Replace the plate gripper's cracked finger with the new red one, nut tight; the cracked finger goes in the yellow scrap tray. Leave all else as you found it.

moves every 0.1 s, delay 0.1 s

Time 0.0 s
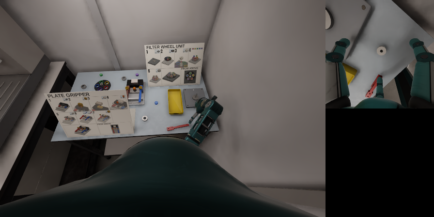C559 R562679348506600507513506401148t500416653i573542653m427542653e523636274

hold
R496498502501495498500t500506500i495497500m505497500
R491496504502487496500t500512500i490494500m510494500
R484493507503477493500i490494500m510494500
R478489510504469490500t500509500i491495500m509495500
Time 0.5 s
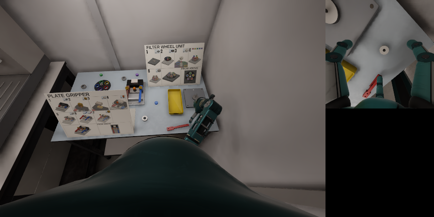C559 R560678349508599510525507404135t500424653i566538653m434538653e522636274

R474486514506463486500t500506500i491495500m509495500
R472485517508460484500t500505500i491495500m509495500
R471485519509460482500t500505500i491495500m509495500
R470485520509460481500t500507500i491495500m509495500
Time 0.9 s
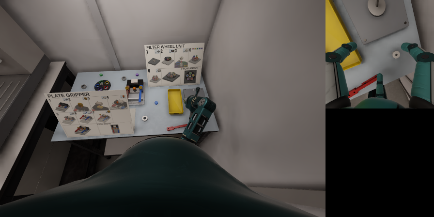C559 R551673355518595524567506426115t500432653i556533653m444533653e519637274

R470484520509460480500t500508500i490495500m510495500
R469483520509461479500t500508500i490494500m510494500
R467484520509462477500t500508500i490494500m510494500
R465484521508462476500t500508500i490494500m510494500
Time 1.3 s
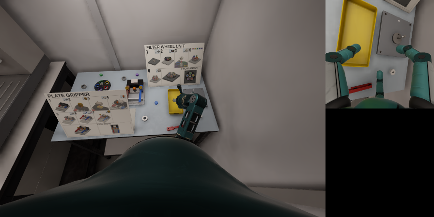C559 R537665364524582551597484479090t500442653i544525653m456525653e515637274

R464485520508463476500t500508500i490495500m509495500
R463484520508463475500t500508500i495497500m505497500
R462485518507464474500t500511500i496498500m504498500
R461485517506464473500t500508500m501499500
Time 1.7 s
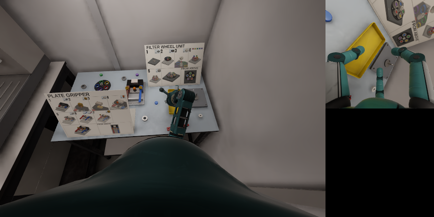C559 R524660372519569570587455520071t500450653i535520653m465520653e511637277

R461485516506465472500t500511498i484491495m516491495
R459484516505465471500t500502500i499500500m501499500
R458483515505466470500t500507498i494497498m506496498
R457482514504466470500t500500501i507504502m493504502
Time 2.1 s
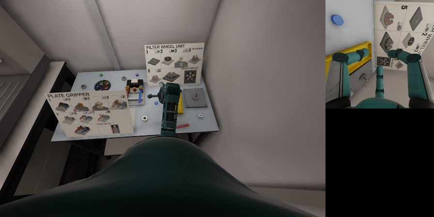C559 R507653379506557582543425549049t500461652i526515651m474515651e505635281

R456479513504466470500
R454477511504466470500
R451474509504466471500
R449470507504466472500
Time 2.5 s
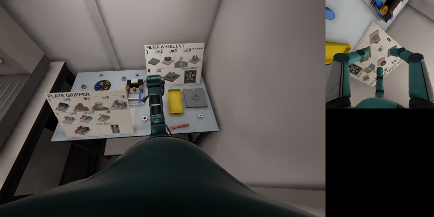C559 R485643385486553584475416548059t500461653i532519653m467519653e498632288

R447467504504464473500
R446467500503464475500
R446467496502463478500
R446467492501462480500
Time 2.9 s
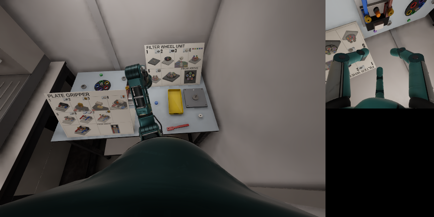C559 R466632386468557576432431523060t500461653i533519653m467519653e487626295

R447469488501461481500
R447471485501459482500
R450476482501458484500
R453480480500456486500
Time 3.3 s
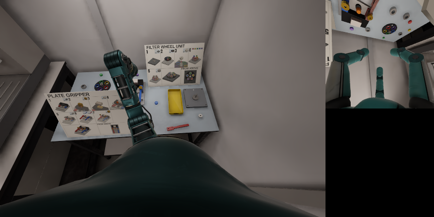C559 R440618380447569549415455471060t500461653i533519653m467519653e477617302

R457486478499456488500
R460491477499455490500
R464498475498455493500
R467504474497455496500
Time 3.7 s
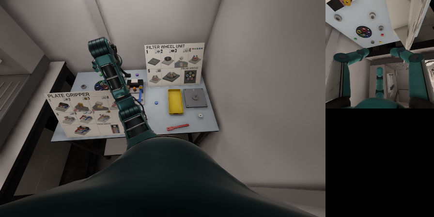C559 R422613369440579511443467425060t500461653i533519653m467519653e470608307

R471509475496459499500
R475511476495464503500
R481511479495471505500
R487510484495479505500
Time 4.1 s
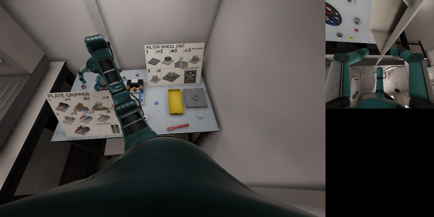C559 R411616358445579473491462408060t500461653i533519653m467519653e467603310

R493507490496488504500
hold
hold
R500501499
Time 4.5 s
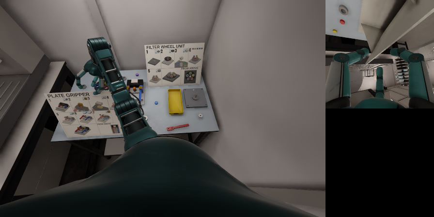C559 R408619354447575461507458409060t500461653i533519653m467519653e467602311

R494507496
R488512492
R484516490
R483516490
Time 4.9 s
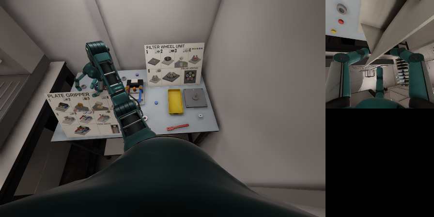C559 R405622352446575461507458409060t500461653i533519653m467519653e466604309

R485515491
R487512492
R493507495
hold
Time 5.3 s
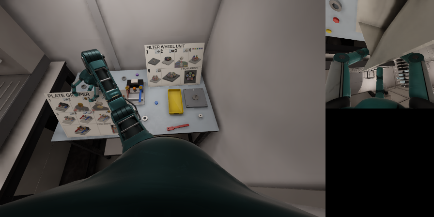C559 R399628348446575461507458409060t500461653i533519653m467519653e464606305

R500500500
hold
Rt500504500i497498500m503498500
Rt500506500i495497500m505497500
hold
Rt500506500i495497500m505497500
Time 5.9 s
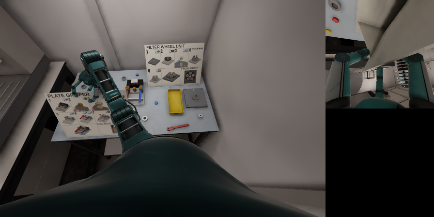C559 R399628348446575462507458409055t500465653i531518653m469518653e463607305

Rt500506500i495497500m505497500
Rt500506500i495497500m505497500
Rt500506500i495497500m505497500
Rt500506500i495497500m505497500
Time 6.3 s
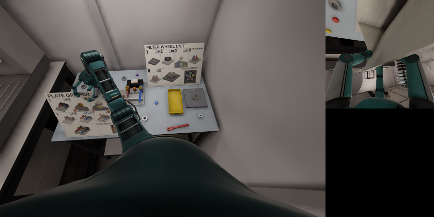C559 R399628348446575462507459409041t500472653i525514653m475515653e463607305

Rt500506500i495497500m505497500
Rt500506500i495497500m505497500
Rt500506500i495497500m505497500
Rt500506500i495497500m505497500
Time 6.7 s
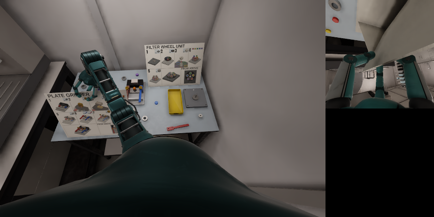C559 R399628348446575462507459409029t500478653i520512653m480512653e463607305

Rt500506500i495497500m505497500
Rt500506500i495497500m505497500
Rt500506500i495497500m505497500
Rt500506500i495497500m505497500
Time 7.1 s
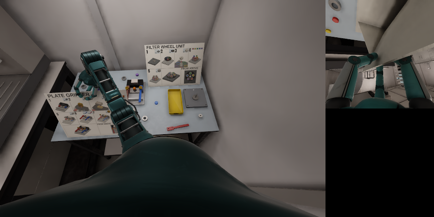C559 R399628348446575462507459409016t500485653i514508653m485509653e463607305

Rt500501499i495497499m505497499
Ri494497499m505497499
Ri494496499m501499500
Ri494497499
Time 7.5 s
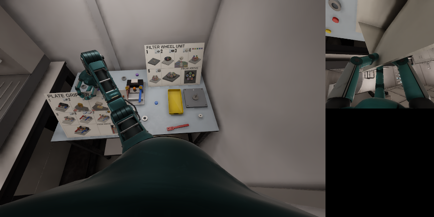C559 R399628348446575462507458409006t500488653i510506653m491505653e463607305

Rt500508496i491495494m508495495
Rt500522488i475486480m525486481
Rt500533477i464479462m536479464
Rt500534474i462478459m537479461
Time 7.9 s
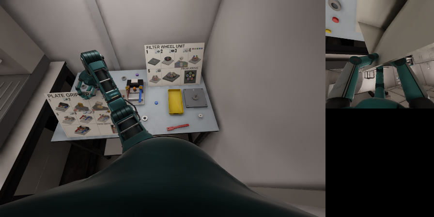C559 R399628348446575462507458409000t500489652i506504652m494503651e463607305

Rt500534474
hold
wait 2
R497495500501500500500
R493491499
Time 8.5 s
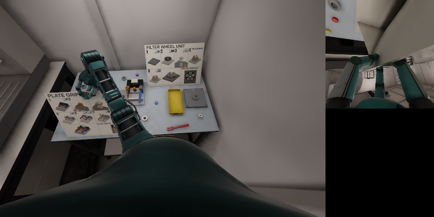C559 R399628348446575461507458409000t500490652i506503652m495503650e464607305

R485491498
R479494497t500533475
R475496497
R473498497
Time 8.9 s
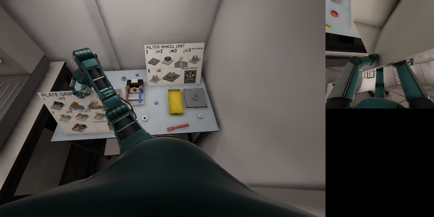C559 R392625347446575461507459409000t500490652i505503651m495503650e460604305

R473499497
R473499496
R473499496
R473499497
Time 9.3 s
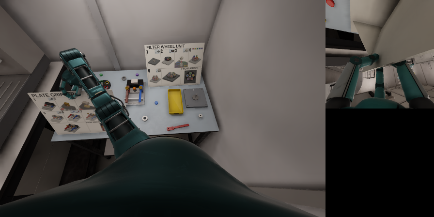C559 R381625346447575461507459409000t500490652i505503651m495503650e454598305

R473499497
R474499497
R477500497
R481500498
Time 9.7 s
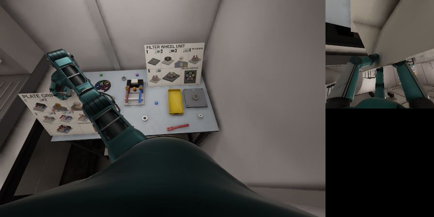C559 R369625344447575461507459409000t500490652i505503651m495503650e447589304

R487502498
R492504499
R495507498
R495509498
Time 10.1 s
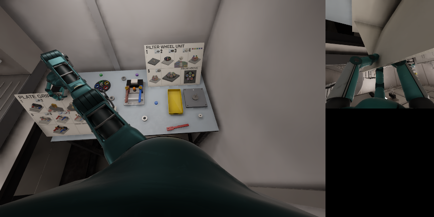C559 R365626344446575462507459409000t500490652i505503651m495503650e443582304

hold
R494507497
R494506495
hold
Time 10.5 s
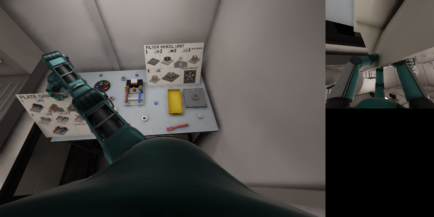C559 R364627345446575462507459409000t500490652i505503651m495503650e443582304

hold
R497503498t500526483i470483472m529483474
R500501500t500510495i488493492m511494493
R500500501t500499500i501500500m499500500
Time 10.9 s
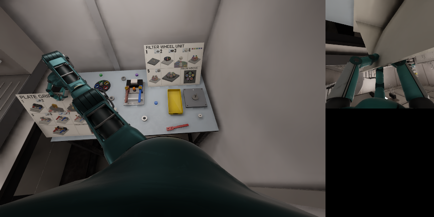C559 R365627345446575462507459409000t500490652i505503651m495503650e443582304

R501499501t500499500
R506495503t500499500i501501500m499501500
R512490508t500499499i501501499m499501499
R517486513t500495499i505503499m495503500
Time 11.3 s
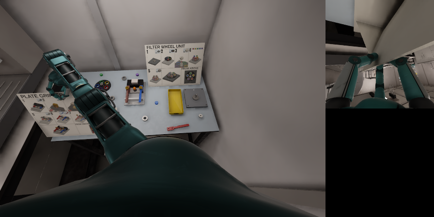C559 R367625346446575462507459409004t500486653i508505652m493504651e445583305

R518485514t500488499i511506500m489507501
R516487512t500481499i516509501m484509502
R512489509t500480500i518510501m481511502
R506494504t500485501i517510501m483510501
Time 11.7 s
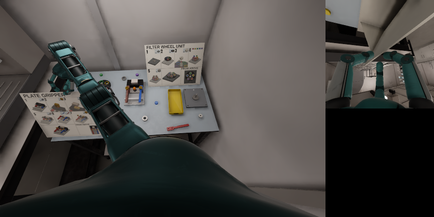C559 R373620351446575462507459409031t500471652i519511652m482511652e448582308

Rt500494501
hold
R500500500
hold
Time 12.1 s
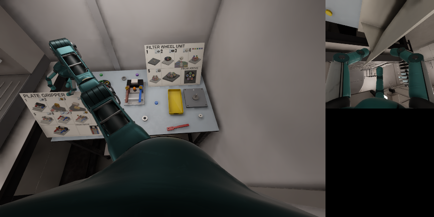C559 R374619352446575462507459409059t500461653i532519653m468518653e449582309

R501495500e500496500
R500489500e500490500
R500486500e500486500
R500491499e500490500
hold
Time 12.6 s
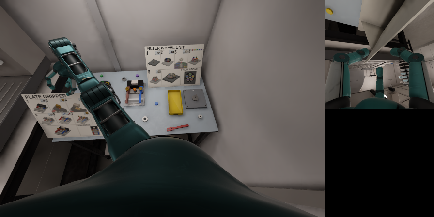C559 R374618352446575462507459409060t500462653i533519653m467519653e449581309

hold
hold
R500499501
hold
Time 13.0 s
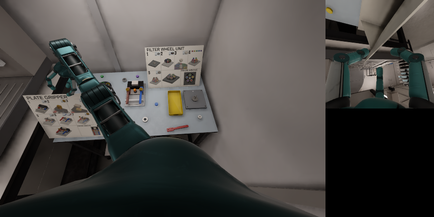C559 R374619352446575462507459409060t500462653i533519653m467519653e449582309

R502499501499503499500t500502500i498499500m501499500
R505498502499510498500t500509498i489493497m511494497
R509497504498519497500t500502500i497499500m502499500
R513497507496528497500t500506499i492495498m508496498
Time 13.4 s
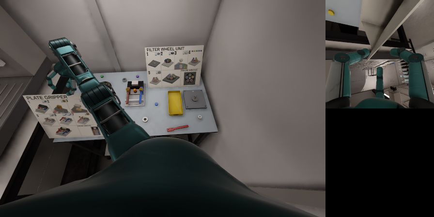C559 R375618353445576464501458409055t500464652i531518652m469518652e449583309

R518497510495535499500t500499501i502501501m498501501
R523497512495540501500
R527498514496543504500
R530500515496544507500
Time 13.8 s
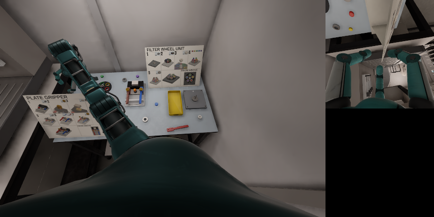C559 R382617357435575489460453421047t500467652i527516652m473516652e451594305

R533503515495544511500
R536505515494543514500
R538509513494541516500
R540512511493540519500
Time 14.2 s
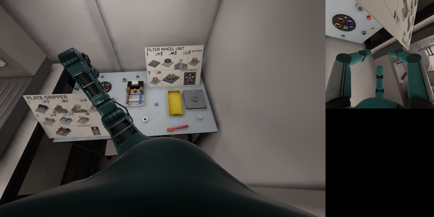C559 R395617365429565528430440462050t500467653i529516652m471516652e458607300

R541515507491539522500
R541516504489537524500
R540517499487534525500
R538519494485532527500
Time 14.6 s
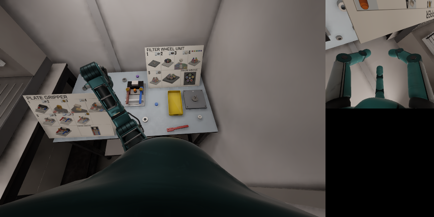C559 R410622369435552556439421503050t500467653i529516652m471516652e468620294

R535519487482531528500
R533519481479529528500
R531519474477527528500
R529521466474525527500
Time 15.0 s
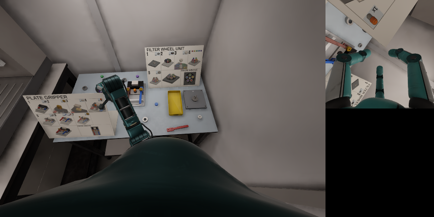C559 R427630364448545573489412546050t500467653i529516652m471516652e480630286

R526523458471523525500
R524525452470520523500
R520525447470517520500
R517524445471514517500
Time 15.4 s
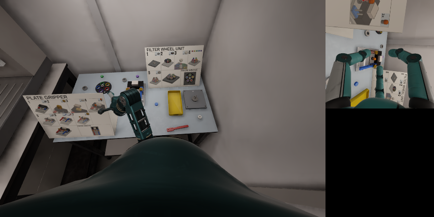C559 R438640348455556569537441572050t500467653i529516652m471517652e491638273

R514522444472511514500
R512522443474508512500
R511520446477506509500
R509518451481505507500
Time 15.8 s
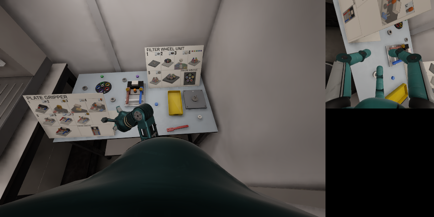C559 R444648327453569554557477579050t500467653i529516652m471517652e499642256

R507514461485503505500
R505511472489502504500
R503507483494501502500
hold
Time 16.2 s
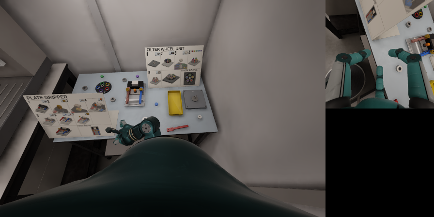C559 R448656307448577538563505577050t500467653i529516652m471517652e503643242

R500501499
hold
hold
B500500502
B500500508
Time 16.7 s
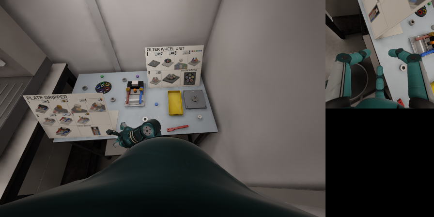C559 R448657305448577537564506577050t500467653i529516652m471517652e504643240

B500500517
B500500527
R499500500 B500500536
B500500544
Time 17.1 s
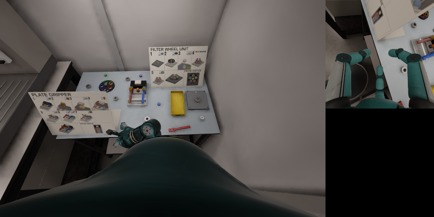C559 R448657305448577537564506577050t500467653i529516652m471517652e503643240

B500500552
R500500499 B500500559
B500500566
B500500572
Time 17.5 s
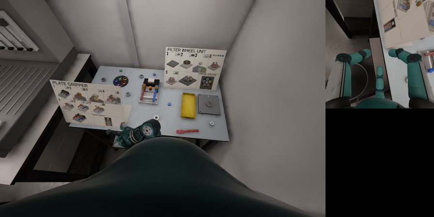C559 R448657305448577537564506577050t500467653i529516652m471517652e504643240

R499500500 B500500576
B500500580
B500500584
B500500586
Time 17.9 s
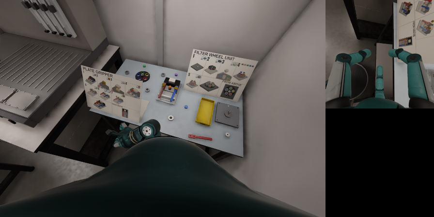C559 R448657304448577537564506577050t500467653i529516652m471517652e503643240

B500500587
B500500586
B500500586
B500500584
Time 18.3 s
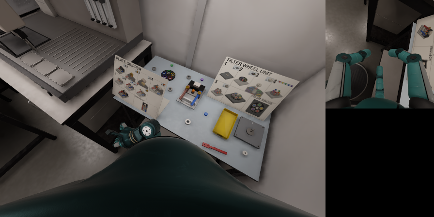C559 R448657304448577537564506577050t500467653i529516652m471517652e503643240

B500500581
B500500576
B500500572
B500500566
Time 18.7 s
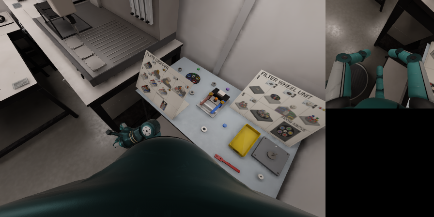C559 R448657304448577537564506577050t500467653i529516652m471517652e504643240

B500500559
B500500552
R501500500 B500500543
B500500535
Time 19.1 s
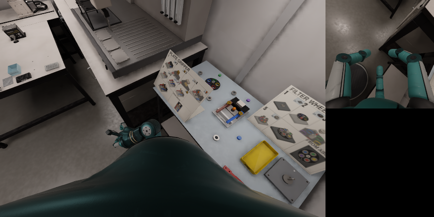C559 R448657304448577537564506577050t500467653i529516652m471517652e504643240

B500500527
B500500518
R501500501 B500500508
B506500502
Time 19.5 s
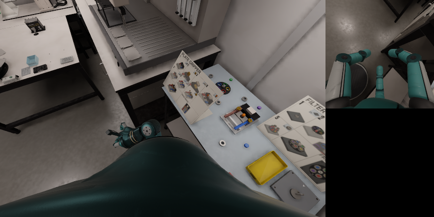C559 R448657305448577537564506577050t500467653i529516652m471517652e504643240

B518500499
B533500499
R500501505499500500500 B546500499
B556500500
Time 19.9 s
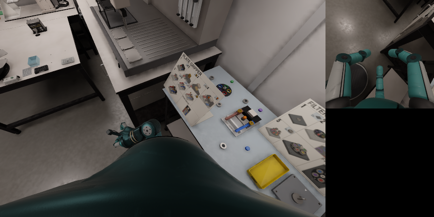C558 R448656306448577537564506577050t500467653i529516652m471517652e504643242

B561500500
B562500500
B559500500
B552500500
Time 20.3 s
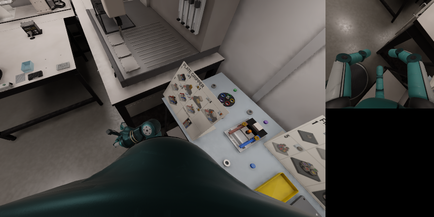C559 R448657304448577536564507577050t500467653i529516652m471517652e504643239

B540500500
B527500499
hold
B502500495
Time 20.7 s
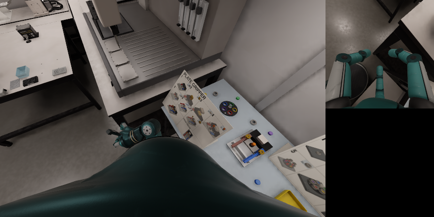C559 R448657304448577536564507577050t500467653i529516652m471517652e503643240

B499500486
B500500475
B500500464
R501501504 B500500454
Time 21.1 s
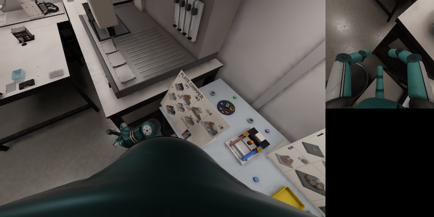C559 R448656305448577537564506577050t500467653i529516652m471517652e504643242

B500500445
B500500438
B500500431
B500500425
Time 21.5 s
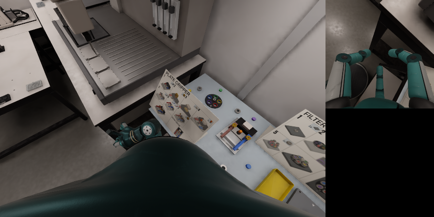C559 R448657305448577536564507577050t500467653i529516652m471517652e504643240

B500500420
B500500418
R501500501 B500500416
B500500416
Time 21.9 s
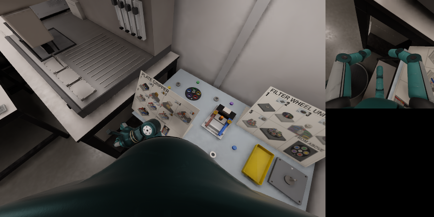C559 R448656305448577536564507577050t500467653i529516652m471517652e504643240

B500500416
R500500499 B500500419
B500500423
B500500428
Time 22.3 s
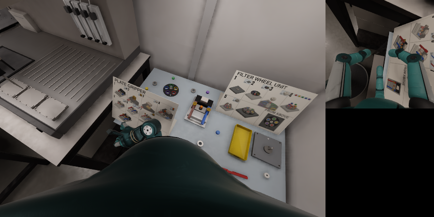C559 R448656305448577536564507577050t500467653i529516652m471517652e503643240

B500500434
B500500442
B500500451
B500500460
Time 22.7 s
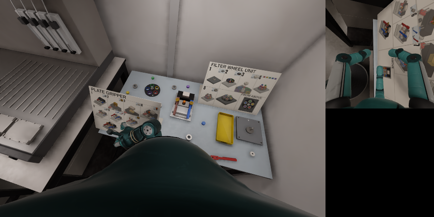C559 R448657305448577536564507577050t500467653i529516652m471517652e503643240

R499500500 B500500469
B500500480
R499500500 B500500490
R499500499
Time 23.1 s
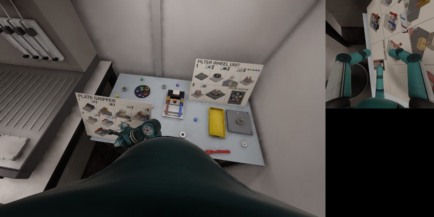C559 R448657305448577536564507577050t500467653i529516652m471517652e503643240

hold
hold
hold
R503489506499504501500
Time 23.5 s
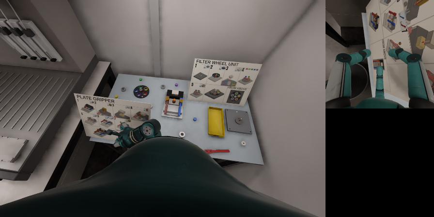C559 R448657305448577536564506577050t500467653i529516652m471517652e504643240

R507477513497508503500
R512464522497511504500
R515457527497513505500
R518451532498514506500
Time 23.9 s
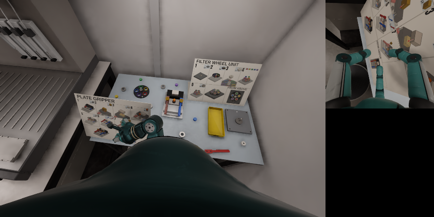C559 R451648310449577539570511570050t500467653i529516652m471517652e502643246

R521450534499514507500
R526450535501514507500
R530453536502515506500
R534459536502517505500
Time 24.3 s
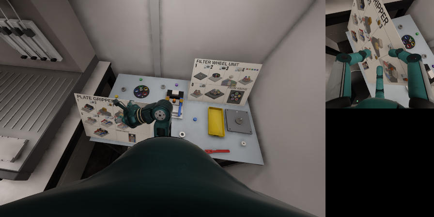C559 R460627323451573548581519555050t500467653i529516652m471517652e502641265

R537467536502519505500
R539481535501521505500
R540496534499524504500
R542515531498527503500
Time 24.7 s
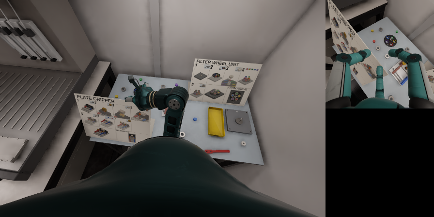C559 R475614339460568561591525532050t500467653i529517652m471517652e508637278

R543530529498528503500
R543541525498527502500
R540547521497525501500
R537552518498523501500
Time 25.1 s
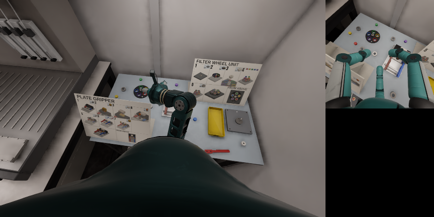C559 R493624352481570569595530496050t500467653i529517652m471517652e509639270

R534554516499521501500
R530552513500518502500
R524546511500516502500
R518536508501513502500
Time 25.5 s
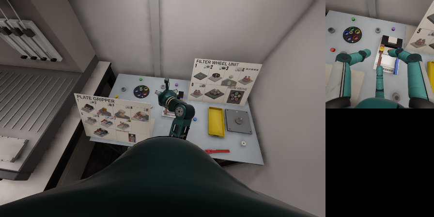C559 R508644359499571570589533467050t500467653i529517652m471517652e506642258

R512526505501509502500
R507514502
hold
R499501500
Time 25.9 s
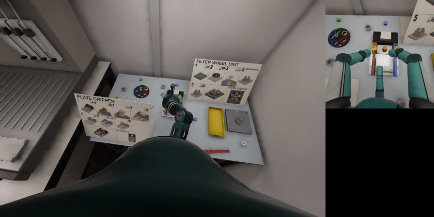C559 R514655361507571570582536456050t500467653i529517652m471517652e505643254

hold
R499501501499501500500t500503500i498499500m502499500
R500503507494502502500t500505500i496498500m504498500
R500506514488504504500t500501500i499500500m501500500
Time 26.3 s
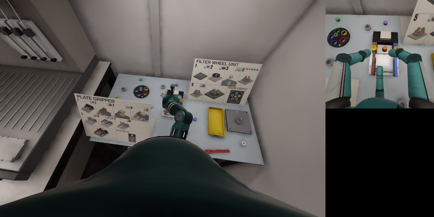C559 R514656361507571570582535455049t500467653i528516652m472516652e504643254

R499510521481507507500t500509497i489494496m511494496
R497512525475510508500t500502500i498499500m501499500
R496511527472513508500t500508498i490494497m510495497
R496510526471516506500t500516494i482489491m518489491
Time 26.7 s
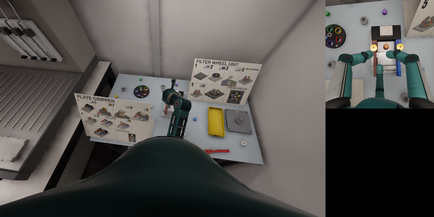C559 R513660369506587549575529440034t500474651i521512651m478512650e508639270

R495508521472517504500t500498501i503502502m497501502
R494507517475516503500i508505503
R494507513479515501500t500488504
R495508511482514500500
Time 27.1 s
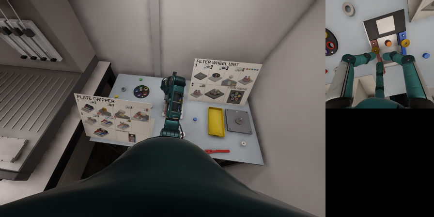C559 R511664376506599510557505418027t500477651i518511651m482511651e509628294

R496509508485513499500m498501500
R496508505489510499500
R497507503493507498500
R498505501495505498500
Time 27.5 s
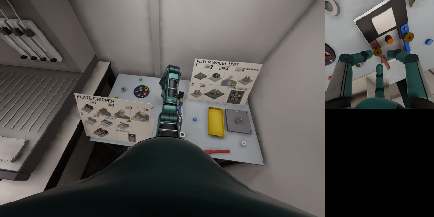C559 R509668379507599486541485410039t500472652i524514652m476514653e507618306

R499503500
R500501500500501500500
hold
hold
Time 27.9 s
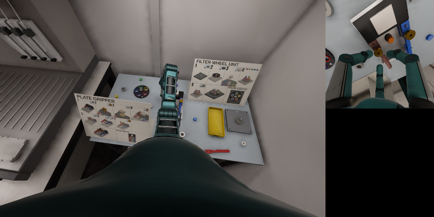C559 R509669380508598481536480409040t500472652i524514652m476514652e506616309

R501507500
R501514499
R501517498
R500515499
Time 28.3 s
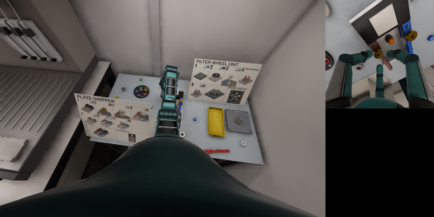C559 R509672379508598482536480409040t500472652i524514652m476514652e506617308

R500509500
R500503500
R500500500
hold
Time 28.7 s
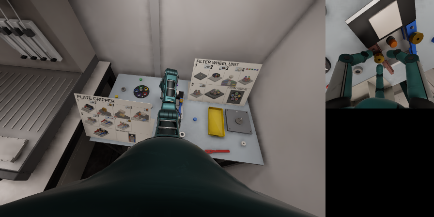C559 R509676379508598482536480409040t500472652i524514652m476514652e506617308

Rt500502500i499499500m502499500
Rt500505500i497498500m504498500
hold
Rt500505500i497498500m504498500
Rt500505500i497498500m504498500
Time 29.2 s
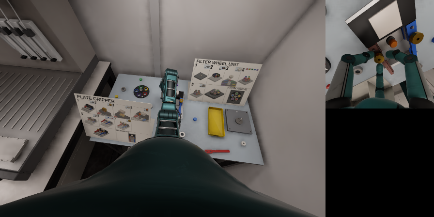C559 R509676379508598482536480409032t500476652i522513652m479512652e506617308

Ri497498500m504498500
Rt500499500i497498500m504498500
R500500500t500499500i497498501m501500500
Ri497498501
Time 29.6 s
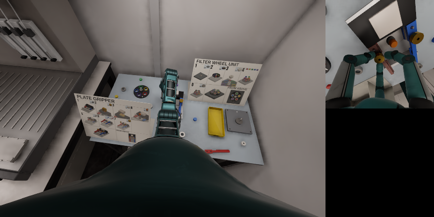C559 R509676379508598482536480409026t500478653i518511652m482511653e506617308

Ri496498500
Ri495497500
Rt500507497i492495496m509495496
Rt500516493i480489488m521488489
Rt500518491i478487485m524486486
Rt500520490i475486482m526485483
Rt500522488i472484479m529483479
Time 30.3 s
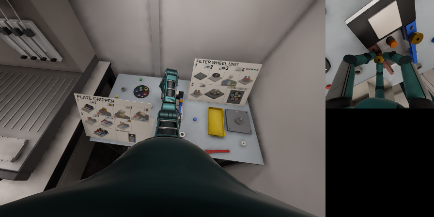C559 R509676379508598482536480409021t500480651i514508652m483510652e506617308

R498499500500499500500i473484480
Rt500524487i470483477m532481476
R498499500500498500500t500527484i467481473m535480472
Rt500528483i466480471m537479470
R498499500500496500500
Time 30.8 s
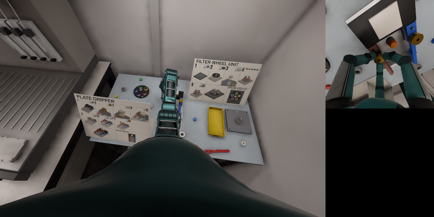C559 R509676379508598482538480410020t500481651i514508652m483510652e506617308

R498499500499489500500
R497498500499480500500
R497498499499465500500
R497499498500452500500
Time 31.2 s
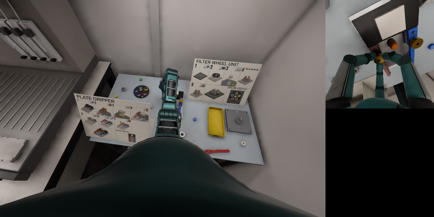C559 R509677379511598483551480416020t500481651i514508652m483510652e507616308

R497499498500445501500
R498498497499443501500
R499498497499443500500
R500499496499444500500
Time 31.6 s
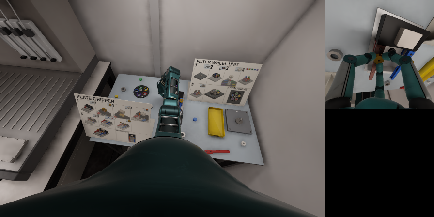C559 R509676379519598495594480472020t500481651i514508652m483510652e508613311

R500499496499444500500
R501498496499444500500
R502498496499444500500
R503499497499443499500
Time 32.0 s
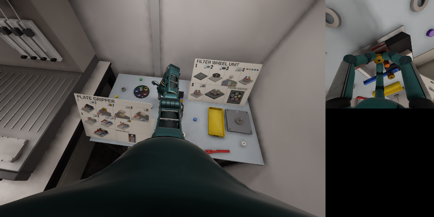C559 R509676379517598511585480548020t500481651i513508652m483510652e508606316

R504499497500443499500t500527484i466482472m537479469
R504498497500444499500
R505498498500444499500i466482472
R505499499500444499500i466482472m538479469
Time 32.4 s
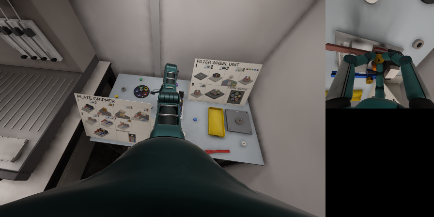C559 R509676379504598520524480595020t500481651i514508652m483510652e507601320

R505498500500444498500i466482472m538479469
R505498501501444498500i466482472m538479469
R505499501501443499500i466482472m538479469
R505499502501444499500i466482472m538479469
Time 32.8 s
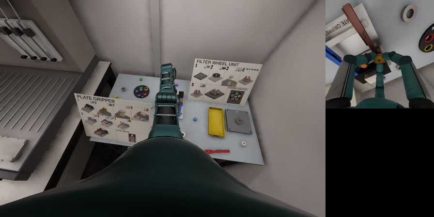C559 R509676378488598516448480583020t500481651i514508652m483510652e505603319

R504498503501444499500i466482472m538479469
R503498503501444499500i466482472m538479469
R503499504502444499500i466482472m538479468
R502499504502443500500i466483472m538479468
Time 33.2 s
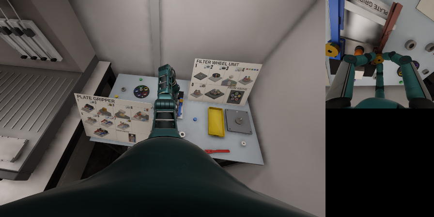C559 R509676378480598503404480521020t500481651i513508652m483510652e503609315

R501498504502443500500i466483472m538479468
R500498504501445500500i466483472m538479468
R500499504501455500500i466483472m538479468
R499499503501467500500i466483472m538479468
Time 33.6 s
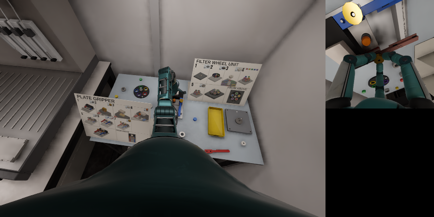C559 R509676379484598488419480445020t500481651i514508652m483510652e503615310

R499498503502482501500i465483472m538480469
Ri466483472m538480468
Rt500527485i465483472m538480468
Ri465483472m538480468
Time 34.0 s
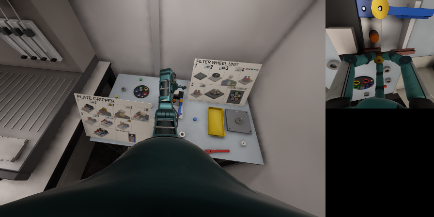C559 R509676379488598484439480423020t500481651i514508652m483510652e504617309

Rt500521489i472487481m531484478
R499499502500501500500t500507497i490495495m512494495
R499499502500504500500t500499500i501500500m500500501
R499499502500512500500t500499500m499500500
R500499501500523501500t500498499i501500499m499501499
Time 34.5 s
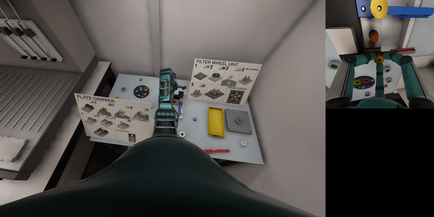C559 R509676379488598485437481425023t500479651i516509653m482511653e504617309

R501500500500538501500i500500499m499501499
R501500499500550500500t500497500i500500499m498501499
R500500499499556500500t500499500i500500499m498501500
R499500499499557500500t500501500
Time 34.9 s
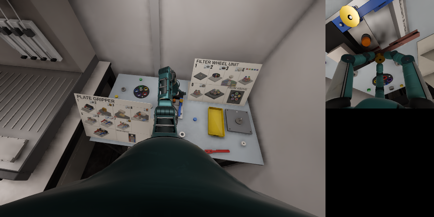C559 R510676379481598492410480461027t500478651i518510652m480512652e503614310

R499501498499557500500
R500501498499558499500t500501500
R500500498499558499500
R500500498499557500500
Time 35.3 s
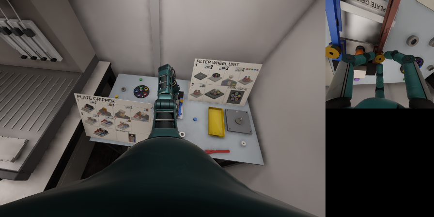C559 R509676379482598510414480547028t500478651i518511652m479512652e503608316

R500500498499557500500i498499499
R499500498499557500500
R499500498499557500500
R499500499500556501500t500501500i498499499
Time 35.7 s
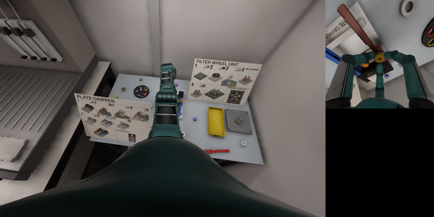C559 R509676379495598520475480595028t500478651i518511652m479512652e505601320

R499500500500556501500
R499500499500556501500
R499500500500557500500i498499500
R499500500500557500500
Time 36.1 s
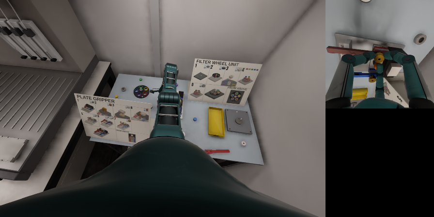C559 R509676379509598519542479588028t500478651i517510651m479512652e507602320

R500500501500556501500i499499500
R500501501500556501500
R501501501500556501500
R501501501500556500500
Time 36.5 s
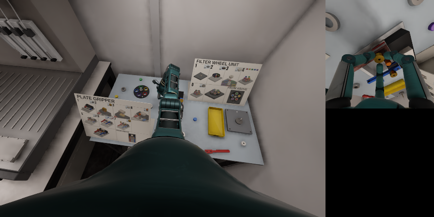C559 R509676379520598504596480521027t500478651i517510652m479512652e508607316

R501500501500556500500
R501500501501557500500
R501500501501557500500i500500501
R501500501500554500500i501500500
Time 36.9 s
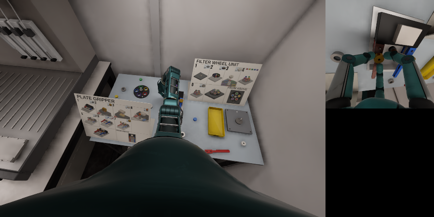C559 R509676379517598490587480454027t500478651i517510652m479512652e508613311

R501500500500545500500
R500501500500533499500
R499501500500518499500
hold
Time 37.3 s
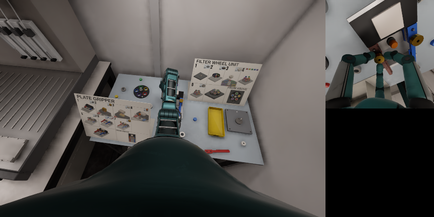C559 R509676379508598482541480411027t500478651i517510652m479512652e507616308

hold
hold
Rt500502502i497498501m504498501
R500500499500499500500
R500500499500498500500t500497501m504498500
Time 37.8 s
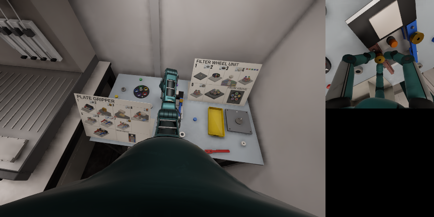C559 R509676379508598481536480409026t500479652i517510652m480511653e506617308

R500500499500498500500t500500499i499499499m502499499
R500500500500498500500t500510496i489494494m511494494
R500500500500496500500t500518493i480488488m521488488
R500500500500490500500t500523489i473485482m527484482
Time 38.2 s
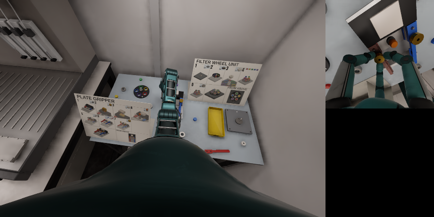C559 R509676379508598482539480410023t500480652i516509652m483510652e506617308

R500499500500480500500t500515493i480489488m520488488
R499499499500465500500i482490489m519489489
R499499499500452500500
R500499498499445500500t500516492i480489488m520489488
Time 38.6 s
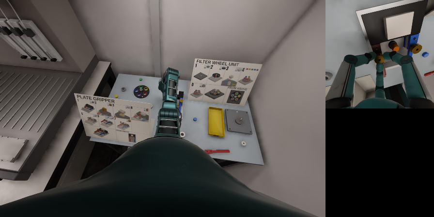C559 R509676379515598486569480430021t500481652i515509652m483510652e507616309

R500499498499444500500t500518491i478487486m522488486
R500499498500444500500t500520490i475486484m525486484
R501499498500444501500t500521489i474486482m526486483
R501499498499444500500m526486483
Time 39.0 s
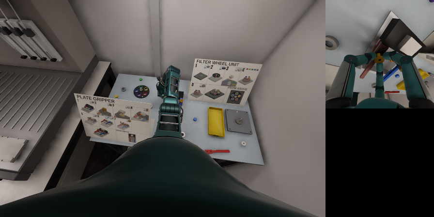C559 R509676379520598501598480501021t500481652i515509652m484509652e508612312

R502499498499444500500i474486483
R502499498499444500500
R502499498500443499500
R503499499500444499500
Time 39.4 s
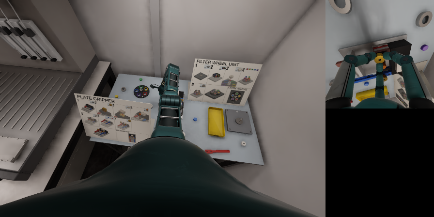C559 R509676379513598515567480571020t500481652i515509652m484509652e508604318

R503499499500444499500
R503499500500444499500m525487484
R503499500500444499500
R503499500500444500500i473486482m525487484
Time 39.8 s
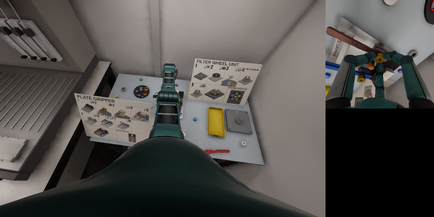C559 R509676379501598520505480598020t500481652i516509652m484509652e506601320

R503499501500444500500i473486482m525487484
R502499501501444499500i473486482m525487484
R502499501501444499500i473486482m525487484
R502499502501444499500i473486482m525487484
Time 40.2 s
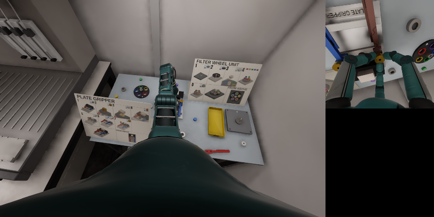C559 R509676379486598514433480571020t500481652i516509652m484509652e504604318

R502499502500443500500i473486482m526487484
R501499502501443500500i473486482m526488484
R501499502501443500500i473486482m526488484
R500499502501443500500i473486482m526488484
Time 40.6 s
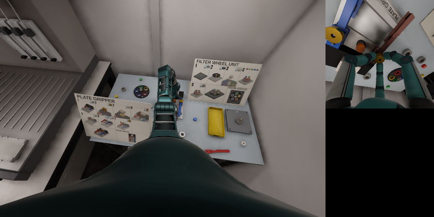C559 R509676379480598497402480491020t500482651i516509652m484509652e503610314

R500499502501446500500i473486482m526488484
R500499501501455501500i473486482m526488484
R500499501501467501500i473486482m526488484
R500499501501482501500i473486482m527488483
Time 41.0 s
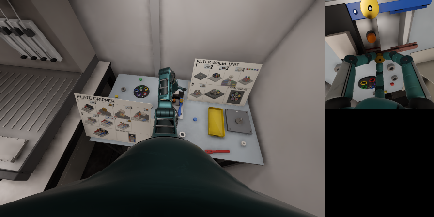C559 R509676379486598486427480434020t500482651i515509652m484509652e504615309

Ri473487482m527488483
R501499500500499501500i473487482m527488483
Ri473487482m527488483
Ri473487482m527488483
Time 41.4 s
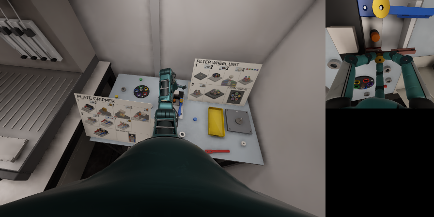C559 R509676379488598484440481423020t500482651i515509652m484510652e504616308

Rt500515493i479490488m521491489
R501499500500502501500t500505498i492496497m508497497
R501499500500504501500t500499500i501500500m499500500
R501499500500512501500t500499500
R500500500500523500500t500498499i501501499m499500499
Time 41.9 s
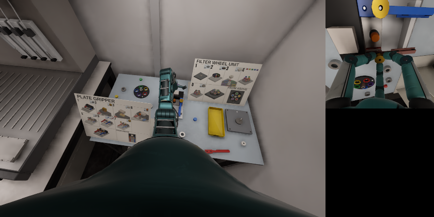C559 R510676379488598485439480424022t500481652i516509653m483510653e504616309

R500500499500537500500t500498500i502501500m500500499
R499500499500549501500t500497500i503501500m499500499
R499500499500555501500t500499500
R499500499499556500500
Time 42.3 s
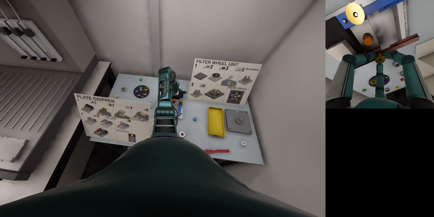C559 R509676379481598493410480462027t500478652i518511653m480511652e503614311

R499500498499556500500t500499500i502501500m499501500
R499500499500556500500t500498501
R499500499500556500500
R499500499499556500500
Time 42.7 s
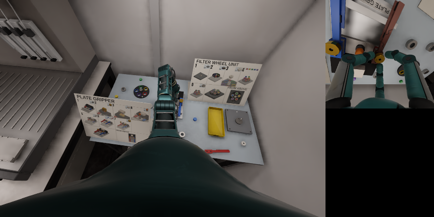C559 R509676379481598509410479538031t500477652i521512653m479512652e503608315

R500499499499556500500t500499500
R500499499500556500500
R499499499500556500500
R500500499499557500500
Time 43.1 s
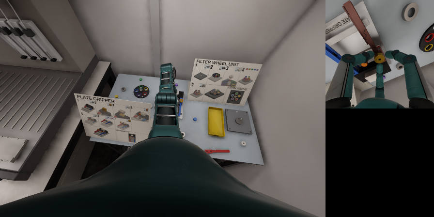C559 R509676379491598518456480588032t500476652i521512653m479512652e505602319

R500499500500557500500
R500500501500557500500
R499501500500556501500
R500500501500556501500
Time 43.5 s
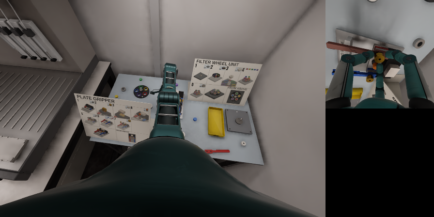C559 R509676379509598518542480588032t500475652i521512653m479512652e507602320

R500500501500556500500
R500500501500556500500
R500500501501556500500
R500500501501556500500
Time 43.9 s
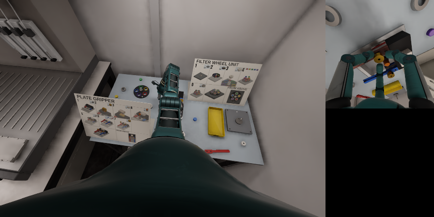C559 R509676379519598506593480531032t500475652i521512653m479512652e508607316

R500500501500557500500
R501500501500557500500
R501500501501556500500
R500500501501554500500
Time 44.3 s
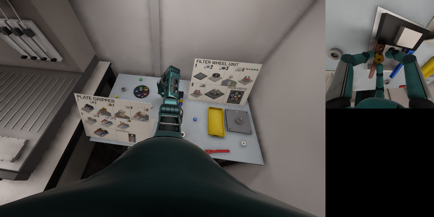C559 R509676379518598490586479454032t500475652i521512653m479512652e508613311

R500501500501545500500
R500500500500533500500
R500500500500518500500
hold
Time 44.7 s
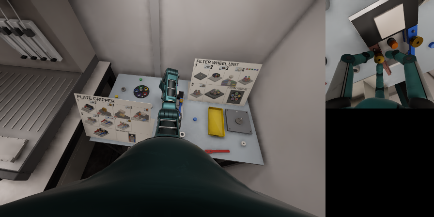C559 R509676379508598482541480411032t500475652i521512653m479512652e507617308

hold
hold
Rt500504500i495497500m504498500
R500500499500499500500
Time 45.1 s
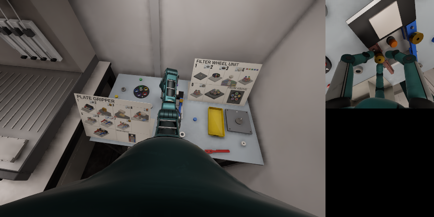C559 R509676379507598482536480409032t500475652i521512653m479512652e506617308

R500500499500498500500t500504500
Rt500504500i495497500m504498500
R500500500500498500500t500499500i498499500m499500500
R500500500500496500500t500507497i490494495m510494495
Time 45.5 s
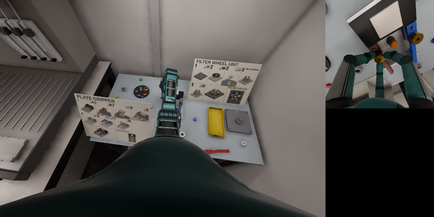C559 R509676379508598482538480410024t500479653i517510653m482510653e507617308

R500500500500489500500t500515492i480489487m520489488
R499500500500480500500t500518491i477487485m523487486
R499500499500465500500
R499499499500452500500t500517492
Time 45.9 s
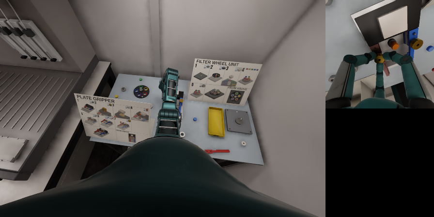C559 R509676379511598484556480420021t500481651i515509652m483510652e507616308

R499499498499446500500t500518491i476486484m523487485
R500499498499444500500t500519490i475486483m524486484
R500499498500443500500
R500499498500443500500
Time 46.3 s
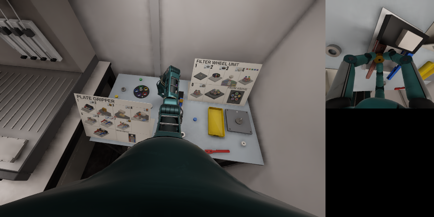C559 R509676379520598496596480482020t500481651i515509652m484509651e508613311

R501499498500444500500
R501499498499444500500
R502499498499444500500
R502499498499444500500
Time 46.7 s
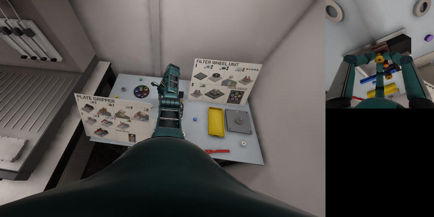C559 R509676379516598512580480557020t500481651i515509652m484509651e508607316

R502499498500444500500
R503499499500444499500
R503499499500444499500
R503499500500444499500
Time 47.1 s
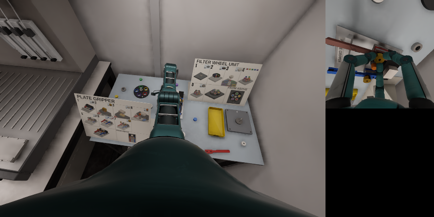C559 R509676379503598520514480597020t500481651i515509652m484509651e507601320

R503499500500444499500
R503499501500443499500
R503499501501443500500
R503499501501444500500
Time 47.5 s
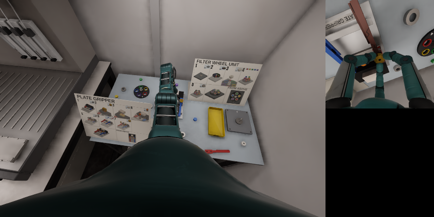C559 R509676379487598515440480577020t500481651i515509652m484509651e505603319

R502499502501444499500
R502499502501444499500
R502499502501443500500
R501499502501443500500
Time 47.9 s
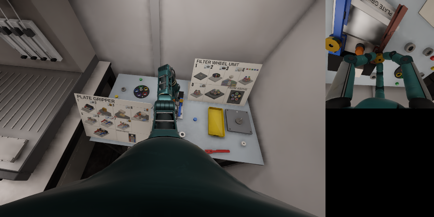C559 R509676379480598501403480511020t500481651i515509652m484509651e503609315

R501499502501443500500
R500499502501446501500
R500499502501455501500
R500499502502467501500
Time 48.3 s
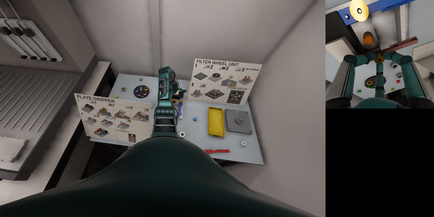C559 R509676379485598486423480439020t500481651i515509652m484509651e503614310

R500499501502481501500
hold
hold
R501499501
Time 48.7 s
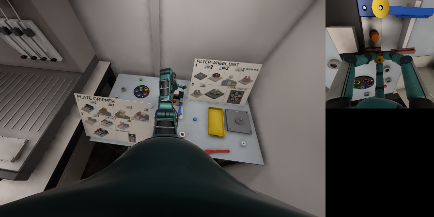C559 R509676379488598484439480423020t500481651i515509652m484510651e504616308

Rt500514494i480489488m519489490
R501499501500501500500t500505498i493496497m507496497
R501499501500504500500t500499500i501500500m499500500
R500499501500512501500t500499500i501501500
R500500500500522501500t500498499i502501499m499500499
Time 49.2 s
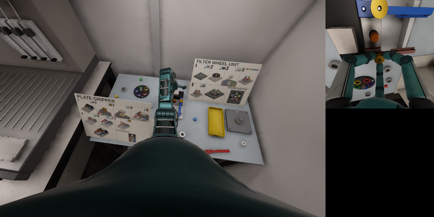C559 R510676379488598484436481425023t500480651i516509653m481511652e504616309

R500500500501537501500t500498499m499500499
R500500499501549500500t500497500i502501500m499501499
R500500499500556500500t500499500i502501500
R499500499500556500500
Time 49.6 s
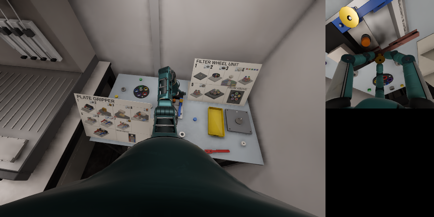C559 R509676379481598494406480471028t500477651i518510652m480512652e503614310

R499500499500556500500i502501500
R499500499499556500500t500499500i503502500
R499499499499556500500t500498501m499501501
R499499499500557500500
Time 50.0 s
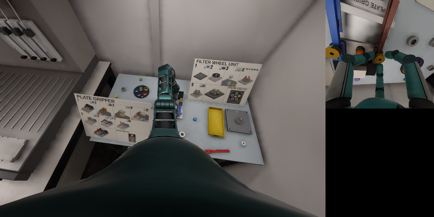C559 R509676379483598510414480547030t500477651i521512652m480512651e503608315

R499500499500557500500t500498501
R499500499500556500500
R499499500500556500500t500499501m499500500
R500500499500556501500
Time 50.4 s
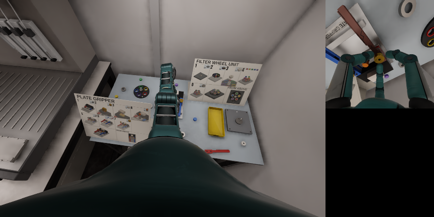C559 R509676379495598520475480595034t500475652i522513652m478512652e504602319

R501499500500556501500
R500500500500556501500
R499500501500556500500
R499500501500557500500
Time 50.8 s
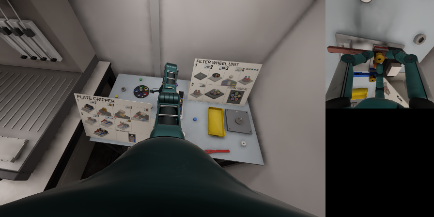C559 R509676379511598518551480584034t500475653i522513652m478513652e507602319

R500500501500556500500
R500500501500556501500
R500501501500556501500
R500500501500557500500
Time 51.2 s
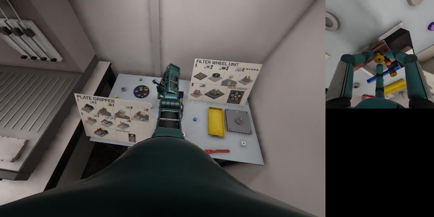C559 R509676379520598504596480521034t500475653i522513652m478513652e508607316

R501500501500556500500
R501500500501556500500
R501500500501556500500
R500500501500554500500
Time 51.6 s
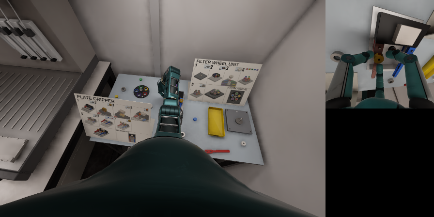C559 R509676379517598489582480446034t500475653i522513652m478513652e508613311

R500500501500545500500
R500500501501533500500
R500500500501518499500
hold
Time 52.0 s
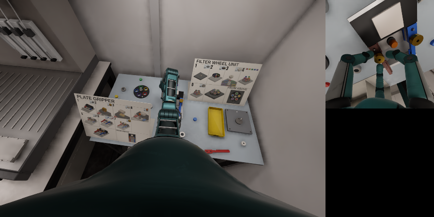C559 R509676379507598482538481410034t500475653i522513652m478513652e507617308

hold
hold
Rt500505500i496498500m504498500
R500501500499499500500
Rt500505500m504498500
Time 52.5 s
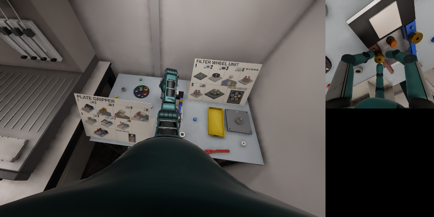C559 R509676379508598482536480409031t500477653i521512652m479512652e506617308

R500500500500498500500t500505500i496498500m504498500
Rt500501500i496498500m504498500
R500499499500496500500m500500499
R500500499500489500500t500503499i499500500m502499499
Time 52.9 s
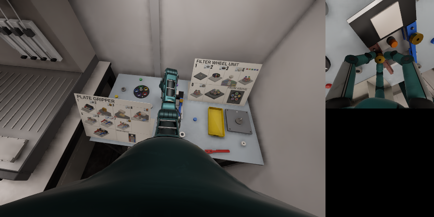C559 R509676379508598482539480410024t500480653i517510652m482511653e506617308

R500500499500480500500t500512495i490494494m511493494
R499500499500465500500t500518492i483490490m519489490
R499500499499452500500t500519491i481489488m521488488
R500499498499445501500t500520490i479488487m522487487
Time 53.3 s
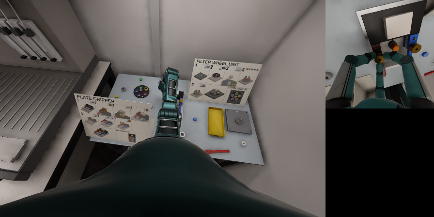C559 R509676379515598486569480431021t500481653i516509652m483510652e507616308

R500499498500444501500t500521489i477486485m524486485
R501499498500444500500t500522488i476486484m525485484
R501499498500444500500
R501499498499444500500
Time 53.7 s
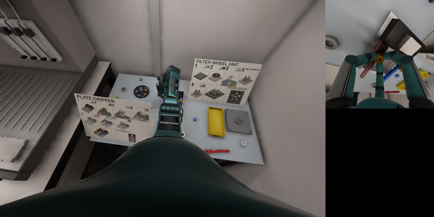C559 R509676379520598499598480491020t500481652i515509651m483510652e508612312

R502499498499444500500
R502499498499443499500
R503499499500443499500
R503499499500444499500
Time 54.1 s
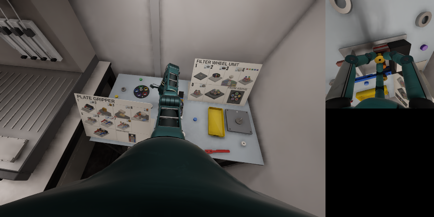C559 R509676379513598515567480572020t500482652i516509651m484509652e508605317

R503499499500444500500
R503499500500444499500
R503499500500444499500
R503499501500444499500
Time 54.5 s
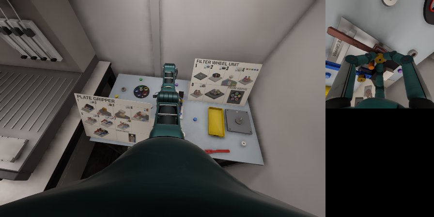C559 R509676379499598520495480598020t500482652i516509651m484509652e506601320

R503499501500443499500
R503499502501443500500
R502499502501444500500
R502499502501444500500
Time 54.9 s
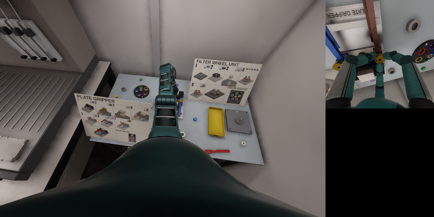C559 R509676379484598513426480564020t500482652i516509652m484509652e504604318

R501499502501444499500
R501499502501443499500
R500499502501443500500
R500499502500444500500
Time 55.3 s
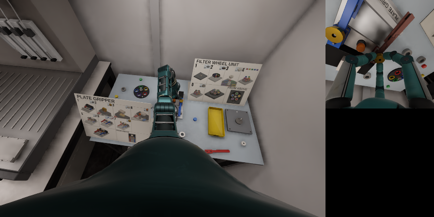C559 R509676379480598498402480490020t500482652i516509652m484510652e503611313

R500499502500446500500
R499499502501455500500
R499499501501467501500
R500499501500482501500i476485484m524485484
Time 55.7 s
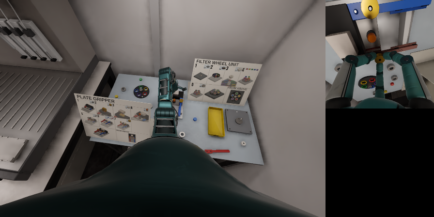C559 R509676379486598486428480434020t500482652i516509652m483510652e503615309

hold
R500499500500499500500t500516492i483489489m518488489
Rt500517492i481487488m520487489
Rt500519490i478486485m522486486
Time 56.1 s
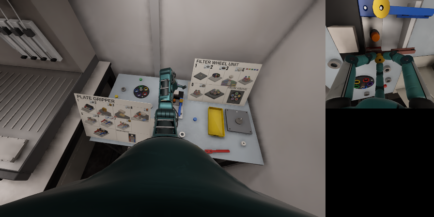C559 R509676379488598484440481423020t500482652i516509652m483510652e504616309

Rt500513494i485491492m515490492
R500499500500502501500t500504498i495497497m505497497
R500499500500504500500t500499500i501500500m499500500
R501499500500512500500t500499500i501501500
R501500500500522500500t500498500i501501500m499501500
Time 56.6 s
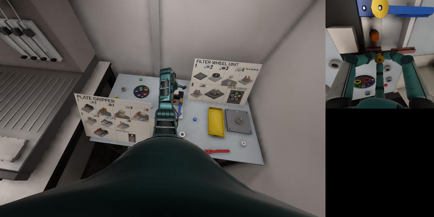C559 R509676379487598485438480424023t500480652i517510652m482510652e504616308

R501500499499537500500t500498500i501501500m499501500
R500501498499549500500t500497500i502501500m498501500
R500500498500555500500i502501499m498501499
R500500498500556500500t500498500
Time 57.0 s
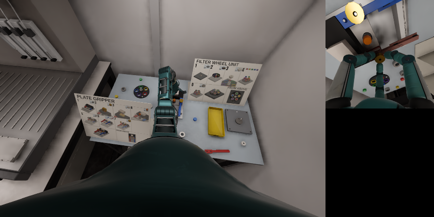C559 R509675379481598492410480462028t500478652i519511652m480511653e503614311

R500500499500556500500i502501500
R500500499499556500500t500499500m499500501
R500500499499556500500t500499500
R499500499500556500500
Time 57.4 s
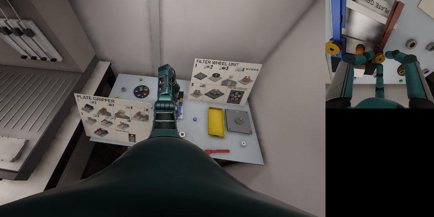C559 R509676379481598508410480539032t500476653i521512652m479512652e503608315

R499500499500556500500
R499499499499557500500
R499499499499556500500
R499499499500556500500
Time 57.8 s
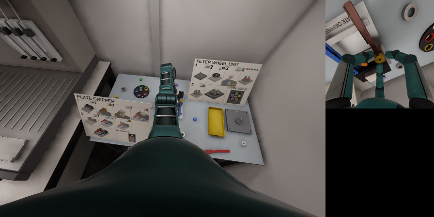C559 R509676379493598519466480592033t500475653i521512652m478512653e505602320

R500500500500556500500
R500500501500556500500
R500500501500557501500
R499500500500557501500
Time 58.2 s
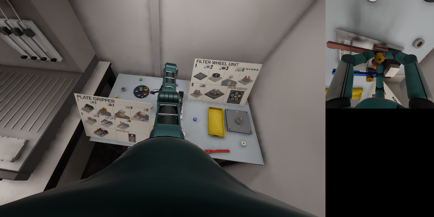C559 R509675379509598518542480589033t500475653i521512652m478512653e507601320

R500500501500556500500
R499500501500556500500
R500501501500556500500
R500500501501556500500
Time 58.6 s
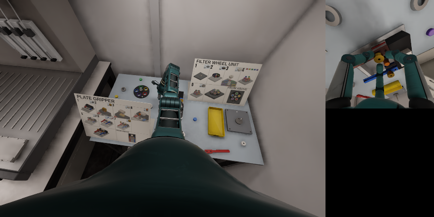C559 R509675379519598506593480531033t500475653i521512652m478512653e508607316

R501500501501557500500
R501500500500556500500
R501500501500556500500
R500500501501554500500
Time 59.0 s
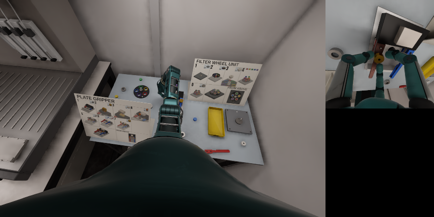C559 R509675379518598490586480454033t500475653i521512652m478512653e508613311

R500501500501545500500
R500500500501533500500
R500500500500518500500
hold
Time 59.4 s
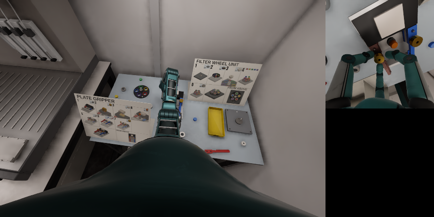C559 R509676379508598482541480411033t500475653i521512652m478512653e507617308

R500500500
hold
Rt500503500i499499501m503498500
Rt500505500i497498501m505497500
R500500500500499500500t500505500
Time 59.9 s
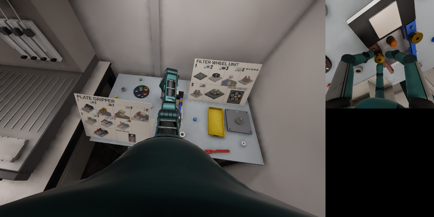C559 R509676379507598482536480409032t500476653i521512652m479512653e507617308

R500500500500498500500t500505500i495497500m505497500
Rt500501500i495497500m501499500
R500500499500498500500i495497500m501500499
R500500499500496500500t500506498i494496497m508495496
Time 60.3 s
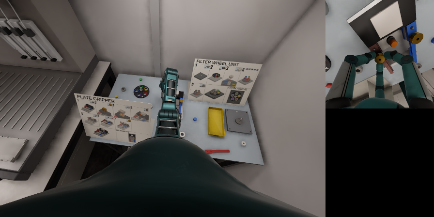C559 R509675379507598482538480410024t500480653i518510653m482510654e507617308

R500501500500489500500t500514494i485491491m518490491
R500500500500480500500t500518492i481489488m522487488
R499500499500465500500t500517492
R499500498500453500500t500517491i481489488m522487487
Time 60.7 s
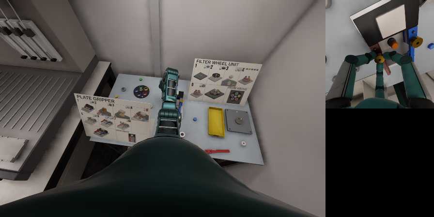C559 R509676379510598483552480417021t500481653i516509653m483510653e507616308

R500500498500446500500m521487487
R500500498499443500500t500519490i478487485m523486485
R500499498499443500500t500521489i476486483m526484483
R501499498500443500500t500522488i475485482m527484482
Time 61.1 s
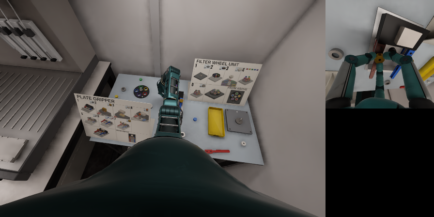C559 R509676379519598495594480472020t500481652i515509652m484509653e508613311

R501499498500444500500m527484482
R502499498500444500500
R502499498499444500500
R503499499499444499500
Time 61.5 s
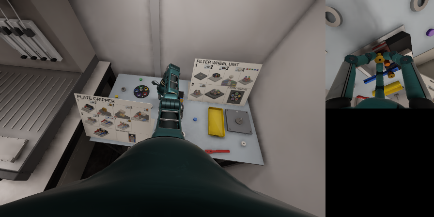C559 R509676379517598511585480548020t500482652i515509652m484509652e508607316

R503499499500444499500
R503499499500444499500
R503499500500444500500
R503499500500443500500
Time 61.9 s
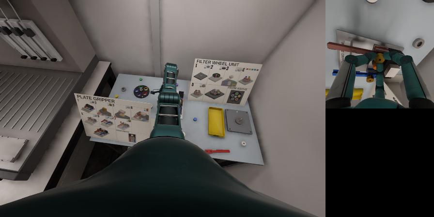C559 R509676379505598519524480595020t500482652i516509652m484509652e507601320

R503499501500443499500
R503499501501444499500
R502499502501444500500
R502499502501444500500t500521489i474485482m526484482
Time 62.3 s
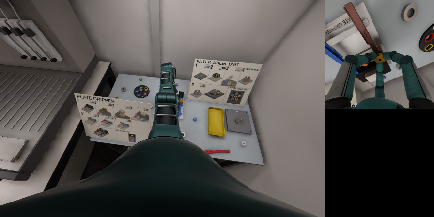C559 R509676379489598517448480583020t500482652i516509652m484509652e505603319

R502499502501443499500m526484482
R501499502501444499500m526484482
R501499502500444500500m526483482
R501498502500443500500m526483482
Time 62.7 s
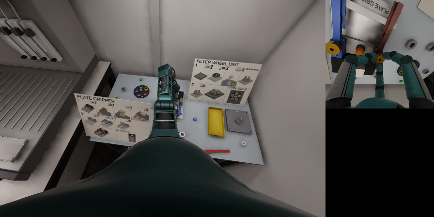C559 R509676379481598506407480530020t500482652i516509652m484509652e503610314

R500497502501443500500m526483482
R499497502501446500500m526483482
R499498501501455500500m526483482
R499500500500467500500i475485483m526483483
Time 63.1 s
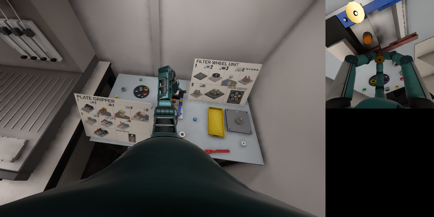C559 R509675379484598489419480445020t500482652i515509652m484509652e503615310

R500500500500482500500i475485483m526483483
R500500500t500519490i478486485m523485485
Rt500515493i482489489m519487489
Ri482489489m519487489
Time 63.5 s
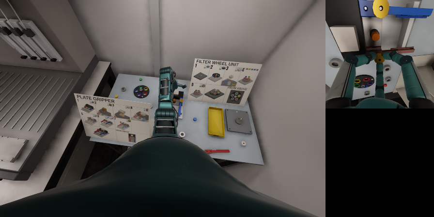C559 R509675379488598484439480423020t500482652i515509652m484509653e504616309

R500499500i482489489m519487489
R500490499i482489489m519487489
R500481499i482489489m519487488
R501477494500500501500i482489489m519487488
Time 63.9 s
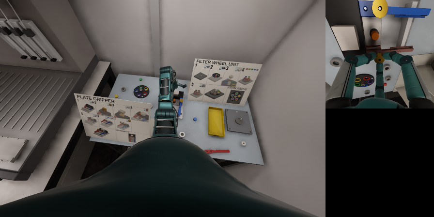C559 R509672379488598485439481423020t500481652i515509652m483510653e504616309

R503479488499500502500i482489489m519486488
R504489475498499502500i482489489m519486488
R505500463497499501500t500518491i480487487m521485486
R505508451497499500500t500517492i481488488m520486487
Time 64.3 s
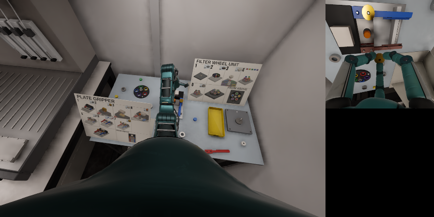C559 R510666372486598483440479423020t500481652i515509652m484510653e505619305

R504511443497499499500t500519490i479487486m522484485
R502516439497499499500t500521489i476485484m525483483
R500522442498499499500t500522489i475485483m526482482
R497530452501498499500i475485483m526482482
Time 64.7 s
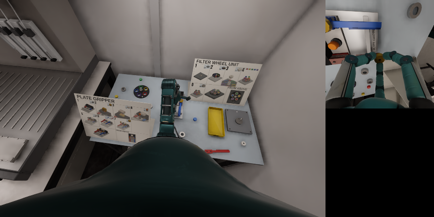C559 R512671349488597481441477423020t500481652i515509652m484509653e505632288

R494535465503498500500i476485483m526482482
R494534480503499500500i476485483m526482482
R497529491t500519490i478486486m523483485
R499521498t500516492i482488489m519485488
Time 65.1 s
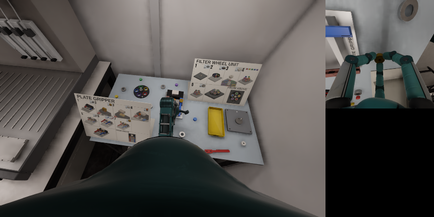C559 R510684337489598484442481421020t500482652i515509652m484509653e503640269

R500516500i483489490m518486489
R500508500i483489489m518486488
R500503499i483489489m518486488
Ri481488488m520485487
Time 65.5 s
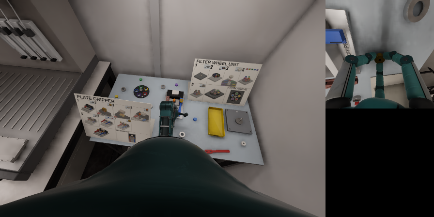C559 R510690336489598484442480421020t500482652i516509652m484510653e503641266

R500501500i482488490m518485489
Rt500513494i486491492m515488491
Rt500504499i495497498m505496498
Rt500499500i501500500m499500500
Rt500499500
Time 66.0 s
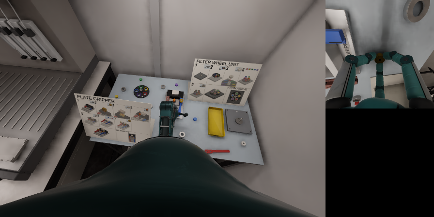C559 R510690336489598484442480421021t500481652i516509652m483510653e503641266

Rt500498500i501501500m499501500
Rt500498500i501501500m498501500
Rt500494500i505503500m495503500
Rt500491500i506504499m494503499
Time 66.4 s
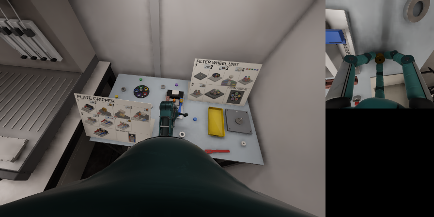C559 R510690336489598484442480421025t500480652i518510653m481511653e503641266

Rt500490500i505503500m496502499
hold
Rt500493501
hold
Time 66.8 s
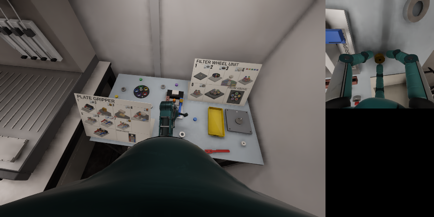C559 R510690336489598484442480421038t500472651i523513652m476514652e503641266

R500499500
R500492500t500497502
R500483501
R500479501t500503500
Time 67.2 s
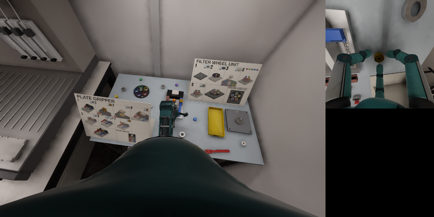C559 R510687336489598484442480421041t500468653i524514652m476514652e503641266

R500481500t500504499
R500489500t500504499
hold
R500500500
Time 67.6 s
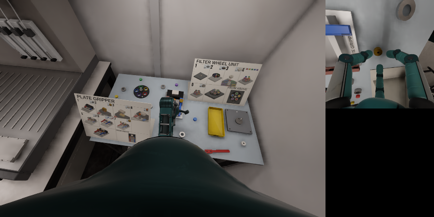C559 R510681336489598484442481421039t500472652i524514652m476514652e503640268

hold
R500499500500501501500t500497500i503502500m497502500
R499495503504507502500t500491500i508505500m492504500
R499490506508514503500
R498486509511523504500
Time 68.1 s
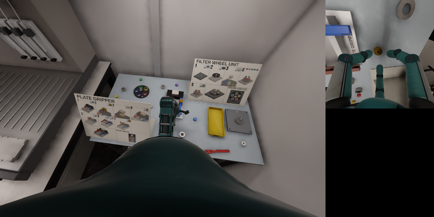C559 R510680337487598486439481423044t500469652i526515653m474515652e503640268

R497483513513530507500
R496482517514536510500
R496483520514539512500
R496485524512540514500
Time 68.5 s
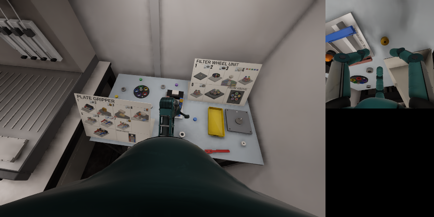C559 R508674343477597511415485450056t500463652i532518653m469518652e503641266

R497488527511539516500
R498491529509539517500
R499493529507539518500
R499494529506539519500
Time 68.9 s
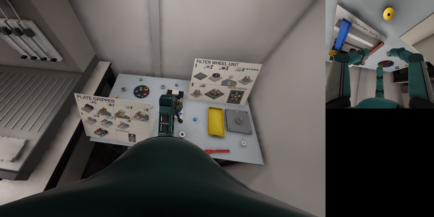C559 R507668354472587541405469499056t500463652i532518653m469518652e503640270

R499495529505539520500
R498495528504539520500
R497495527503539521500
R496496524502538522500
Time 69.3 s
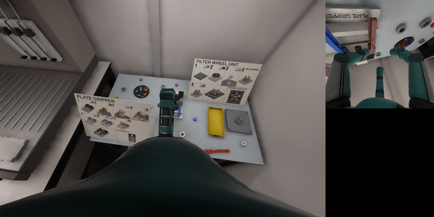C559 R506666366478575562430444544056t500463652i532518653m469518652e503637277

R496496522501537524500
R495498519499537524500
R496501516497537524500
R496505512494536524500
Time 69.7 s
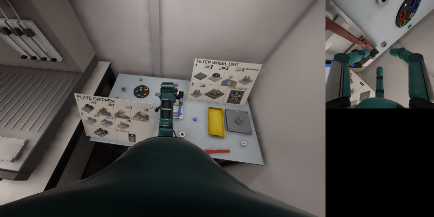C559 R505664376491570571483428568056t500463652i532518653m469518652e504634285

R498508508492535522500
R500512504490532519500
R502515501490527515500
R504514499492521510500
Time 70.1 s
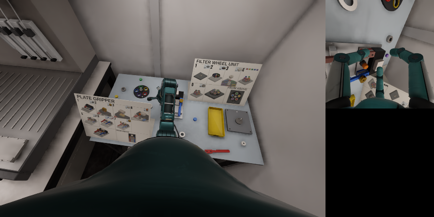C559 R504668379503576565539440569056t500463652i532518653m469518652e505631291

R504511498494515506500
R503506498496508503500
hold
R500500500
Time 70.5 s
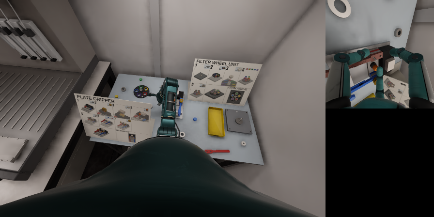C559 R505673379509583556560451563056t500463652i532518653m469518652e506629293

hold
R500502501
R500509501
R500517502
R500521501
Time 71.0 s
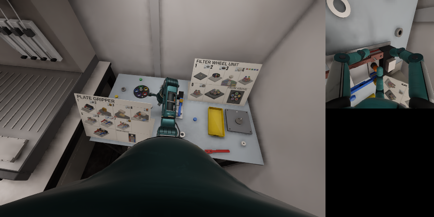C559 R505674379509583555560451563056t500463652i532518653m469518652e506629293

R500519500
R500511499
R500504499
hold
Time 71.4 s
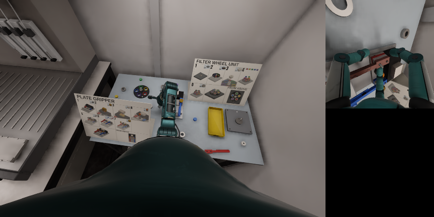C559 R505681379509583555560451563056t500463652i532518653m469518652e506629293

hold
Rt500502500i497499500m502499500
Rt500504500i496497500m504498500
Rt500504500
Rt500504500i496497500m504498500
Rt500504500i496497500m504498500
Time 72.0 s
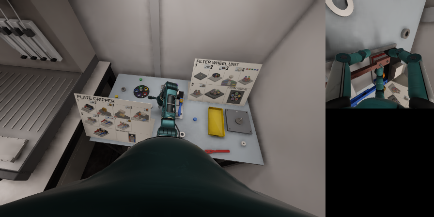C559 R505681379509583555560451563050t500467652i528516653m471517652e506629293

Rt500504500i496497500m504498500
Rt500504500i496497500m499500500
Rt500504500i496497500
Rt500504500i496497500
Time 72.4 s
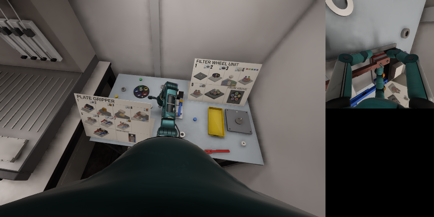C559 R505681379509583555560451563042t500471652i524514653m473516653e506629293

Rt500504500i495497500
Rt500504500i495497500
Rt500504500i495497500
Rt500504500i495497500
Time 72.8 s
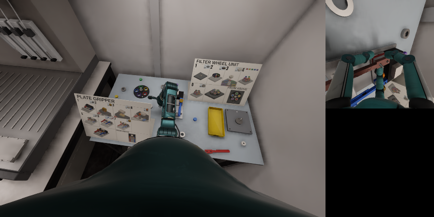C559 R505681379509583555560451563035t500476652i519511653m472516652e506629293

Rt500504500i495497500
Rt500504500i495497500
Rt500504500i495497500
Rt500504500i495497500
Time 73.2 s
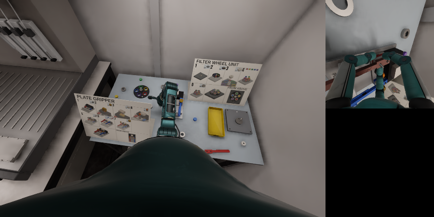C559 R505681379509583555560451563028t500481652i513508653m472516652e506629293

Rt500504500i495497499
Rt500504500i495497499
Rt500504500i495497499
Rt500504500i499500500
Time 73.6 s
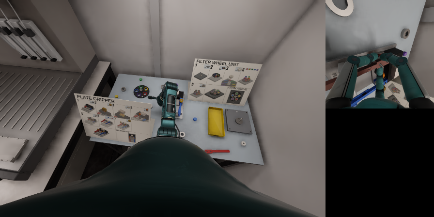C559 R505681379509583555560451563021t500485652i508505653m472516652e506629293

Rt500504500
R500500500t500504500i501501500
Rt500504500
Rt500505500
Rt500504497i494496496m506497498
Rt500511493i483490489m517490494
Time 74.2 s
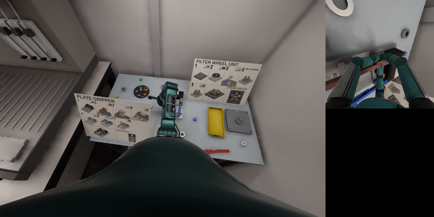C559 R505681379509583555560451563017t500492653i508505653m471517652e506629293

hold
Rt500512493i483490489m517490493
Rt500514491i481489486m519489491
Rt500517490i478487483m523487489
hold
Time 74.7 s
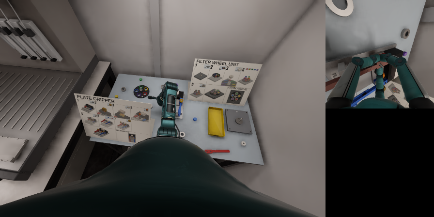C559 R505681379509583555560451563012t500493651i505503651m474515652e506629293

Rt500517489i477487482m524486488
R500499500t500518489
R500495500499500501500i476486481m525486487
R500491500498500501500t500519488i475486480m526485487
R500489500
R499488500499500500500i475485479m527485486
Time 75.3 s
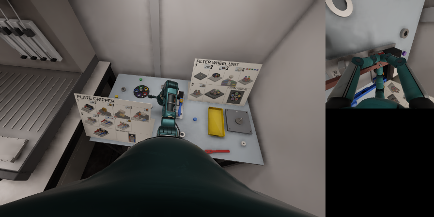C559 R505679379508584554561453564012t500494651i505503651m474515652e506629293

R499486500499500500500t500520487i474485478m527484485
R500485500m528484485
R500490500t500521486i473484477m528484484
R500496500m529483484
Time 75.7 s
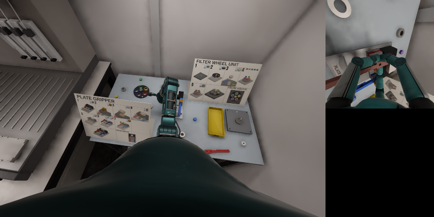C559 R505674379508584553561453564012t500494651i505503651m474515652e506628295

Rt500523484i471483474m531482482
hold
R502499500
R508492499502501500500
R518485498504502499500
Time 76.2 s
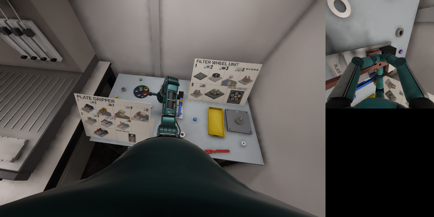C559 R505673379508584553561453564011t500494651i505503651m474515651e506628295

R532482497506502499500
R545482496506502499500
R555488494504502499500
R560496493502502498500
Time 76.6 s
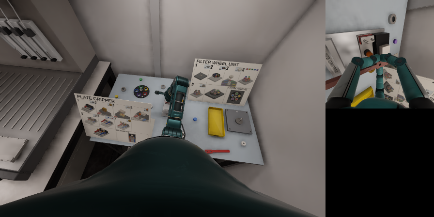C559 R520666378511580560562448558011t500494651i505503651m474515651e511629292

R561502492
R560505489499502499500
R560507486498502500500
R559509483497502501500
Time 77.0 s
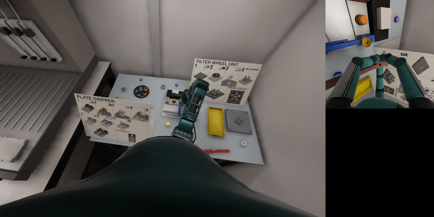C559 R545667374513579560563447557011t500494651i505503651m474515651e521628291

R559510480497502501500
R557510477497502502500
R555510475497502503500
R554509474497502504500
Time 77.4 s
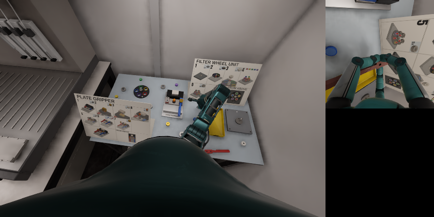C559 R570671366512582556566451557011t500494651i505503651m474515651e533623291

R547508474498500504500
R539505476499499504500
R528503481500499503500
R519502487500500502500
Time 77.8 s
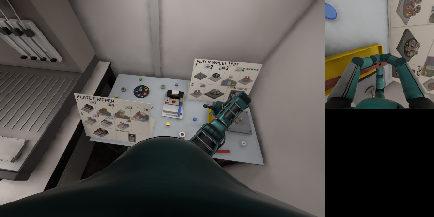C559 R588674356506583555568456559011t500494651i505503651m474515651e547616290

R509501493
hold
hold
hold
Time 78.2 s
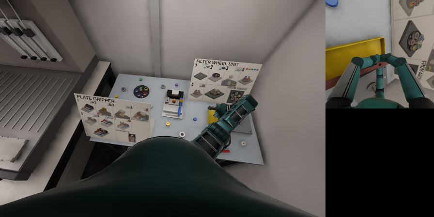C559 R592675353505583555569457559011t500494651i505503651m474515651e551613289

R499498499502498500500
R500498498504497499500
R500505497504497498500
R499514497504497498500
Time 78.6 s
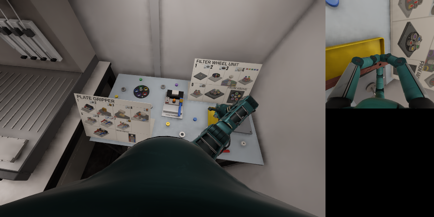C559 R592674353505581558567454559011t500494651i505503651m474515651e550615288

R499520497
R499522498
R500520500
R500518500
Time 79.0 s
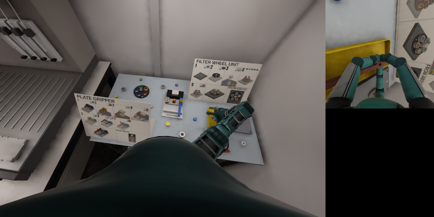C559 R591682352504580560565452559011t500494651i505503651m474515651e550616286

R500514500
R500510500
R500505500
hold
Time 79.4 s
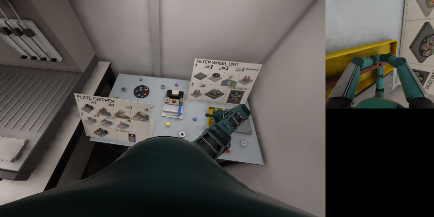C559 R591688352504580560565452559011t500494651i505503651m474515651e552614288

hold
hold
R500500500501499500500t500519487i475485478m528484484
Rt500502496i492496492m517490493
R500499500500500500500t500482501i514508500m503498499
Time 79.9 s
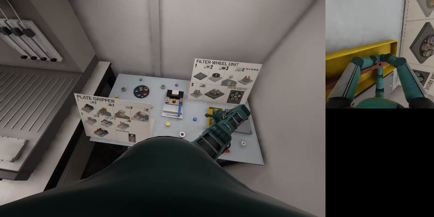C559 R591688352504580561565452559011t500494651i505503651m474515651e552614288

R501499500t500475502i522513502m498501501
Rt500475503i524514503
R500498499t500483502i519511502
R499494498t500486502i506504500
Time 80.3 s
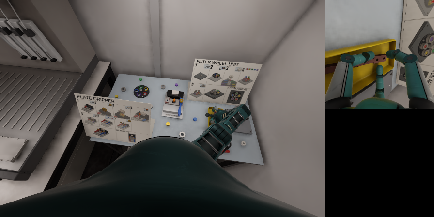C559 R592687353504579561565451559040t500475650i526515653m473515652e552613288

R499489499t500488502i500500499
R500483500501500499500t500491501i497498500
R500478500503500497500t500501500
R499474499506500495500t500505500
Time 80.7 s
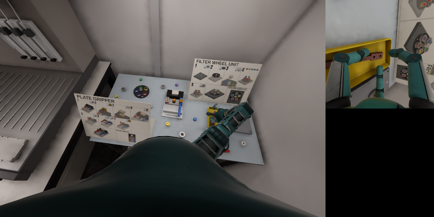C559 R592683352505579561564451559052t500462653i529517652m473516652e550616286

R499471499508500493500t500506500
R499470499509500493500t500504500
R499471499509500493500
R500476500508500494500
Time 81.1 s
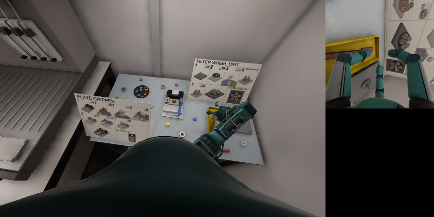C559 R592671352511572568560440553047t500467653i527516653m473516652e545623281

R500483500506500495500
R500490500
hold
R500499501501500500500
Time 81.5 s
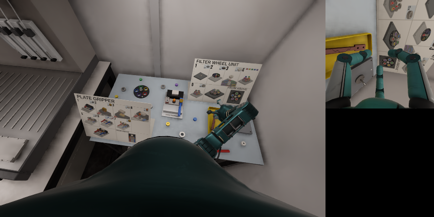C559 R592663352516565574556432548047t500468652i527516653m473516652e541627278

hold
hold
hold
R500495500e500495500
R500487500e500486500
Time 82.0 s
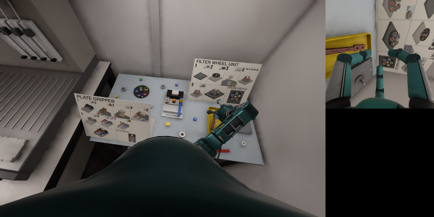C559 R592663352516565575556432547047t500468652i527516653m473516652e541627277

R500479500e500479500
R500476499e500477500
R500477499e500478500
R500482500e500481500
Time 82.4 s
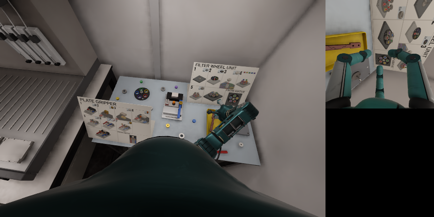C559 R592662352516565575555432548047t500468652i527516653m473516652e541628277

Re500489500
hold
hold
hold
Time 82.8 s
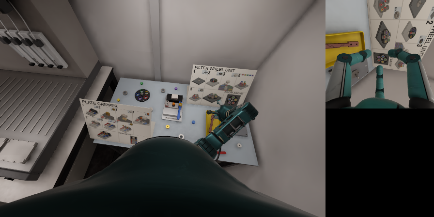C559 R592663352516565574556432548047t500468652i527516653m473516652e541627277

hold
Rt500498501i502501501m498501501
Rt500487503i512507503m488507503
Rt500472504i528516504m472516504
Rt500457501i539522500m461522500
Rt500461497i535520497m465520497
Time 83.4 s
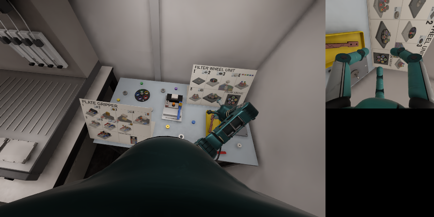C559 R592663352516565575556432547060t500461655i533519655m467519655e541627277

Rt500474496
hold
Rt500496499
hold
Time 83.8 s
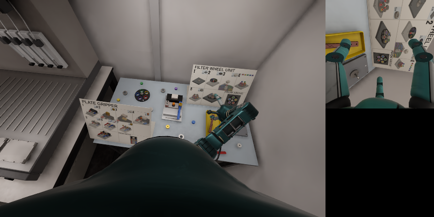C559 R592663352516565575555432547148t500416653i572541653m428541653e541627277

hold
R500506491494499495500t500510500i496498500m504498500
R500512481488498489500t500513500i491495500m509495500
R499519468483496485500i491495499m509495499
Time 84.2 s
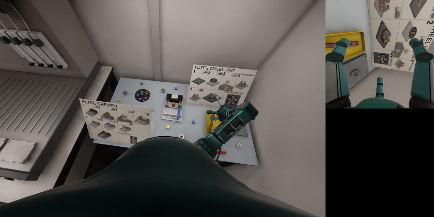C559 R592664351517566573554432550148t500417653i572541653m428541653e541627277

R498523459480494483500t500507499i491495499m509495499
R497525451476490482500t500505499i491495499m509495499
R495525447473486482500t500505500i490494500m510494500
R494524445471483485500t500505500i489494500m511494500
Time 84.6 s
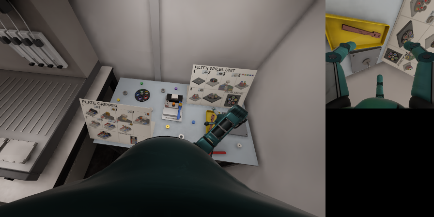C559 R592673334528579555532438572122t500431652i560535652m440535652e533633273

R492523445470482490500t500507500i489494500m511494500
R490524446470483497500t500507500i489494500m511494500
R487527450473487504500t500508500i489494500m511494500
R486529458479492509500t500508500i489494497m511494497
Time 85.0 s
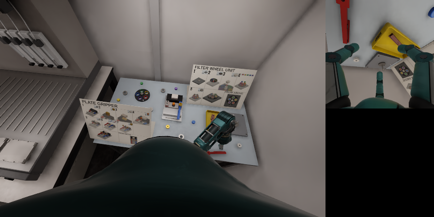C559 R589683311530591528503470595097t500438652i547527652m453527652e525637268

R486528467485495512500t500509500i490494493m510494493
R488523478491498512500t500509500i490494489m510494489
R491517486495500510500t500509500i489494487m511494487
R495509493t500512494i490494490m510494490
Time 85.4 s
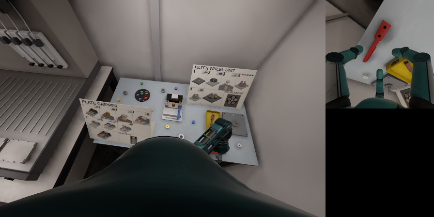C559 R583694297517598509497491600073t500447652i535520648m465520648e524638266

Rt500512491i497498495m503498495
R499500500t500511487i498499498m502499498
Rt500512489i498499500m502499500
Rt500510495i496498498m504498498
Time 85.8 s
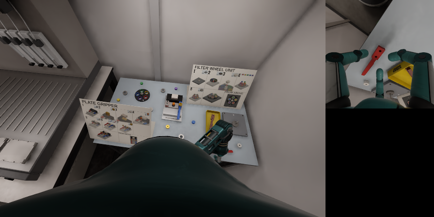C559 R581697294510599506498494600048t500463644i526515637m474515637e525638266

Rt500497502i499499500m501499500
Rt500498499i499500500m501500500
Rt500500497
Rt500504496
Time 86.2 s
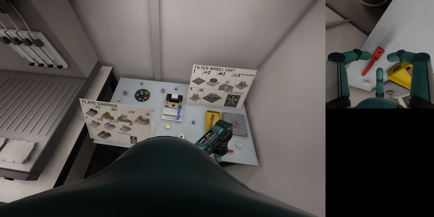C559 R581697294510599506498494600042t500467640i524514636m476514636e525638266

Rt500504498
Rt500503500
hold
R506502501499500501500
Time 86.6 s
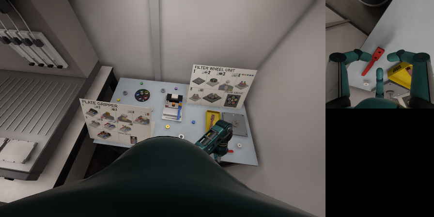C559 R581697294510599506498494600039t500472636i524514636m476514636e525638266

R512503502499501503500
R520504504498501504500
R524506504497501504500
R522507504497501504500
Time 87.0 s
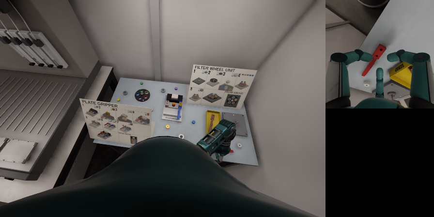C559 R585698295508600505499495600038t500473637i524514636m476514636e530635269

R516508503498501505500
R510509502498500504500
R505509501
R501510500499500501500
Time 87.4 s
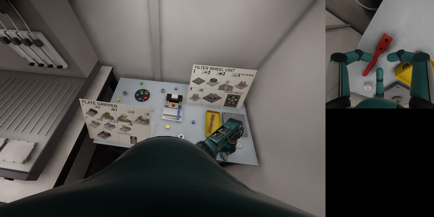C559 R593702296500600501500499600038t500473637i524514636m476514636e541628275

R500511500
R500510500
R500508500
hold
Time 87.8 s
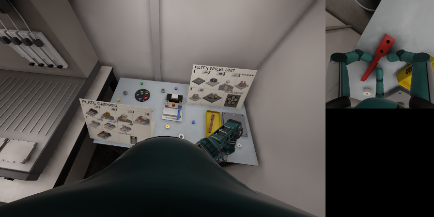C559 R593706296499600500500500600038t500473637i524514636m476514636e544625277

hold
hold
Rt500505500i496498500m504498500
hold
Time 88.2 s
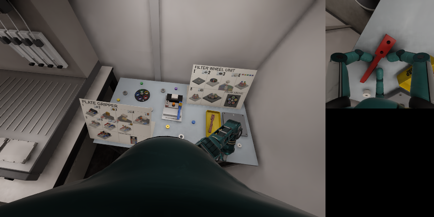C559 R593707296500600500500500600038t500473637i524514636m476514636e544625278

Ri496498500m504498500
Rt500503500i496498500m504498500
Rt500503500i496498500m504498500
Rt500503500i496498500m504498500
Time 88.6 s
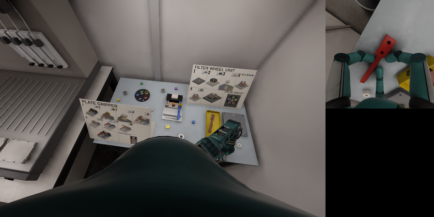C559 R593707296500600500500500600027t500478637i519511636m481511636e544625278

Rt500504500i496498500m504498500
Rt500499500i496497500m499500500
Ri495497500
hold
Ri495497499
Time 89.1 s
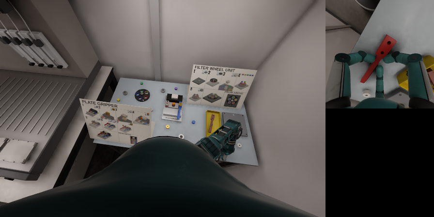C559 R593707296500600500500500600023t500478637i515509637m483510637e544625278

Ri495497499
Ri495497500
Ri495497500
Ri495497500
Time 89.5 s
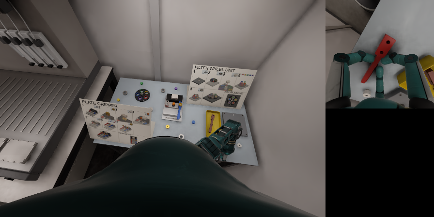C559 R593707296500600500500500600020t500478637i510506637m482510637e544625278

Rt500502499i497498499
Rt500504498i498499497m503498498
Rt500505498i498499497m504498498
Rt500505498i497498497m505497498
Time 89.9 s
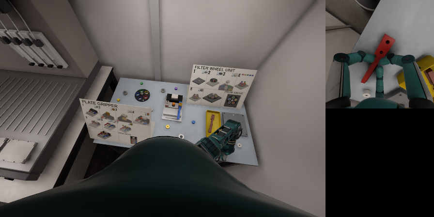C559 R593707296500600500500500600017t500478637i507504637m482510636e544625278

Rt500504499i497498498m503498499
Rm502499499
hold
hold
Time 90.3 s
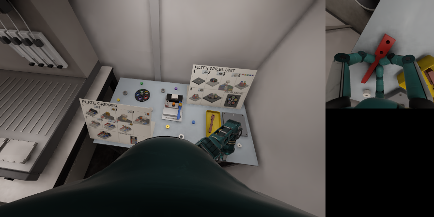C559 R593707296500600500500500600015t500479637i507504636m484509636e544625278

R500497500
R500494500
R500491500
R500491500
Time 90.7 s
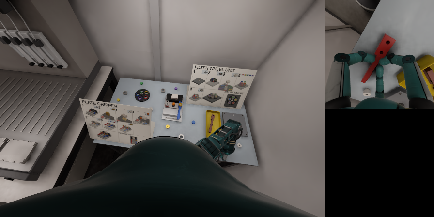C559 R593706296500600500500500600015t500479637i507504636m484509636e543626277

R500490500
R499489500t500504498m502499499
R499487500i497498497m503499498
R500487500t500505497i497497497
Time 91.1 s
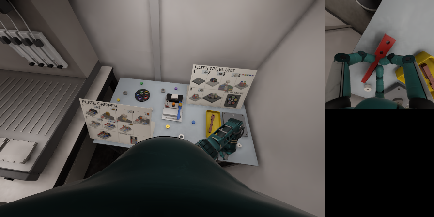C559 R593702296500600500500500600015t500479637i507504637m484509636e542627276

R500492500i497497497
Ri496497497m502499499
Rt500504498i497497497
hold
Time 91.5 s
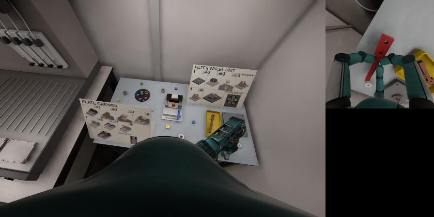C559 R593698296500600500500500600013t500480637i507504637m486508634e541628276

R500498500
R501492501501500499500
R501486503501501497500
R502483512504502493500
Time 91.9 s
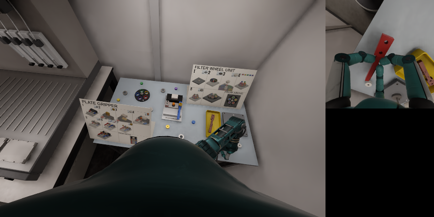C559 R593697297500600500500500600012t500480637i507504637m487507634e541628275

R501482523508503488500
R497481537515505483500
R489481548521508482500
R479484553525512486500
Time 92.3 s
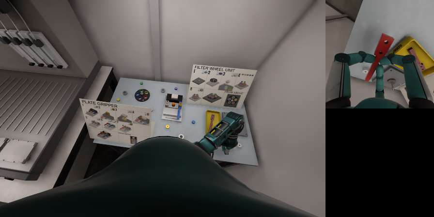C559 R594690306516598512504488599012t500480637i507504637m487507634e534631274

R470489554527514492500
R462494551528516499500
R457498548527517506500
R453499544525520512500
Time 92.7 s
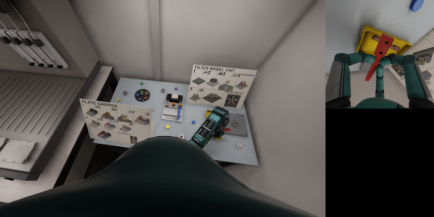C559 R583684329534585540519452586012t500480637i507504637m487507634e524636271

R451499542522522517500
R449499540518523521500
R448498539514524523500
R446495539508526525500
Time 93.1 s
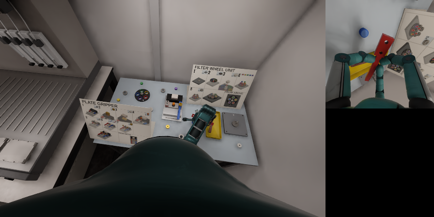C559 R563684346532577555553437557012t500480637i507504637m487507634e518638270

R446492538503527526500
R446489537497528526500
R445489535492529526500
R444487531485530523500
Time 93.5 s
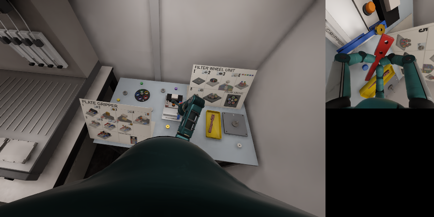C559 R540681361525584548588459526012t500480637i507504637m487507634e516636279

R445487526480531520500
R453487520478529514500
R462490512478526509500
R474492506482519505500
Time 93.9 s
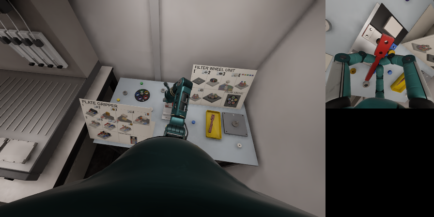C559 R518676371514598515599487491012t500480637i507504637m487507634e513626297

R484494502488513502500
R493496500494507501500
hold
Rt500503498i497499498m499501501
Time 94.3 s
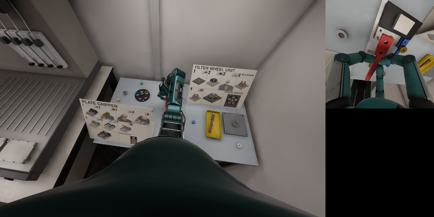C559 R510674372511599493595487473012t500480637i507504637m487507634e511618306

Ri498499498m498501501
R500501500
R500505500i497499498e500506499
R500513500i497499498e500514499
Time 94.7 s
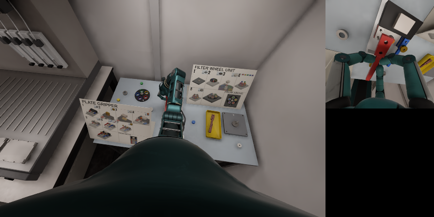C559 R510674372511599493595488472014t500480636i507504637m486508635e511618306

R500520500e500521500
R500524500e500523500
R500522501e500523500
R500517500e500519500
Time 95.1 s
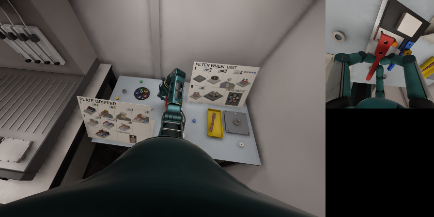C559 R510674372511599493595488472014t500480636i507504637m485508635e511618306

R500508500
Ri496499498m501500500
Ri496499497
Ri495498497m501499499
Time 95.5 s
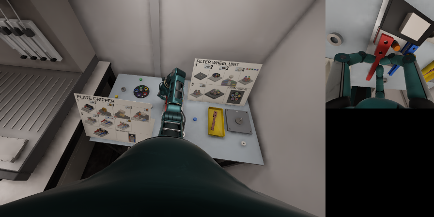C559 R510674372511599493595488472014t500480636i507504637m485508635e511618306

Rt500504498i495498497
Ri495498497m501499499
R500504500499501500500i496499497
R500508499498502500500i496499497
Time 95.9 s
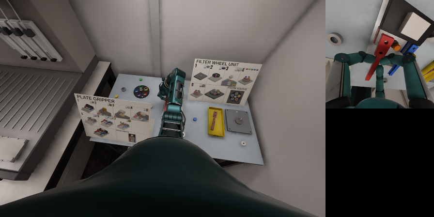C559 R510674372511599493595488472013t500480637i507504637m486508634e511618306

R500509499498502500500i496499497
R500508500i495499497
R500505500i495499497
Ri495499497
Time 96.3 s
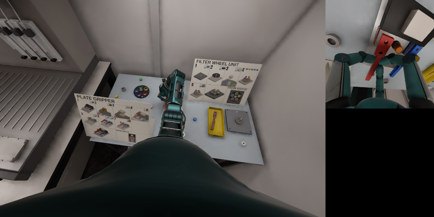C559 R510677372511599490595487471013t500480637i507504637m487508634e511617307

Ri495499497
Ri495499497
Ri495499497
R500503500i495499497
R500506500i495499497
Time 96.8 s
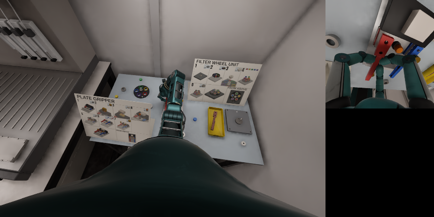C559 R510678372511599491595487471013t500480637i507504637m487508634e511617307

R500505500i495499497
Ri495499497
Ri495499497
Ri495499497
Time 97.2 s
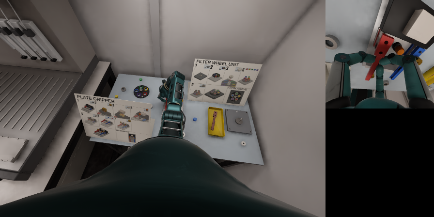C559 R510680372511599491595487471013t500480637i507504637m487508634e511617307

Ri495499497
R500503500i495499497
R500507500i495499497
Ri495499497
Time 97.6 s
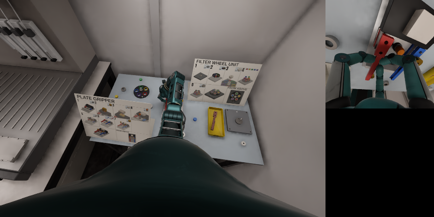C559 R510681372511599491595487471013t500480637i507504637m487508634e511617307

R500502500i495499497
Ri495499497
Ri495499497
Ri495499497
R500502500i495500497
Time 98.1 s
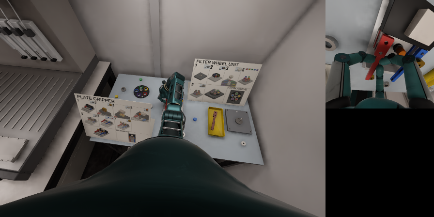C559 R510682372511599491595487471012t500480637i507504637m487508634e511617307

R500505500i495500497
R500507500i495500497
R500506500i495500497
R500504500i495500497
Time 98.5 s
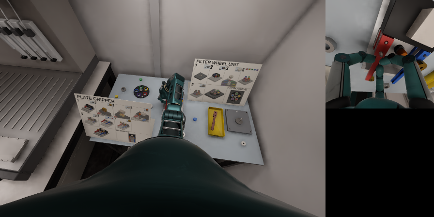C559 R510684372511599491595487471013t500480637i507504637m487508634e511617307

Ri495500497
Ri495500497
R500501500i495500497
Rt500503499i496500498
Rt500501499i498500499
Rt500499500i501500500
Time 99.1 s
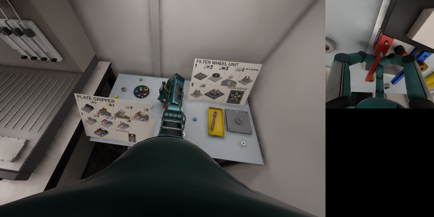C559 R510684372511599491595487471013t500479636i507504637m487507634e511617307

R500500500i501501500m499501500
R499499500t500498500i502501500m498501500
R499492500t500497500i503501500m497502500
R499483500t500495500i506503500m495503501
R499476500t500497500i510506500
R500473500t500501500m497502502
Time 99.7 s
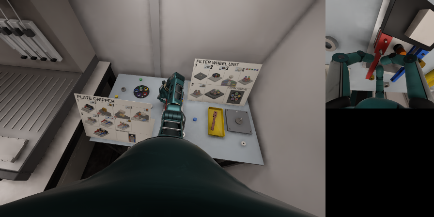C559 R510681372511599491595487471020t500476636i510506637m484509634e511617307

R500474500
R500478500i503502500
R500488500t500501500
Rm499500501
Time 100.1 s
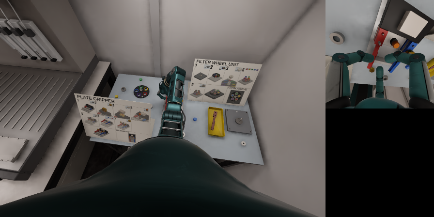C559 R510671372511599491595487471028t500476636i519511637m481511636e511617307

R500500500
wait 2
Rt500494505i505503505m495503505
Rt500478515i521512515m479512515
Rt500460517i535520517m465520517
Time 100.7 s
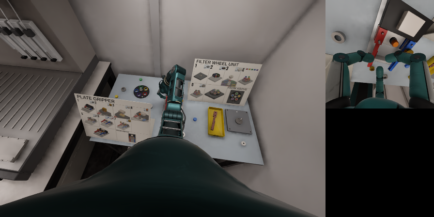C559 R510670372511599491595487471030t500476637i520512638m480512637e511617307

Rt500449511i543525511m457525511
Rt500463503i536521502m464521502
Rt500476498
hold
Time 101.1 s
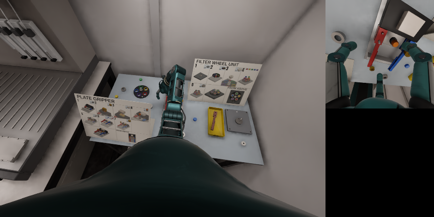C559 R510670372511599491595487471131t500425655i563537655m437536654e511617307

hold
R500498502504493498500t500504500i499499500m502499500
R501496503509485496500t500513500i494496500m507496500
R502494505515475493500t500514500i490494500m510494500
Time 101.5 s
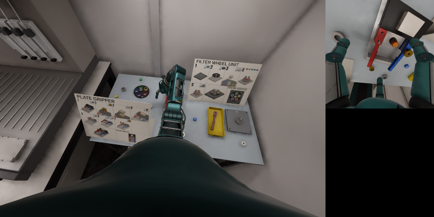C559 R510669372512599493595487473148t500417653i572542653m428542652e511617307

R503492506519469490500i491495499m510494499
R503489506521465486500t500505499i491495499m510494499
R504488506521463484500t500504500i491495500m510494500
R504487506519461483500t500504500i490494500m511494500
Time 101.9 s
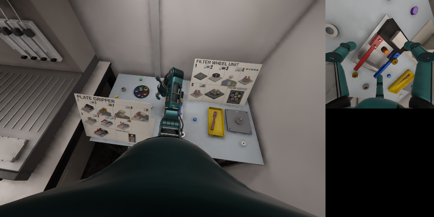C559 R511666376522594525596475509122t500431653i561535653m441534652e508624300

R504487505518461481500t500506500i489494500m511493500
R504488503516461480500t500507500i490494500m511494500
R503489500514461479500t500508500i490494500m511494500
R502491497511461477500t500508500i490494500m511494500
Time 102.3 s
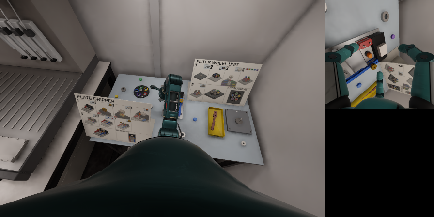C559 R513660378520577560570445547099t500437653i549528652m453527652e507630291

R500494494509461476500t500508500i490494500m510494500
R498498492506460476500t500509500i490494500m510494500
R497501489504460476500t500509500i490494500m510494500
R495503486502460476500t500511500i489494500m510494500
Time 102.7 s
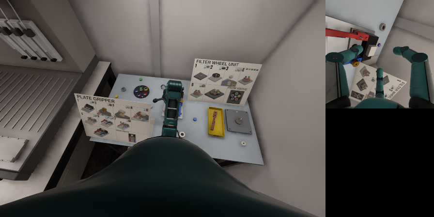C559 R513657377506564576523425562077t500446653i539523653m464521652e507634284

R493506483500460476500t500512500i491495500m504498500
R490507479497460476500t500512500i495497500m504498500
R489508477496460476500t500513500i497498500
R488510475495460477500t500504499i494497498m506497499
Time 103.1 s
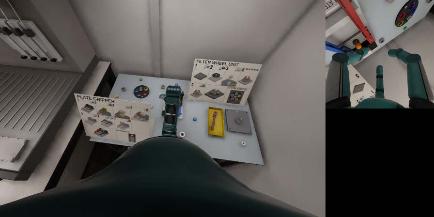C559 R510659370481566573454428553051t500461653i527516653m473516652e506637278

R489511474494459477500t500513495i481489492m518490492
R490512472492459478500t500503500i499500500m500500501
R492513472490459479500t500511497i491495496m509495496
R495516472489459481500t500497502i510506504m490506504
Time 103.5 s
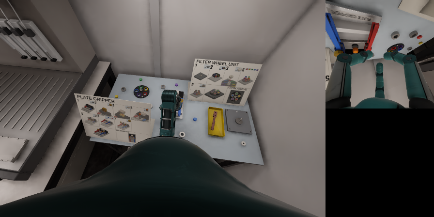C559 R505664358468580551413454518025t500473650i516509649m484509649e504639273

R499517472488458482500m493504502
R503519473487458484500t500495502
R506519474486459485500
R509519478487462488500
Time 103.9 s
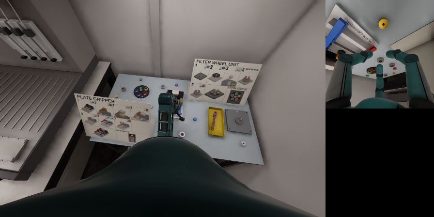C559 R504671346470594517408477468040t500471652i524514652m476514652e503640270

R510517482488467490500
R509513487491474493500
R507509491494482495500
R504505495497491498500
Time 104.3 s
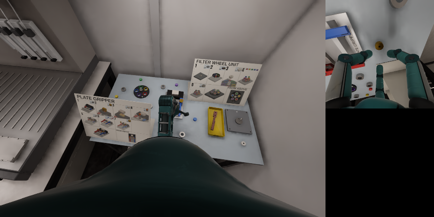C559 R508678337484598489429481432042t500471652i525515652m475515652e503640269

hold
R500500500
R500500500500500500500
R500502500500499500500
R500509500500496500500
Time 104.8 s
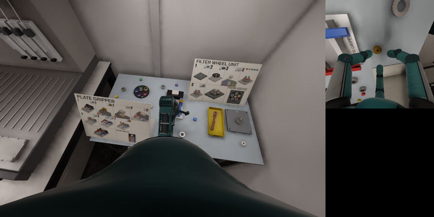C559 R510679336486598485435480427042t500471652i525515652m475515652e503640269

R500516500500492500500
R500518499500493500500
R500516499500495500500
R500514500
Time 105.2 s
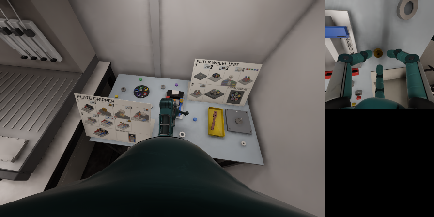C559 R510685336488598484441480422042t500471652i525515652m475515652e503640267

R500512500
R500507500
R500503500
hold
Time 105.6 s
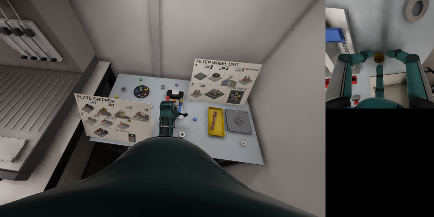C559 R510689336488598483443480421042t500471652i525515652m475515652e503641266

hold
Rt500501501i498499500m502499500
Rt500507501i493496500m507496500
Rt500502500i497498499m503498499
Rt500510496i486492494m514492494
Rt500520491i475486486m525486486
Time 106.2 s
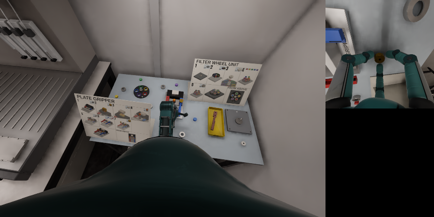C559 R510690336488598484442480421032t500476653i521512652m479512652e503641266

Rt500526487i469482480m531482480
Ri473485482m527485482
hold
hold
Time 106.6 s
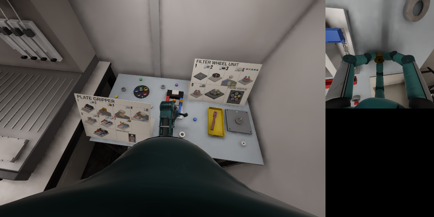C559 R510690336488598484442480421020t500481650i515509649m485509649e503641266

hold
R500489501
R501478502
R503468509498500499500
R505463518497499499500
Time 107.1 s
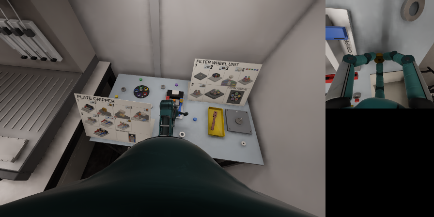C559 R510685336488598484442480421020t500481650i515509649m485509649e503640267

R506463534496498500500
R505469548496498500500
R501477559499497500500
R497483562502496500500
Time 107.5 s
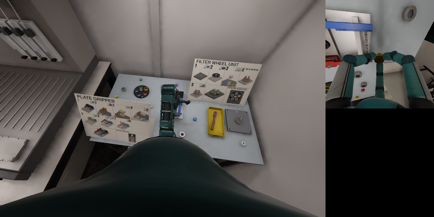C559 R512673346489597480444477421020t500481650i515509649m485509649e504634285

R495487558503496501500
R495490551504497501500
R496499537503498500500
R497508524503498500500
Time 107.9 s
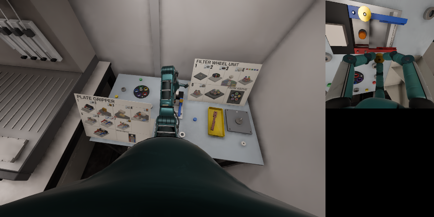C559 R510666372489597480448478417020t500481650i515509649m485509649e505620305

R498517513
R499520505
R499514501
hold
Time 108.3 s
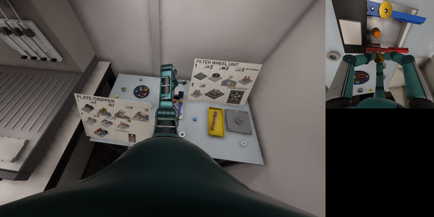C559 R509671379490598482450479416020t500481650i515509649m485509649e504616309

hold
hold
R500501499
R499503498
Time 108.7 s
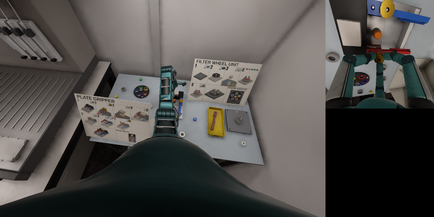C559 R509672380490598483450480416020t500481650i515509649m485509649e504616309

R499504498
R500503499
R500504500
R500504500
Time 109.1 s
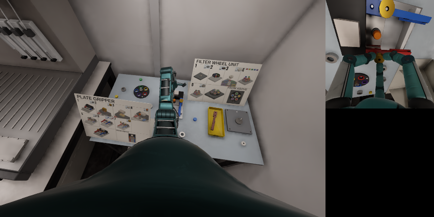C559 R509673379490598483450480416020t500481650i515509649m485509649e504617308

hold
hold
hold
R500502500
R500503500
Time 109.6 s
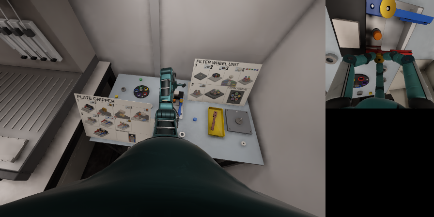C559 R509675379490598483450480416020t500481650i515509649m485509649e504617308

R500503500
R500502499500501500500
R501502499500511500500
R501502499500523500500
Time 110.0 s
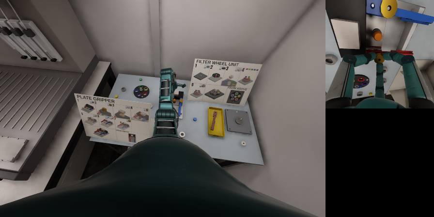C559 R509676379490598483449480416020t500481650i515509649m485509649e504617308

R501501499500538500500
R501501498499549500500
R500502498499554500500
R500502498499555499500
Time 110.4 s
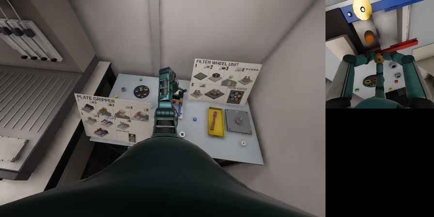C559 R509676379482598490416480450020t500481650i515509649m485509649e503615310

R500501498499555499500
R499502498499555500500
R499502498499556500500
R499501499499555500500
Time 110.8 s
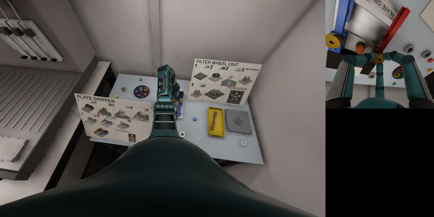C559 R509676379481598504403480515020t500481650i515509649m485509649e503610315

R499501499499555501500
R499501499500555501500
R499501499500555501500
R499502499500555501500
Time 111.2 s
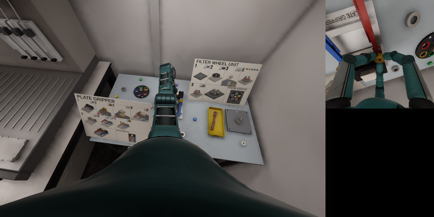C559 R509676379490598518450480585020t500481650i515509650m484509650e504603319

R499501500500555501500
R499501500500556501500
R499502500500556501500
R499502501500555501500
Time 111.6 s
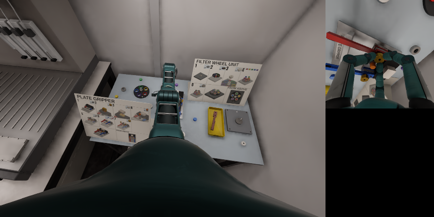C559 R509676379506598519525480595020t500481650i515509650m485509650e506600321

R499502501501555501500
R499502501501556501500
R499502501501556501500
R500502501501555501500
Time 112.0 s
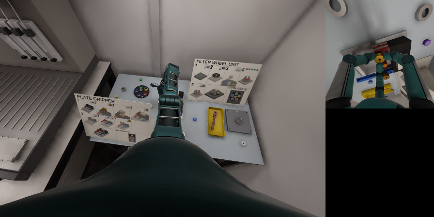C559 R509676379518598509585480549020t500481650i516509650m485509650e508605317

R500502502501555500500
R500502502501556500500
R501502501501556500500
R501502501501555500500
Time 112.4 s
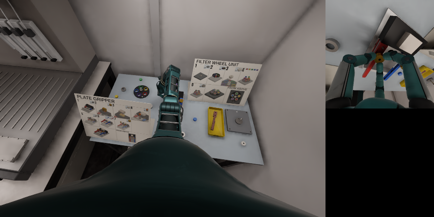C559 R509676379519598493594480474020t500481650i515509650m485509650e508611313

R501502501501556499500
R501502501501554499500
R501502501501545499500
R501502501501533499500
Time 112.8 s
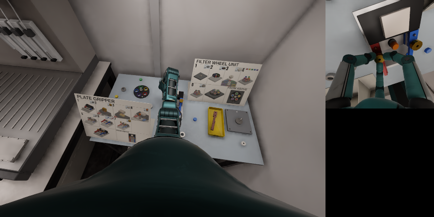C559 R509676379509598482548479415020t500481650i515509650m485509650e507616309

R501502501501518499500
hold
hold
hold
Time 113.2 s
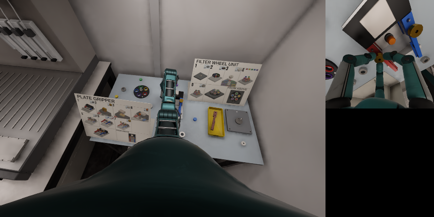C559 R509676379504598480520480404020t500481650i515509650m485509650e506617308

Rt500511495i486492493m514492493
R500502501500496500500t500499500i499500500m501500500
R500502501500487500500i501500500m499500500
R500502500500477500500t500498500i501501500m499501500
R499501500500463500500t500498500i501501499m499501499
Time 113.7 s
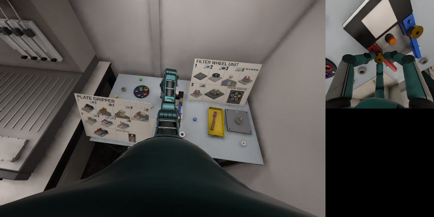C559 R509676379504598480524480405022t500480650i517510651m484510650e506617308

R499500500500451500500t500498500i502501500m498501500
R499499500501445500500i502501499
R499499499501444501500t500499500i502501500m498501500
R499499499500444501500t500497501i503502501m496502501
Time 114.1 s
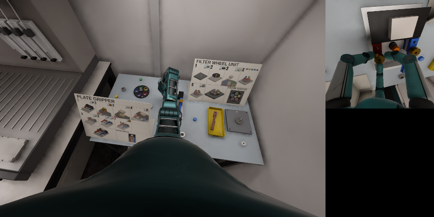C559 R509676379516598487577479440028t500477651i519511650m481511650e507615310

R500499500500443500500
R500500499500444500500t500497501i503502501m496502501
R500500499500444500500t500498501i503502501m497502501
R501499499499444500500t500498501m498501501
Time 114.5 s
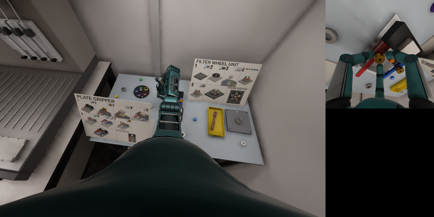C559 R509676379520598503597480515034t500474652i522513651m478513651e508610314

R501499499499444500500i502501501m498501501
R501499499499444501500
R500499499500444501500t500499500
R500499500500443500500
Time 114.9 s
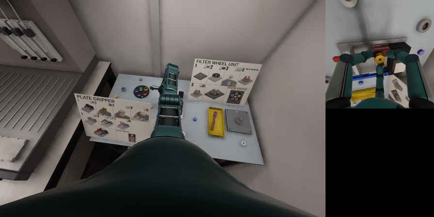C559 R509676379512598516557480580039t500472652i524514652m476514652e508603319

R501500500500443500500
R501499500500443500500
R501499500500444500500
R500500500500444499500
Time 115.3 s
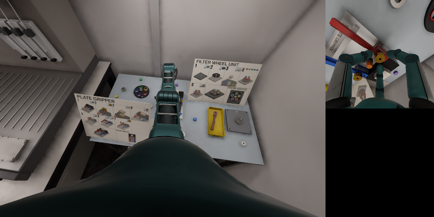C559 R509676379496598520481480596040t500471652i524514652m476514652e506601320

R500500501500444499500
R500501500500444500500
R500500501500444500500
R500500501500444500500
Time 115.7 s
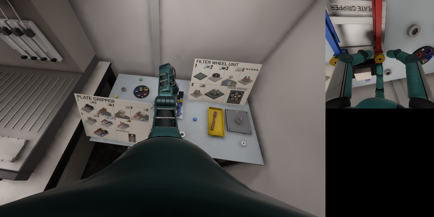C559 R509676379483598511418480553040t500471652i524514652m476514652e503606317

R500499501500443499500
R500499501501443500500
R500500501501444500500
R500500501500444500500
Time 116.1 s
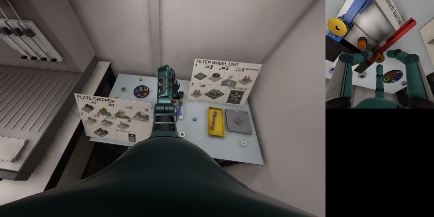C559 R509675379480598495405480477040t500471652i524514652m476514652e503613312

R499500501500446500500
R499500501501455500500
R500500500501467500500
R500500500500482500500
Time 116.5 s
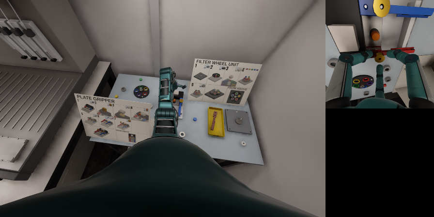C559 R509675379489598483445480419040t500471652i524514652m476514652e504616309

hold
R501500500500499500500
hold
hold
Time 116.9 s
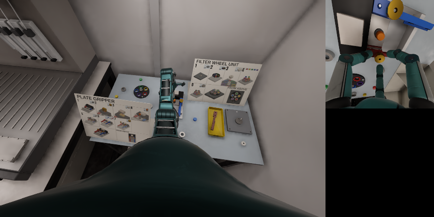C559 R509675379492598482459480411040t500471652i524514652m476514652e504617308

R500500499500501500500t500503500i498499500m502499500
Rt500505500i496498500m504498500
R499500499500502500500
Rt500505500i496498500m504498500
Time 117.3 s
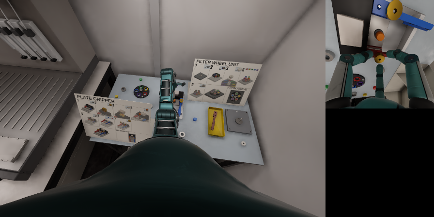C559 R509675379492598482459480411036t500474652i523513652m477513652e504617308

R500500500500502500500t500505500i496498500m504498500
R500500500500504500500t500505500i496498500m504498500
R501500500500511500500t500502500i496498500m504498500
R501500499500520500500t500499500i496498500m504498500
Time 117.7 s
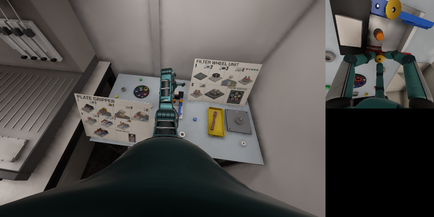C559 R509675379491598482455480413026t500479653i519511652m481511652e504617308

R501500499500535500500t500505498i496498498m504498498
R500500499500548500500t500514494i487492492m514492492
R500500499500555500500t500521490i480488487m522487486
R500500499500557500500t500522488i476486484m525485483
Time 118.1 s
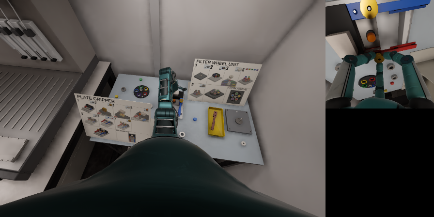C559 R509675379484598488421480442022t500480652i516509652m483510652e503615310

R500500499500557500500i477487485
R500500499499557500500t500521489
R499499499499557500500
R499500499499557500500
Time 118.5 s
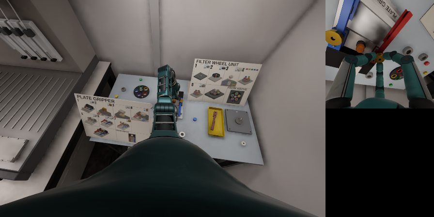C559 R509676379480598504404480517020t500482652i515509651m484509651e503610314

R499500499500557500500
R499499499500557500500
R499499500500557500500
R499500500500557500500
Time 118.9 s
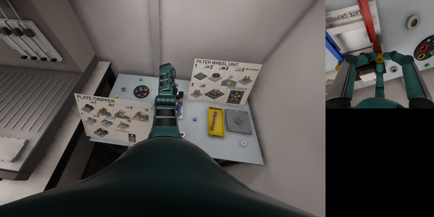C559 R509676379488598516438480576020t500482652i515509651m484509651e504604318

R499500500500557500500
R499500500500557501500
R499500501500558501500
R500500501500557500500
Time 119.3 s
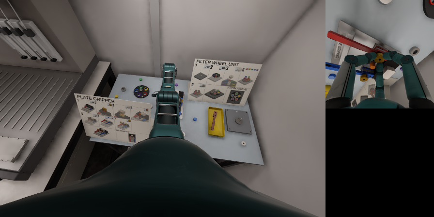C559 R509676379503598520513480597020t500482652i515509651m484509651e506601320

R500500501500557500500
R500500501501557500500
R500500501501557500500
R501500501501557500500
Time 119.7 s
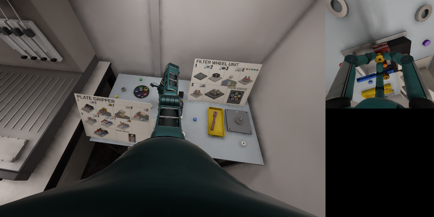C559 R509676379517598511580480557020t500482652i515509651m484509651e508605317

R501500501501557500500
R501501501501557500500m523485485
R502503501500557500500
R502504500500558500500
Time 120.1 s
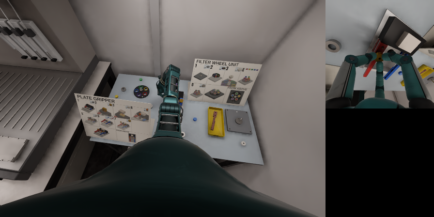C559 R509675380519598494594480472015t500482652i513507650m487507649e508612313

R502504500500558499500
R502504499501555499500
R502504499501545499500
R501504499501534499500
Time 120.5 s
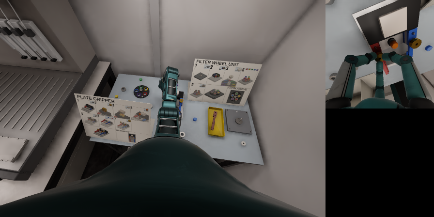C559 R509675380509598482545480413015t500482652i513507650m487507650e507616309

R501504499500519499500
hold
R499504499
hold
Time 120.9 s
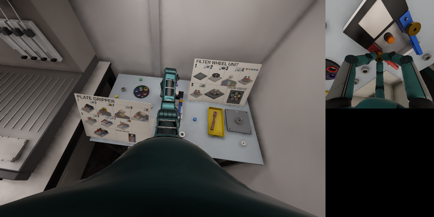C559 R509675380502598480515480403015t500482652i513507650m487507650e506617309

Rt500519490m520488487
R499504499500498499500t500513493i486492491m514492491
R499504499500496499500t500502498i498499499m502499499
R499504499500488500500t500494500i508504502m493504502
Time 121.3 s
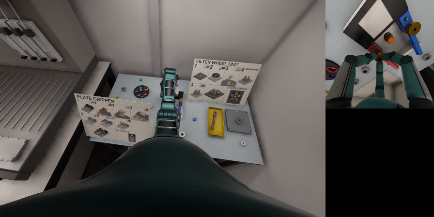C559 R508675380503598480515480403015t500482652i513507650m487507650e505617309

R499504499500478500500t500493501i509505503m491505503
R499504498500462499500t500493502i510506503m489506504
R500503499500450499500t500496501i509505503
R501501500500444500500t500499500m498501500
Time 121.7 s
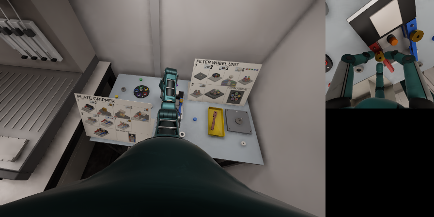C559 R508675380507598481536480409028t500477652i518511651m481511652e506617309

R502499500500443501500i500500501
R501500498500443501500t500501500i498499500
R500499499500443501500
R500500498500443500500i498499499
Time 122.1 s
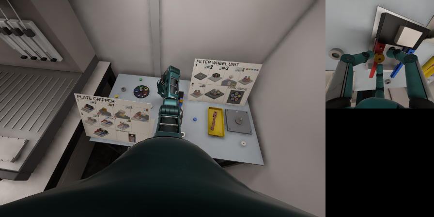C559 R509676379519598494593480471035t500475652i523514653m478513652e508613312

R500499499500443500500
R500500499500443500500
R500500499499443500500
R501500499499443500500
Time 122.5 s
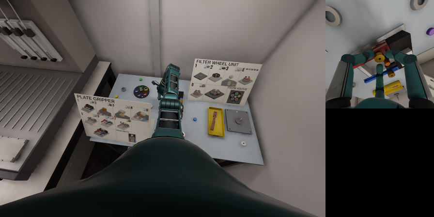C559 R509676379518598510585480548034t500475653i522513652m478513652e508607316

R501499500500443500500
R501499500500443500500
R500500499499443500500
R500499500499443500500
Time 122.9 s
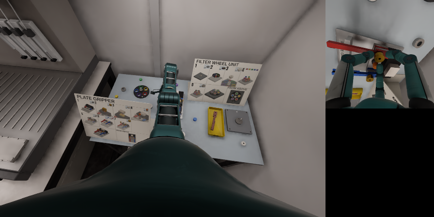C559 R509676379505598520523479595034t500475653i522513652m478513652e507602320

R501500500500444500500
R501500500500443500500
R501500500500443500500
R500500501500443500500
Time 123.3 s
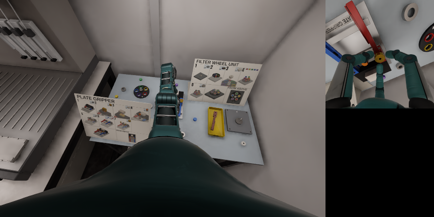C559 R509676379489598517447480582034t500475653i522513652m478513652e504603319

R500500501500443500500
R500500501500443499500
R500500501500443499500
R499500501500443500500
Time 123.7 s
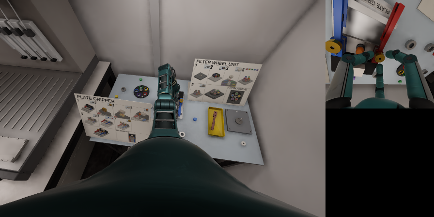C559 R509675379480598503404480518034t500475653i522513652m478513652e503609315

R499500501501444501500
R500501500501443500500
R500500501501445500500
R500500501500455500500
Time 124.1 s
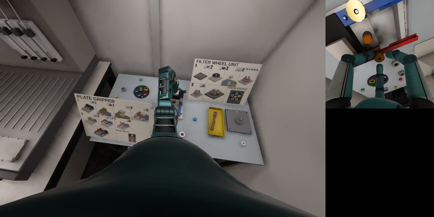C559 R509675379482598490415480451034t500475653i522513652m478513652e503615310

R500500501500467500500
R500500500500482500500
R500500500501493500500
hold
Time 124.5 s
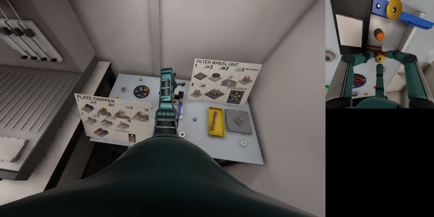C559 R509675379492598481458480411034t500475653i522513652m478513652e504617308

hold
R500500499500501500500t500503500i498499500m502499500
R500500499499502500500t500505500i496498500m504498500
Rt500505500i496498500
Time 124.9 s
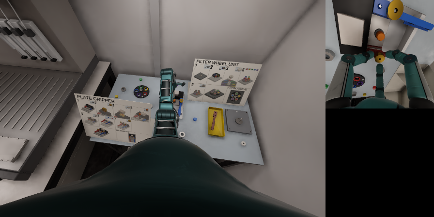C559 R509675379492598482459481411033t500476653i521512652m478513652e504617308

R500500500500501500500t500505500i496497500m504498500
R500500500500502500500t500500499i496497500m504498500
R500500500500504500500i496497500m504498500
R500500499500511500500t500506498i495497498m505497498
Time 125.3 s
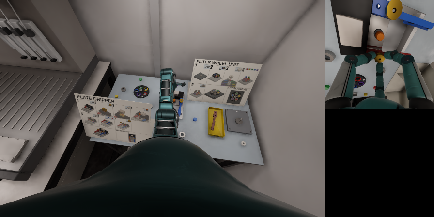C559 R509675379492598482458480412025t500480653i518510653m482511652e504617308

R500500499500520500500t500515494i485491491m515491491
R501500499500535500500t500522490i476486484m524486484
R501500499500548500500t500523488i475485482m525485482
R500500499500556500500m524486484
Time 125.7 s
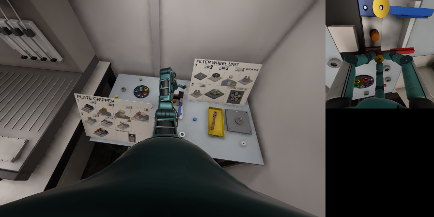C559 R509675379488598484440480423021t500481652i516509652m483510652e504616309

R499503498499557500500t500520490i479488486m520488487
R499503498499557500500t500520489m521488486
R499503498499557499500
R498503499499557499500
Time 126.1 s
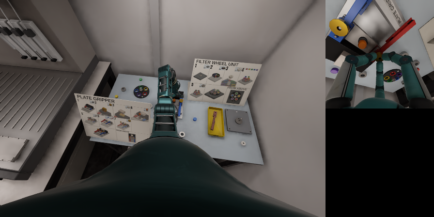C559 R509675379479598500402479497015t500483652i513507650m487508650e503611313

R497503499499557500500
R498503499499557500500
R498503500499557500500
R497503500499557500500
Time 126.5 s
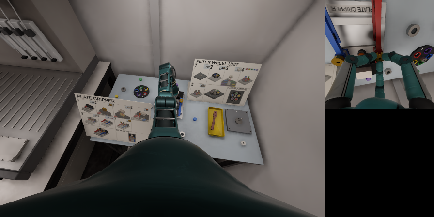C559 R509675379486598515431479569015t500483652i513507650m487507650e503605318

R498503501500557500500
R498503501500557500500
R499503502500558501500
R499503502499558501500
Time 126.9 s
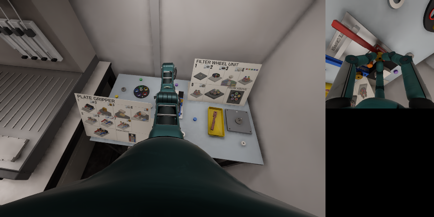C559 R509675379501598521502479598015t500483652i513507650m487507650e506602321

R499503502500557501500
R500503502500557501500
R501503502500558501500
R501503502500558501500
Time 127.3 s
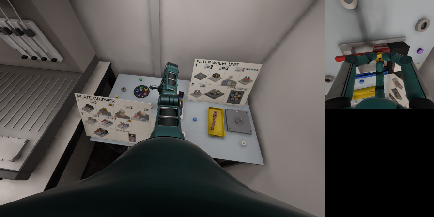C559 R509675379515598515566479573015t500483652i513507650m487507650e508605318

R501503502501558501500
R502503502501558501500
R502503501501557501500
R503503501500557500500
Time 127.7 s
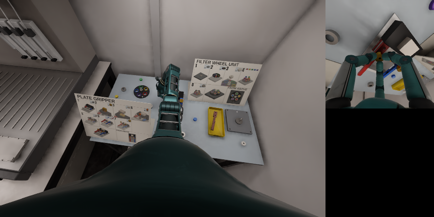C559 R509675379520598498598480491015t500483652i513507651m487507650e508611313

R503503501500557500500
R503503500501557500500
R503503499501556500500
R502503499501546500500
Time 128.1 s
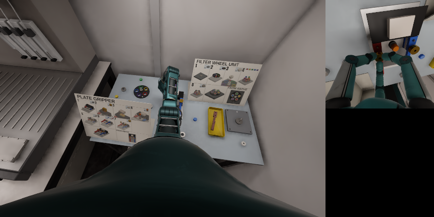C559 R509675379512598484561479423015t500483651i513507651m487507650e507615309

R502503499501534500500
R501503499501519499500
R500503499
hold
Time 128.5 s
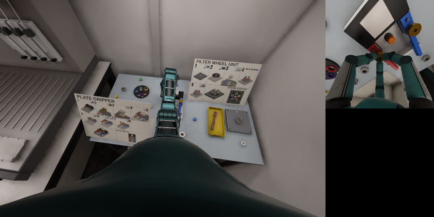C559 R509675380503598481516480403015t500483651i513507651m487508650e506617308

R500504499500499500500
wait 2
R500504499500498500500t500513493i485491490m514492491
R500504499499496500500t500502498i498499497m502499498
R500504499499488500500t500493501i507504501m493504502
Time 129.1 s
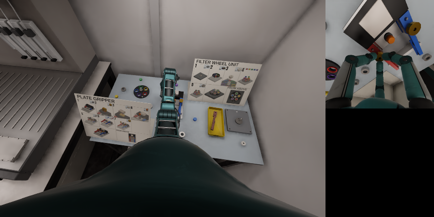C559 R509675380503598481515480403015t500483651i513508651m487508650e506617308

R500503498500478500500t500492501i509505502m491505503
R499503498500463500500t500492502i510506503m489506504
R500502499500451501500t500496501
R500500500500446501500t500499500i502501500m498501500
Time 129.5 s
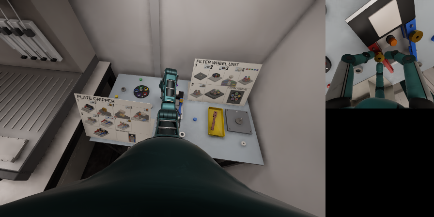C559 R509676379509598481543479412031t500475652i520512652m480512652e506617308

R500500500501445501500t500501500i499500500
R499500500500445501500
R499499500500445501500t500501500m501499500
R500500499500445500500
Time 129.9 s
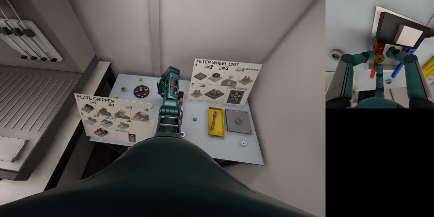C559 R509676379518598492589480459035t500474653i522513652m477513653e508613311

R500500498500445500500
R500500499500445500500
R500500499499445501500
R501500499499445500500
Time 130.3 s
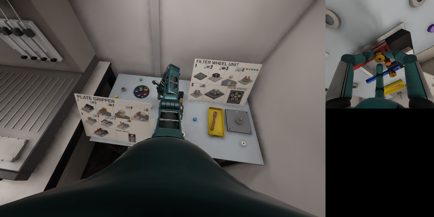C559 R509676379519598507592480534034t500475653i522513652m478513653e508607316

R501499499500446500500
R500500499500446500500
R501500500499445500500
R501500500499444500500
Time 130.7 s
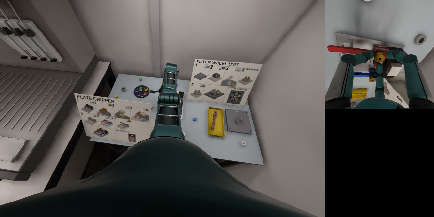C559 R509676379507598519532480592033t500475653i522513652m478512653e507602319

R501499500500445500500
R500500500500445500500
R500500500500445500500
R500500501500445500500
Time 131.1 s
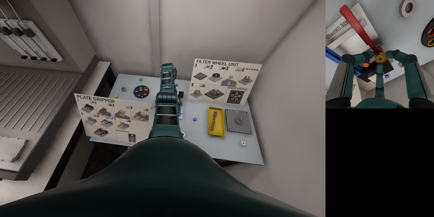C559 R509676379493598519465480592033t500475653i522513652m478512653e505602319

R500501500500445500500
R500501501500445500500
R500501501500445499500
R500500501501445500500
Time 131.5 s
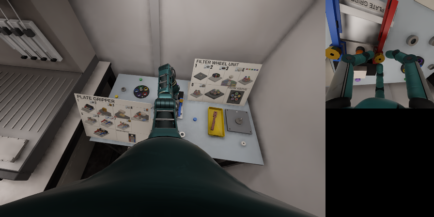C559 R509676379481598508411480540033t500475653i522513652m478512653e503608316

R500500501501445500500
R500500501500445500500
R499500501500447500500
R500501501501456500500
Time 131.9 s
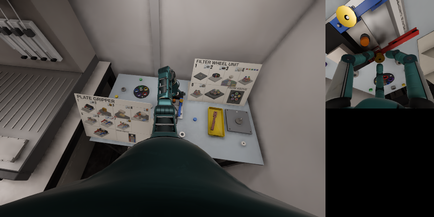C559 R509676379482598490413480456033t500475653i522513652m478512653e503614311

R500501501501468500500
R500500500500483500500
R500499499500494500500
hold
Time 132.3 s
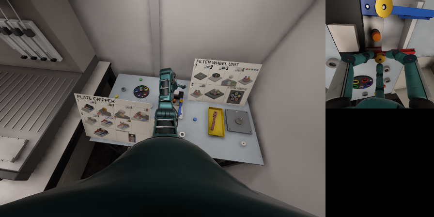C559 R509676379489598483443480420033t500475653i522513652m478512653e504616309

hold
R500500500500501500500t500503500i498499500m503498500
R500500500500502500500t500505500i496498500m505497500
Rt500505500i496498500
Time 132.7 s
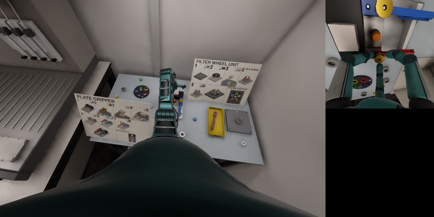C559 R509676379489598484443480420033t500476653i522512652m479512653e504616308

R500500500500501500500t500505500i496498500m505497500
R500500500500502500500t500501500i496497500m501500500
R500500500500504500500t500500499i496497500
R500500500500511500500t500506497i494497497m508495496
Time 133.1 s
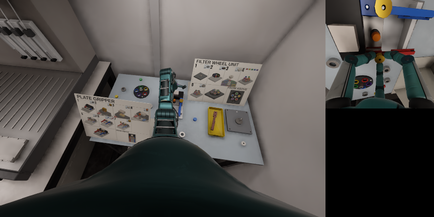C559 R509676379488598484441480421025t500480653i518510653m482510654e504616309

R500500499500520500500t500514493i485492491m518490490
R500500499500535500500t500517492i482489488m522487487
R500500499500549500500t500516493m520488488
R500500499500556500500i483490490
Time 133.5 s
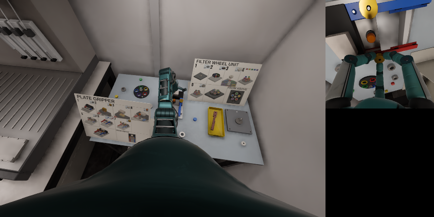C559 R509676379485598487427480435021t500481652i516509652m483510653e503615309

R500499498500558500500t500517492i480489488m522487486
R500500499499558500500t500519491i478487486m524485484
R499500499499558500500t500521489i476486484m527484482
R499499499499558500500
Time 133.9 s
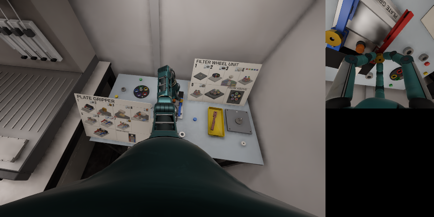C559 R509676379480598504403480517020t500481652i516509652m484509652e503610314

R499499499500558500500
R499499499500558500500
R499499500500558501500
R499499500500558501500
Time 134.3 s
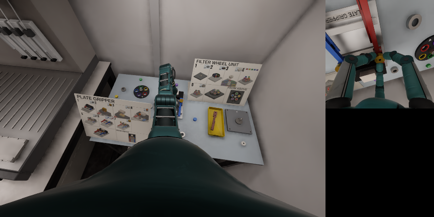C559 R509676379490598517447480582020t500482652i516509652m484509652e504603319

R499499500500558501500
R499500500500558500500
R499500501500558500500
R499499501501558500500
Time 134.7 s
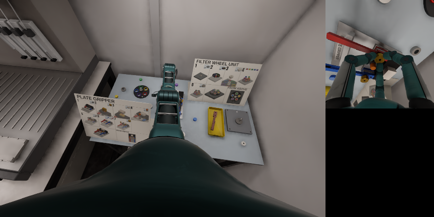C559 R509676379506598519525480595020t500482652i516509652m484509652e506600320

R500499501501558501500
R500499501501558501500
R500500501501558500500
R500500501501559499500
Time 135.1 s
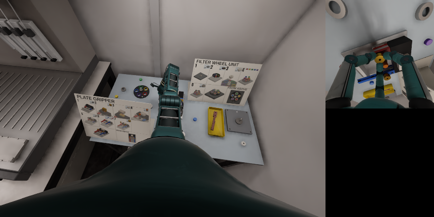C559 R509676379517598509586480546020t500482652i516509652m484509652e508606317

R501499501501558500500
R501500501500558500500
R501500501500558499500
R501499501501558499500
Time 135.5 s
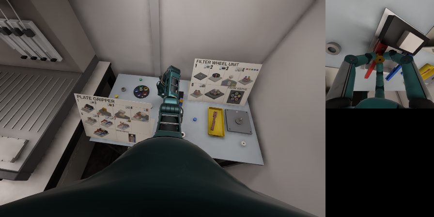C559 R509677379518598492592480467020t500482652i516509652m484509652e508612312

R502499500501556499500
R501499500501546499500
R501500500500534499500
R500499500500519499500
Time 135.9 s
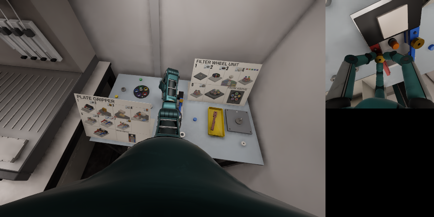C559 R509676379508598482544480412020t500482652i516509652m484509652e507616308

R500499500
hold
R499499500
hold
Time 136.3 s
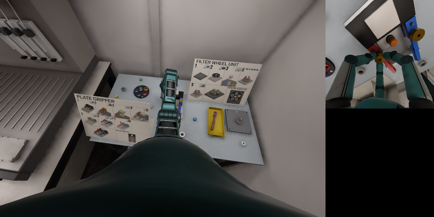C559 R509677379505598481528480406020t500482652i516509652m484509652e506617308

Rt500520490i475486483m526484482
R499499500500499499500t500510496i487492493m514491493
R499499500500498499500t500501500i499500500m501500500
R499499500500493500500t500499500i501500500m499500500
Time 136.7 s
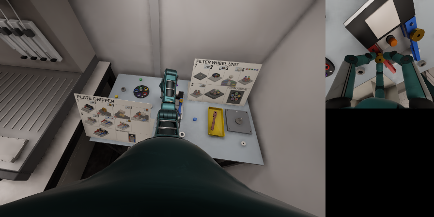C559 R509676379506598481529480406021t500481652i516509652m484509653e506617308

R499500499500484500500t500499500i501501500m499501500
R499500499499471500500t500498499i501501499m499501499
R500500499499456500500t500498499i501501499m498501499
R500500499500446500500t500497499i501501499
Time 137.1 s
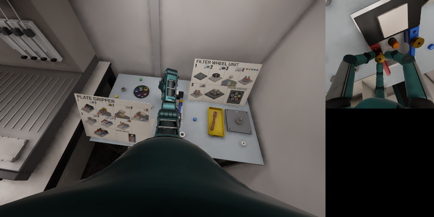C559 R508676379512598483556480420026t500479652i519511652m482510653e506616308

R500500498500442501500t500498500m498501500
R500500499500442501500i502501500m498501500
R500499499500442500500
R500500499500442500500t500499501i501501501
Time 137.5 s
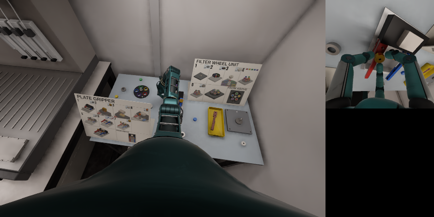C559 R509676379519598495595480476030t500476652i520512652m480511652e508612312

R500500499499442500500
R501500499499443501500
R501500499500442501500m499500500
R501499499500442500500
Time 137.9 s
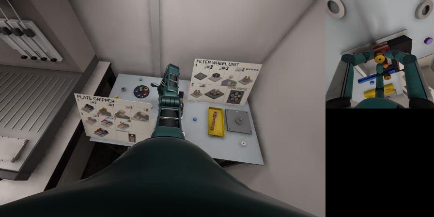C559 R509677379515598512576480562032t500475653i521512653m479512652e508605317

R500499499500442500500
R501499499500443500500
R501500500499442500500
R501500500500442500500
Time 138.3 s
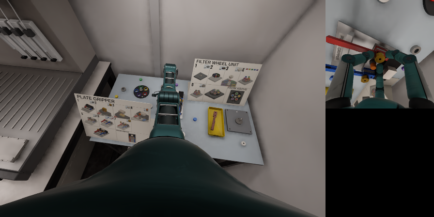C559 R509676379501598520506480598033t500475653i521512653m479512652e507601320

R500499501500442500500
R500500500500442499500
R500499501500442499500
R500501500500442500500
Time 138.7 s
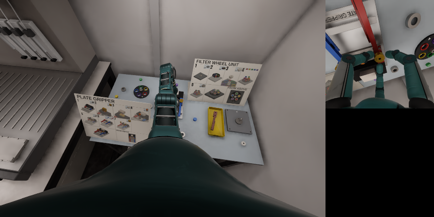C559 R509676379486598514432480570033t500475653i521512653m479512652e504603319

R500500501500443500500
R500500501500442500500
R500500501500442500500
R500501501501442500500
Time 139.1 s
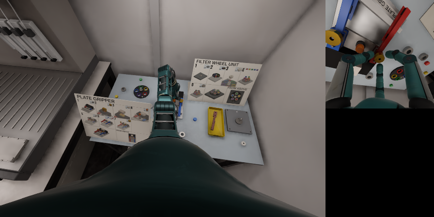C559 R509676379480598501402480508033t500475653i521512653m479512652e503610314

R500500501501443500500
R500500501501449500500
R500500501501459500500
R500501500500474500500
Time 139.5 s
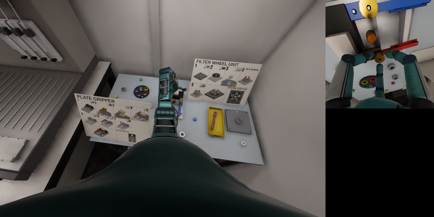C559 R509676379486598486431480430033t500475653i521512653m479512652e503615310

R500500500500488500500
hold
hold
hold
R500500499500501500500t500505500i495497500m504498500
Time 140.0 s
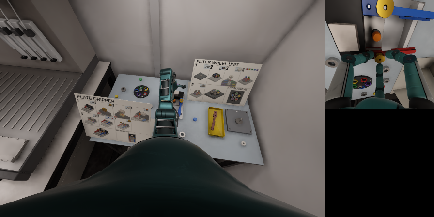C559 R509676379488598484444480420033t500475653i521512653m479512652e504616309

hold
R500500500500502500500t500505500i495497500
Rt500501500i495497500m504498501
R500500500500502500500t500506498i493496497m506496498
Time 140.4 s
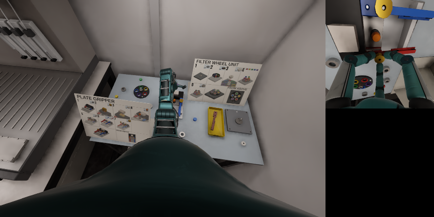C559 R509676379488598484442480421025t500479653i518510653m481511652e504616308

R500500500500504500500t500517491i478487486m521488487
R500500500500511500500t500528484i467481474m532481475
R500500500500520500500t500530481i464479469m535480470
R500499499500534500500m535480472
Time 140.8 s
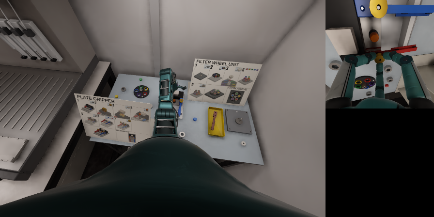C559 R509677379486598485434480428020t500482652i515509652m484509652e504616309

R500499499500547500500i465480470
R500499499500554500500t500528483
R500499499499556500500t500525486i468481475m531482476
R499499499499556500500t500528483i465480471m534480472
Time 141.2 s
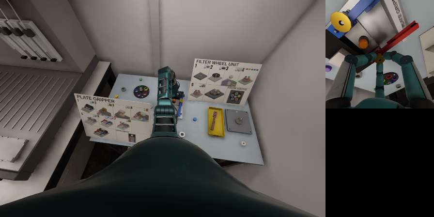C559 R509677379480598497403480484020t500482651i515509652m484509651e503613311

R499499499500556500500
R499499499500556500500
R499499499500556500500
R499499500499556501500
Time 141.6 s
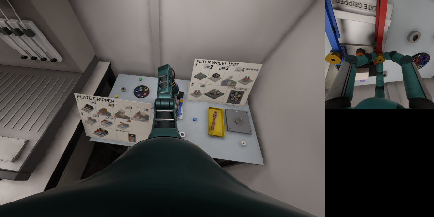C559 R509677379483598511416480550019t500482651i515509652m484509651e503607316

R499499500500556501500
R499499500500555501500
R499499500500555501500
R499498501500556501500
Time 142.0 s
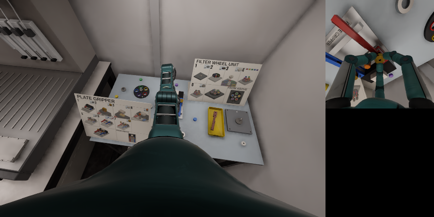C559 R509677379498598520486480597019t500482651i515509652m484509651e505601320

R499498501500556501500
R500499501501556501500
R500499501501556501500
R500498501501557500500
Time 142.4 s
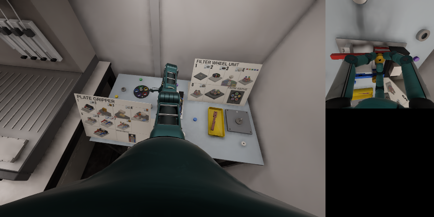C559 R509677378513598515559480578019t500482651i515509652m484509651e507601320

R500499501501556500500
R501499501501556500500
R501498501501556501500
R501499501501556500500
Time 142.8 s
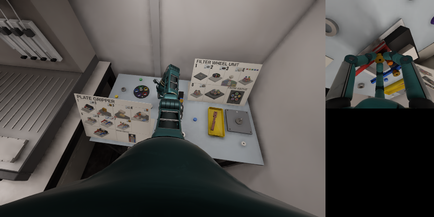C559 R509677379520598501597480512020t500482651i515509652m484509651e508608315

R501499501501556500500
R501498500501556499500
R501499500501555499500
R501499500501545499500
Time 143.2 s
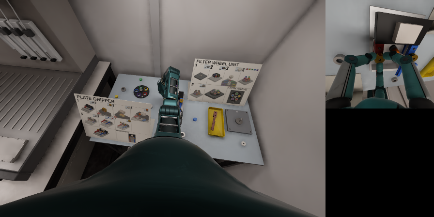C559 R509677379516598486577479439020t500482651i515509652m484509651e508613310

R501498500502535500500
R501498500501529500500
R500498500500526499500
R499498500500516499500
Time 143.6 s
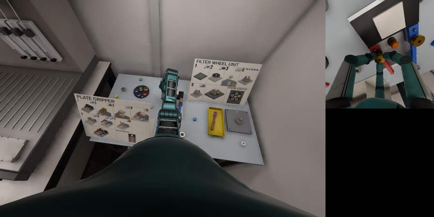C559 R509677379507598481538480410019t500482651i515509652m484509651e507617308

hold
R499498499501501500500
hold
hold
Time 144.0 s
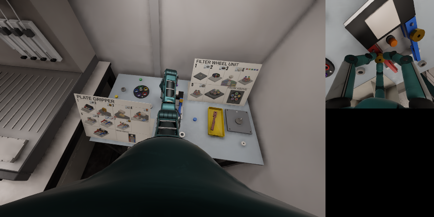C559 R509677379506598481529480406019t500482651i515509652m484509651e506617307

R499498500500499500500t500521489i471484480m528484480
R499498499499496500500t500507497i489494495m510494495
R499498499500488500500t500499500i501500500m499500500
R499499499500478500500t500499500
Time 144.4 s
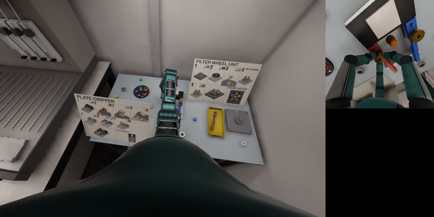C559 R509677379506598481532480407021t500481652i516509653m483510652e506617308

R498499499500464500500t500499499i501501499m499501499
R498499499500451500500t500499499i501500499m499501499
R500500499500445500500t500498499i501501499m498501500
R500500499500444500500
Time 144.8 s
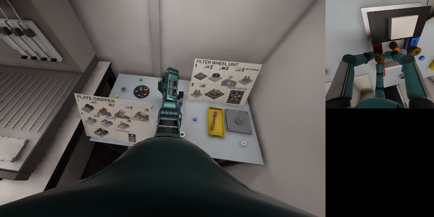C559 R509676379516598488577480439026t500479651i519511652m482511651e507615309

R500500499500445500500
R500500499500446501500i501501500
R500500499499455501500t500499501i502501501m499501501
R500500499499467500500
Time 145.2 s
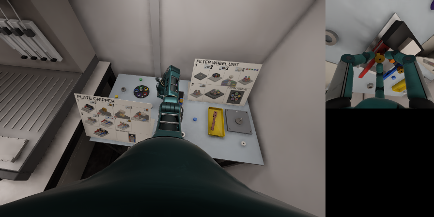C559 R509676379520598501598480502029t500477651i519511652m481511652e508611313

R500499500500482500500t500499501m498501500
Rm499501500
hold
Rt500499500
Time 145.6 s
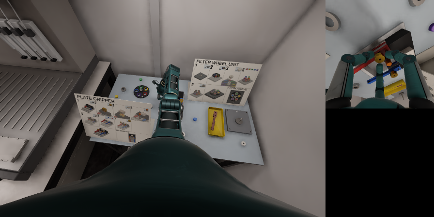C559 R509676379519598507593480532032t500476652i521512653m479512652e508608315

Rt500502500i497498499m502499500
R500500500500501500500t500504500i495497499m504498500
Ri495497500
R500500500500502500500t500504500i496498500m504498500
Rt500504500i501500500m504498500
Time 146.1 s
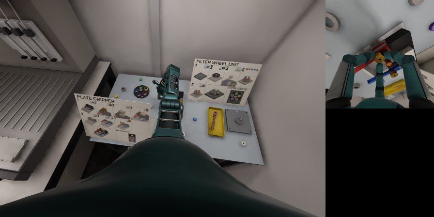C559 R509676379519598506593480531026t500479652i518510652m482511652e508608315

R500500500500502500500t500501500i498499499m501500500
R500501500500504500500t500511495i484491491m515492492
R500501500500511500500t500520489i472484482m525485483
R500500500500519500500t500521488i472484481m527485481
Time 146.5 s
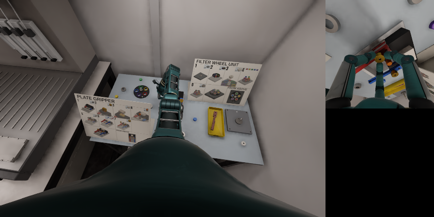C559 R509676379519598506594480527023t500480652i517510652m483510652e508608315

R500500501500532500500m526485482
R501500501500542500500
R501499501500548500500
R501500501500549499500t500521488i472484480m527485481
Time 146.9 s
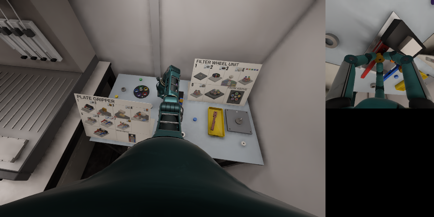C559 R509677379519598497597480487020t500482651i516509652m484509652e508611313

R501500501500549499500t500524487i469482477m530483478
R501500501501548500500t500526484i466480473m533481474
R501500500501540500500t500528483i464480471m535480472
R501500500500531499500
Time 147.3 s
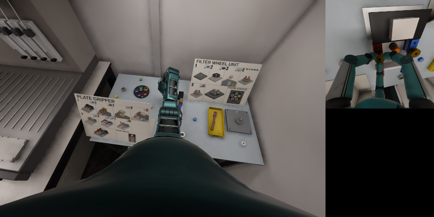C559 R509676379513598485567480428020t500482651i515509651m484509651e507615309

R501500500500526499500i465480472
R501504499500523500500t500527483i469482474m531482474
R499505499500515500500
Rt500521487m533481472
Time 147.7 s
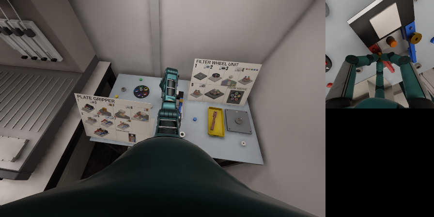C559 R509675380506598482534481408011t500488648i511506650m486508651e507616309

hold
hold
R498503498t500517489i473484477m529483476
R498501498t500501498i491495491m512493490
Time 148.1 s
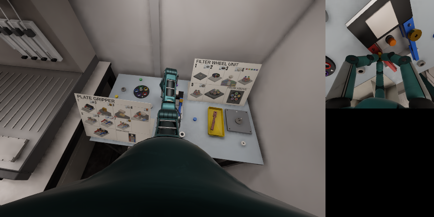C559 R509675380506598482529481406011t500488648i511506650m486508651e506617309

R498500498t500481504i513508501m490506500
R498498499t500474504i522513502m481511501
R499491499499500500500t500471505i525514503m478513502
R500485499t500485502i515509502m485508502
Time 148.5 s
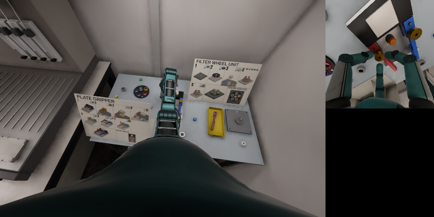C559 R509674379506598481529480406041t500469652i524514651m476514651e506617308

R501482500t500496501i506503501m495503501
R501484500t500502500
R501490500i499500500
hold
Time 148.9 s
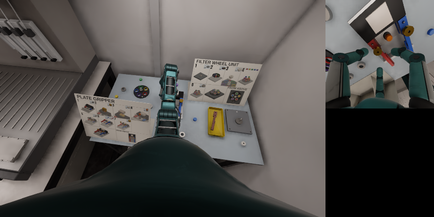C559 R509668379506598481529480406062t500460653i534520653m466519652e506617308

hold
hold
R500498500
R500491500e500492500
R500482500e500483500
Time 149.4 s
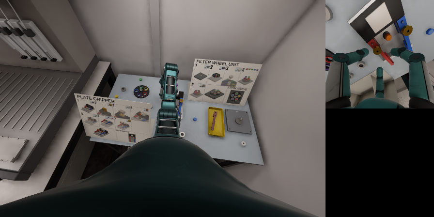C559 R509667379506598480529480406060t500462652i533519652m467519653e506616308

R500476500e500477500
R500477500e500477500
R500481500e500479499
R500488500e500485499
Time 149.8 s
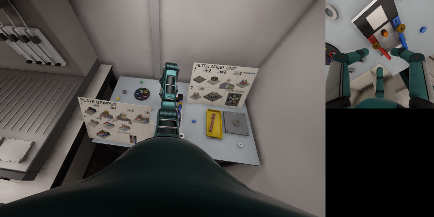C559 R509666379506598481529480406060t500462652i533519652m467519653e506616309

hold
hold
hold
hold
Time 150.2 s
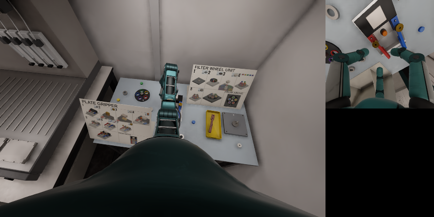C559 R509668379506598481529480406060t500462652i533519652m467519653e506616308

hold
R497497502504492500500
R494495504508482499500
R491493506512472498500
R489491508515465496500
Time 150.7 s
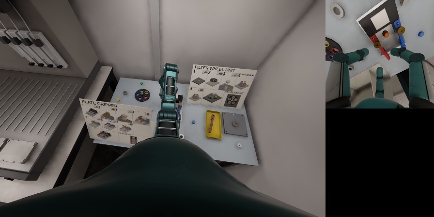C559 R508666380508599487539485409060t500462652i533519652m467519653e506618307

R487488510517461493500
R486486511519459490500
R485485512519459487500
R485484512518459484500
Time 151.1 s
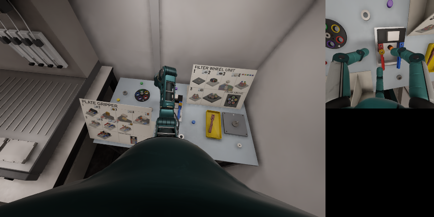C559 R504662384516598513575496434060t500462652i533519652m467519653e504623301

R484484512517460482500
R482485511517460481500
R481486510515460479500
R481486509514461477500
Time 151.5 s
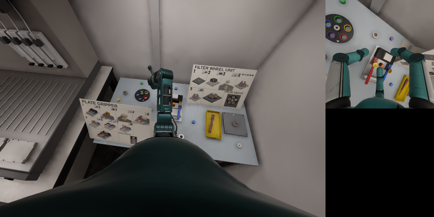C559 R496655391519583552598483491060t500462652i533519652m467519653e502626297

R479487509513462475500
R478488508512462474500
R478488506510462474500
R477488504510463473500
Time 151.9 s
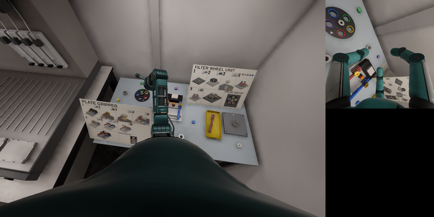C559 R487649395509565575578448535060t500462652i533519652m467519653e499627297

R477487502509463472500
R476486499509463472500
R476483497509462473500
R476481494510462473500
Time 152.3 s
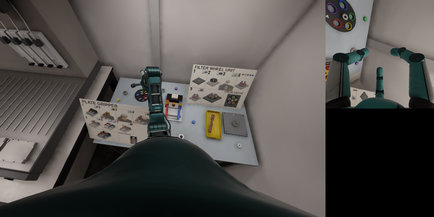C559 R479644396493555583533423554060t500462652i533519652m467519653e495626298

R476479491510462473500
R477480487510462473500
R478481483509462474500
R479483479508461475500
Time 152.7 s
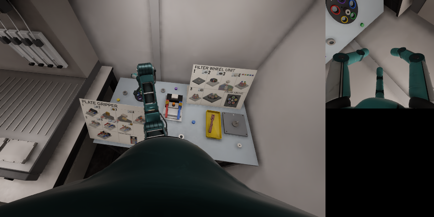C559 R467635392465551578466415540060t500462652i533519652m467519653e492625298

R479485475507460476500
R481488471507459477500
R483493468506458479500
R484497467505457481500
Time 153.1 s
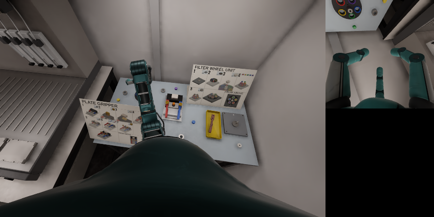C559 R459629383447558561429430505060t500462652i533519652m467519653e489624298

R485499466504456483500
R486501465503454486500
R487504464503454490500
R488505465503454493500
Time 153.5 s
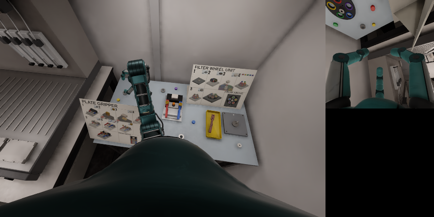C559 R451629366435572523429453448060t500462652i533519652m467519653e489625298

R490505468503457497500
R492503473502463501500
R495503479501472502500
R496502486501480503500
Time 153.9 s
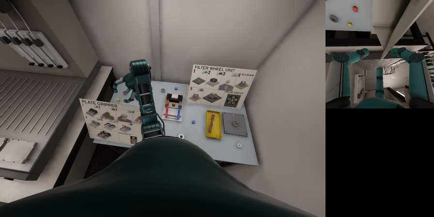C559 R447630352436576486470459414060t500462652i533519652m467519653e490625298

R498500493500489502500
hold
hold
hold
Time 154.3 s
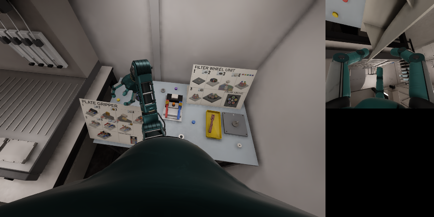C559 R446631348438574475488459410060t500462652i533519652m467519653e490625298

R498508495
R495516492
R490518491
R486515493
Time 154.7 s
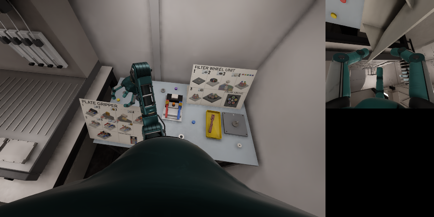C559 R445634346438574475487459410060t500462652i533519652m467519653e490627295

R483514494
R483515494
R484514495
R487512495
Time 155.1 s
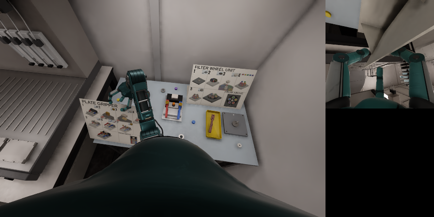C559 R440639344438574475487459410060t500462652i533519652m467519653e488629291

R492507497
hold
hold
hold
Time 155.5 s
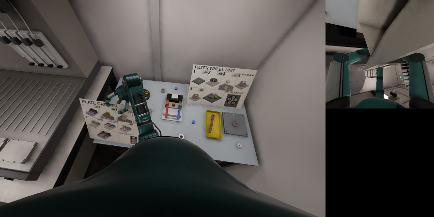C559 R435644342438574475487459410060t500462652i533519652m467519653e487630289

Rt500505500i496498500m505497500
hold
Ri496498500
Rt500504500i496498500m505497500
Rt500504500i496498500m505497500
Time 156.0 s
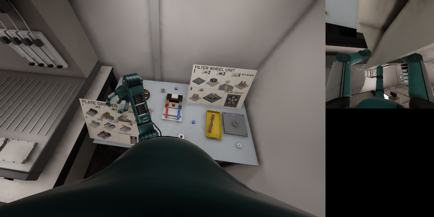C559 R435643342438574475487459410051t500466652i530517652m471517653e487630289

Rt500504500i496498500
Rt500504500i496498500m505497500
Rt500504500i496498500m505497500
Rt500504500i496498500
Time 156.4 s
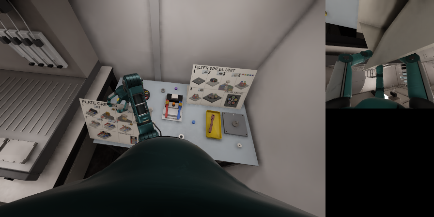C559 R435643342438574475487459410040t500471652i525515652m477513653e487630289

Rt500504500i496498500m505497500
Rt500504500i496498500m505497500
Rt500504500i496498500m505497500
Rt500504500i496498500m505497500
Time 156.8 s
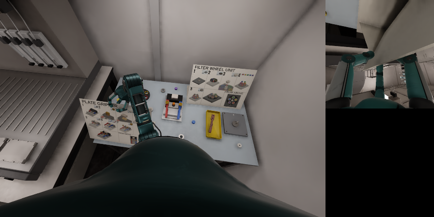C559 R435643342438574475487459410029t500476652i521512652m482510653e487630289

Rt500504500i496498500m505497500
Rt500504500i496498500m505497500
Rt500504500i496498500m505497499
Rt500504500i496498500m501499499
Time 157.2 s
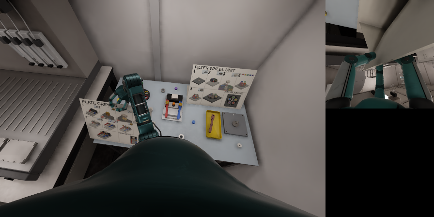C559 R435643342438574475487459410019t500481652i517510653m487507653e487630289

Rt500504500i496497500
Rt500504501i495497500
Rt500504500i495497500
Rt500505500i495497499
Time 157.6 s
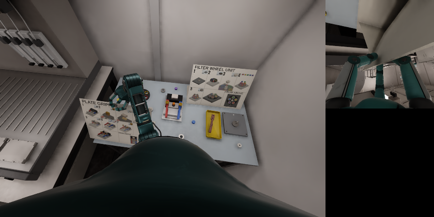C559 R435643342438574475487459410012t500486653i513508653m488507652e487630289

Rt500506499i494497499
Rt500503500i494497499
Rt500499499
Ri493496499
Rt500509496i489494494m508495496
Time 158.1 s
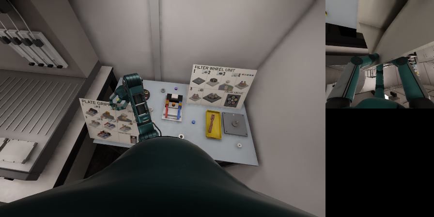C559 R435643342438574475487459410008t500488653i510506654m488507652e487630289

Rt500524487i474485479m524486483
Rt500534477i464479462m535480467
Rt500536473i462478457m533481466
Ri463479459m532482468
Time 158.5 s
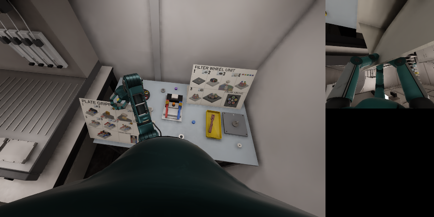C559 R435644342438574475487459410000t500489652i506503652m495503648e487630289

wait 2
R509497498
R518496497
R524497496
R525499495
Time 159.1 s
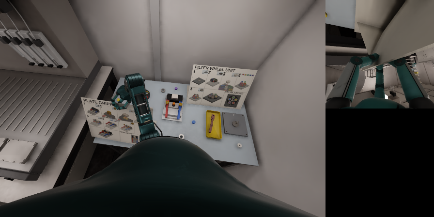C559 R439643341438574475487459410000t500490652i505503652m495503648e489631288

R525499495
R525499495
R525500496
R524499496500499500500
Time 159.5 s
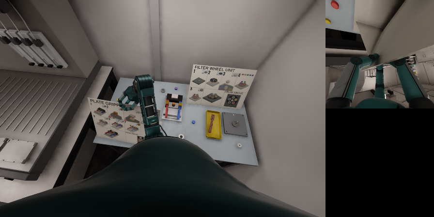C559 R449642339438574475487459410000t500490652i505503652m495503648e493633287

R525499496
R525499495
R524500495
R522500496
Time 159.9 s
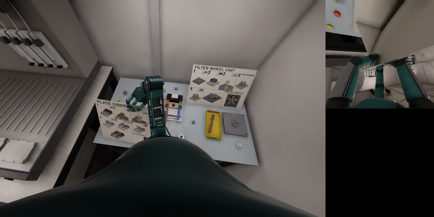C559 R459642338438574475488459410000t500490652i505503652m495503648e498634285

R517501497
R512502498
R507502499500499499500
hold
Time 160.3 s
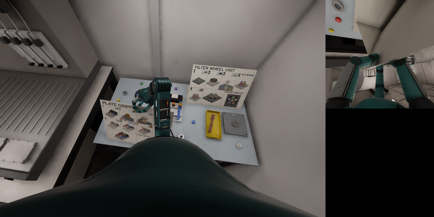C559 R466643336438574475488459410000t500490652i505503652m495503648e501634284

hold
hold
Rt500519489i478487483m518490486
Rt500499500i499500500m501500500
Ri501500500m499500500
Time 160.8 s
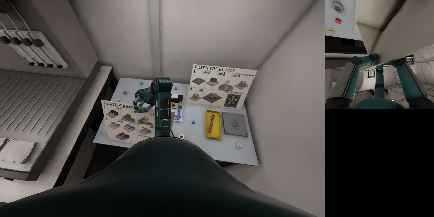C559 R467643336438574474488458410000t500489652i506503652m495503648e501634284

Rt500499500i501501500m499501500
Rt500499499i501501499m499501499
Rt500499499i501501499m498501500
Rt500492499i509505500m491505502
Rt500486499i514508500m484509503
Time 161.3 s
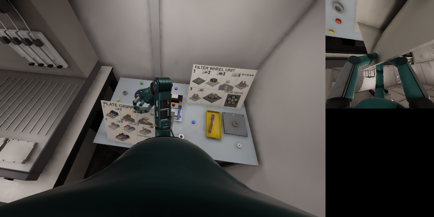C559 R467643336438574474488459410005t500485653i508505652m493504648e501634284

Rt500480499i518510501m480512503
Rt500482500i519511500m479512502
Rt500484500i518510500m480511501
Rm488507501
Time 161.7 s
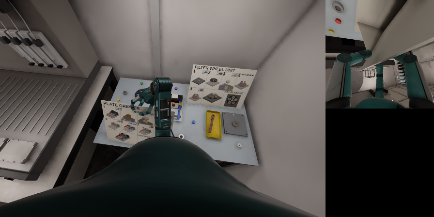C559 R467643336438574474488459410045t500466652i525514653m474515652e501634284

Rm494503500
Ri503502500
hold
hold
R496496503
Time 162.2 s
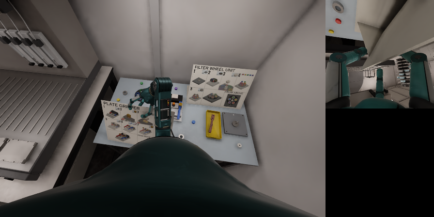C559 R467643336438574474488459410069t500457652i537521652m463522652e501634284

R490488508
R485481513
R483478516
R484479514501500501500
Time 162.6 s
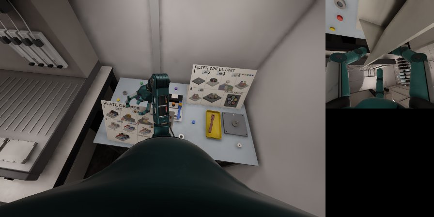C559 R464639339438574474488459410070t500457652i537521652m463522652e500632289

R487481509503500502500
R491484501506500504500
R495485492511500506500
R498484484515500508500
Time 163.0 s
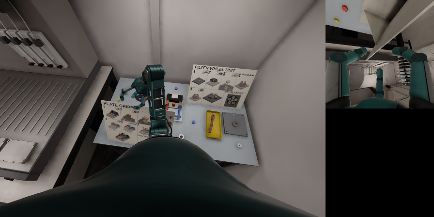C559 R458631343437574477489462408070t500457652i537521652m463522652e498629294

R499483480517500509500
R499484481517500509500
R499487485514500507500
R499491491509500505500
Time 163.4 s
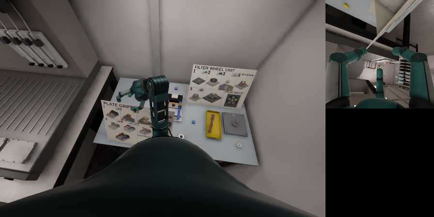C559 R457625338429570492492481402070t500457652i537521652m463522652e499634284

hold
hold
hold
R500500500
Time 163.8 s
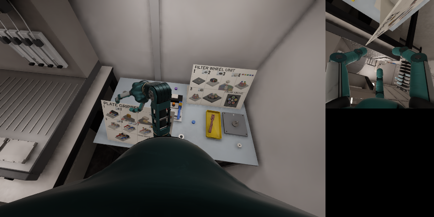C559 R457622335425566500493491401070t500457652i537521652m463522652e500636280

hold
hold
hold
hold
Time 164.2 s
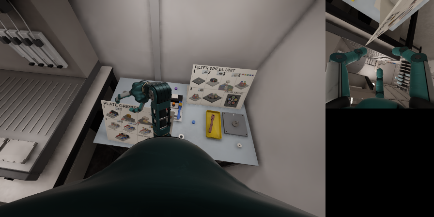C559 R457622335425566500493491401070t500457652i537521652m463522652e500636280

hold
hold
hold
hold
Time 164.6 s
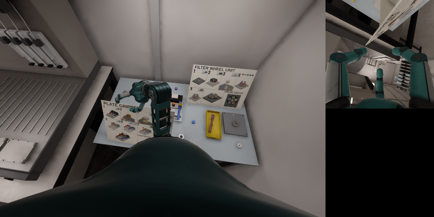C559 R457622335425566499493491401070t500457652i537521652m463522652e500636280

hold
hold
hold
hold
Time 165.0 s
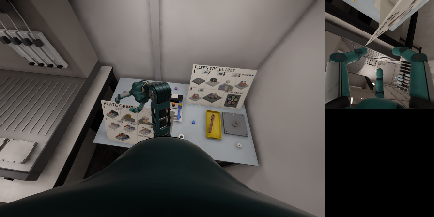C559 R457622335425566499493491401070t500457652i537521652m463522652e500636280

done
